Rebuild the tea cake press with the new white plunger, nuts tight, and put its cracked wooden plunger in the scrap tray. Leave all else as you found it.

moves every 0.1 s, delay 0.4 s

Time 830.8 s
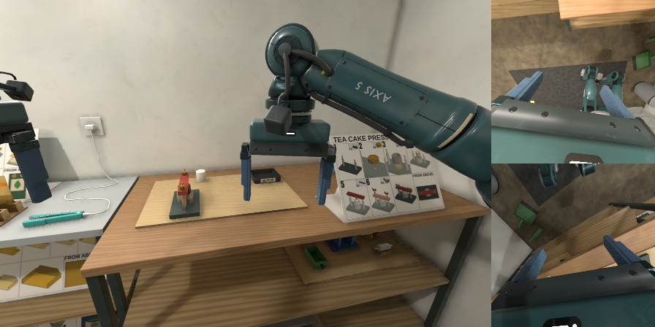C520 R517544329501600503401501511110e574522296 L413537318501600502599499489110e382501252 E506520

hold
B501500502
B503498509
B507497518
B510495526
B513494534
B516493542
B519492550
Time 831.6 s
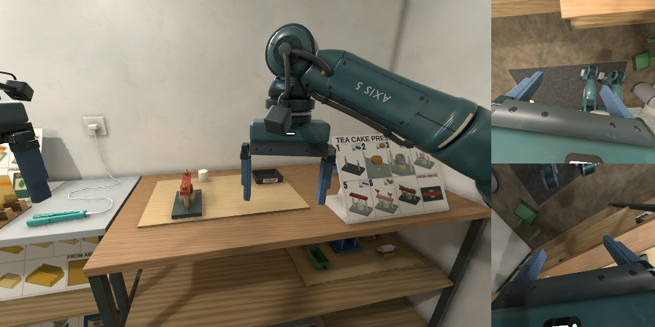C520 R516544329501600503401501511110e574522297 L413537318501600502599499489110e382501252 E506520

B522491556
B524490562
B526489567
B528489572
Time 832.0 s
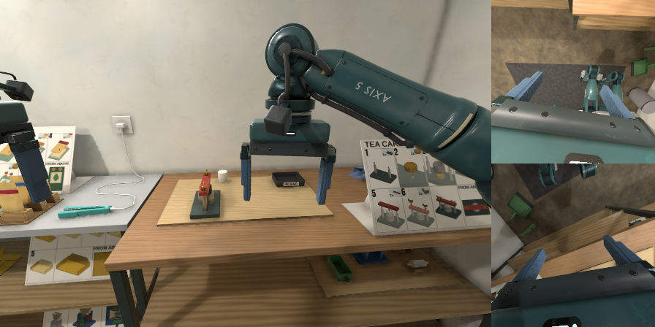C520 R517544329501600503401501511110e575522294 L413537318501600502599499489110e382501253 E506520

B530488575
B530488578
B531488580
B531488580
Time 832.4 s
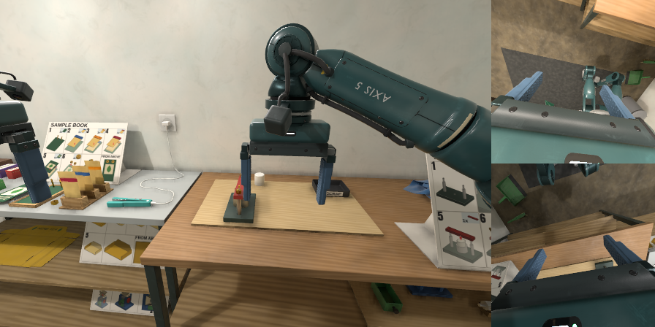C520 R517544329501600503401501511110e576522293 L413537318501600502599499489110e382501254 E506520

B531487580
B531488579
B530488577
B529488574
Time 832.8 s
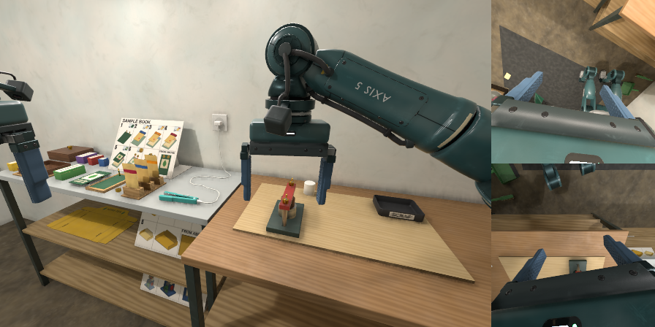C520 R517544329501600503401501511110e576522293 L413537318502600502599499489110e382501254 E506520

B527489570
B525490565
B523491560
B521491554
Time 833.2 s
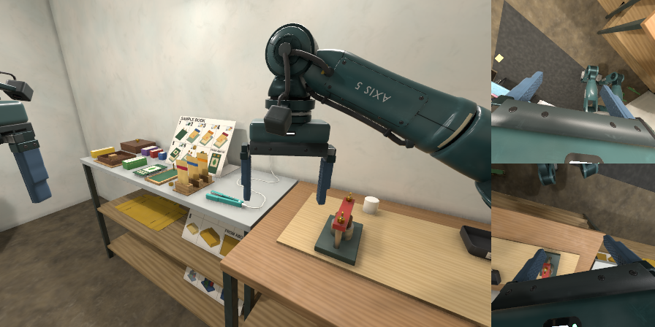C520 R517544329502600503401501511110e576522293 L413537317502600502599499489110e382501254 E506520

B518492547
B515493540
B512495532
B509496523
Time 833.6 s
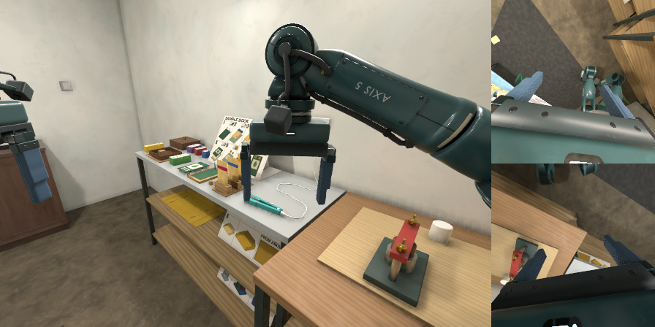C520 R517544329502600503401501511110e575522294 L413537318502600502599499489110e382501253 E506520

B506497514
B502499506
hold
hold
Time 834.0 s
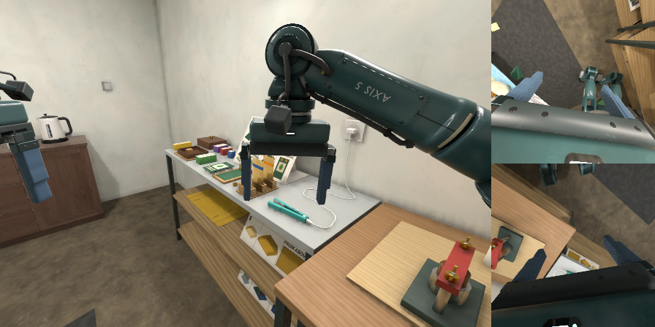C520 R517544329502600503401501511110e575522295 L413537318501600502599499489110e382501253 E506520

hold
hold
E494502
E473507
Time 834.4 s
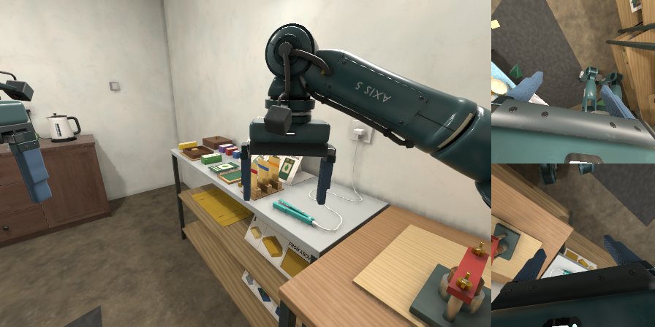C520 R516544329501600503401501511110e574522297 L413537318501600502599499489110e383501252 E506520

E442514
E408522
E381529
E366534
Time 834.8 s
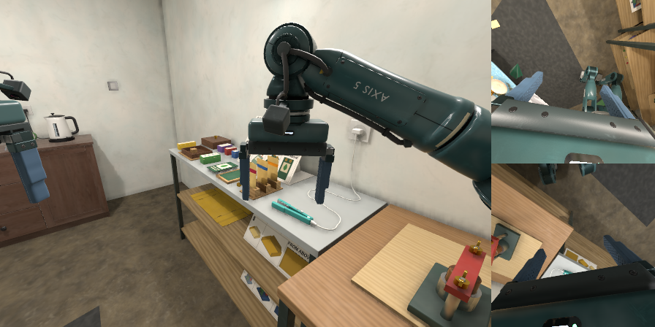C520 R515544329501600503400501509110e573522298 L412537316501600502600499490110e382501250 E505520

E364534
E376531
E401525
E436516
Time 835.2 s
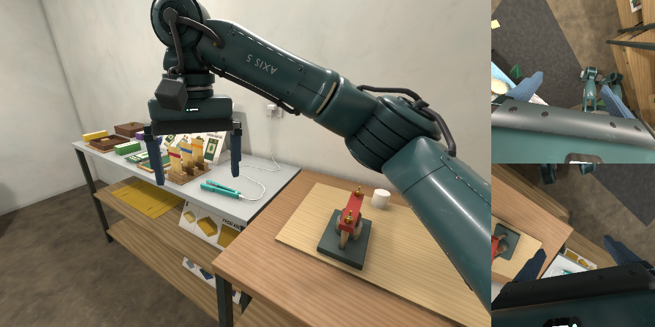C526 R474542327500600503405501470110e540520321 L384535275501600502595499530110e382499203 E482525

hold
hold
hold
hold
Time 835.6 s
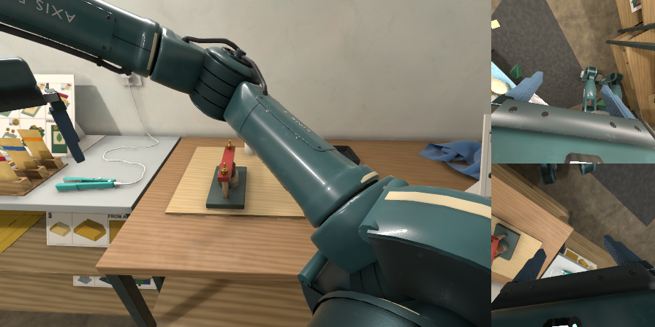C533 R427539303499600503432501426110e488517330 L375532213500600502568499573110e410496149 E452533

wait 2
R507503507500515500460e513491508
R515507515500530500460e528481514
R521508522500538500460e538475515
R523508526500541500460e539478514
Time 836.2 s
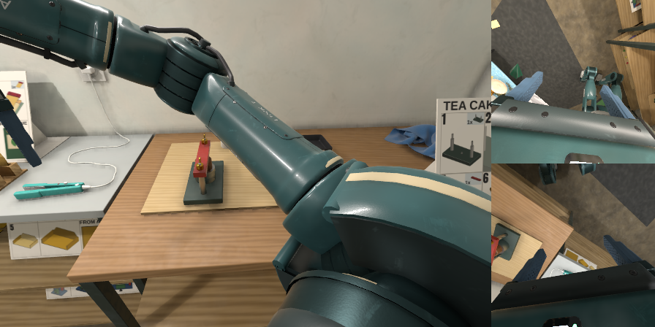C534 R422539297498600503438501422110e480517329 L376532204499600502562499578110e416495143 E448534

R523508526500544500460e535488515
R523508525499547500460e531496514
R522508525499549500468e530498513
R522507526500551500500e529499511
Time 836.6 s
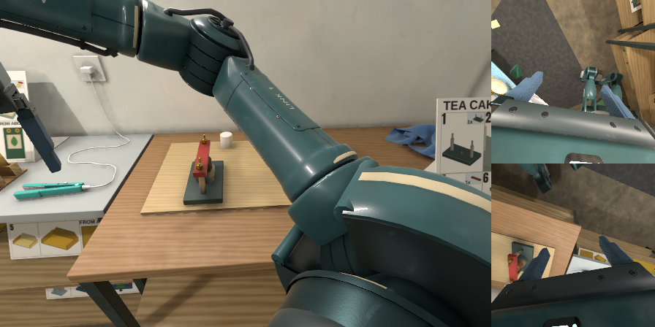C534 R428541303500600503413501450090e490509334 L376532204499600502562499578110e416495143 E448534

R522507527501553500500e529500509
R521509527500554499500e528501508
R522509526500555500500e529501507
R523510526500555500500e530502506
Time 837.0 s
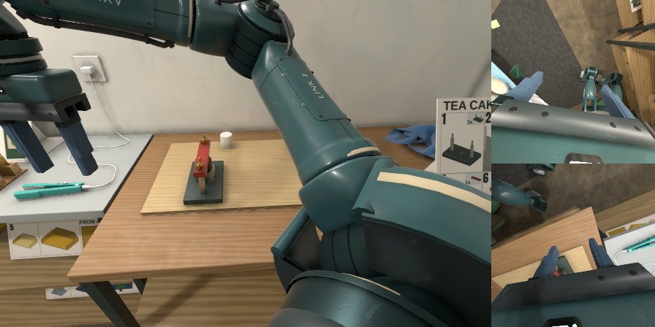C534 R438545313502600502402501519054e506506340 L376532204499600502562499578110e416495143 E448534

R523511526500555500500e528503505
R521510525500554499500e526503504
R521509526500553499500e524504503
R521509527501552500500e524505503
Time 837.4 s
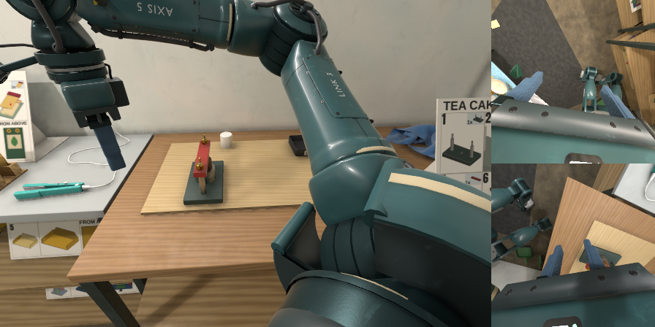C534 R448549324503600500447501585040e519506344 L376532204499600502562499578110e416495143 E448534

R521509526501551500500e524506502
R522509525500549500500e522506501
R522509526500545500500e521511503
R521508526500542499500
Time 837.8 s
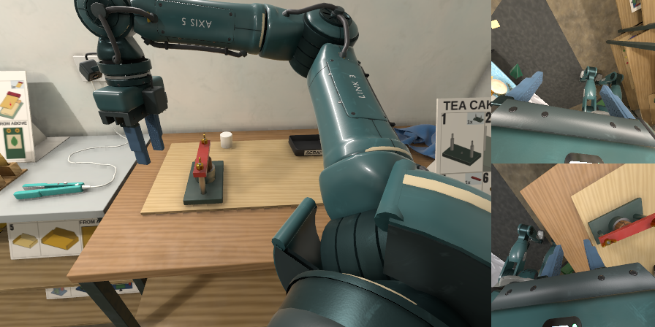C534 R456553335503600498527502596040e531508346 L376532204499600502562499578110e416495143 E448534

R518507522500539499500
R513505517500534500500
R507502510501520500500
hold
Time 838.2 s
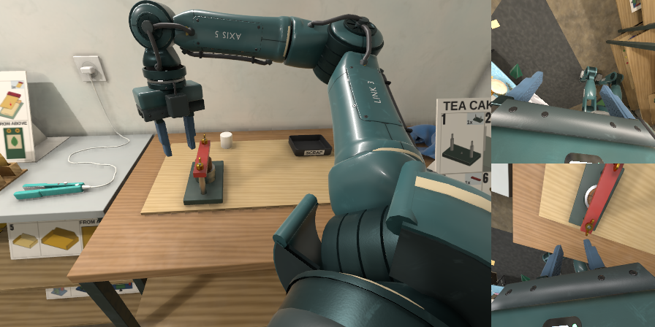C534 R465557348500600497585502552040e541512347 L376532204499600502562499578110e416495143 E448534

R500500500500501500500
hold
hold
R500508500
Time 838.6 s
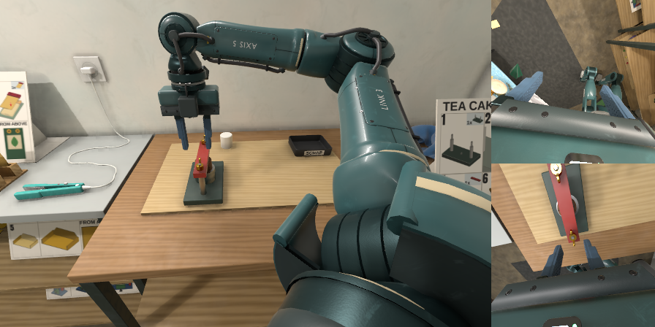C534 R471560356499600497600501507040e546515347 L376532204499600502562499578110e415495143 E448534

R500516500
R500523499500499500500
R500527498
R500524498
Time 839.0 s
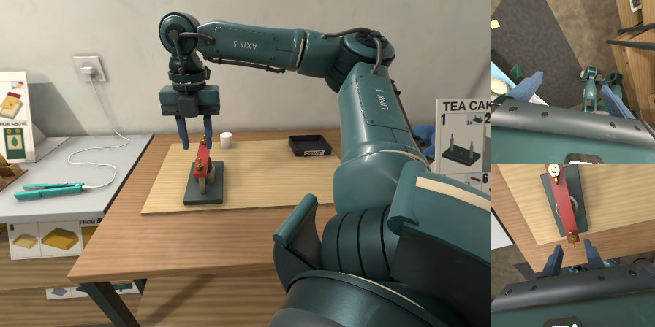C534 R471560356499600497600501506040e546515347 L376532204499600502562499578110e415495143 E448534

R500517498500500500460
R499510499
R499504500
hold
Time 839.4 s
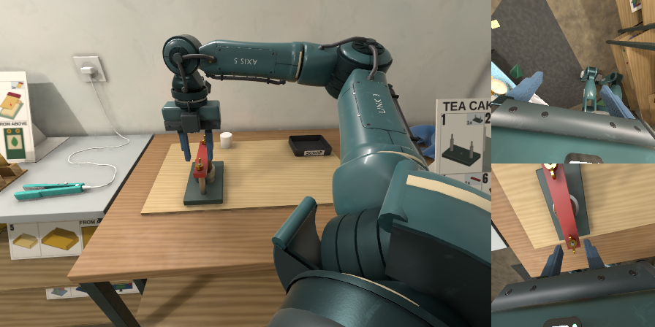C534 R471569355499600497600501507040e547519348 L376532204499600502562499578110e415495143 E448534

R500500500
hold
hold
hold
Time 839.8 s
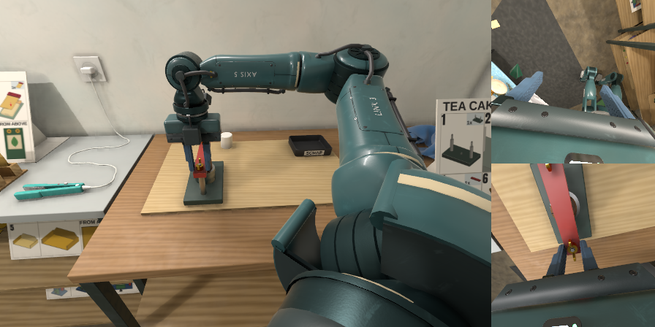C534 R471574355499600497600501507022e547521349 L376532204499600502562499578110e416495143 E448534

hold
R500500500500477500500e499498499
R500500500500454500500e499499500
R500500500500446500500e499502501
R500500500500445500500e499503501
R500500500500445500500e499504501
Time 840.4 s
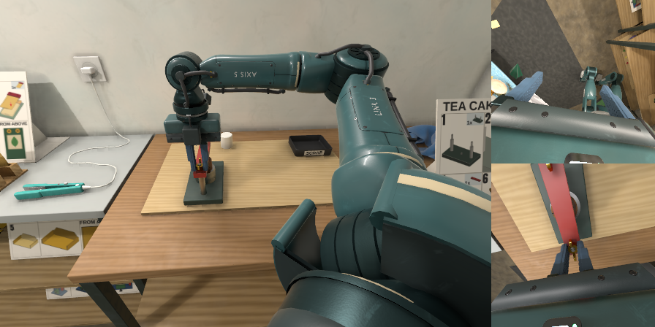C534 R471574355499600497598501520016e547520349 L376532204499600502562499578110e416495143 E448534

R500500500500449500500e500503501
R500500500500468500500
hold
R500500500500498500500
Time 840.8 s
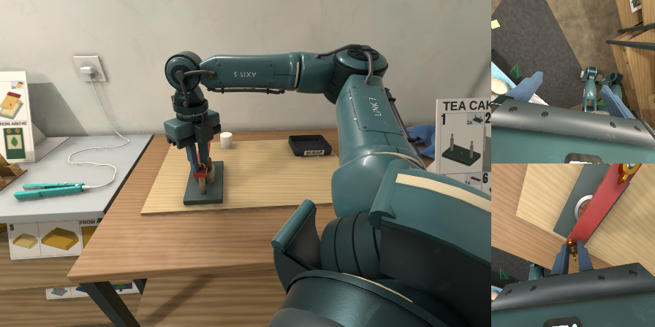C534 R471574354502600497551501586016e547521349 L376532204499600502562499578110e416495143 E448534

hold
hold
R500500499500500500533
hold
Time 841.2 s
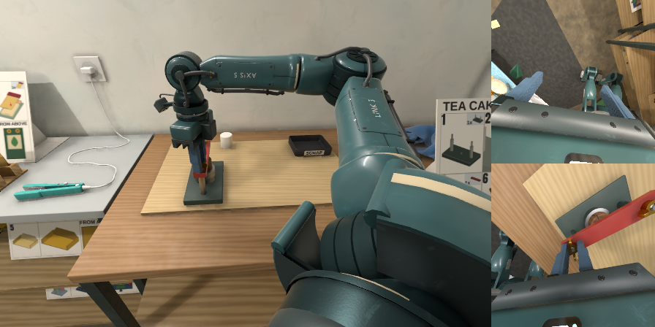C534 R472574354503600498525501597016e547522349 L376532204499600502562499578110e415495143 E448534

hold
hold
hold
hold
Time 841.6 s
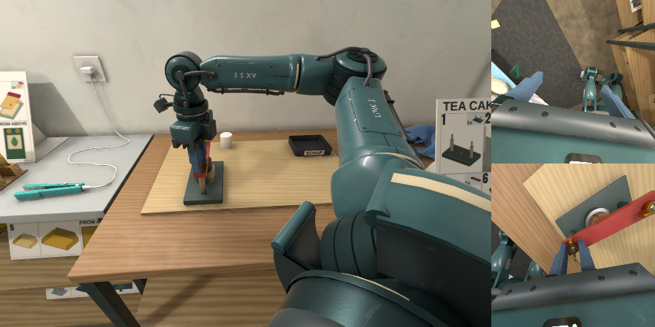C534 R472574353503600498524501597025e547522349 L376532204499600502562499578110e415495143 E448534

R498499500
R492495498
R484492494500501500500
R481494490500505500500
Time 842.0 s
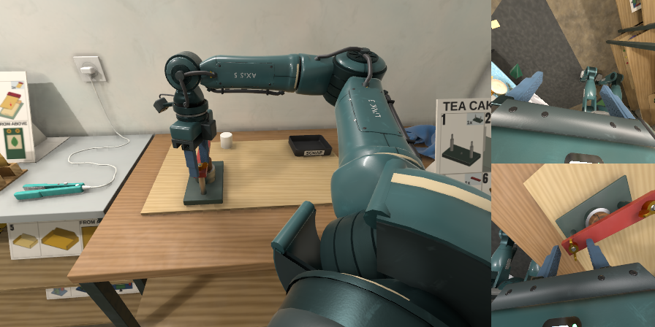C534 R472574353503600498524501597049e547522349 L376532204499600502562499578110e415495143 E448534

R482498487500509500500
R490500483500510500500
R500500479500510500500
R512499480500511500500
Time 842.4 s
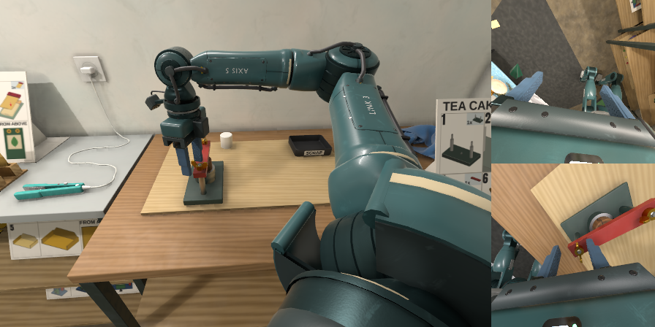C534 R467572352503600498526501597049e543520349 L376532204499600502562499578110e415495143 E448534

R521499484500510500500
R517500491500506500500
hold
hold
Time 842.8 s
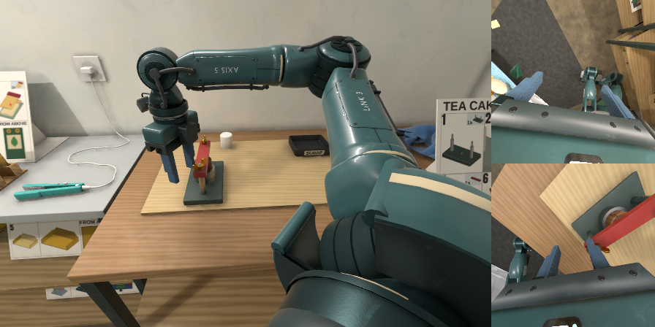C534 R464572344503600498540501591050e539518349 L376532204499600502562499578110e416495143 E448534

hold
R507500505500505500500
R513499511500509500500
R510499518500510500500e510502498
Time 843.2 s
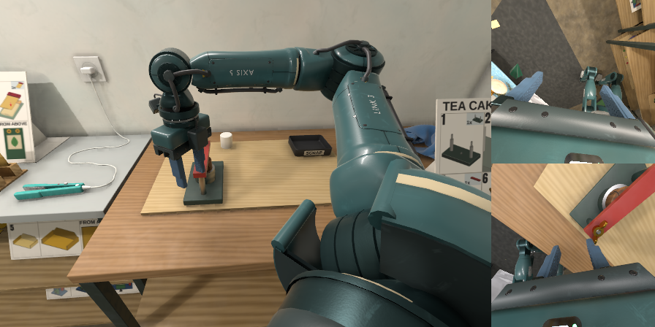C534 R469572341502600498547501588049e545519349 L376532204499600502562499578110e415495143 E448534

R502500523500511500500
R490501525500511500500
R480501522500511499500
R474501512500511500500
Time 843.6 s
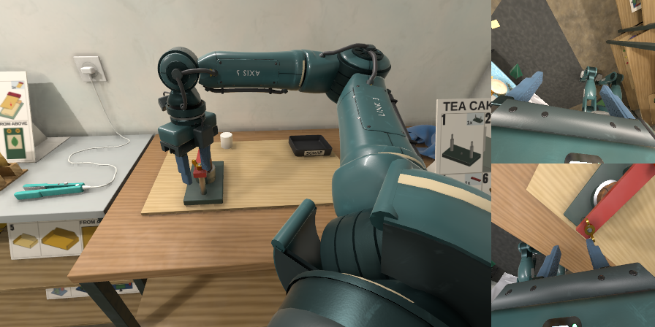C534 R472571344502600498555501584049e548520348 L376532204499600502562499578110e415495143 E448534

R474500500500510500500
R480499490501510500500
R488499482501511501500
R500499477500511501500
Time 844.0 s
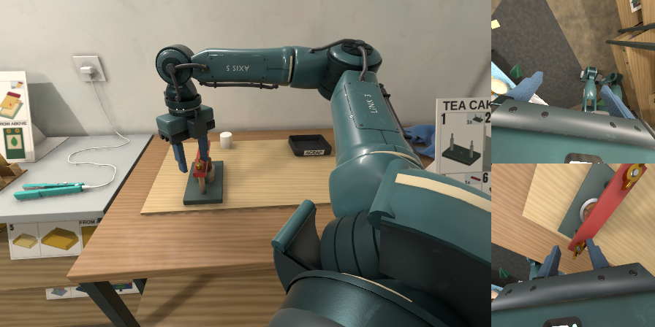C534 R467571354502600497568501573050e544519349 L376532204499600502562499578110e415495143 E448534

R510499477500510500500e511496497
R518500485500510500500e518499498
R522499498500511500500e522504499
R519500511499511500500
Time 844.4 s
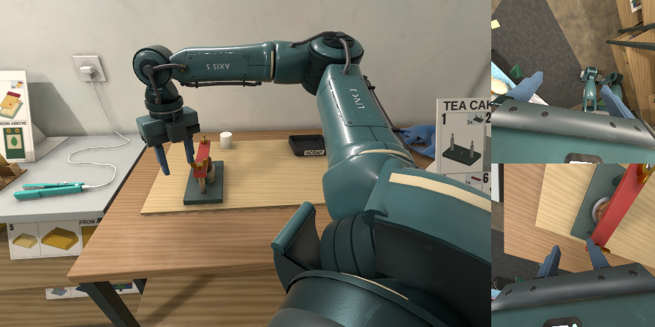C534 R460571349501600497579501561050e536516349 L376532204499600502562499578110e416495143 E448534

R513501520499511500500
R502501526500510499500
R492501529500510499500
R482501523500511500500
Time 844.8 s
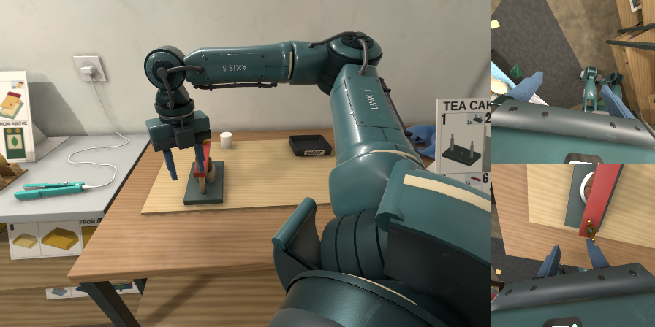C534 R467571346500600497588501547049e542516348 L376532204499600502562499578110e416495143 E448534

R476501513501511500500
R477499499501510500500
R482498489500510501500
R492499480500510501500e495492497
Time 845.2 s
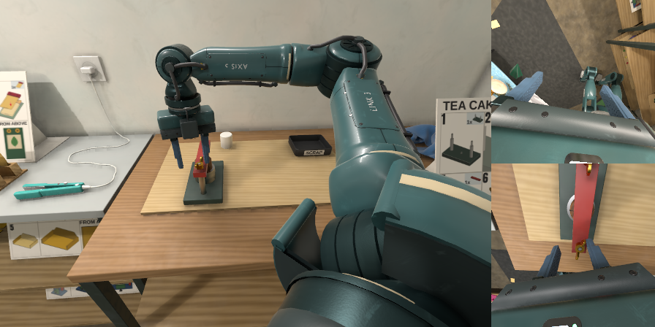C534 R466571357500600496595501532050e543518349 L376532204499600502562499578110e416495143 E448534

R501500475500510500500
R511499479500511500500
R519498488500511500500
R522499501500511500500
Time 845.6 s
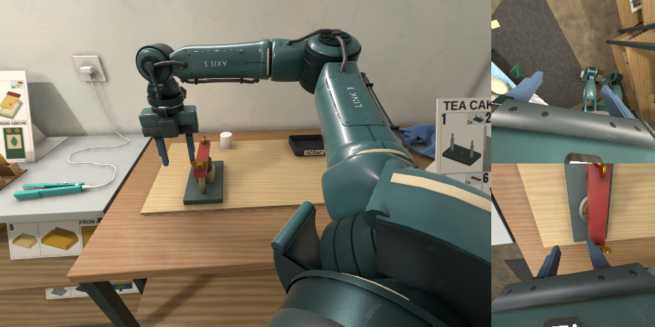C534 R458571356499600497599501517050e534515349 L376532204499600502562499578110e416495143 E448534

R521500511499511500500
R515501522499511499500
R507501529500510499500
R496501528500510500500
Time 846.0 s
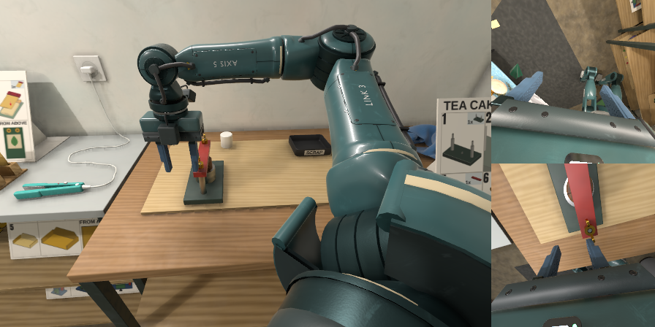C534 R463571349499600498600501500049e539514348 L376532204499600502562499578110e416495143 E448534

R488500521500511500500
R481498510501511500500
R478498499501510500500e479489498
R481498487501510500500
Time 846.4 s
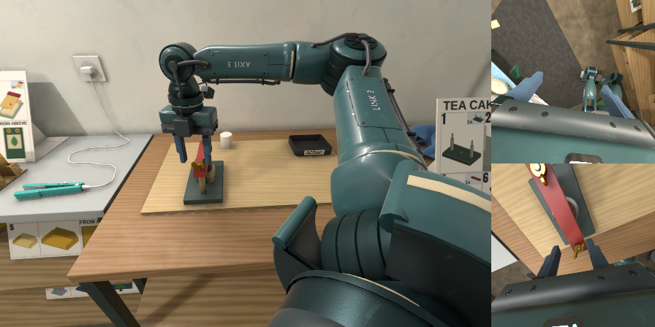C534 R468571360498600497598501482050e543517348 L376532204499600502562499578110e415495143 E448534

R488498478500510500500
R498499476500510501500
R508500481500511501500
R518501491500511500500
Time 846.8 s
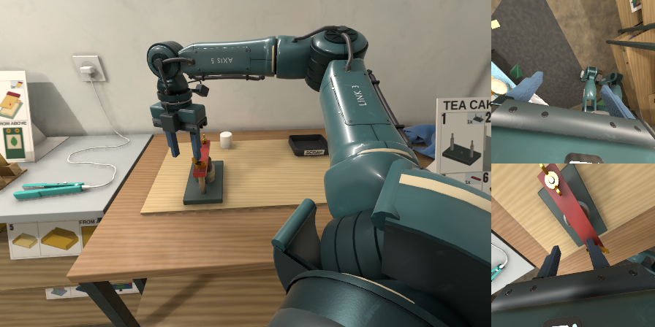C534 R460571361499600498594500466050e535513348 L376532204499600502562499578110e416495143 E448534

R523501500499510500500e523514503
R523501513499506500500
R519501523
R508501523
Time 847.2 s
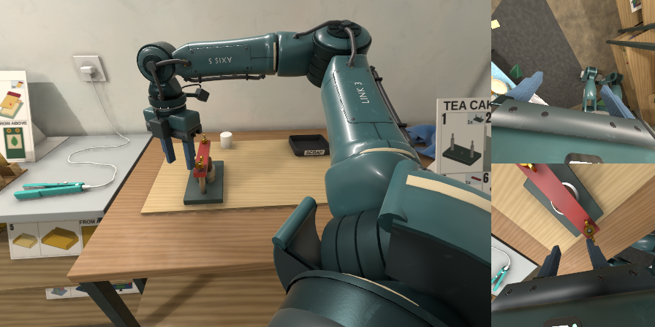C534 R463570354498600499587501451049e539513347 L376532204499600502562499578110e416495143 E448534

R497501518
R494500510
hold
hold
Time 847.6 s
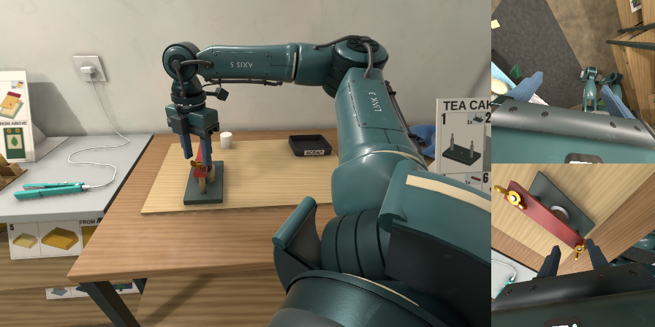C534 R470571360497600498584501446050e545518348 L376532204499600502562499578110e415495143 E448534

hold
hold
R506498485
R511498472500500500488
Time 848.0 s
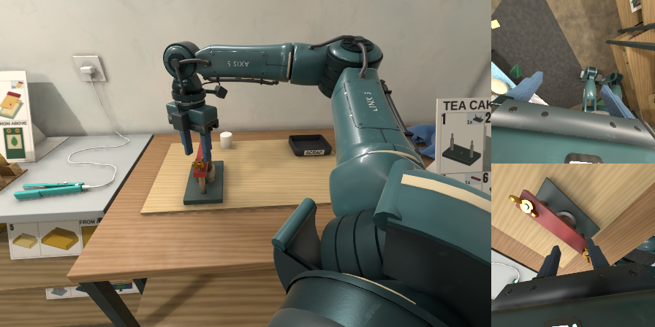C534 R469571364498600498585501447050e544518348 L376532204499600502562499578110e415495143 E448534

R506503479
R499508494
R497507500
hold
R500500500
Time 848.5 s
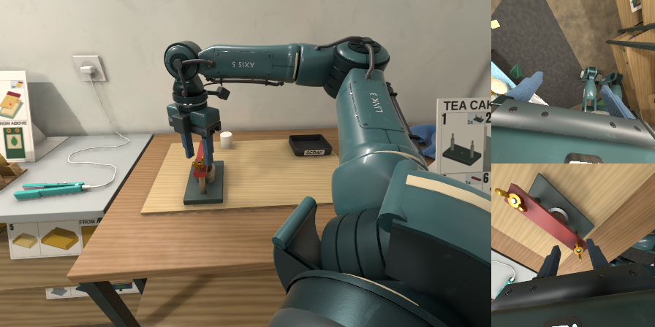C534 R471570356497600498585501447042e547518348 L376532204499600502562499578110e415495143 E448534

R500500500500500500462
hold
R500500500
hold
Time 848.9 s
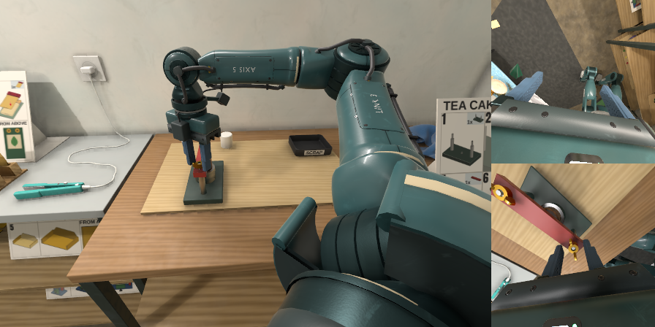C534 R471572356498600498585501447038e546519348 L376532204499600502562499578110e416495143 E448534

hold
hold
hold
hold
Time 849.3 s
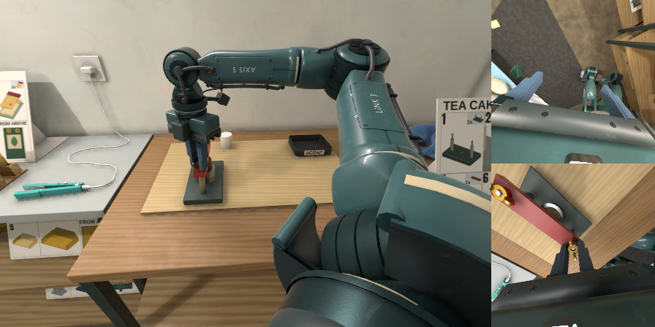C534 R471572356498600498585501447017e546519348 L376532204499600502562499578110e415495143 E448534

R499500501500477500500
R500500501500454500500e500501500
R500500501500446501500e501501500
R499500501500445500500
R499500501500444500500
R499500501500444501500
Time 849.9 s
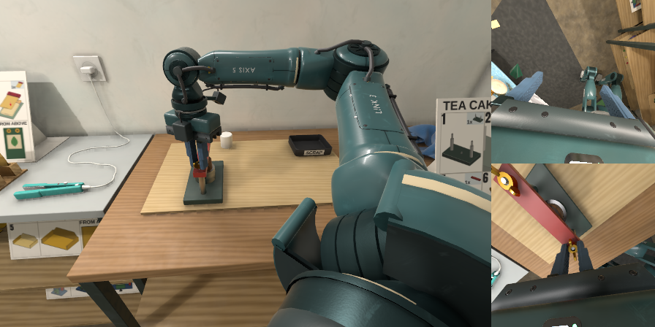C534 R471572355499600497598501478016e546519348 L376532204499600502562499578110e415495143 E448534

R500500501500445501500e501503501
R500499501500449501500e500501500
R500493501500468500500
R500487501500489500500
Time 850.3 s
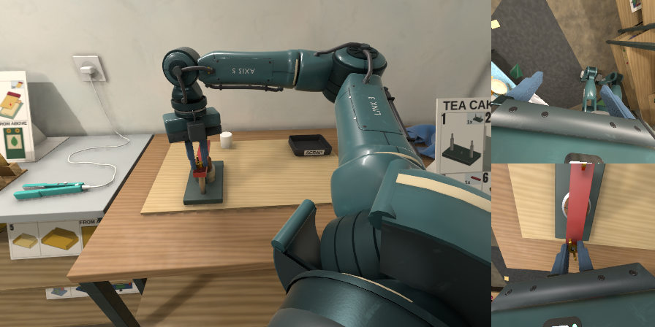C534 R471572354501600497587501549016e546520349 L376532204499600502562499578110e416495143 E448534

R500490500
hold
hold
hold
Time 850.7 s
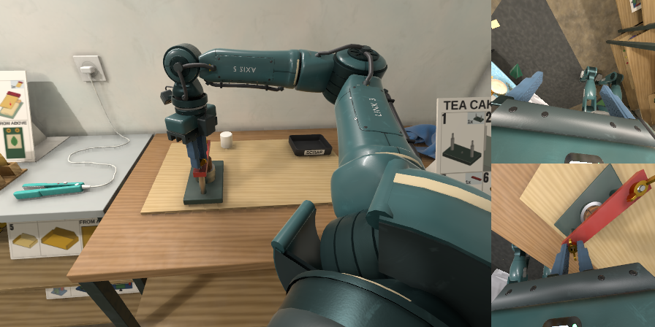C534 R471569354502600497544501590016e547520349 L376531204499600502562499578110e416495143 E448534

hold
R511497503500508500500
R524495507500516500500
R541495512500521500500
R552500514500523500500
R553518513500524500500
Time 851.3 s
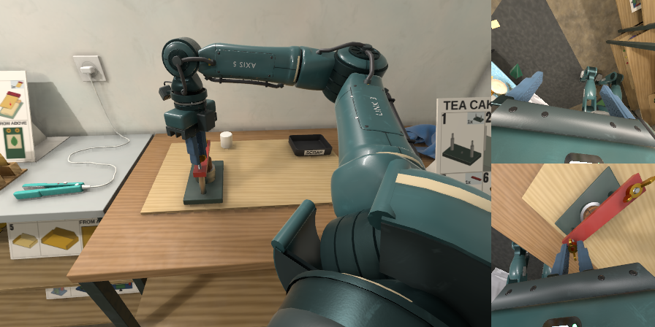C534 R471569354502600497545501590016e546520349 L376531204499600502562499578110e416495143 E448534

R548537511500525499500
R534552507500524499500
R520558503500522499500
R508549501500516499500
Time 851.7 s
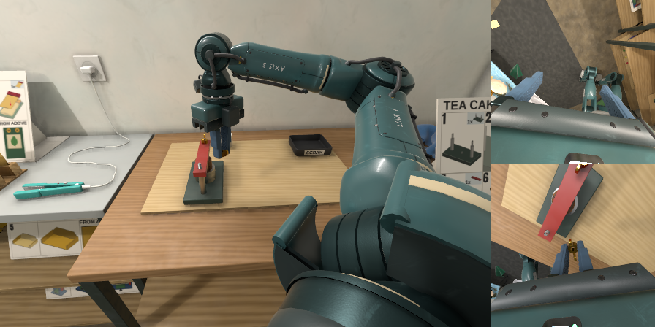C534 R487567359501600497569502573016e561528346 L376532204499600502562499578110e416495143 E448534

R501535500500510500500
R499519500501505500500
R500507501
hold
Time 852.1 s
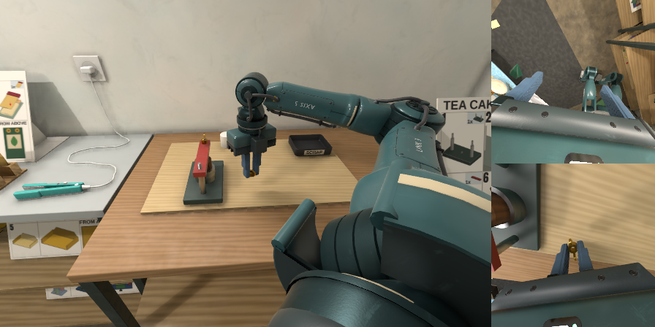C534 R503591362501600496591501540016e575543339 L376531204499600502562499578110e416495143 E448534

hold
R500501501500500500521
hold
hold
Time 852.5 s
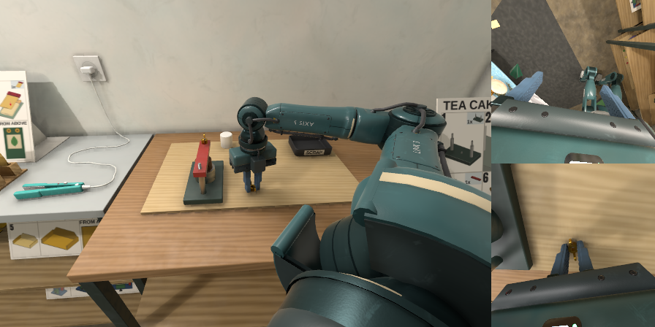C534 R503598363500600497594500534016e575543340 L376532204499600502562499578110e416495143 E448534

hold
hold
hold
R500488499
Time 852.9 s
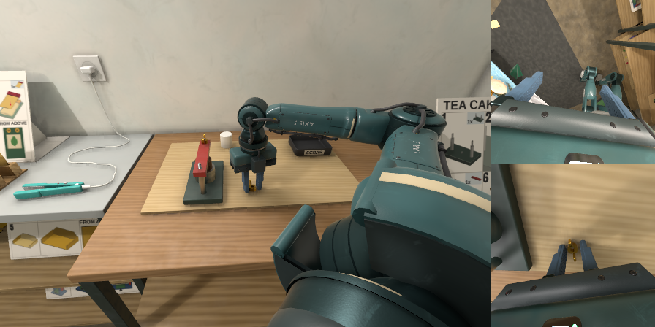C534 R503598363501600497594500534030e575543339 L376531204499600502562499578110e416495143 E448534

R500474500
R497460503500503500500
R491451508500505500505
R480450515499507500500
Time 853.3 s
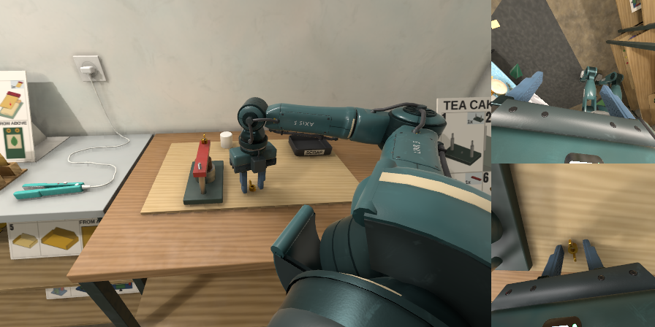C534 R503597363501600497594500534037e575543339 L376531204499600502562499578110e416495143 E448534

R468455522499508500500e464465516
R458465528500508500497
R454474532501508500500
R454486533500508500500
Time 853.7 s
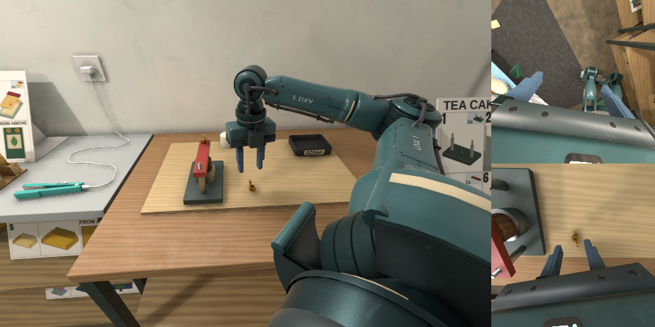C534 R499576366500600497596501528042e569537343 L376531204499600502562499578110e415495143 E448534

R457494532500508500500
R467499524501508500500
R478501515501506500500
R490502508501503501500
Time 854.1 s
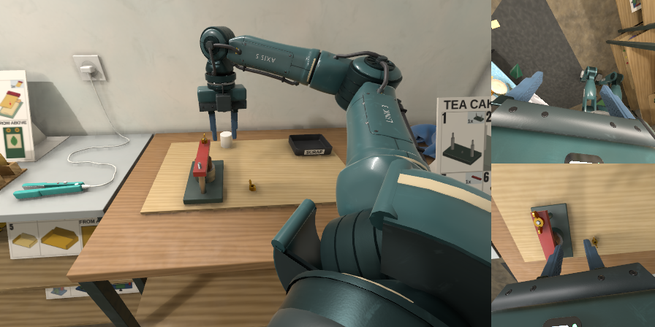C534 R482564378500600496599501517039e553524348 L376531204499600502562499578110e416495143 E448534

R497502503
hold
hold
hold
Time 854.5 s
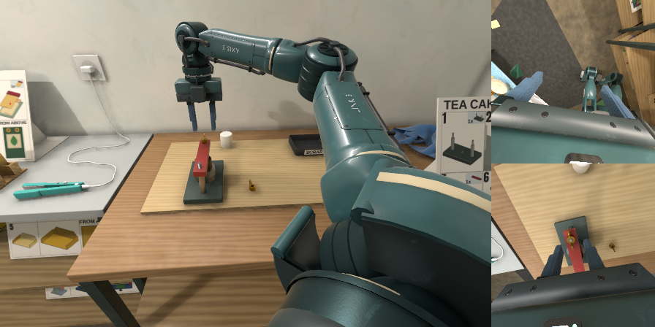C534 R469563387500600496600501507039e535519350 L376531204499600502562499578110e416495143 E448534

R500511499
R499521499500501500500
R499524499
R499520499500500500460e501503501
R499512499e500500501
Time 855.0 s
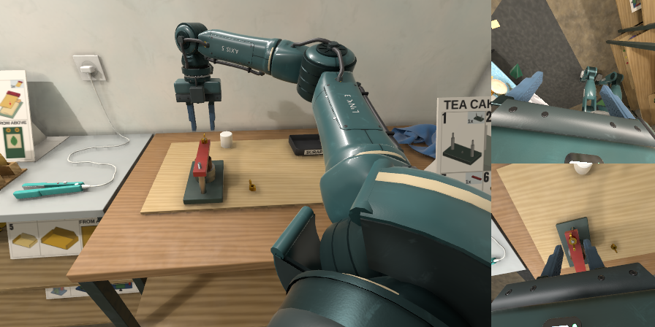C534 R469564388499600497600502507039e535520350 L376531204499600502562499578110e416495143 E448534

R499504499
R500502500
hold
hold
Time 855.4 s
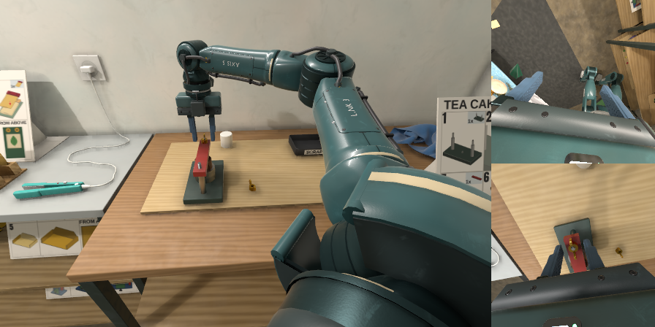C534 R468573387499600497600501506037e535522351 L376531204499600502562499578110e416495143 E448534

hold
hold
R499501500500477500500
R499501500500453500500
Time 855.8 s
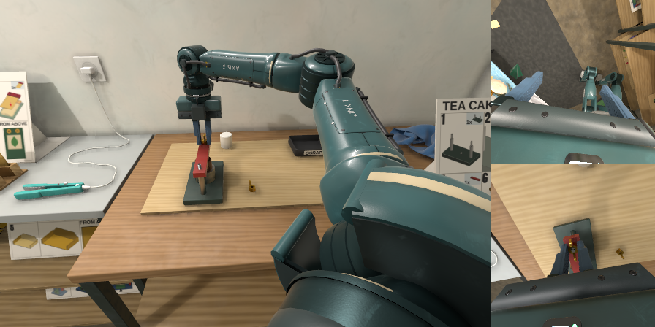C534 R468574387499600497600501506016e535523351 L376532204499600502562499578110e415495143 E448534

R499501500500445500500
R499500500500445500500
R499500500500445500500
R500500500500448500500e499499500
R500500500500467500500
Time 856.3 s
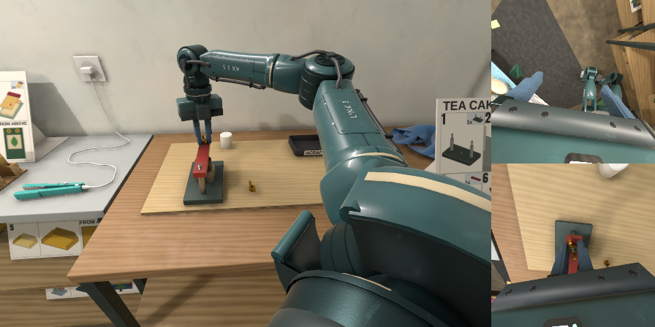C534 R468574386501600497582501557016e536524351 L376532204499600502562499578110e415495143 E448534

hold
hold
hold
R500500500500500500533
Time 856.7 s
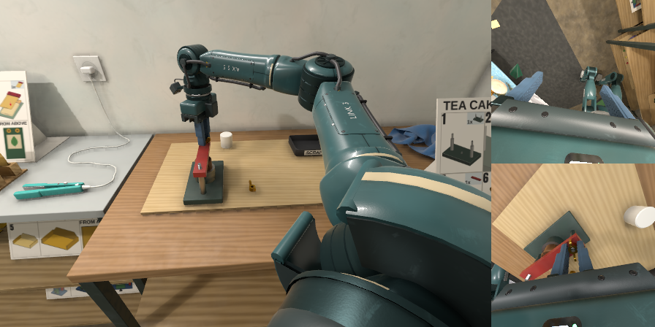C534 R469574386502600498526501596016e536524351 L376532204499600502562499578110e416495143 E448534

hold
hold
hold
hold
hold
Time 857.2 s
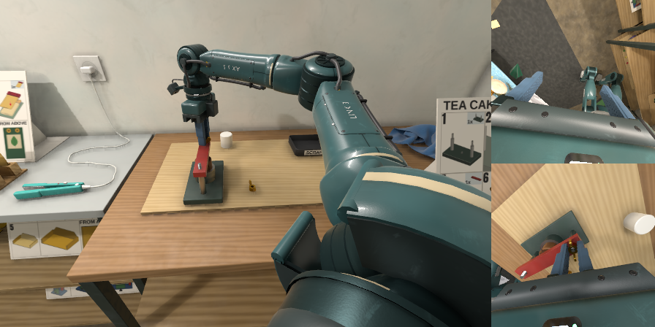C534 R469574386502600498525501597025e536524351 L376531204499600502562499578110e416495143 E448534

R495497499
R488493496
R482492491500502500500
R480495487500507500500
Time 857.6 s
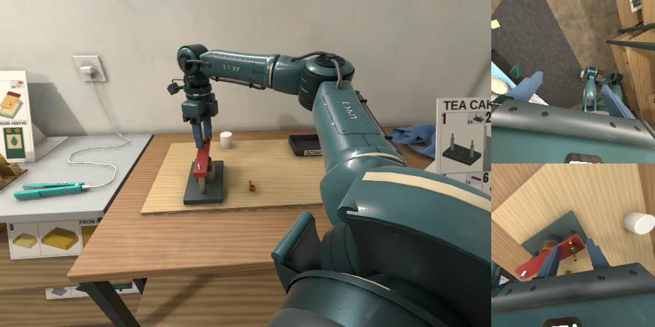C534 R469574386502600498525501597049e536524351 L376532204499600502562499578110e416495143 E448534

R485499483500510500500
R493501479500510500500
R504500478500510500500
R517499482500511500500
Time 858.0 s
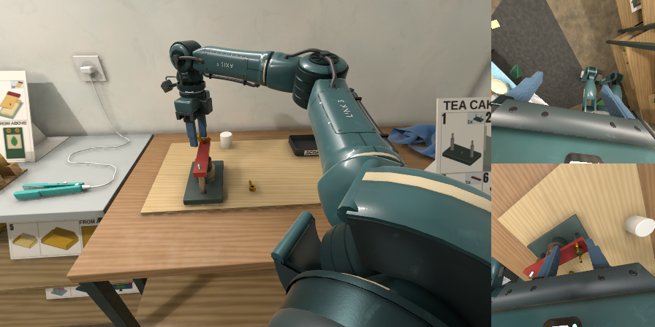C534 R465571384502600498526501596049e532523351 L376532204499600502562499578110e416495143 E448534

R519499489500509500500
R510499495
hold
hold
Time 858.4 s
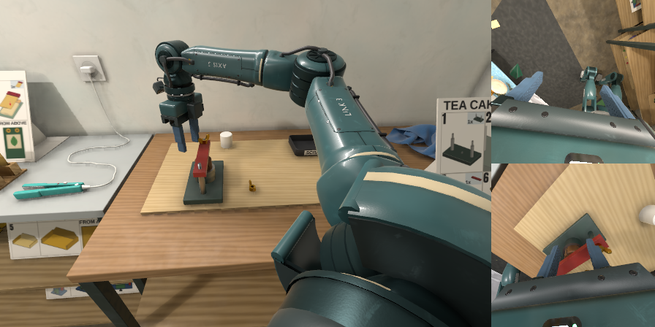C534 R461571376502600498541501591050e532522351 L376532204499600502562499578110e416495143 E448534

hold
R509501505499504500500
R517501511499509500500
R513501519500511500500
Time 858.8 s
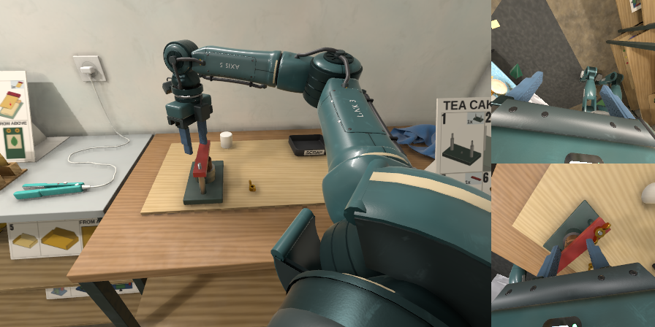C534 R466571373502600498548501588049e538523351 L376532204499600502562499578110e416495143 E448534

R502501524500511500500
R489500524500511499500
R478499521501511499500
R472499512501510500500e468493499
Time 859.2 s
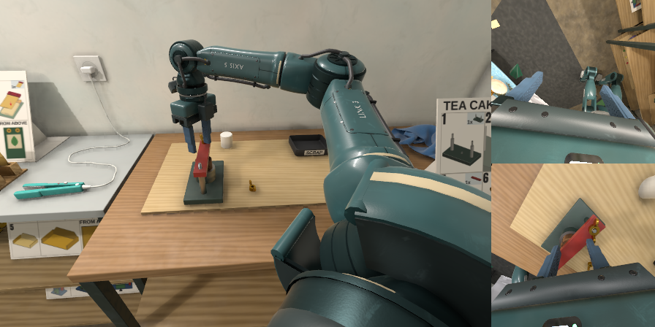C534 R470571376501600497555502583049e541524351 L376532204499600502562499578110e416495143 E448534

R473500501501510501500e474494498
R481501490501511500500e487496498
R489501482500510500500
R500499478500510501500
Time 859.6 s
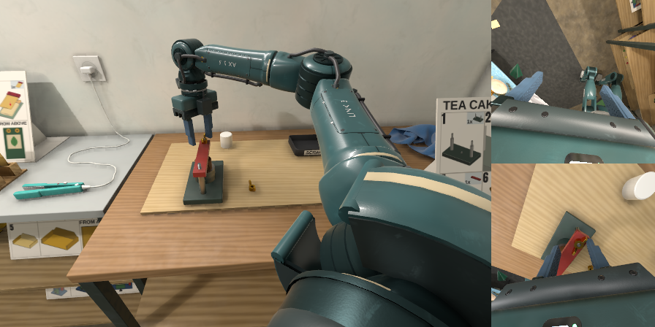C534 R466571385502600497567501574049e532523351 L376531204499600502562499578110e415495143 E448534

R512498478500511501500
R520498486500511500500
R522499497500511500500
R519500510499511500500
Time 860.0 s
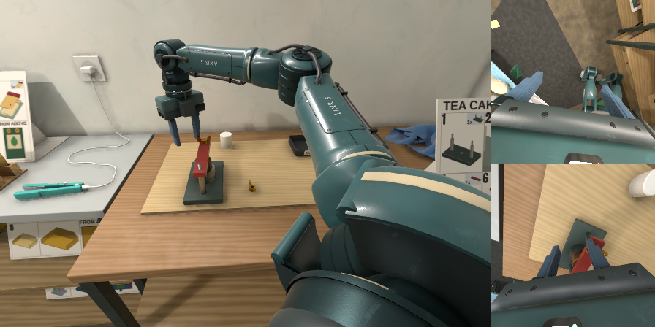C534 R457571382502600497578501563050e525521350 L376532204499600502562499578110e416495143 E448534

R514500520499510500500
R504499527500510499500
R493498530500511499500
R483498524501511500500
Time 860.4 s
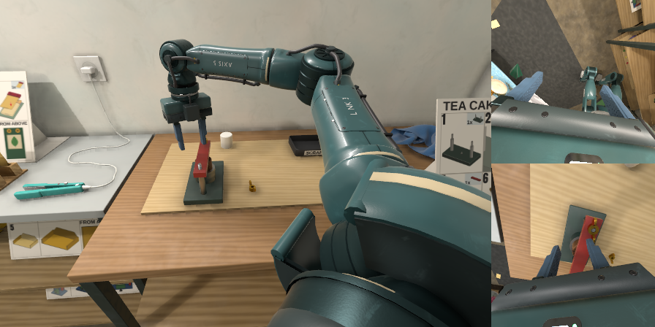C534 R464571377500600498587501549049e535521351 L376532204499600502562499578110e416495143 E448534

R477499514501510500500
R477500501500510500500
R480501490500510501500
R489501480501510501500
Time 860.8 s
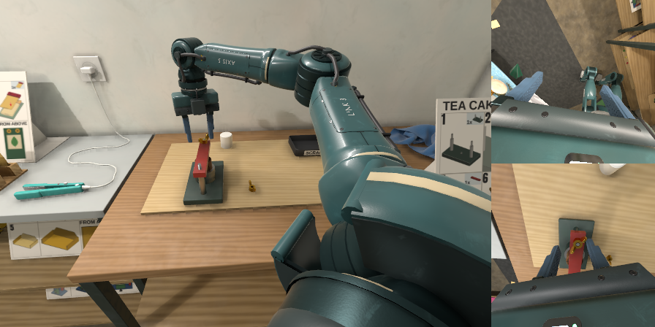C534 R466570387500600496594501534049e532522351 L376532204499600502562499578110e415495143 E448534

R500501474501511500500e515494500
R511501478500511500500e522495500
R518500487500511500500
R521500501499511500500
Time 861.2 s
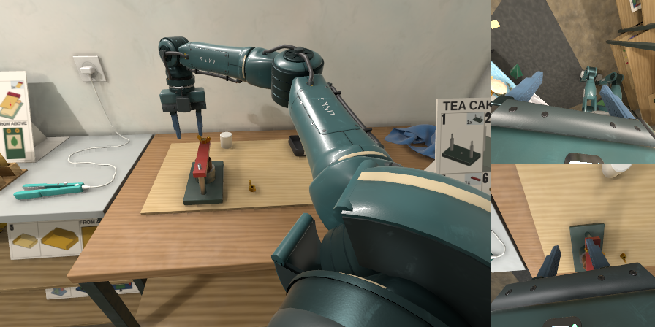C534 R457570389500600496598501518050e522521350 L376532204499600502562499578110e416495143 E448534

R520500512499510500500
R515500523500510500500
R508500531500511499500
R497500529500511499500
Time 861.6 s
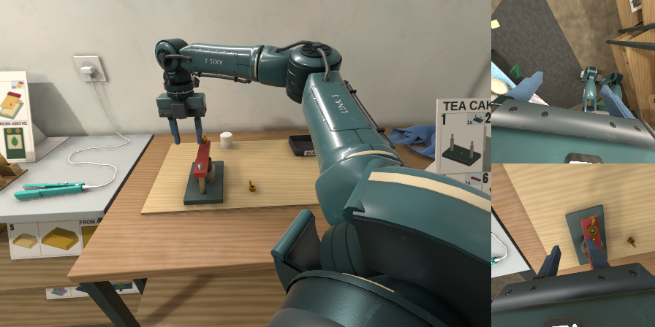C534 R461570381499600498600501500049e532520350 L376532204499600502562499578110e416495143 E448534

R486499521500510500500
R480498509501510500500
R479499499501510500500
R482499487501510500500
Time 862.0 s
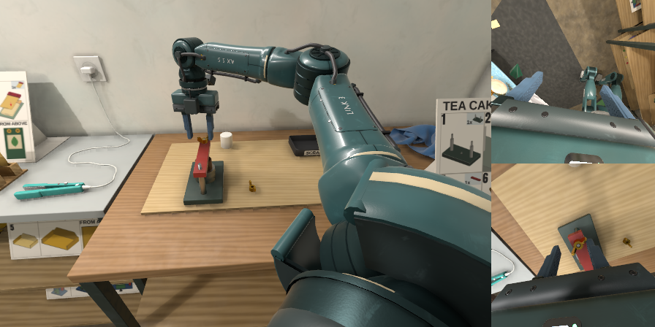C534 R466570390498600497599501485049e532521351 L376532204499600502562499578110e415495143 E448534

R487499477501511500500
R498499475500511501500
R509500480499511501500
R519501490499511500500
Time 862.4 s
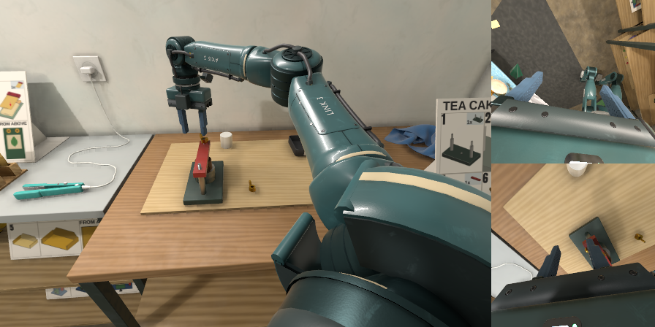C534 R460570395499600497595500470050e521521350 L376532204499600502562499578110e415495143 E448534

R524500499499510500500e523498500
R524500513500506500500
R519499523
R508501523
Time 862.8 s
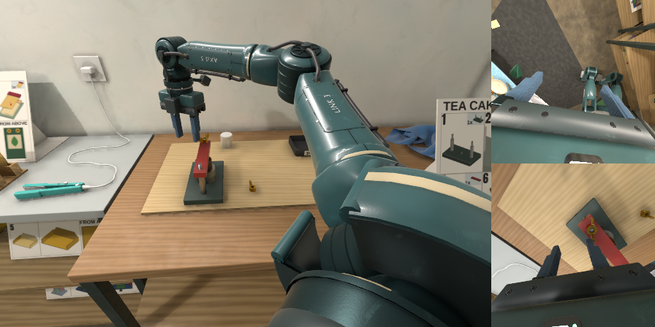C534 R458570386498600498589501454049e526520350 L376532204499600502562499578110e416495143 E448534

R497502517
R495501509
hold
R499500500500500500500
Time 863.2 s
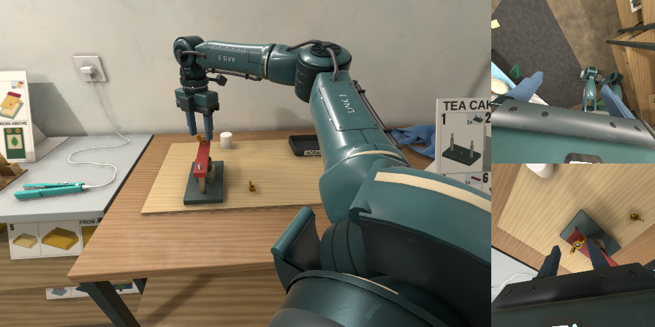C534 R468570391497600499584502446049e533520350 L376532204499600502562499578110e416495143 E448534

R499500500
hold
hold
R504499485
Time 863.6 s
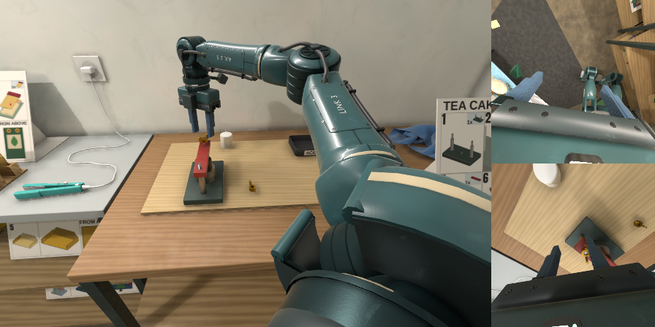C534 R467570395498600498584501446050e529520350 L376532204499600502562499578110e416495143 E448534

R508498472500500500488
R506503481
R500510495
R498509501
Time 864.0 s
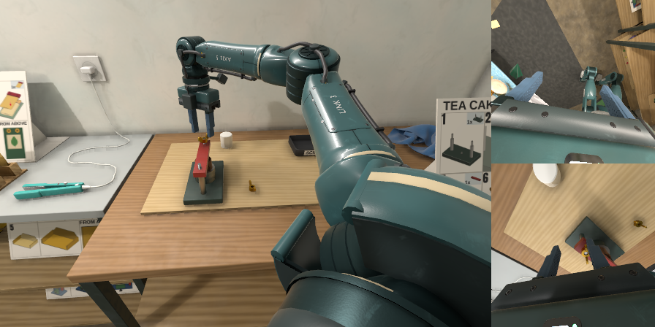C534 R467570395498600498584501446050e529520350 L376532204499600502562499578110e415495143 E448534

R499503501
hold
R500500500500500500462
R500501500
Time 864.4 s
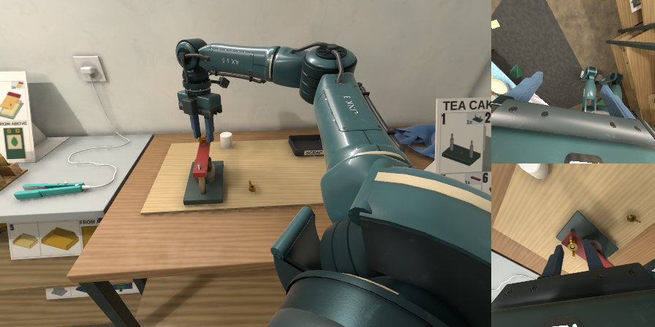C534 R469572388498600498584501446038e535521350 L376532204499600502562499578110e416495143 E448534

R500501500
hold
hold
hold
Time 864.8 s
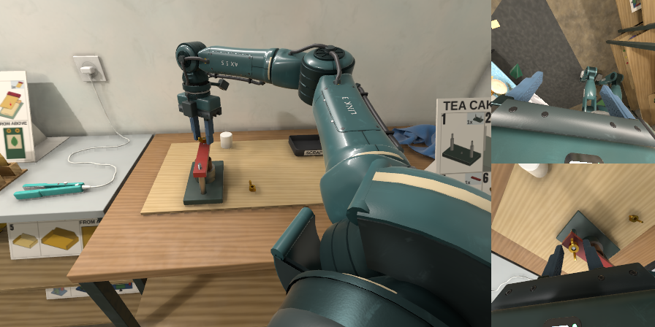C534 R468572388498600498584501446033e535521351 L376532204499600502562499578110e416495143 E448534

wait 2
R499501501500477501500
R499500501500453501500
R499500501500445501500e500501500
R499500501500445501500
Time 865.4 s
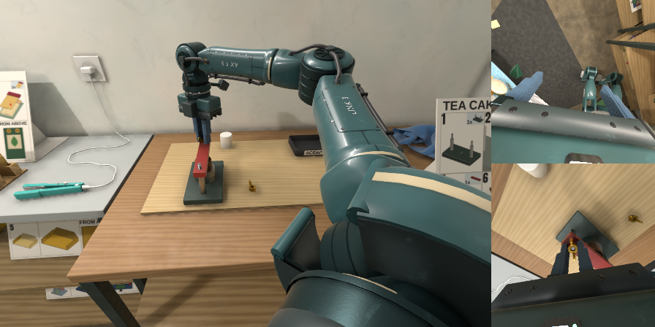C534 R468573388498600498584500446016e535521351 L376532204499600502562499578110e415495143 E448534

R498500501500445501500
R498499501500444501500
R499499500500444501500
R499498500500448501500e501499500
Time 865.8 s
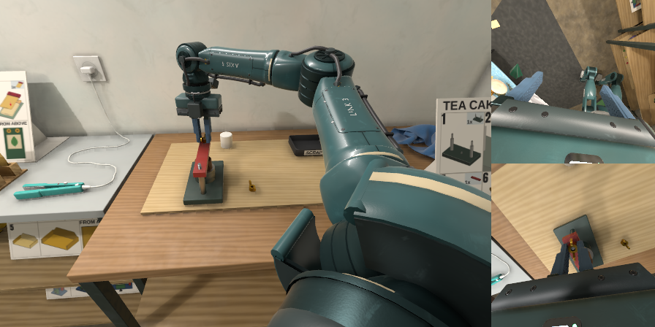C534 R468572387499600497600501498016e535522351 L376531204499600502562499578110e415495143 E448534

R499492499500468500500
R499486499501489500500
R499489499
hold
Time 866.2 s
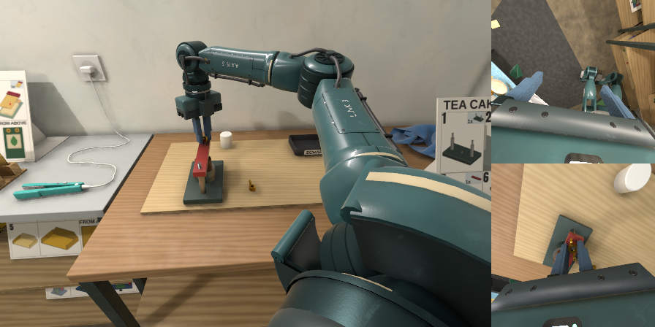C534 R469572386502600497568501573016e535523351 L376531204499600502562499578110e416495143 E448534

hold
hold
hold
R508498500500509500500
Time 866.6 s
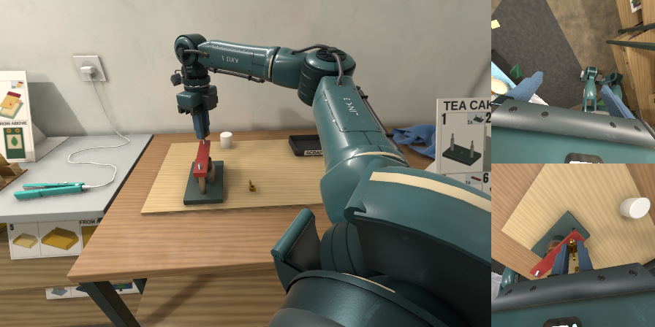C534 R469568385502600498544501590016e535522351 L376532204499600502562499578110e416495143 E448534

R519495499500518500500
R533495498500522500500
R544498498499525500500
R549505499499527500500
R547513500500527500500
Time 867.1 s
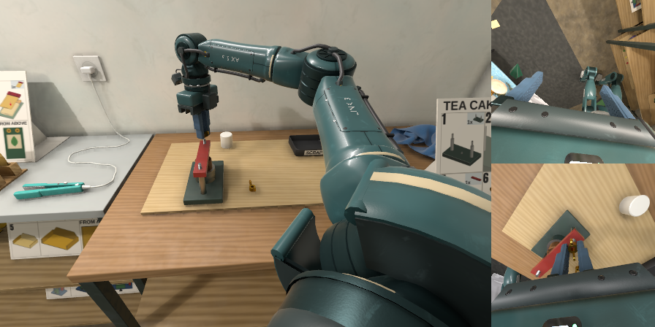C534 R470568385502600498550501587016e536522351 L376532204499600502562499578110e416495143 E448534

R538528499500527500500
R529542499500527499500
R518549499500526499500
R508548499500523500500
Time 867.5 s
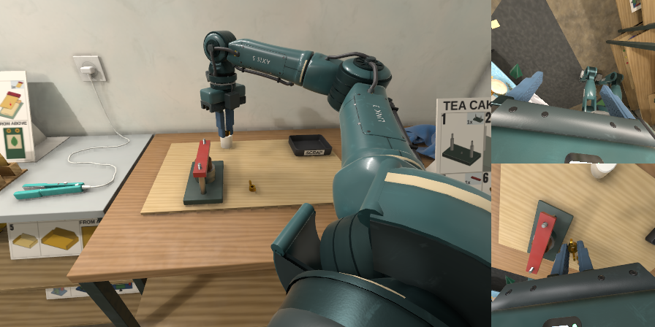C534 R487568385501600497578501563016e553526349 L376532204499600502562499578110e416495143 E448534

R503539499500516500500
R502528499500510500500
R501515499
R500505500
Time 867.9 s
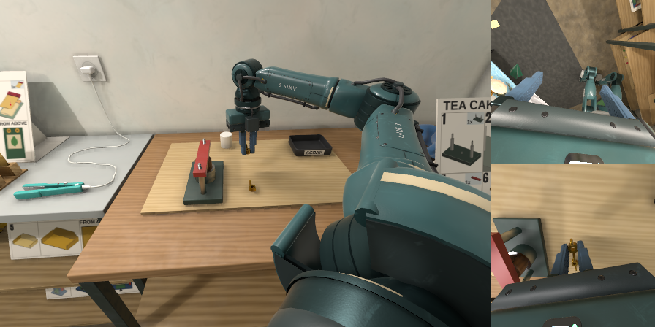C534 R500584385500600497597501526016e565535345 L376532204499600502562499578110e415495143 E448534

R500501500
hold
hold
hold
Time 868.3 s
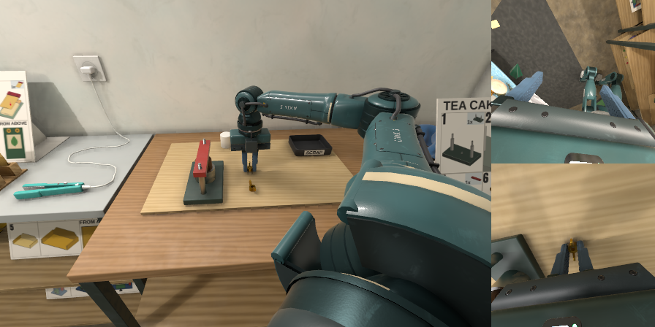C534 R502597385500600497600501509016e566538345 L376532204499600502562499578110e416495143 E448534

R500500500500500500521
hold
hold
hold
hold
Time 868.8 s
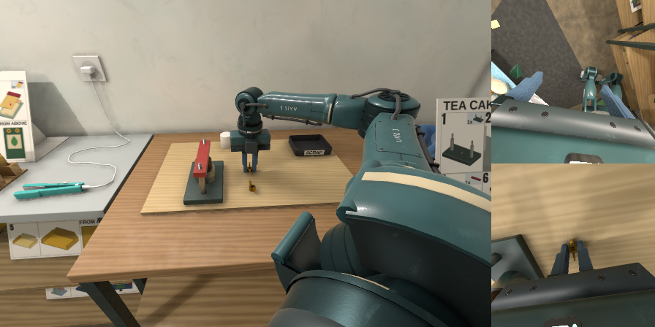C534 R502598385500600497600501509017e566538345 L376532204499600502562499578110e416495143 E448534

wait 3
R500491500
R500481500
R497470499e498491500
R492461498500501500514
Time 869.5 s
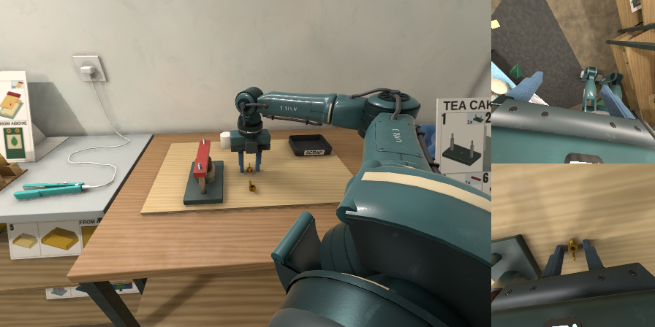C534 R502598385500600497600501509037e566538345 L376532204499600502562499578110e416495143 E448534

R481457494
R470460490
R460468488
R454476486500501500500e465476507
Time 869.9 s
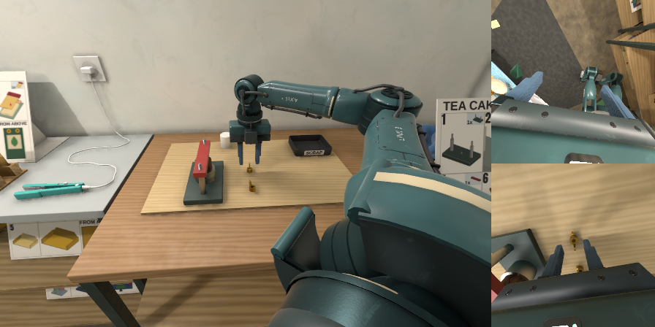C534 R500585384499600497600501508042e565535345 L376532204499600502562499578110e415495143 E448534

R454485486
R459491488
R470497491
R481501494500501500500
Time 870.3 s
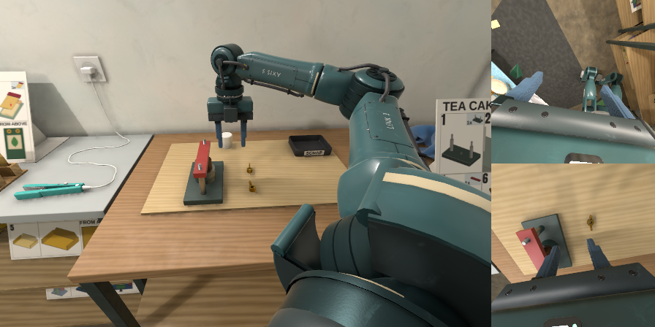C534 R486572380499600497600501508051e556529348 L376532204499600502562499578110e415495143 E448534

R491501497
hold
hold
hold
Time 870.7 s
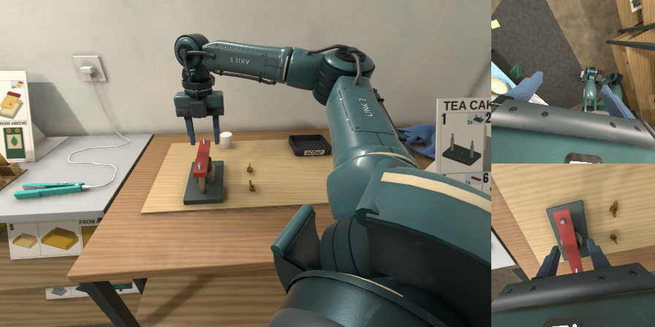C534 R470568375500600497600500507051e542522350 L376532204499600502562499578110e416495143 E448534

hold
R500508500
R501517499
R501519499
R500516499500500501460
R499510499500500501460
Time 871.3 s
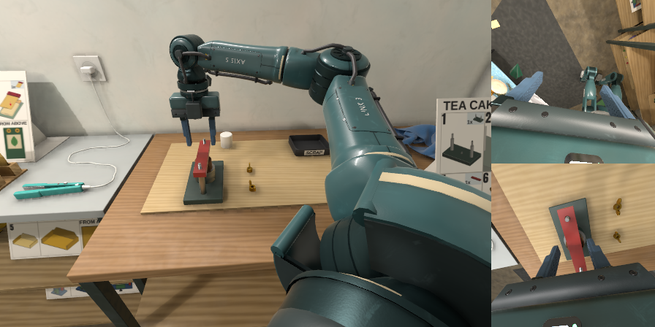C534 R469568375500600497600501506051e541521350 L376532204499600502562499578110e416495143 E448534

R500505499500500500460
R500502500500500499463
hold
hold
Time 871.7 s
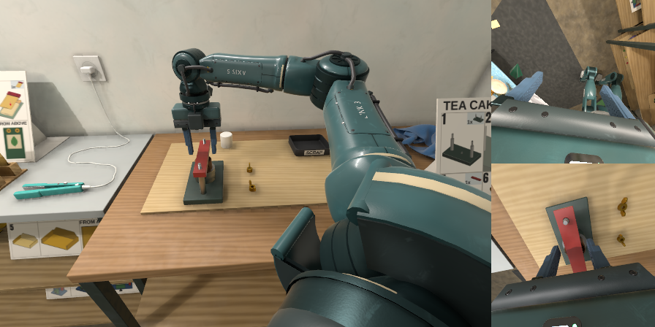C534 R469576375499600497600501507046e542524351 L376532204499600502562499578110e416495143 E448534

R500491501
R500482501
R500478500
R501480500
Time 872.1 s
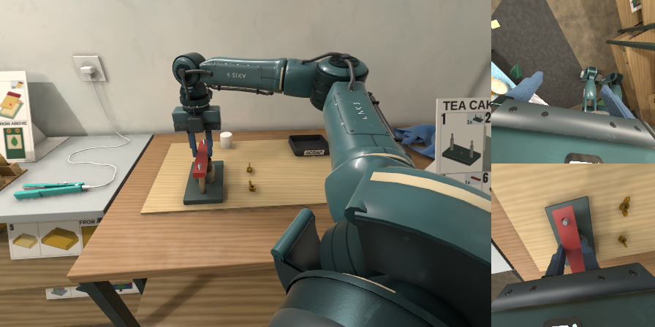C534 R469577375500600497600501507029e541524351 L376532204499600502562499578110e416495143 E448534

R501488500e500493498
hold
hold
hold
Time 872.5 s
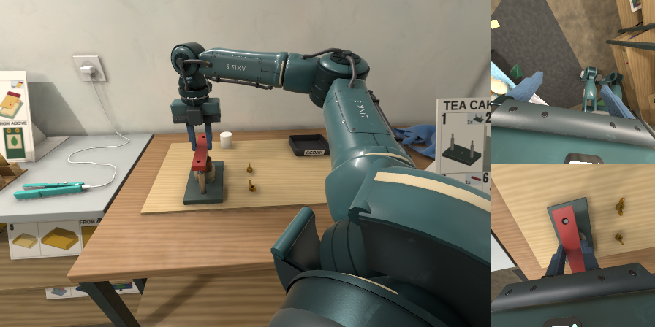C534 R469571375500600497600501507029e541523350 L376532204499600502562499578110e416495143 E448534

hold
R489497498
R476496497
R463497497
R455502498
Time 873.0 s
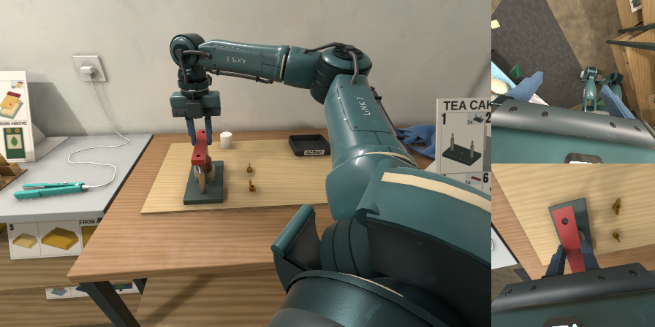C534 R469568375500600497600501506029e541521350 L376532204499600502562499578110e416495143 E448534

R455518498
R462536497500500501500
R475551498
R487556499
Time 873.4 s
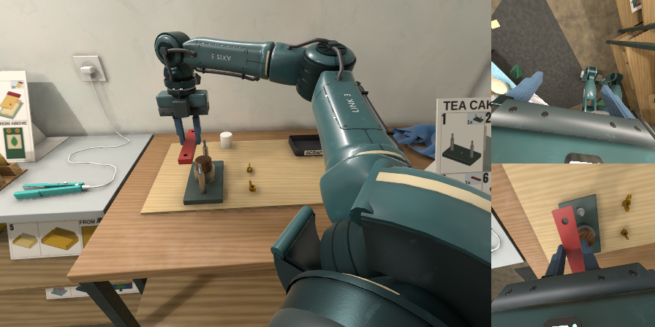C534 R457567374500600497600500507029e526518350 L376532204499600502562499578110e416495143 E448534

R495547500e494516503
R499533500e497510502
R500518499
R500508500
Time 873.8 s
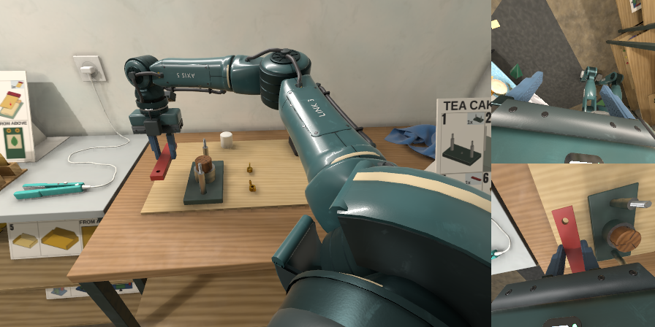C534 R443581373500600497600500506029e516523350 L376532204499600502562499578110e416495143 E448534

hold
hold
R501500500500500500522
hold
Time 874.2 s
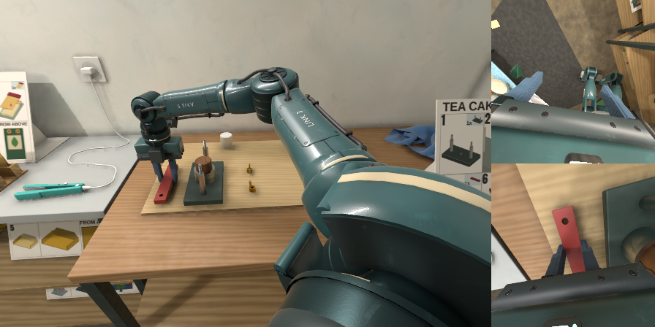C534 R442597373499600497600501507029e514529351 L376532204499600502562499578110e415495143 E448534

hold
hold
hold
hold
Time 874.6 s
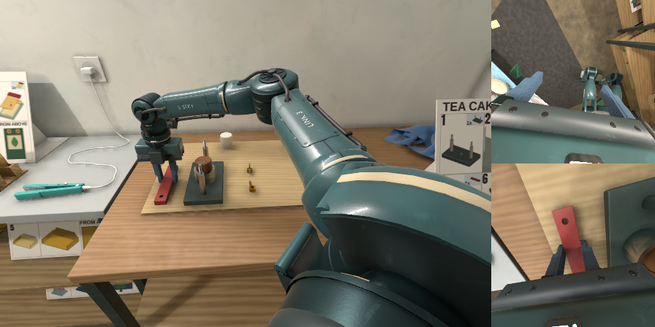C534 R442598373499600497600501507038e514530351 L376532204499600502562499578110e415495143 E448534

R500489500
R500476500500500500515
R503460500
R509450499500499500500
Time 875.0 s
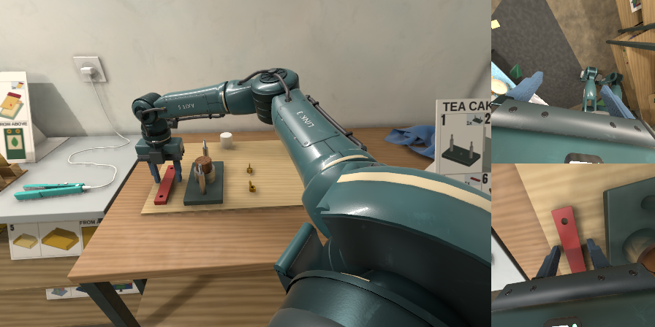C534 R442598373499600497600501507051e514530351 L376532204499600502562499578110e415495143 E448534

R521453498
R534464497
R546481495
R550495493499499499500
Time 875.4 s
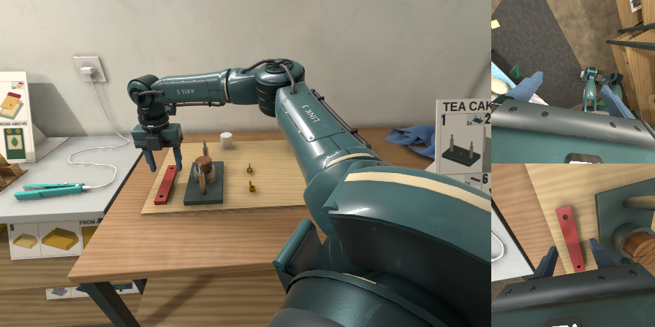C534 R443585373499600497600501507065e515526350 L376532204499600502562499578110e416495143 E448534

R541502495e540505498
R526502498
R512501499
hold
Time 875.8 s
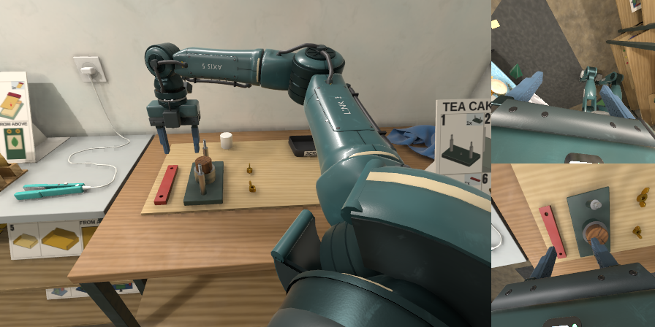C534 R462572370499600497600501508066e536522351 L376532204499600502562499578110e415495143 E448534

hold
hold
hold
R500511502
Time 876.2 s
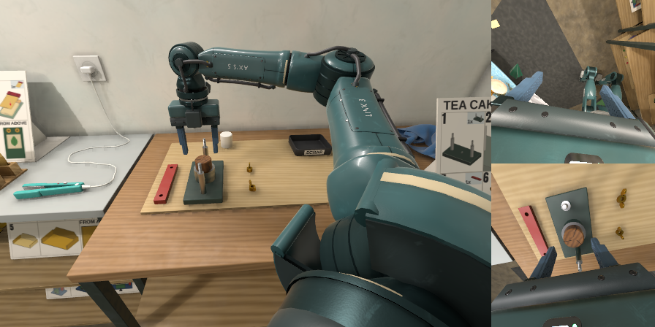C534 R469572370499600497600501508066e543522350 L376531204499600502562499578110e416495143 E448534

R500522504
R500524504
R500520501500500501460
R500512500501500501460
R500505501500500500460
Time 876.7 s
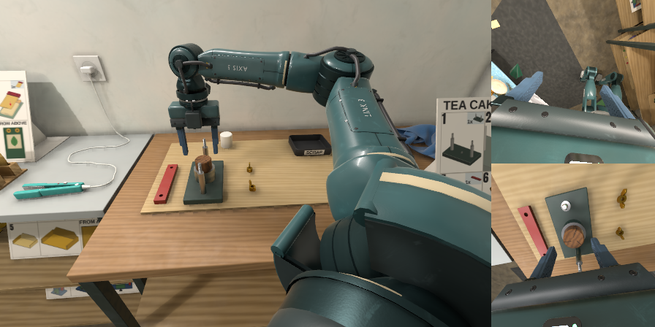C534 R469573370500600497600501508066e542523350 L376531204499600502562499578110e416495143 E448534

R500501500500500500460
R500500500500500500460
R500500500500500500490
R500500500500500500490
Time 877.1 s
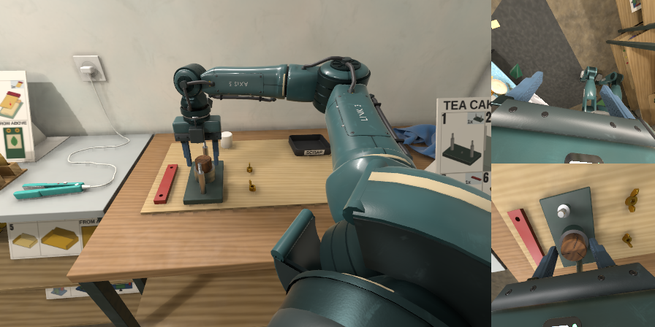C534 R469582371499600497600501508056e543526351 L376531204499600502562499578110e416495143 E448534

R500500500500500500490
hold
hold
R499490500
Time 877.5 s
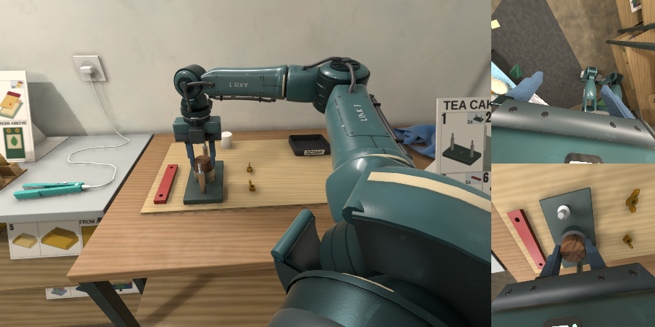C534 R469582371499600497600501508043e543526351 L376531204499600502562499578110e416495143 E448534

R500479500
R505476503
R513481507
R529485514
R545489520e533506494
R554493524
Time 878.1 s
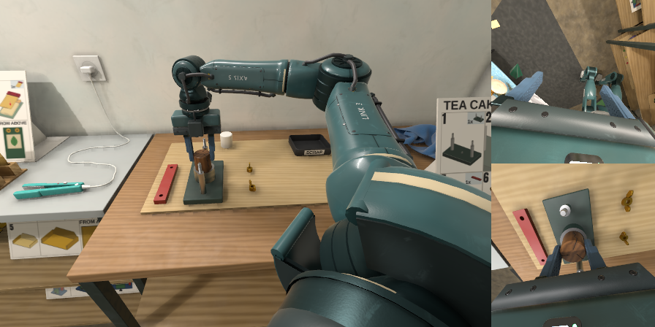C534 R469577371499600497600501508043e543525351 L376531204499600502562499578110e416495143 E448534

R556496526
R557497527
R557497526
R556498526
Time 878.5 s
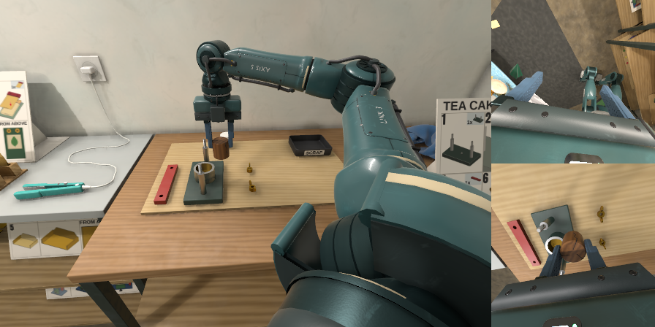C534 R484571378499600497600502508043e552526349 L376532204499600502562499578110e416496143 E448534

R555499528
R555500528
R555502526
R555506525
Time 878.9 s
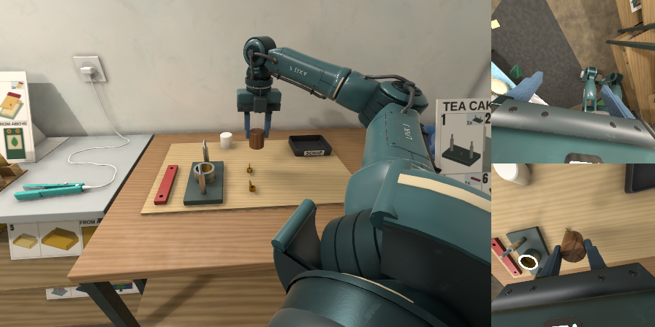C534 R510570390499600497600502508043e566534344 L376532204499600502562499578110e415495143 E448534

R555510526
R551513526
R544515524
R529516516
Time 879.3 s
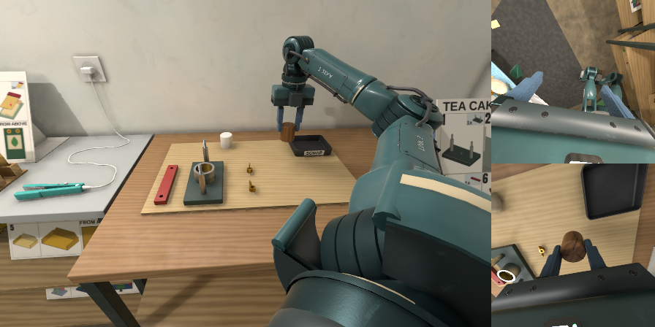C534 R534570401498600496600502508043e573539341 L376532204499600502562499578110e415495143 E448534

R514515508
R505509504
hold
hold
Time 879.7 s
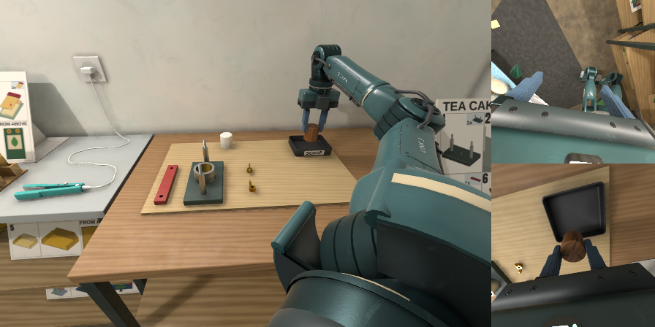C534 R555577411498600496600502508043e574540341 L376532204499600502562499578110e415495143 E448534

hold
hold
R497508499
R495517498
R497522499
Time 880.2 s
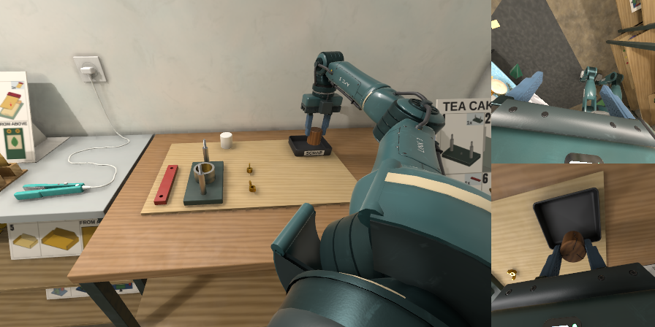C534 R557580412499600497600501508043e574540341 L376532204499600502562499578110e415495143 E448534

R499522500
R502524501
R503518502500500500500
hold
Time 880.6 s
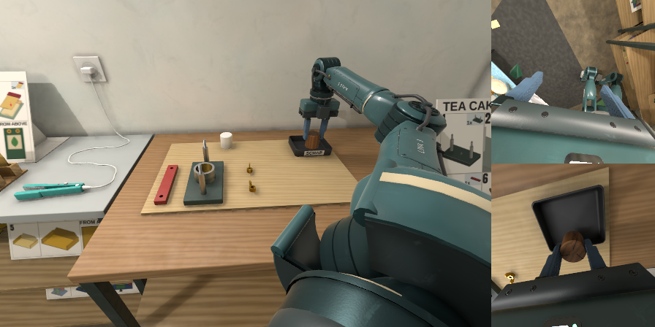C534 R556584412499600497600501509043e574541340 L376532204499600502562499578110e415495143 E448534

hold
hold
R503512498499501499521
hold
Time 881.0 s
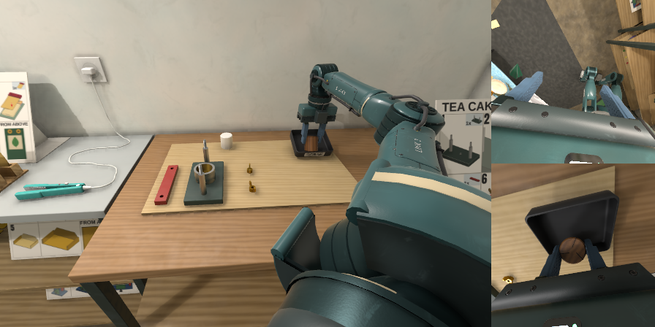C534 R555587413499600498600502509043e574542341 L376532204499600502562499578110e416496144 E448534

hold
hold
R500498500
hold
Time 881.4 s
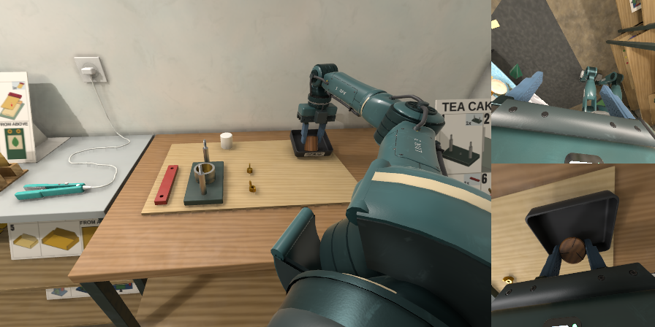C534 R556588413499600497600501509047e574542341 L376532204499600502562499578110e416495143 E448534

hold
hold
R500488499
R499477499501499500500
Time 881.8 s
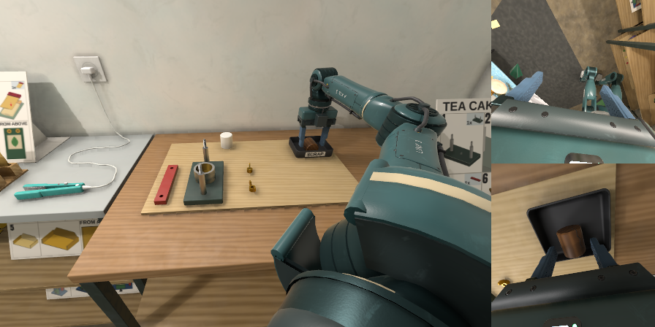C534 R556590412500600497600501508064e575542340 L376532204499600502562499578110e415495143 E448534

R491472502502498500500
R480474505504497501505
R461483508506496501500
R445492510507496501497
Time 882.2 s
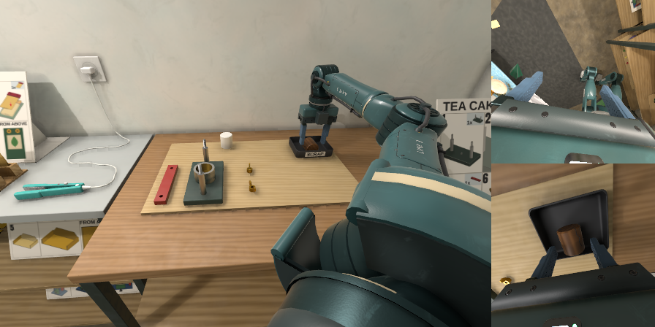C534 R556587412499600497600501508064e575542340 L376532204499600502562499578110e415495143 E448534

R438497511507495501500
R438499511507494501500
R438500510508494502500e475487511
R437500510509495502500
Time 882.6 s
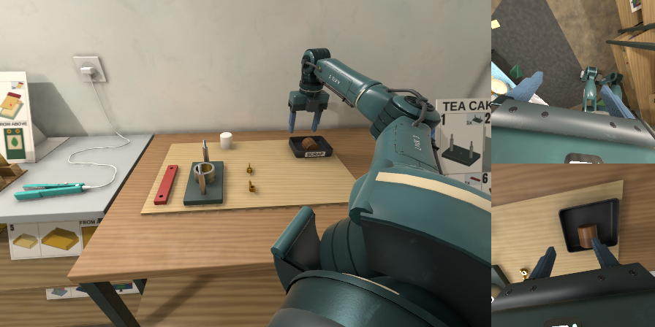C534 R540577415498600506599501514067e570538343 L376532204499600502562499578110e415495143 E448534

R438498511509495503500
R438499511508494503500
R442499511507494502500
R449500510507495502500
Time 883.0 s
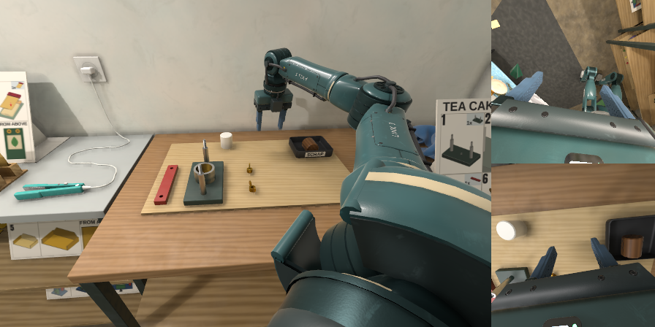C534 R516577420496599516598500522066e561535347 L376532204499600502562499578110e415495143 E448534

R464505508507496503500
R480508505506496503500
R492506503
hold
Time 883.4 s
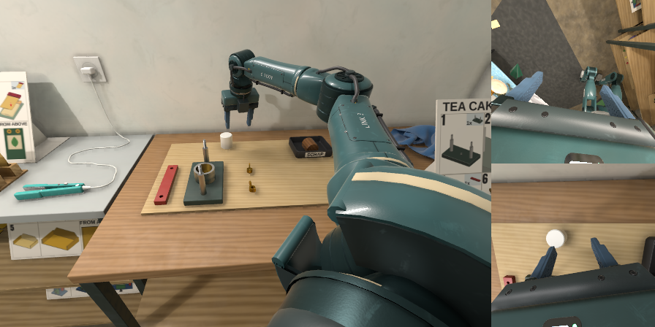C534 R489577424491596526595500530066e546531351 L376532204499600502562499578110e416495143 E448534

hold
hold
hold
hold
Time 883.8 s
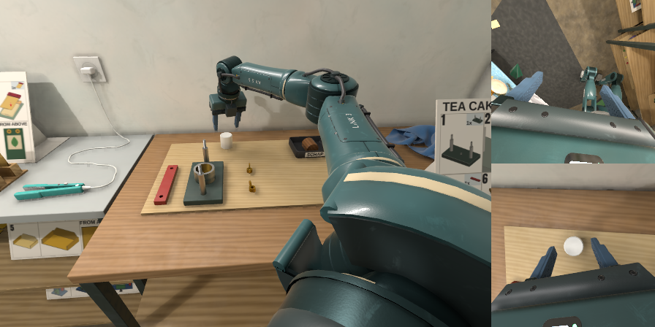C534 R481579426487594532594501534066e540532352 L376532204499600502562499578110e415495143 E448534

R499511500
R499522499
R500525499
R500520500501500500460
R500512500501500500460
R500505500500500500460
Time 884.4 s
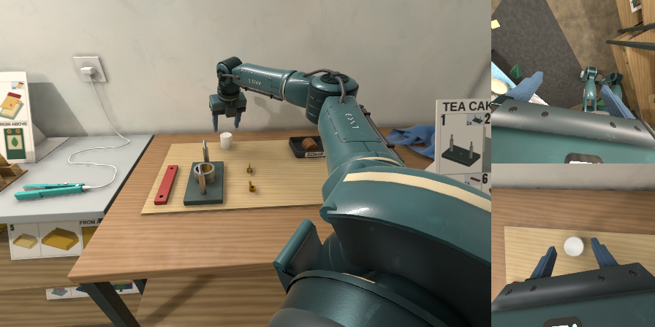C534 R481581426487594532594501534066e540532353 L376532204499600502562499578110e415495143 E448534

R500502501500500500460
R500500501500500500460
R500501500500500500490
R500500500500500500490
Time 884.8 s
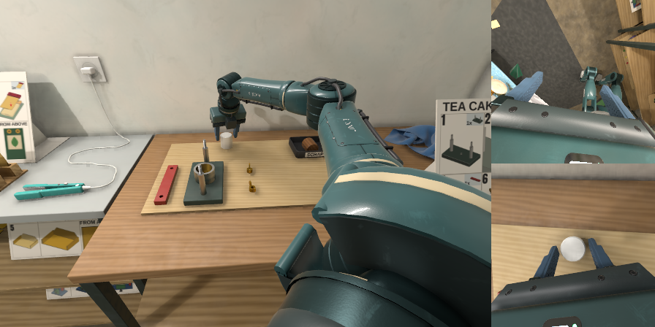C534 R481590426487594533594501534052e541535353 L376532204499600502562499578110e415495143 E448534

R500500500500500500490
hold
hold
hold
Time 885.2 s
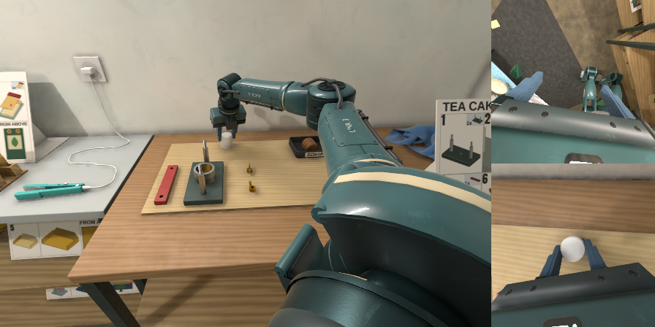C534 R481590426487594533594501534042e541535353 L376532204499600502562499578110e415495143 E448534

R500489500e500493499
R500476500
R499459497
R499447494
R498442489
R496443483
R494449472
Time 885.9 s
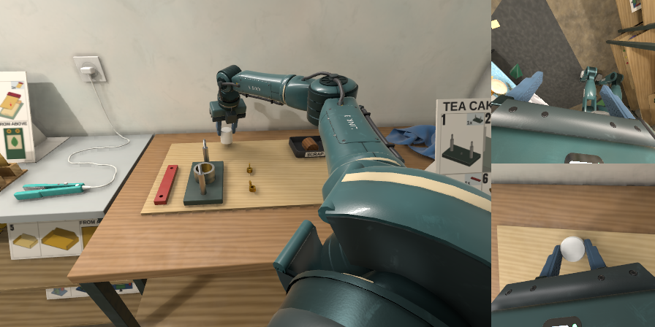C534 R481583426487594533594501534042e541533352 L376532204499600502562499578110e415495143 E448534

R492456461e509482494
R489469452
R486483444
R486499441
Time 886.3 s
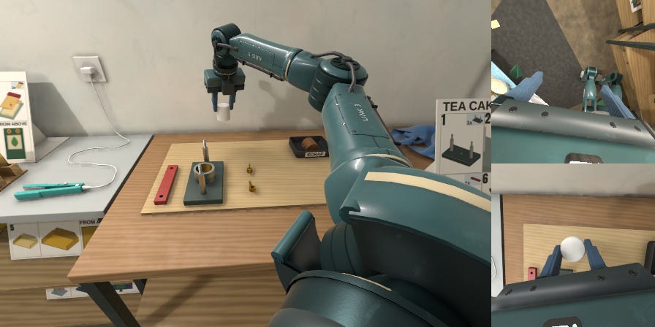C534 R479558420487594533594501534042e541525351 L376532204499600502562499578110e415495143 E448534

R486512441
R489527445
R493540452
R494548466e507511501
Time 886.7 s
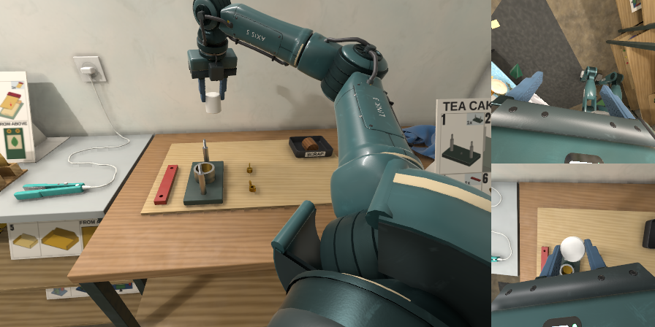C534 R474547394487593534594500534042e548520348 L376532204499600502562499578110e416495143 E448534

R495550480e504510501
R498541491
R500528496
R501514498
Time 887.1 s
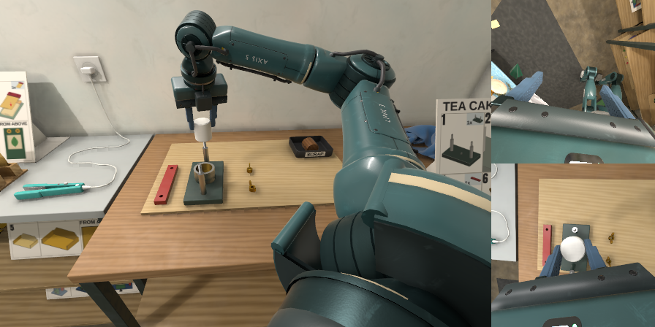C534 R470559375487593534594500534042e551524349 L376532204499600502562499578110e415495143 E448534

hold
R500500500
hold
hold
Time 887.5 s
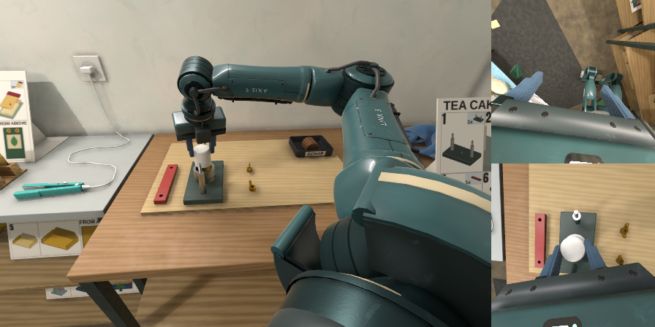C534 R469574372487594533594501534042e552527349 L376532204499600502562499578110e416495143 E448534

R500500500
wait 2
R500501500
R500502500
R500503499
R500505499
R500508500
R500511500
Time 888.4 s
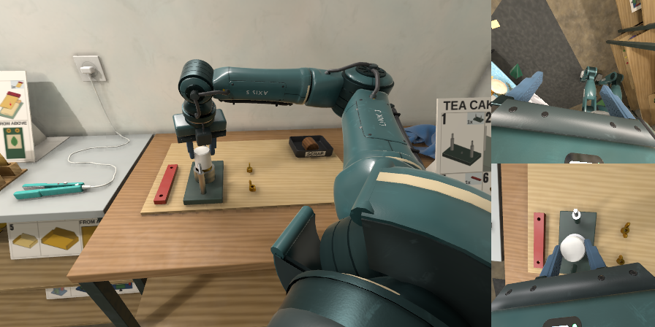C534 R469575372487594533594501534042e552528349 L376532204499600502562499578110e416495143 E448534

R500512500
R500511500
R500507500
R500503500
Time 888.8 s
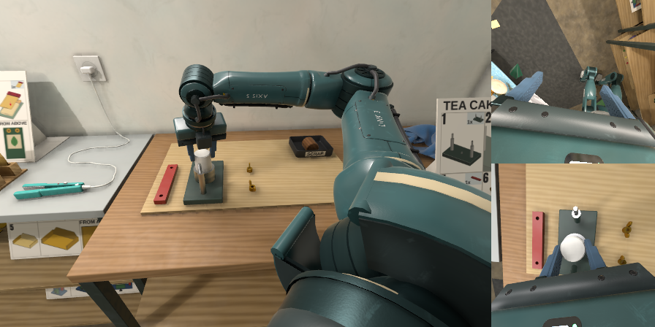C534 R469577372487594533594501534042e552529349 L376532204499600502562499578110e416495143 E448534

hold
hold
R500502500500500500521
hold
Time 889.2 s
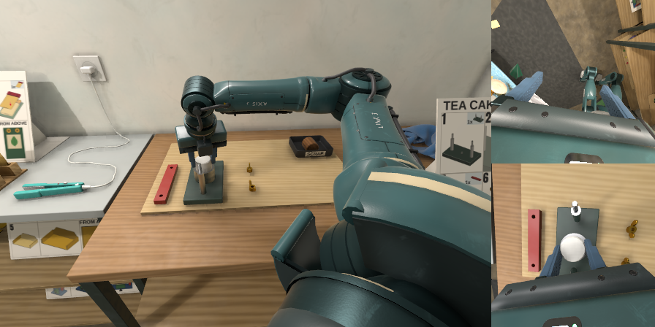C534 R469581372487594533594501534042e552530349 L376532204499600502562499578110e416495143 E448534

hold
hold
hold
hold
hold
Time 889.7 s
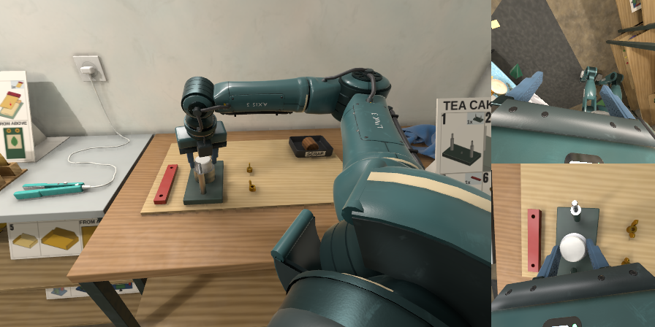C534 R469582372487594533594501534058e552530349 L376532204499600502562499578110e416495143 E448534

hold
R499490500
R497480500499500500500
R491475500497502499500
R483475501494504498488
R470482502492506497500e460479503
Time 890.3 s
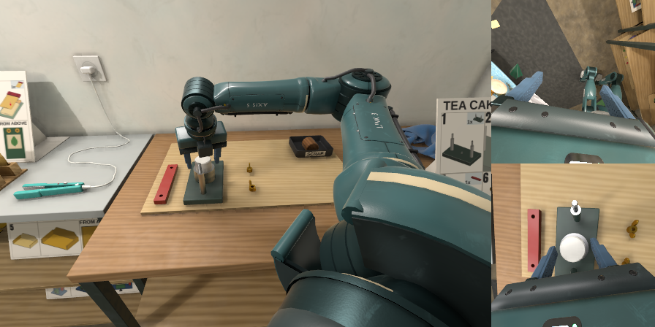C534 R469581371487594533594501534063e552530349 L376532204499600502562499578110e416495143 E448534

R459492504490507497500
R456507504489508497500
R460521504489509497500
R471532503489509498500
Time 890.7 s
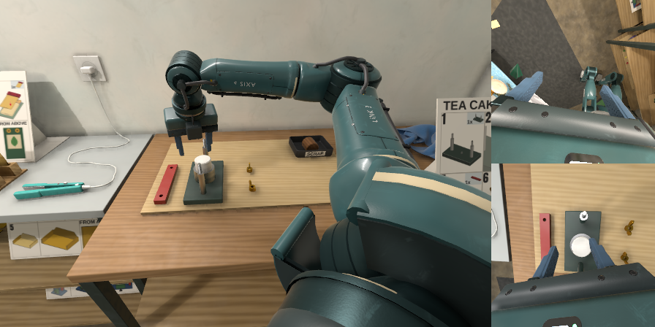C534 R461570372491596525596501529051e542523350 L376532204499600502562499578110e415495143 E448534

R483538502489508499500
R493534500490507499500
R498524498492506500500
R499512498496504500500
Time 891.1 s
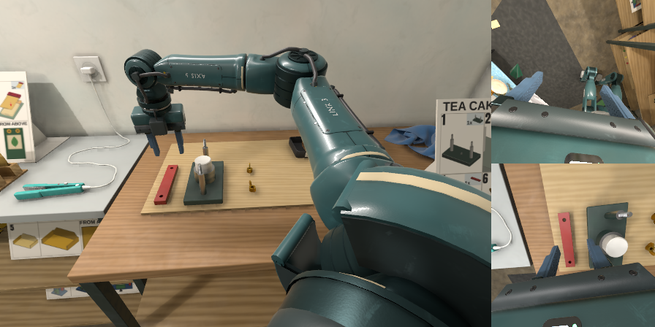C534 R445576374498599511598500518051e524522351 L376532204499600502562499578110e416495143 E448534

hold
hold
hold
hold
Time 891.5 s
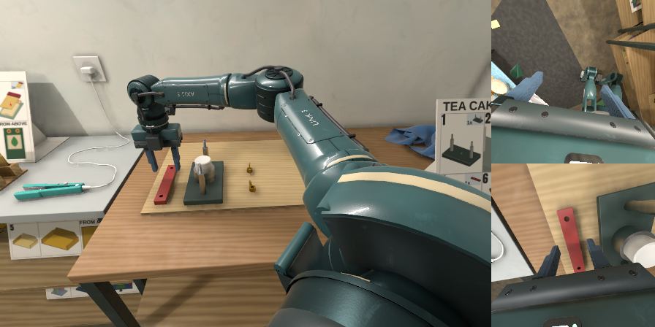C534 R442589374499600497600501507051e515529351 L376532204499600502562499578110e416495143 E448534

R499509499
R497517498
R497519498
R499516498500500500460
R500510499500500500460
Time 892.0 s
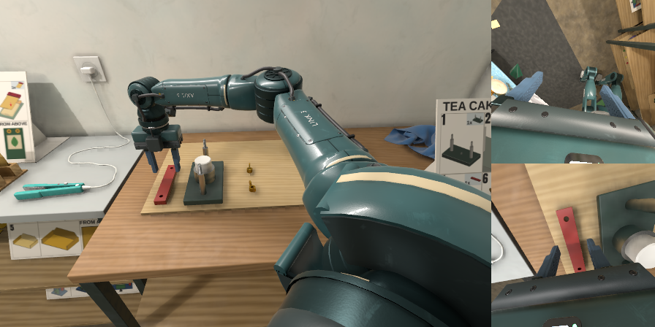C534 R442589374499600497600501507051e515529351 L376532204499600502562499578110e415495143 E448534

R500505500500500500460
R500502499500500500460
R500500499500500500466
hold
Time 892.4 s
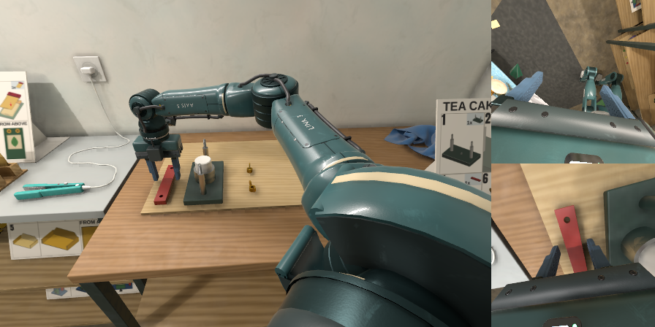C534 R441596373499600497600501507051e514532351 L376532204499600502562499578110e415495143 E448534

hold
hold
hold
R499491500
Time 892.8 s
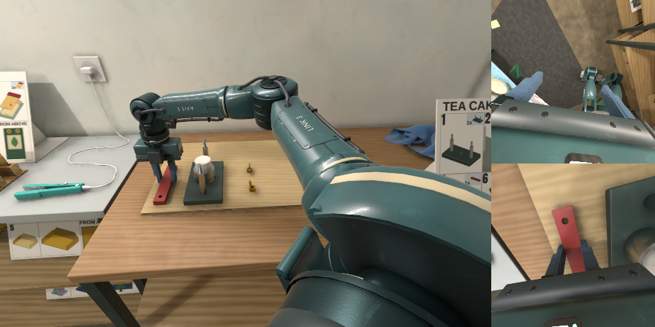C534 R441598372499600497600501507029e514533351 L376532204499600502562499578110e415495143 E448534

R498480500
R501466500
R506456500e507479498
R516452501e516478499
R527454502e526482500
R536466502e534490501
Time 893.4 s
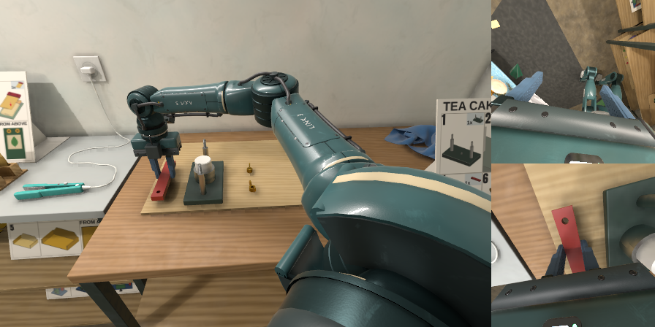C534 R441592372500600497600501507029e514531351 L376532204499600502562499578110e416495143 E448534

R539479502e536496501
R532491503
R522497502
R511500501
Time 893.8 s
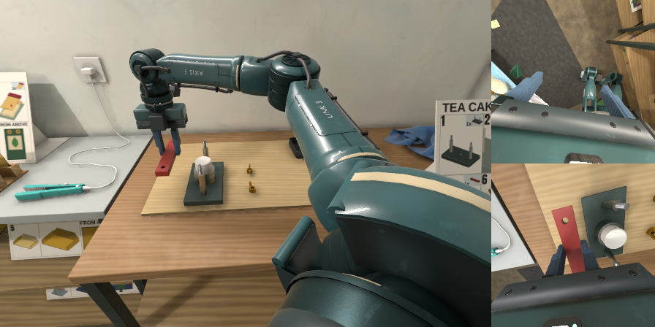C534 R452571373499600497600501507029e525523351 L376533204499600502562499578110e415496143 E448534

hold
R500499500
hold
hold
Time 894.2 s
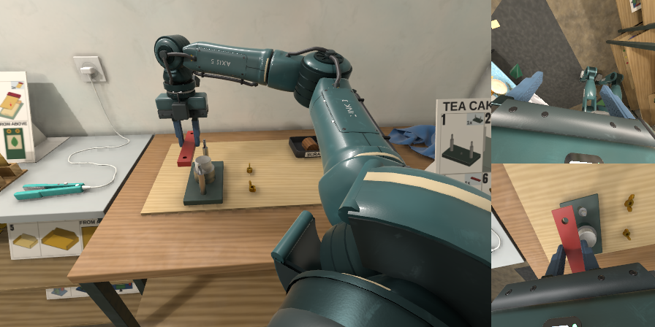C534 R462569374499600497600501507029e535523351 L376532204499600502562499578110e415495143 E448534

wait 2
R506500500
R511499501
R515499502
R515499501
R510499501
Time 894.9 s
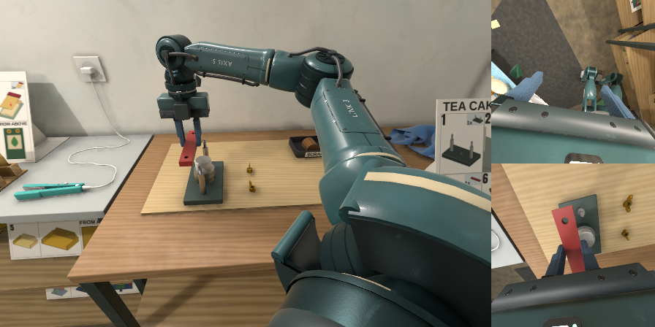C534 R462569374500600497600501507029e534523351 L376532204499600502562499578110e415495143 E448534

R505499501
R502502500
R500505499
R500506499
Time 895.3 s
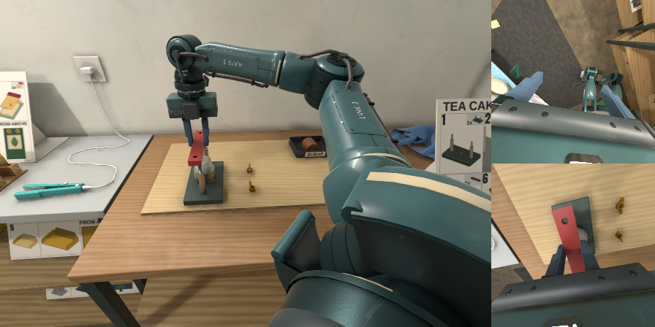C534 R468568374499600497600501507029e540524351 L376532204499600502562499578110e415495143 E448534

R500506499
R500504499
R500502500
hold
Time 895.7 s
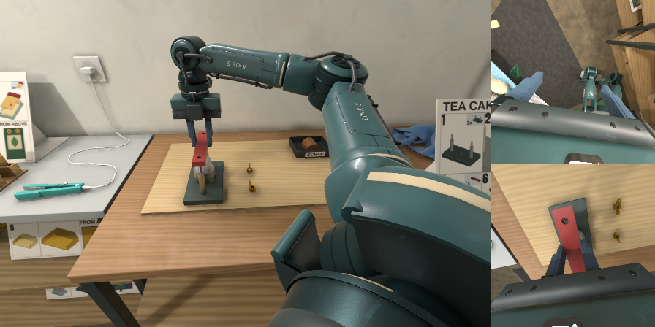C534 R469569375499600497600501507029e541525351 L376532204499600502562499578110e415495143 E448534

hold
hold
R500504500
R500509500
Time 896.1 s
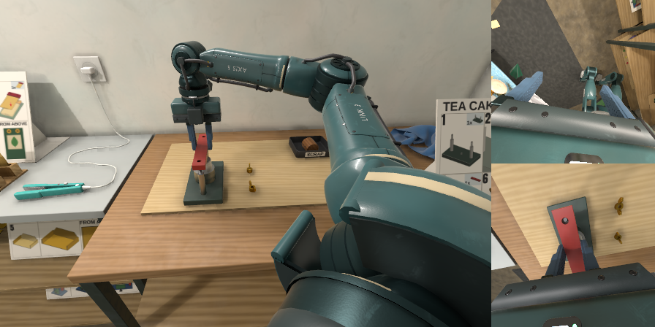C534 R469572374500600497600501507029e541525351 L376532204499600502562499578110e415495143 E448534

R500512500
R500511500
R500507499
R500503500
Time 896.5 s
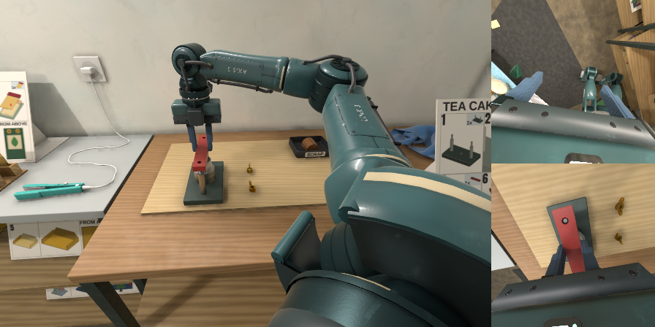C534 R469573374500600497600501507029e541526351 L376532204499600502562499578110e415495143 E448534

R500500500
hold
hold
R500500500500501500521
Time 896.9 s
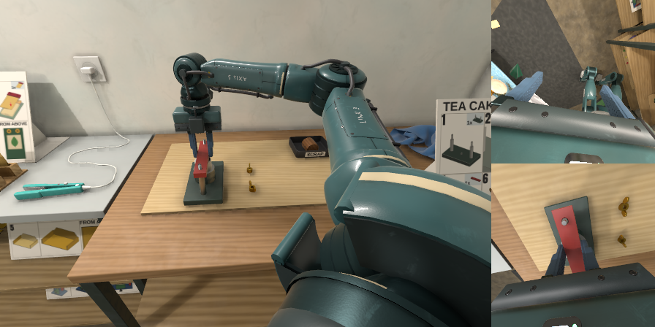C534 R469577374499600497600501507029e542527351 L376532204499600502562499578110e415495143 E448534

hold
hold
hold
hold
hold
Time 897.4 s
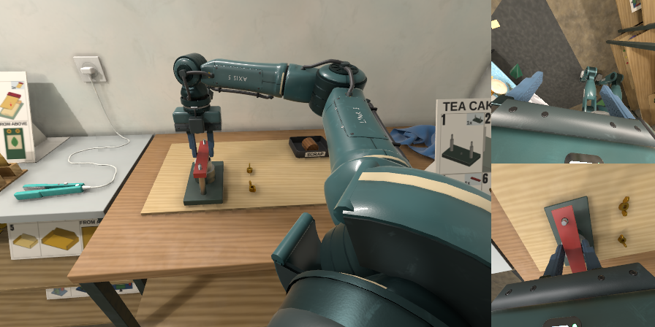C534 R469577374499600497600501506038e542527351 L376532204499600502562499578110e415495143 E448534

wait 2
R500490500500498500500
R501481499500495500512
R510478496500484500500
R522482493500472500500
R532488489500464500500e531504494
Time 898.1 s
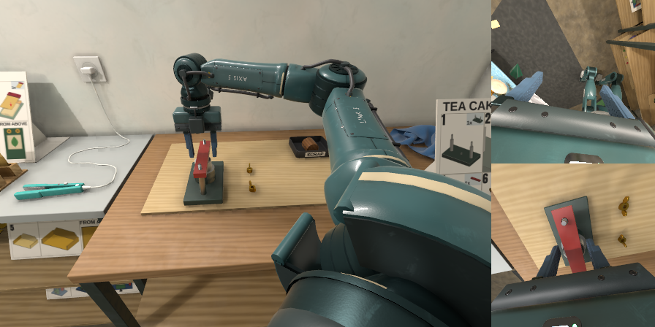C534 R469577374499600497600501506050e542527351 L376532204499600502562499578110e415495143 E448534

R538494486500460500500e536509492
R540500485499457500500e538515490
R540507485499454500500e537519489
R536517487500454499500
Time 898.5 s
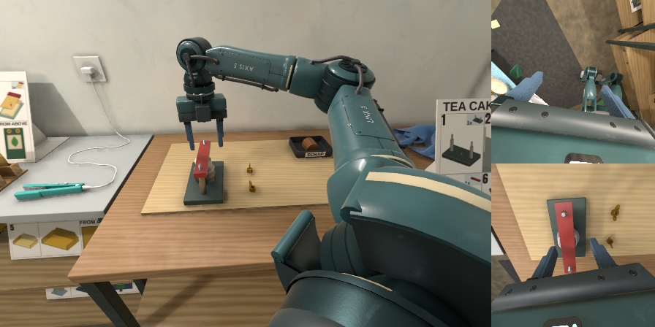C534 R476568372500600497593501537062e550527350 L376532204499600502562499578110e415495143 E448534

R531526491500454499500
R522533495499456500500
R514535497499459500500
R508530498500463499500
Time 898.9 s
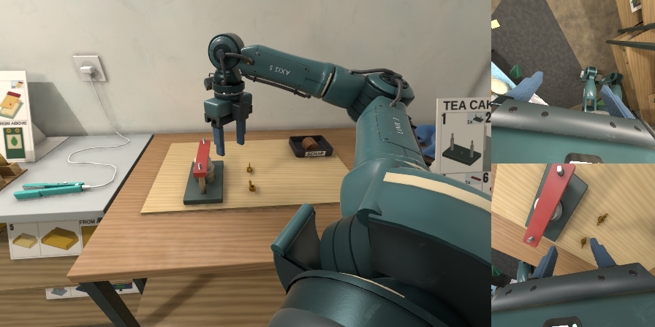C534 R492568365501600498557501582062e563533346 L376532204499600502562499578110e415495143 E448534

R504522498500468500500
R502511499500481500500
R500503500500494500500
hold
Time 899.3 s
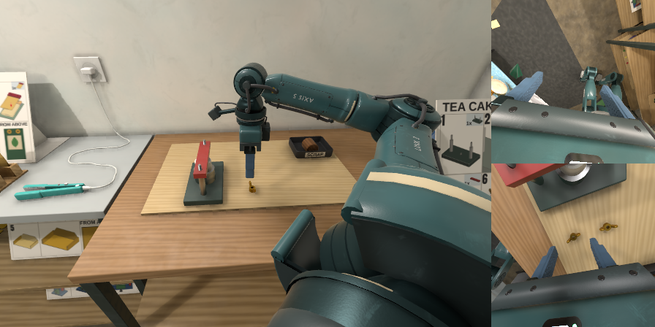C534 R503584362503600499487501599062e574542340 L376532204499600502562499578110e415496143 E448534

hold
hold
R501508500500499500500
R501517500
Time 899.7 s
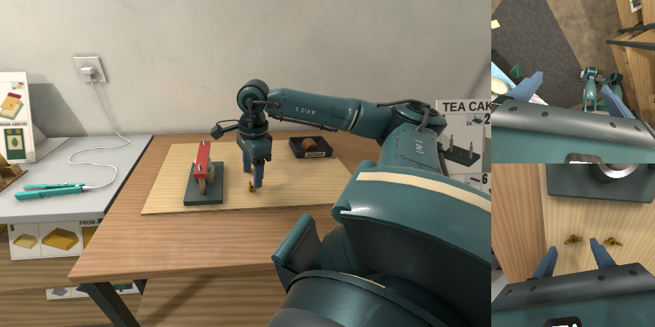C534 R504588361503600500464501593062e575542340 L376532204499600502562499578110e415496143 E448534

R501520500
R500517500500500500460
R500510501500500500460
R500505501500500500460
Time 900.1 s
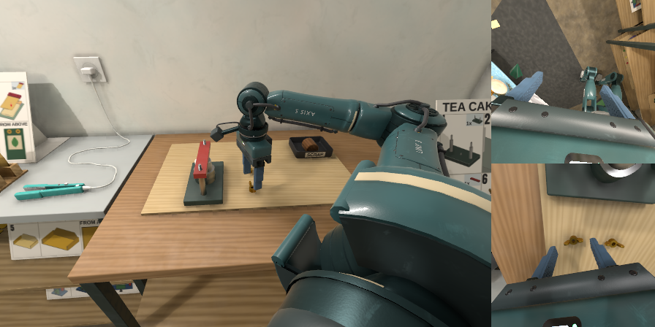C534 R505591362503600500463501593062e575542340 L376532204499600502562499578110e415496143 E448534

R500502500500500500460
R500500500500500500460
R500500500500500500490
R500500500500500500490
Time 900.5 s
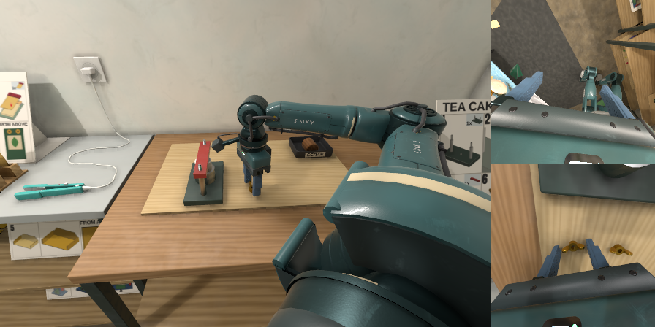C534 R505597362503600500463501593044e575543339 L376532204499600502562499578110e415496143 E448534

R500500500500500500490
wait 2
R500491500500498500500
R500479501500495500500
R499465500500489500500
R497455499500482500500
R492449498500477500500
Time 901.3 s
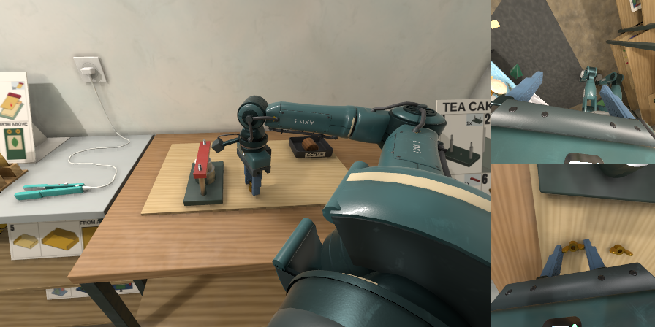C534 R505597362503600500463501593040e575543339 L376532204499600502562499578110e415496143 E448534

R486448497500475500500
R477453495500474500500e474476512
R467461492500473499500
R457475489500474499500
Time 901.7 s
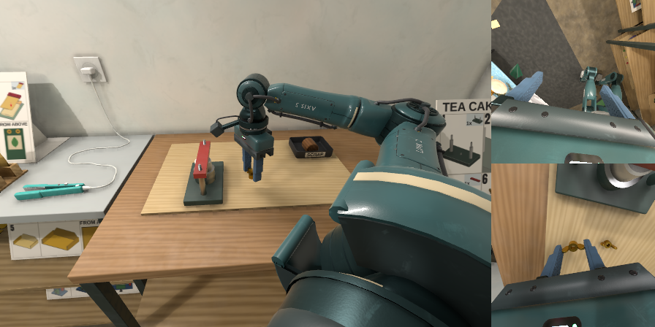C534 R504583362503600501448501585040e574541340 L376532204499600502562499578110e415496143 E448534

R451492486500475500500
R454505488500476501500
R461513491500479501500
R477518495500485501500
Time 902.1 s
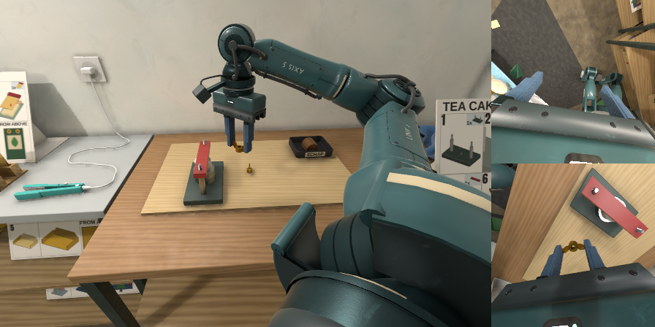C534 R495562360503600502419501558040e563531346 L376532204499600502562499578110e415495143 E448534

R492518498500491501500
R500511500
hold
R500500500
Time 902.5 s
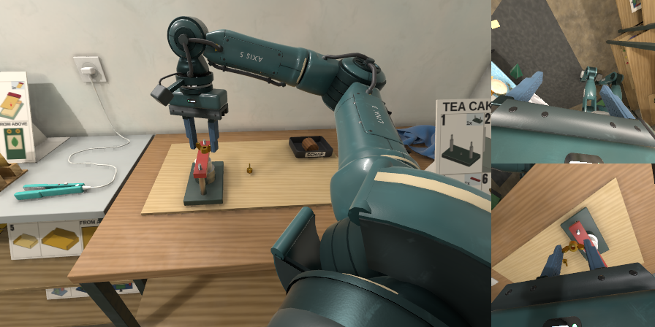C534 R475562355503600503403502525040e546525350 L376532204499600502562499578110e415495143 E448534

hold
hold
hold
hold
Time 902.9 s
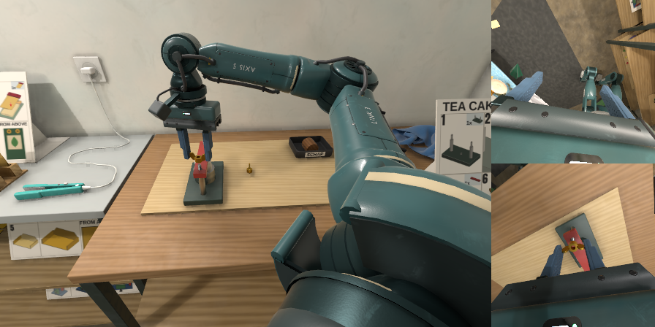C534 R473567355501600503402501517040e546526350 L376532204499600502562499578110e415495143 E448534

R500504499
R500507499
R500508500
R500507501e501499499
R500505501
R500502500
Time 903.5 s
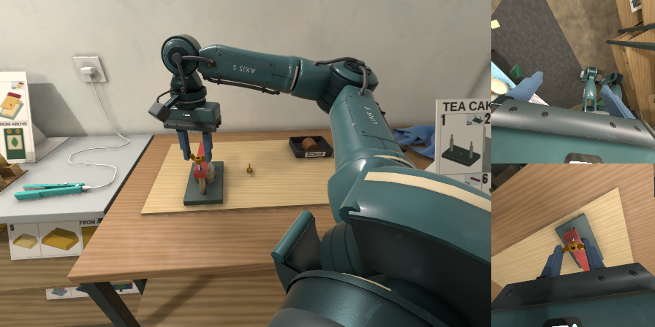C534 R473568355502600503402501518040e546527351 L376532204499600502562499578110e415495143 E448534

hold
hold
hold
R500503500
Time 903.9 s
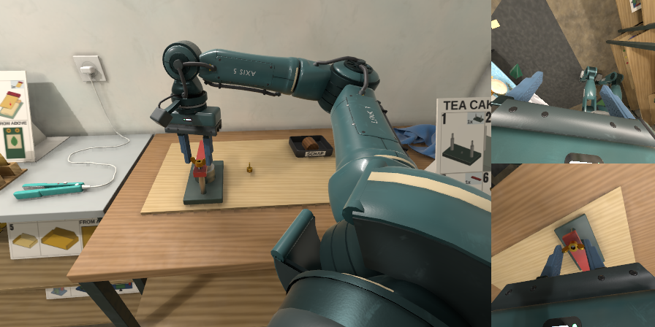C534 R473570355502600503402501518040e546526350 L376532204499600502562499578110e416495143 E448534

R500505500500503500500
R500504500500523500500
R500504500500544500500
R500504500500553500500
R500504501500551500514e501497500
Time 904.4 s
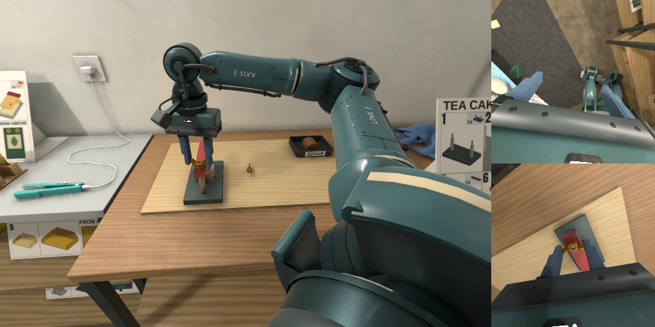C534 R473571355502600503402501518040e546526350 L376532204499600502562499578110e416495143 E448534

R500504501500532500510
R500503500500512500500
hold
R499499499
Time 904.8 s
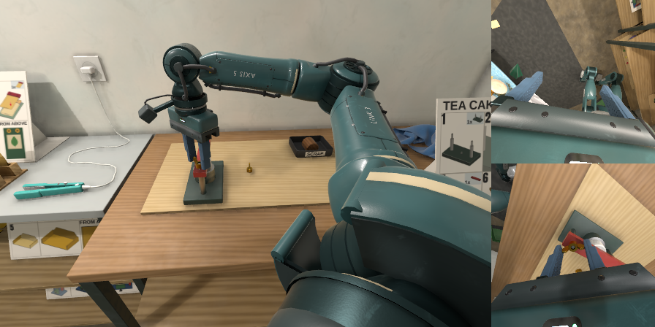C534 R473572354503600501438501579043e546527351 L376532204499600502562499578110e415495143 E448534

R493496494
R486494491
R480496503
R477500518
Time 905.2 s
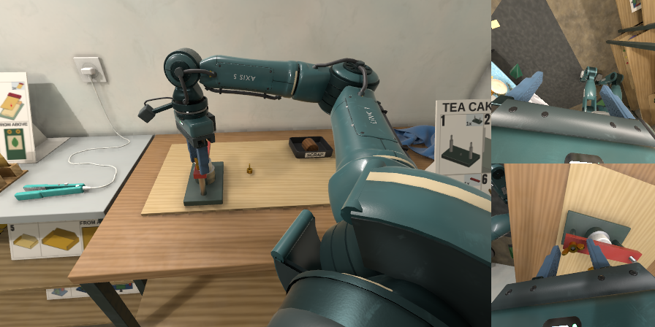C534 R473573354503600501447501585050e546527350 L376533204499600502562499578110e415496143 E448534

R485501525
R498500526
R513500524
R521500520
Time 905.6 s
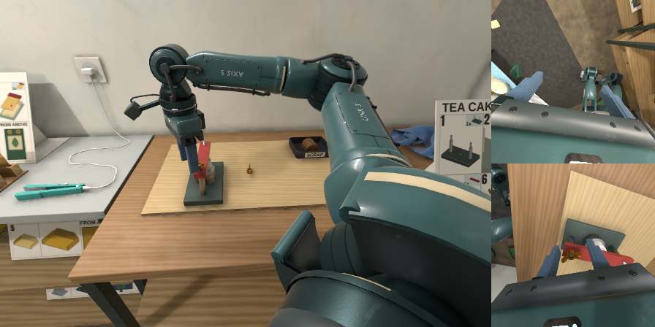C534 R464571356503600500447501585050e538525351 L376533204499600502562499578110e415496143 E448534

R516500512
R506500504
hold
hold
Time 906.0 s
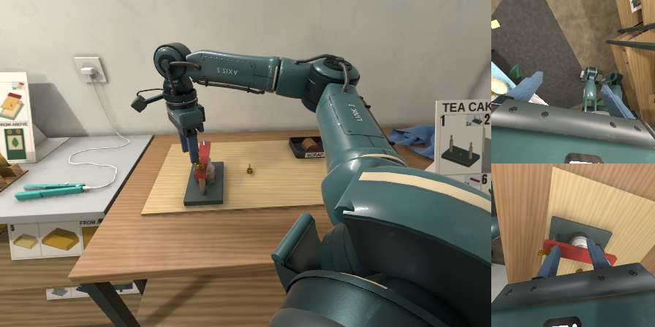C534 R467571365503600500447501585050e538525352 L376533204499600502562499578110e416496143 E448534

R510500494
R518500487e520501496
R514500480
R505500475
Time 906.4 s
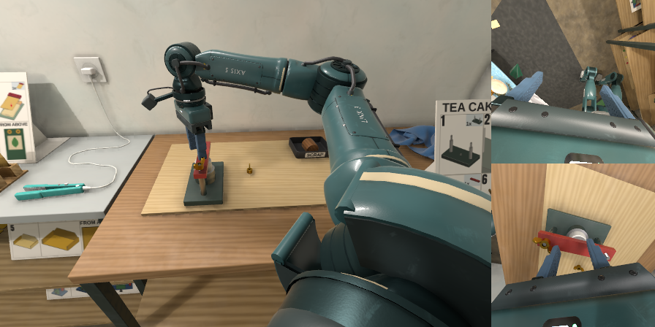C534 R469571367503600500447501585050e541526351 L376533204499600502562499578110e415496143 E448534

R490500475
R478500481
R473501493
R476501506
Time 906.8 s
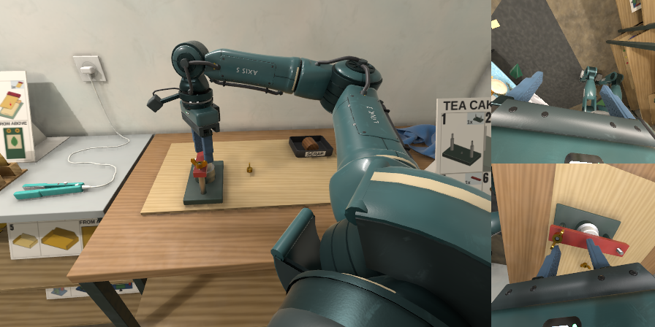C534 R474571360503600501447501585050e547526350 L376532204499600502562499578110e415495143 E448534

R485501517
R495501524
R509502524
R522502519
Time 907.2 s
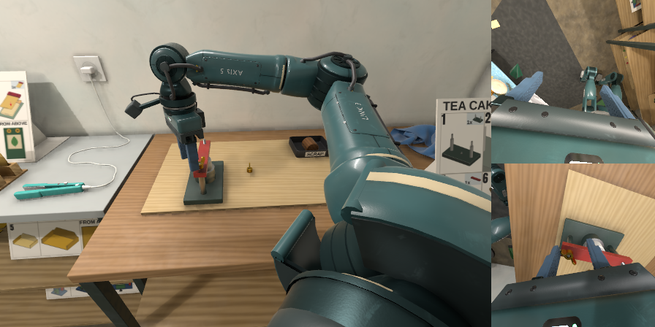C534 R466571355504600501447501585050e541524351 L376532204499600502562499578110e416495143 E448534

R527501507
R526500495e525503497
R516499484e517500497
R504499478
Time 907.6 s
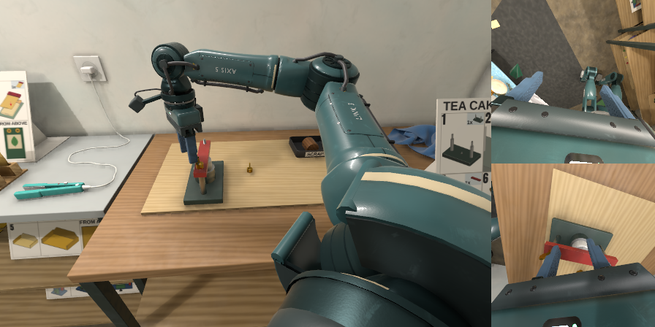C534 R466571364503600500447502585050e538525351 L376532204499600502562499578110e416495143 E448534

R488498477
R476497482
R471498493
R474500506
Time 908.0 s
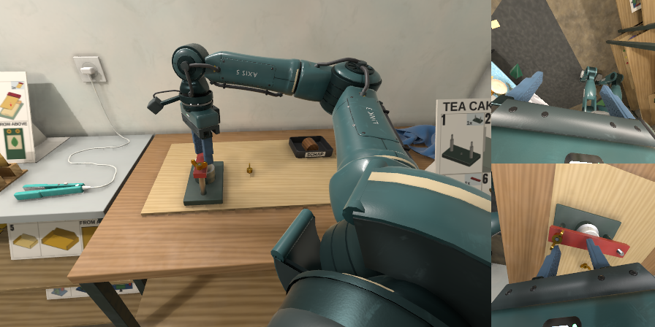C534 R474572359503600501447501585050e547527350 L376532204499600502562499578110e415495143 E448534

R486501517
R498501523
R512501523
R523501519
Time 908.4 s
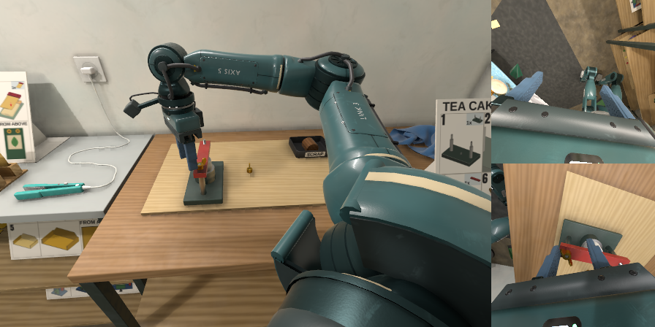C534 R465571356504600501447501585050e540524351 L376532204499600502562499578110e416495143 E448534

R526500507
R524500494e524502497
R515499482
R505499476
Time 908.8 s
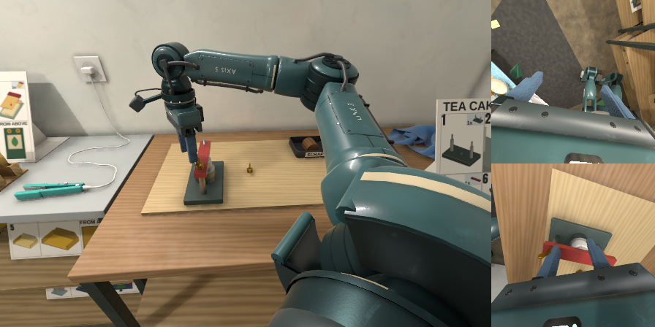C534 R466571364503600500447502585050e537525351 L376532204499600502562499578110e416495143 E448534

R490500475
R478500479
R473500491
R475501506
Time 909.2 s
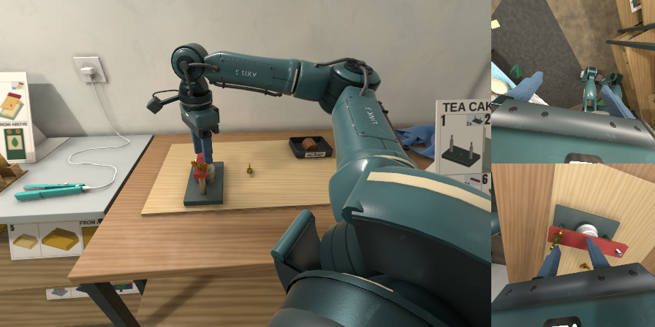C534 R474572361503600501447501585050e547527350 L376532204499600502562499578110e415496143 E448534

R485502518
R496501525
R511501525
R522500519
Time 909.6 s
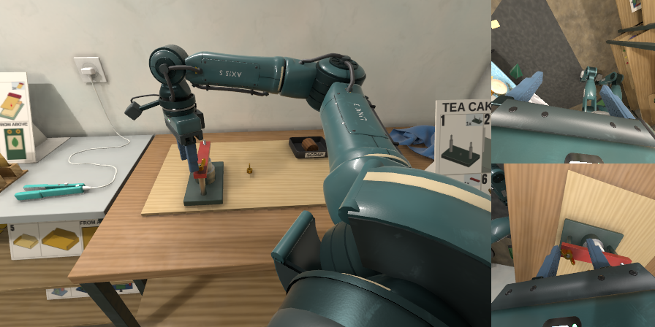C534 R465572355504600501447501585050e540525351 L376533204499600502562499578110e415496143 E448534

R527500507e525503497
R525500494
R515500482
R504501476
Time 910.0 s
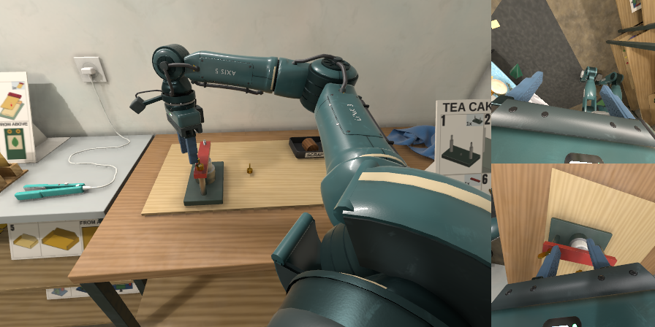C534 R467572365503600500447501585050e540526351 L376533204499600502562499578110e416496143 E448534

R489501476
R477500482
R476500493
R482500503
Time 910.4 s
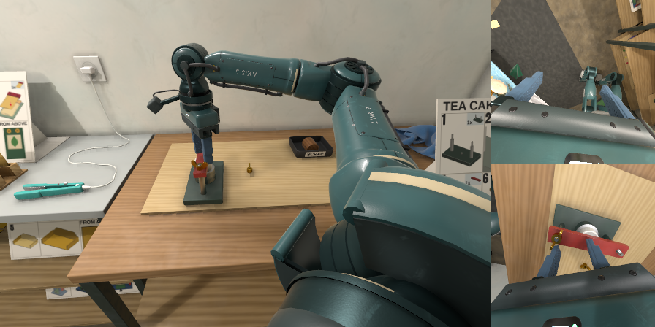C534 R474572359503600501447501585050e547527350 L376532204499600502562499578110e415495143 E448534

R491500505
hold
hold
hold
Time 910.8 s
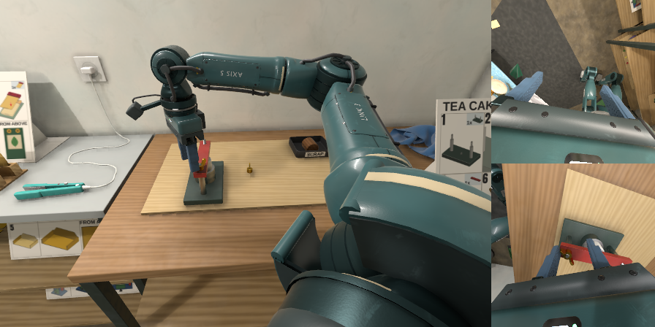C534 R465572356504600501447501585050e539525351 L376532204499600502562499578110e416495143 E448534

hold
R515498495
R527498490500500500487
R521503493
R507508499
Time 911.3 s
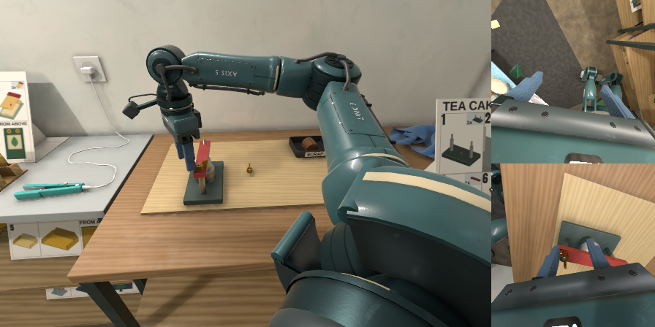C534 R465572356503600500447501585050e538524351 L376532204499600502562499578110e415495143 E448534

R500507502
hold
R500500500
R500500499500500500462
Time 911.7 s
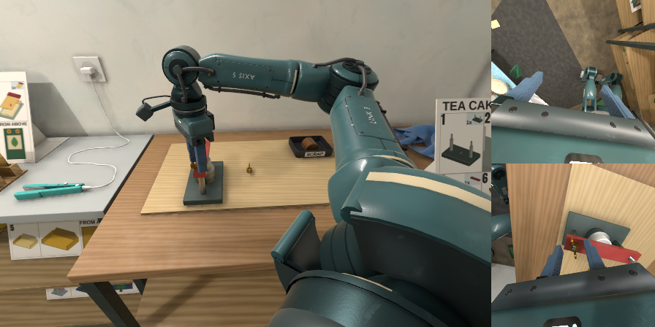C534 R472572353503600501447501585037e546527351 L376532204499600502562499578110e415495143 E448534

R500501500e501497499
R500501500
hold
hold
hold
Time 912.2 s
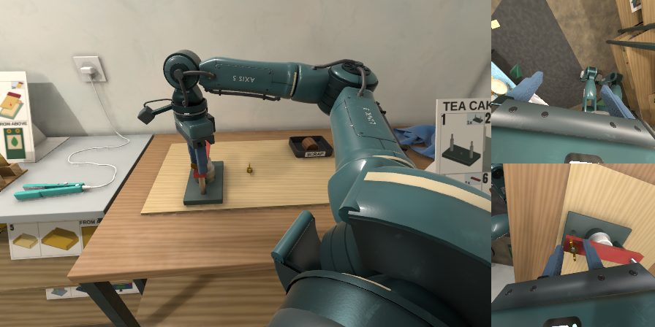C534 R472574354503600500447501585037e546527351 L376532204499600502562499578110e416495143 E448534

hold
hold
R500500500500519500500
R500500500500539500500
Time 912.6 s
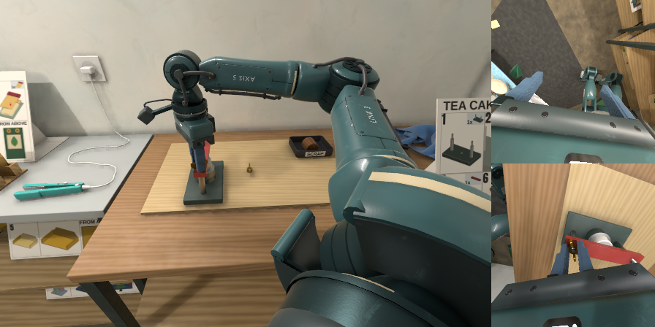C534 R472574354503600500447501585016e546526350 L376532204499600502562499578110e416495143 E448534

R500500500500545500500
R501499500500545500500e501496499
R501499500500546500500e501495499
R501499500500546500500e501497499
R500499499500545500500e500498499
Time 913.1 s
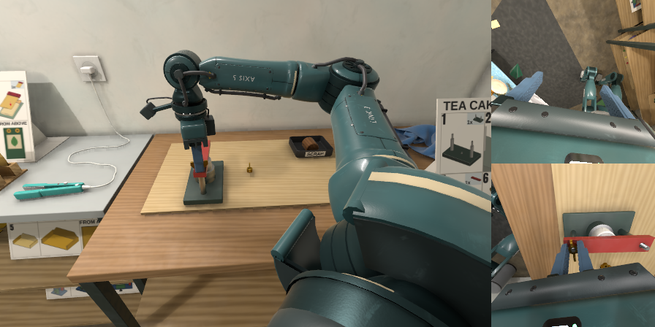C534 R472574354503600499482501598016e546526350 L376532204499600502562499578110e416495143 E448534

R500499499500546500500e500498500
R500499499500546500500e500497500
R500499499500542500500
R499499499500527500500
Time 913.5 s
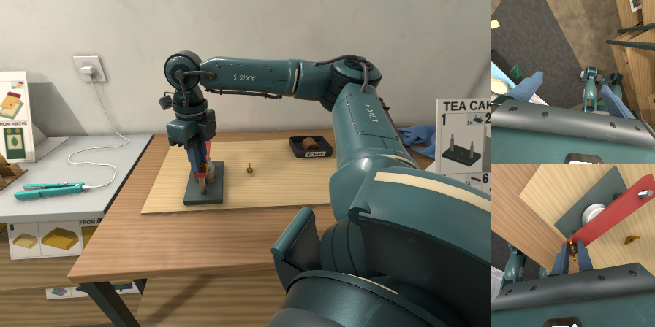C534 R471574354502600497556501583017e546525350 L376532204499600502562499578110e416495143 E448534

hold
hold
hold
R499499499500501500529
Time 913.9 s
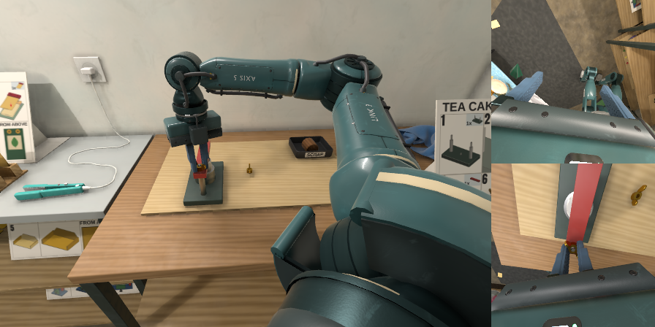C534 R471574354500600497592501540016e546525350 L376532204499600502562499578110e415496143 E448534

hold
hold
hold
hold
hold
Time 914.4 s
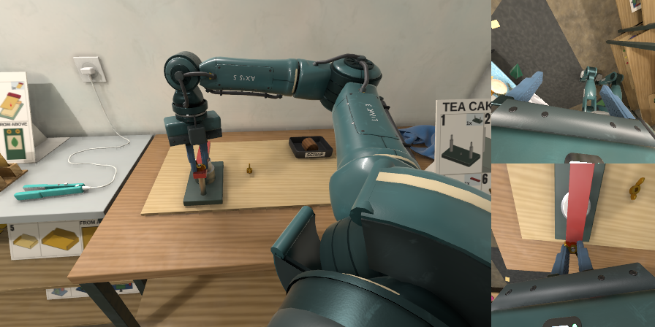C534 R470574354500600497592501539018e546525350 L376532204499600502562499578110e415496143 E448534

hold
hold
R501490501
R502480502500499500500
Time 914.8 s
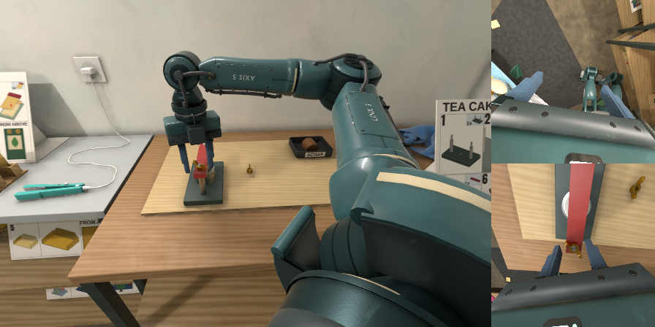C534 R470574354500600497592501538045e546525350 L376532204499600502562499578110e415496143 E448534

R506476507500492500500
R514478515500485500517
R527483526500479500500
R538488536500475500500
R542497540500472500500
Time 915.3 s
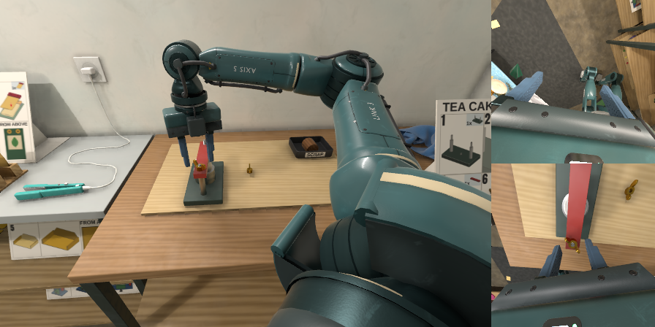C534 R471568355500600497592501540045e546524350 L376532204499600502562499578110e415496143 E448534

R542506538500470500500
R537522535500470500500
R531537531500470499500
R521546522501471499500
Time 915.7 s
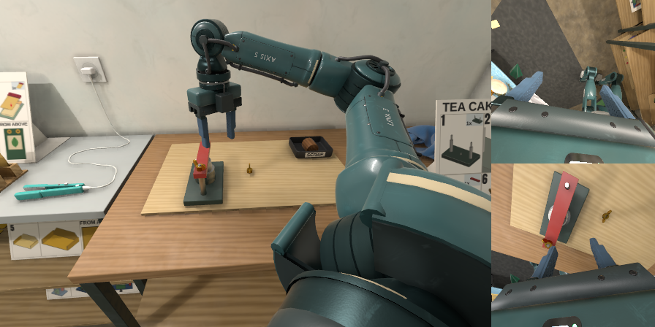C534 R487562369501600497569501572062e556528348 L376532204499600502562499578110e415496143 E448534

R511547512501472500500
R504537505500475500500
R501524502500479500500
R500511501500488500500
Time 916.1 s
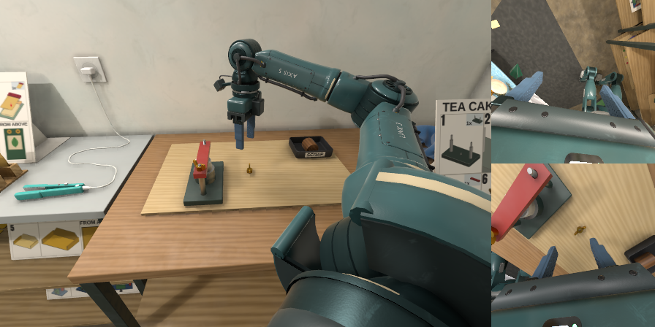C534 R500573381503600497536502593062e563534346 L376532204499600502562499578110e415496143 E448534

R500503500500496500500
R500500500
hold
hold
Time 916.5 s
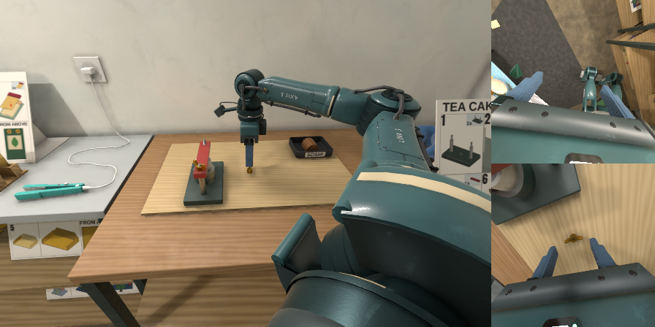C534 R503588383503600498502502600062e566538345 L376532204499600502562499578110e415496143 E448534

hold
R500510500
R500519500
R500521500
R500518501500500500460
R500511501501500500460
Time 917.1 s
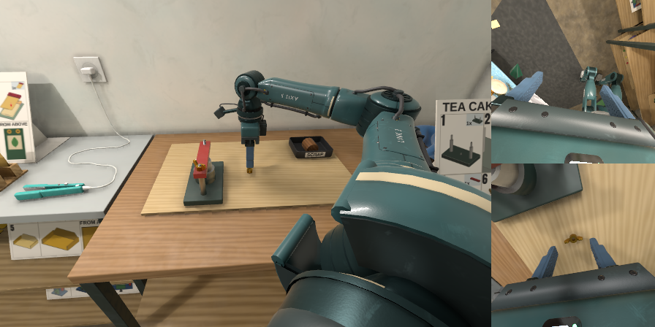C534 R503588384503600498500502600062e566538345 L376532204499600502562499578110e415496143 E448534

R500504500501500500460
R500500500500500501460
R500500500500500500460
R500500500500500500490
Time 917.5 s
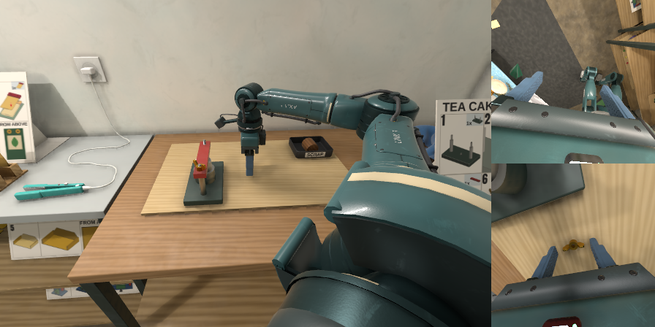C534 R503596384503600498500502600060e566539345 L376532204499600502562499578110e415496143 E448534

R500500500500500500490
R500500500500500500490
hold
hold
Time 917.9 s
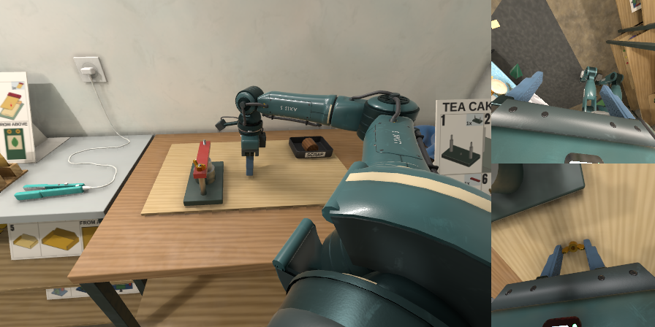C534 R503597384503600499500501600040e566540345 L376532204499600502562499578110e415496143 E448534

R500490500
R500479500
R499467500500499500500
R497457500500498500500
R492448500500498500500
R486445501499498500500
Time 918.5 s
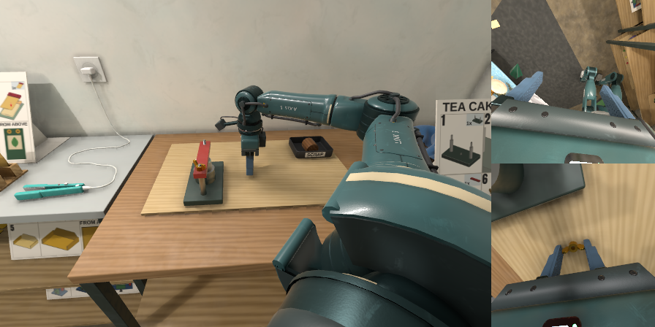C534 R503596384503600499500501600040e566539345 L376532204499600502562499578110e415495143 E448534

R477452503499498500500
R468464503500497500500e466477509
R456480502e460478508
R448494501501498500500
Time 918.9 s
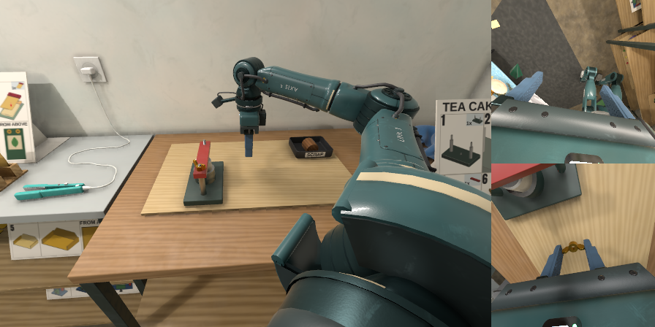C534 R500574384503600499498501600040e561534347 L376532204499600502562499578110e415496143 E448534

R452507501500498500500
R461513501500498500500
R477516501
R491515501
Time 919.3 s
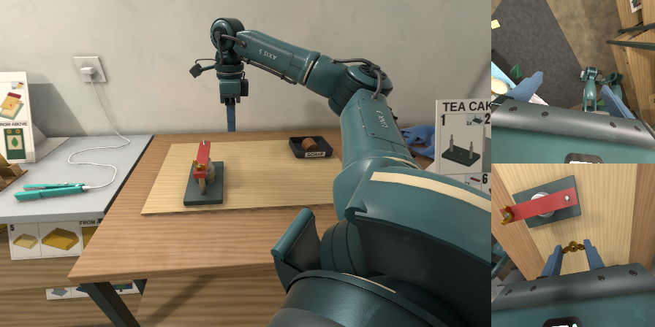C534 R484561385503600499494502600040e544525351 L376532204499600502562499578110e415495143 E448534

R498509501
R500503500
hold
hold
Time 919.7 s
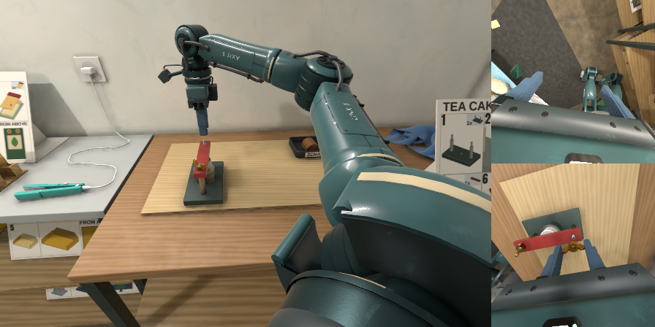C534 R470565385504600499492502600040e535525352 L376532204499600502562499578110e416495143 E448534

hold
hold
hold
R500502501
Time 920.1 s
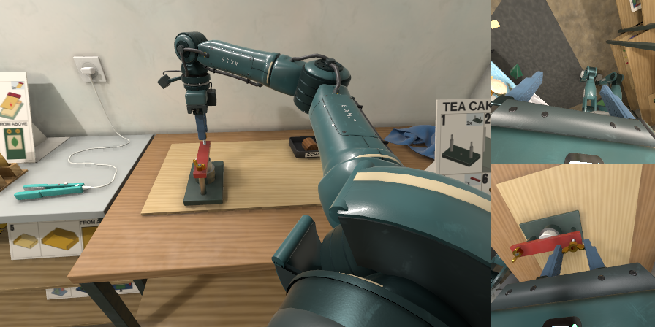C534 R470568385503600499492501600040e535526352 L376532204499600502562499578110e415495143 E448534

R500505501
R500507500
R500506500
R500504500
R500502500
R500501500
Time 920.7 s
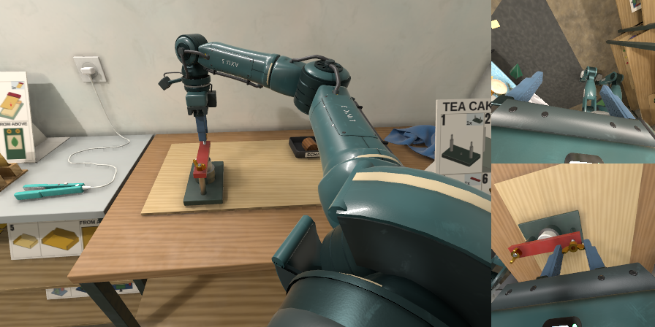C534 R470569386503600499492501600040e535526352 L376532204499600502562499578110e415495143 E448534

hold
hold
R500503500
R500505501500503500500
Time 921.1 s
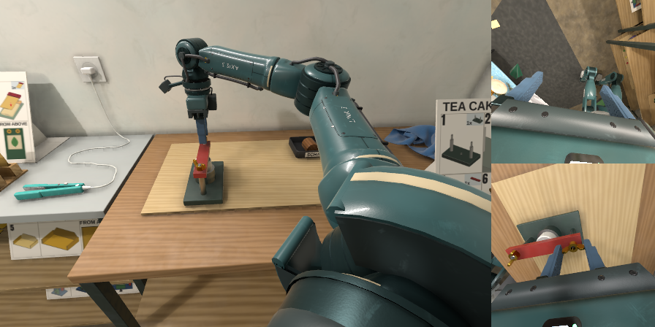C534 R470571386503600499492501600040e535527352 L376532204499600502562499578110e415495143 E448534

R500504501500523500500
R500503501500544500500
R500503501500553500500e501497499
R500503501500551500514e501496499
R500503500500532500510
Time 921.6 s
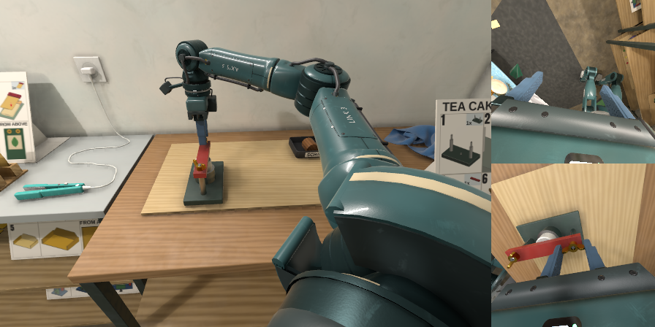C534 R470572386503600499498501600040e535528352 L376532204499600502562499578110e415495143 E448534

R500502500500512500500
hold
R501499499
R507496494
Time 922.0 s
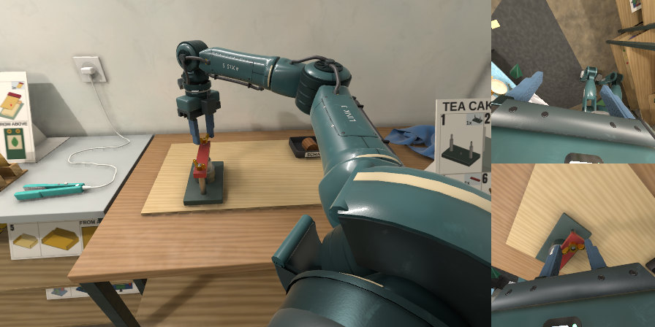C534 R469572386502600497565501576048e535526352 L376532204499600502562499578110e415495143 E448534

R511494488
R503496479
R490499473
R481500478
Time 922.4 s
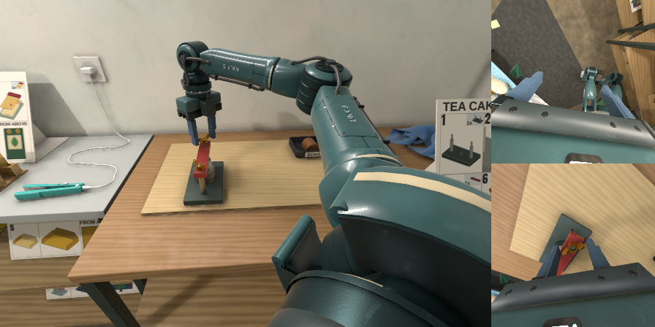C534 R469572386501600497568501573050e536527352 L376532204499600502562499578110e416495143 E448534

R477500490
R475501505
R476501515
R483500512
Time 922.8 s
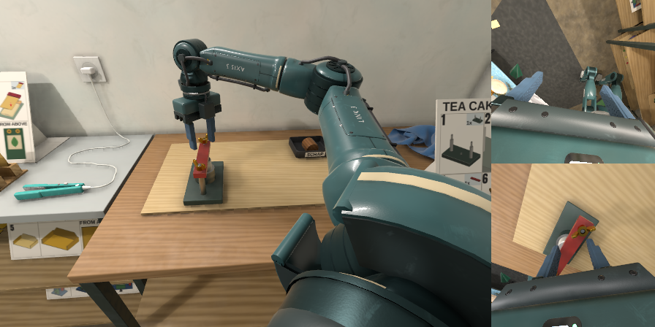C534 R468571376501600497568501573050e540527352 L376532204499600502562499578110e415495143 E448534

hold
hold
R501500501
R500500503
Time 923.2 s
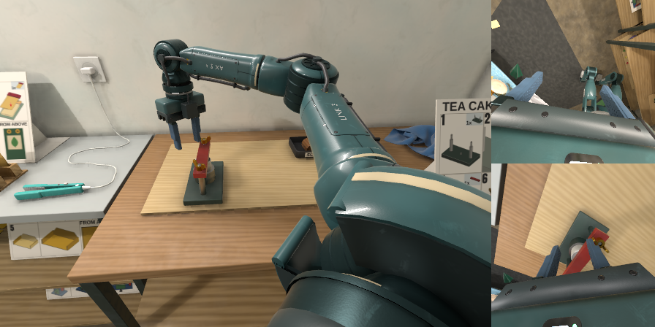C534 R458571379502600497568501573050e528525352 L376532204499600502562499578110e416495143 E448534

R502499512
R505499520
R514500519
R522501510
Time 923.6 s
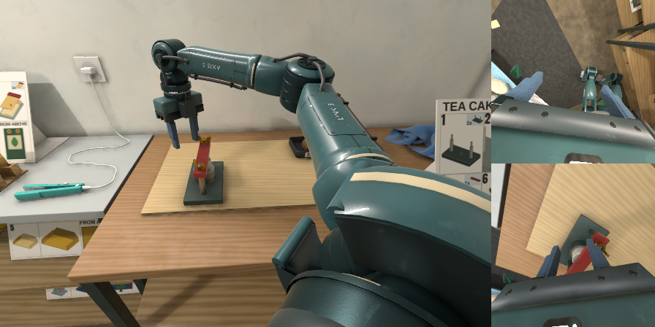C534 R458571380501600497568501573050e527525352 L376532204499600502562499578110e415495143 E448534

R527501496
R524501483
R513501475e523499498
R499501474
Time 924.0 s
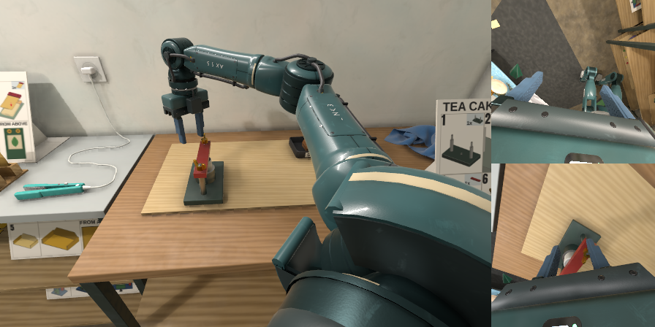C534 R462571386501600497568502573050e527526352 L376532204499600502562499578110e416495143 E448534

R486500481
R478500491
R474499506
R475500519
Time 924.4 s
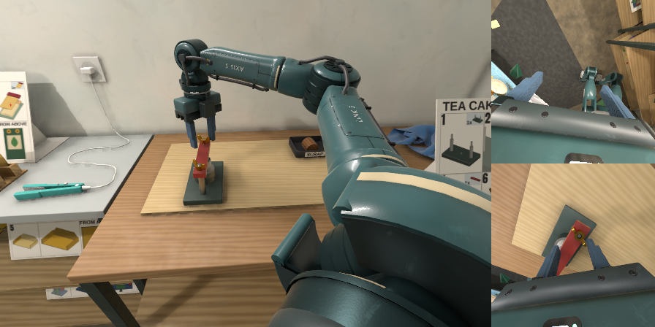C534 R469571379501600498568501573050e539526352 L376532204499600502562499578110e415495143 E448534

R486500526
R502500526
R515500519
R522500509
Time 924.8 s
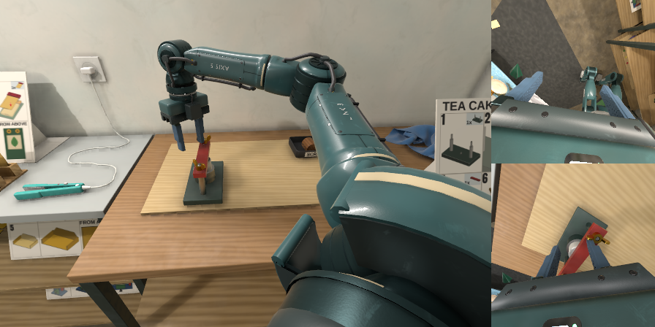C534 R460571378502600497568501573050e532525352 L376532204499600502562499578110e415495143 E448534

R524500495
R522499482
R513499476
R500500475
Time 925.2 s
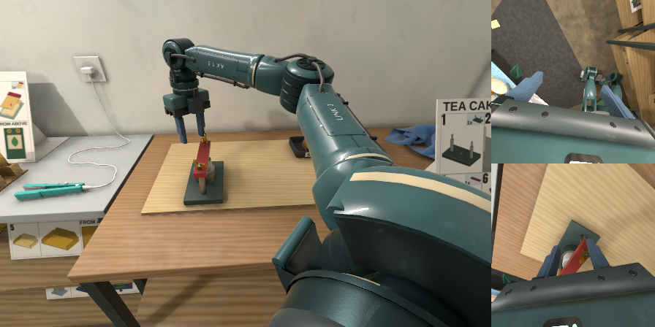C534 R464571387501600497568502573050e530526352 L376532204499600502562499578110e416495143 E448534

R485500481
R477500489
R474500504e473493500
R476500518
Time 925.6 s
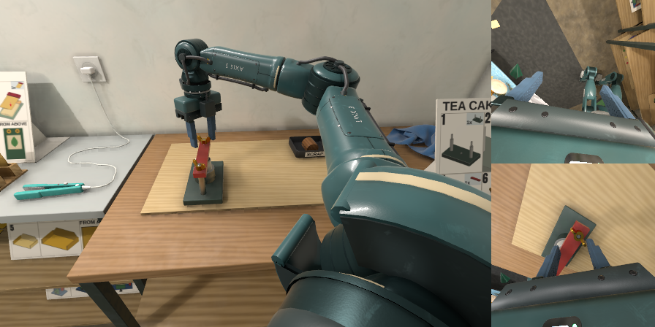C534 R469571379501600497568501573050e538527352 L376532204499600502562499578110e415495143 E448534

R486500525
R500501525
R514500519
R522499511
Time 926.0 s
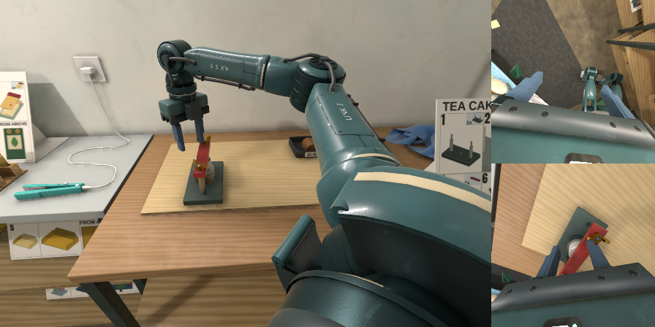C534 R460571378502600497568501573050e532525352 L376532204499600502562499578110e415495143 E448534

R526499497
R525500483
R515500475
R500500475
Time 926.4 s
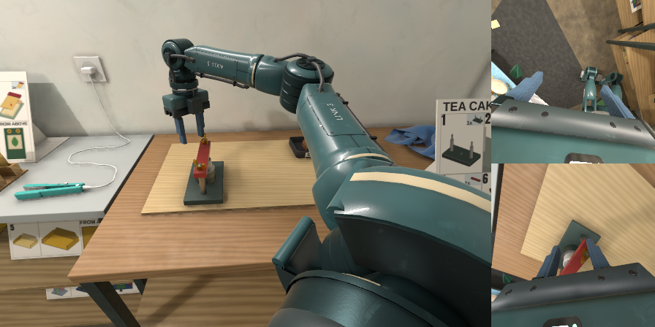C534 R462571386501600496568502573050e527525352 L376532204499600502562499578110e416495143 E448534

R485501481
R477501490
R474501504
R476502517
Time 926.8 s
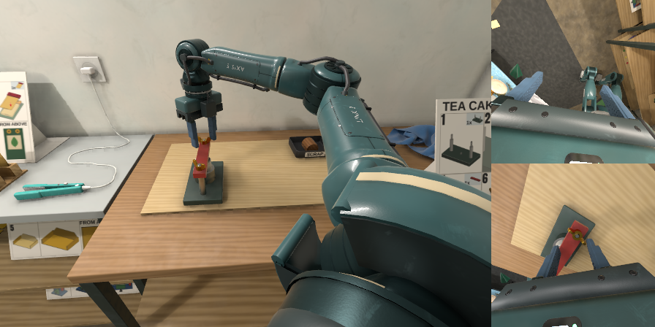C534 R470571379501600497568501573050e539527352 L376532204499600502562499578110e415495143 E448534

R486501524
R499500525
R512499519e504498500
R521500510e518498500
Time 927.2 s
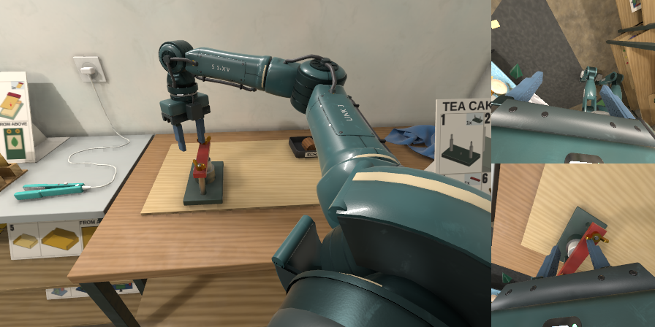C534 R461571378502600497568501573050e533526352 L376532204499600502562499578110e415495143 E448534

R527501495
R525502482
R514501479
R501499484
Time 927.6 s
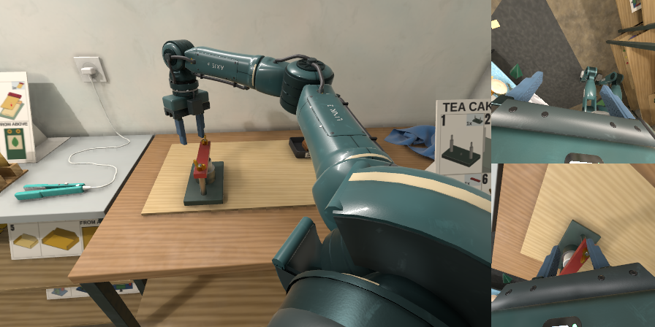C534 R462572386501600496568502573050e527526352 L376533204499600502562499578110e416496143 E448534

R496499491
hold
R499500499
hold
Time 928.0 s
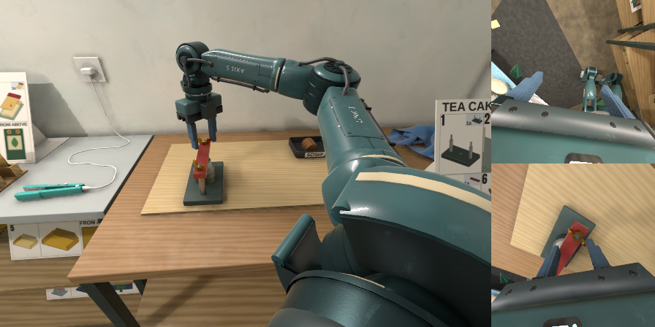C534 R470572380501600497568501573050e539527352 L376532204499600502562499578110e415496143 E448534

hold
R501499516
R502498529500500500487
R500503520
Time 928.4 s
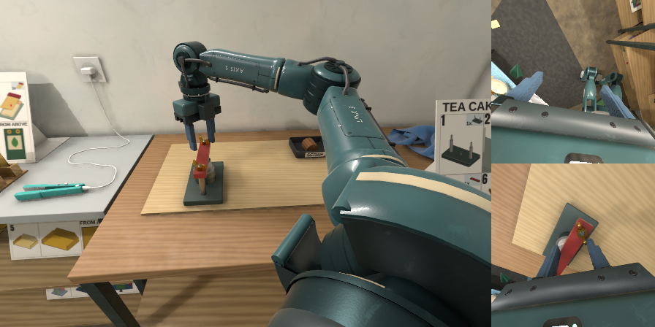C534 R469572379501600497568501573050e539527352 L376532204499600502562499578110e415496143 E448534

R498508505
R498507499
hold
R500500500
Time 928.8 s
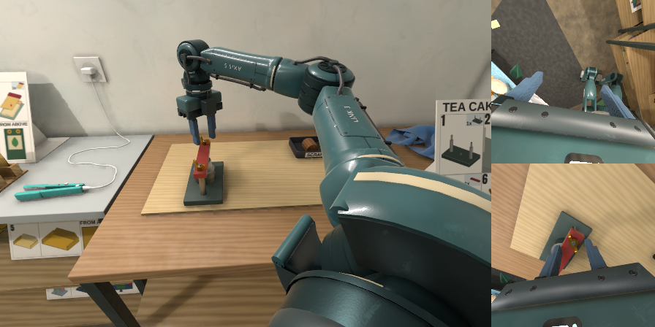C534 R469572386501600497568502573037e536527352 L376532204499600502562499578110e415496143 E448534

R500500500500500500462
hold
hold
hold
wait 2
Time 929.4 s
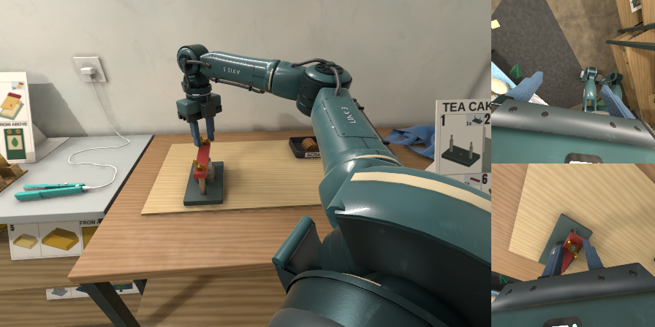C534 R469574386502600497568501573037e536528352 L376532204499600502562499578110e415496143 E448534

hold
hold
hold
hold
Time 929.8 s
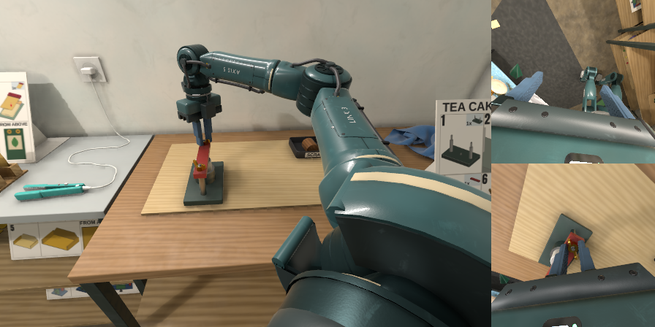C534 R469574386502600497568501573017e536528352 L376532204499600502562499578110e415496143 E448534

R499501500500522500500
R499501500500543500500
R499501500500550500500
R499501500500551500500e500496499
R499501499500551500500e500495499
R499501499500551500500
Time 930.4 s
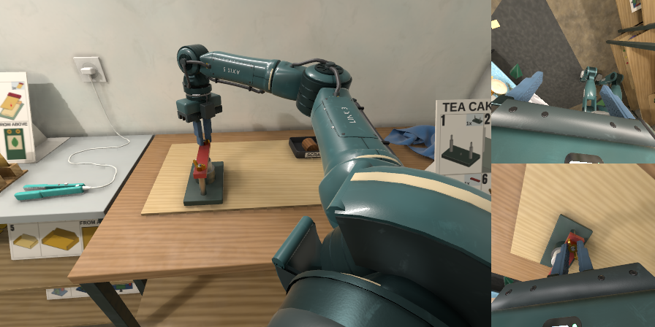C534 R469574386501600497583501556016e536528352 L376532204499600502562499578110e415496143 E448534

R499501499500551500500
R499500500500552500500
R499500500500552500500
R499501501500549500500
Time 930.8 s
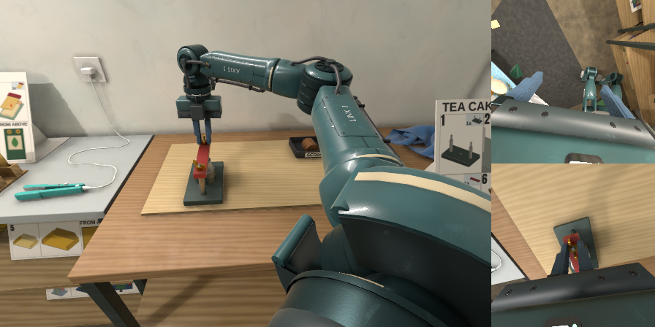C534 R468574387499600497600501491016e536526352 L376532204499600502562499578110e415496143 E448534

R500501501500531500500
R500501500500512500500
hold
hold
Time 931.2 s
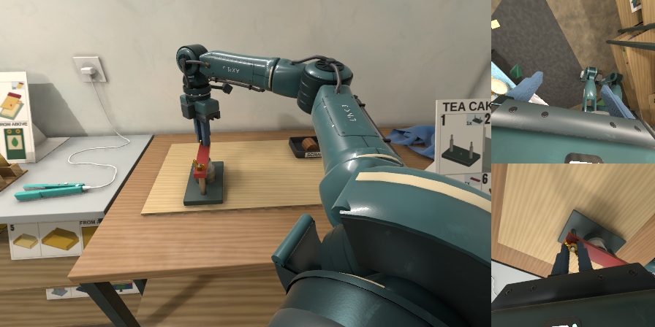C534 R469574388497600499565501424016e536526352 L376532204499600502562499578110e415495143 E448534

R500501500499503499528
hold
R500500500500502500500
hold
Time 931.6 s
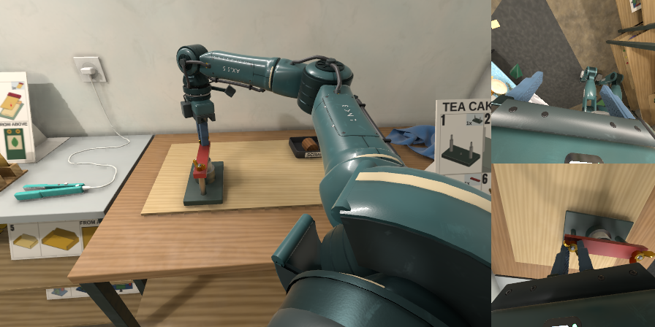C534 R469574388497600500544502410017e536526352 L376532204499600502562499578110e415495143 E448534

hold
hold
hold
hold
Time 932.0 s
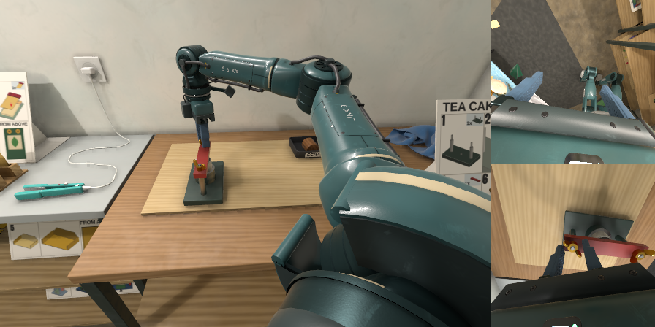C534 R469574388497600500542501409043e536526352 L376532204499600502562499578110e415495143 E448534

R500491500e499493499
R500481500
R495471496
R487467491500500500535
R474471481
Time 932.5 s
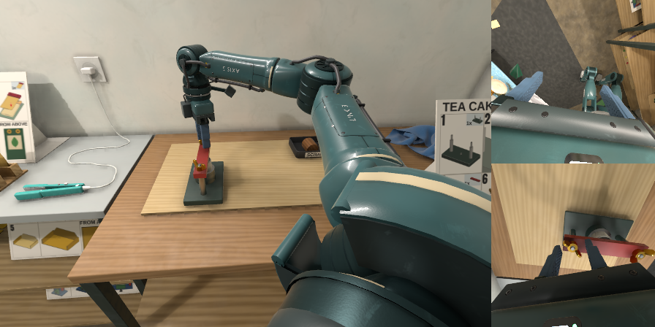C534 R469574388497600500542501409045e536526352 L376532204499600502562499578110e415496143 E448534

R462479472
R458487472
R462494476
R472498483
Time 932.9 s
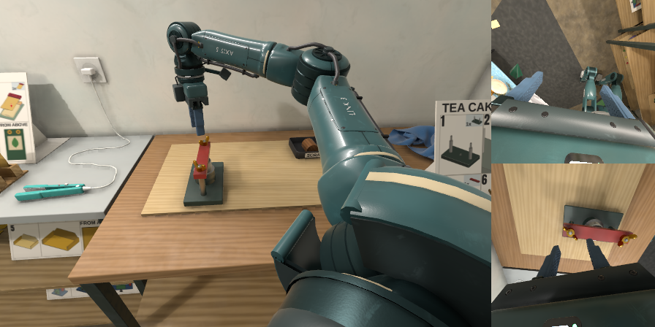C534 R465561385497600500542501409054e532521351 L376533204499600502562499578110e415496143 E448534

R481499488
R491499494
hold
hold
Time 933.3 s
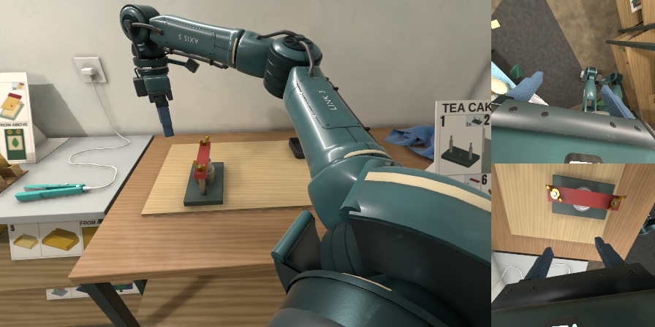C534 R447556373497600500542501409080e517517348 L376533204499600502562499578110e415496143 E448534

R500500500
hold
hold
hold
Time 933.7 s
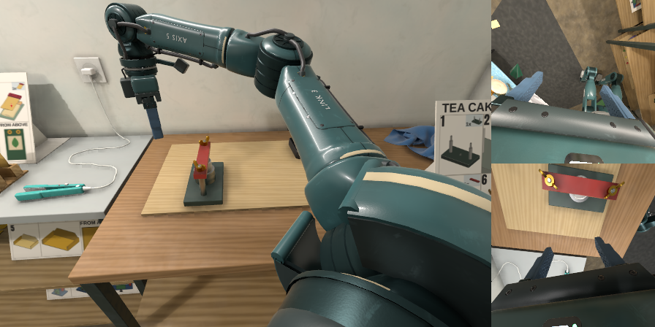C534 R444556372497600500542501409080e515516347 L376533204499600502562499578110e415496143 E448534

hold
hold
hold
hold
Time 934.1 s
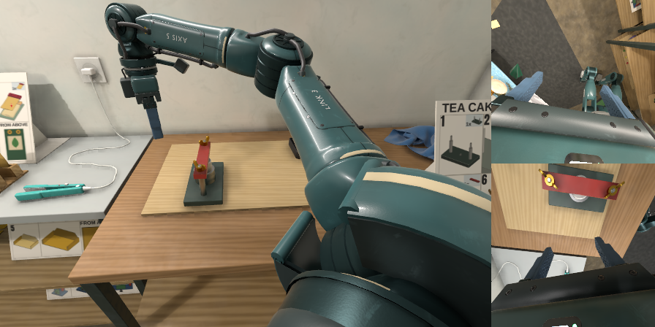C534 R444556372497600500542501409080e515516347 L376533204499600502562499578110e415496143 E448534

hold
hold
hold
hold
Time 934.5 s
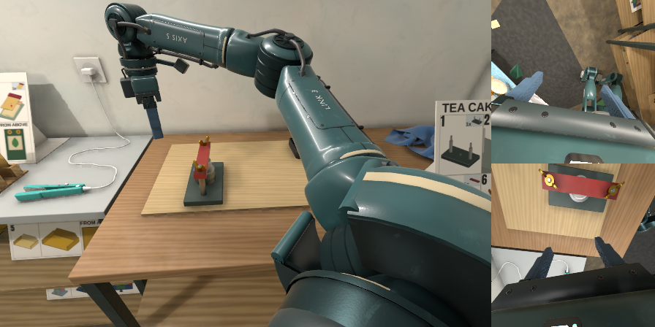C534 R444556372497600500542501409080e515516347 L376533204499600502562499578110e415496143 E448534

done
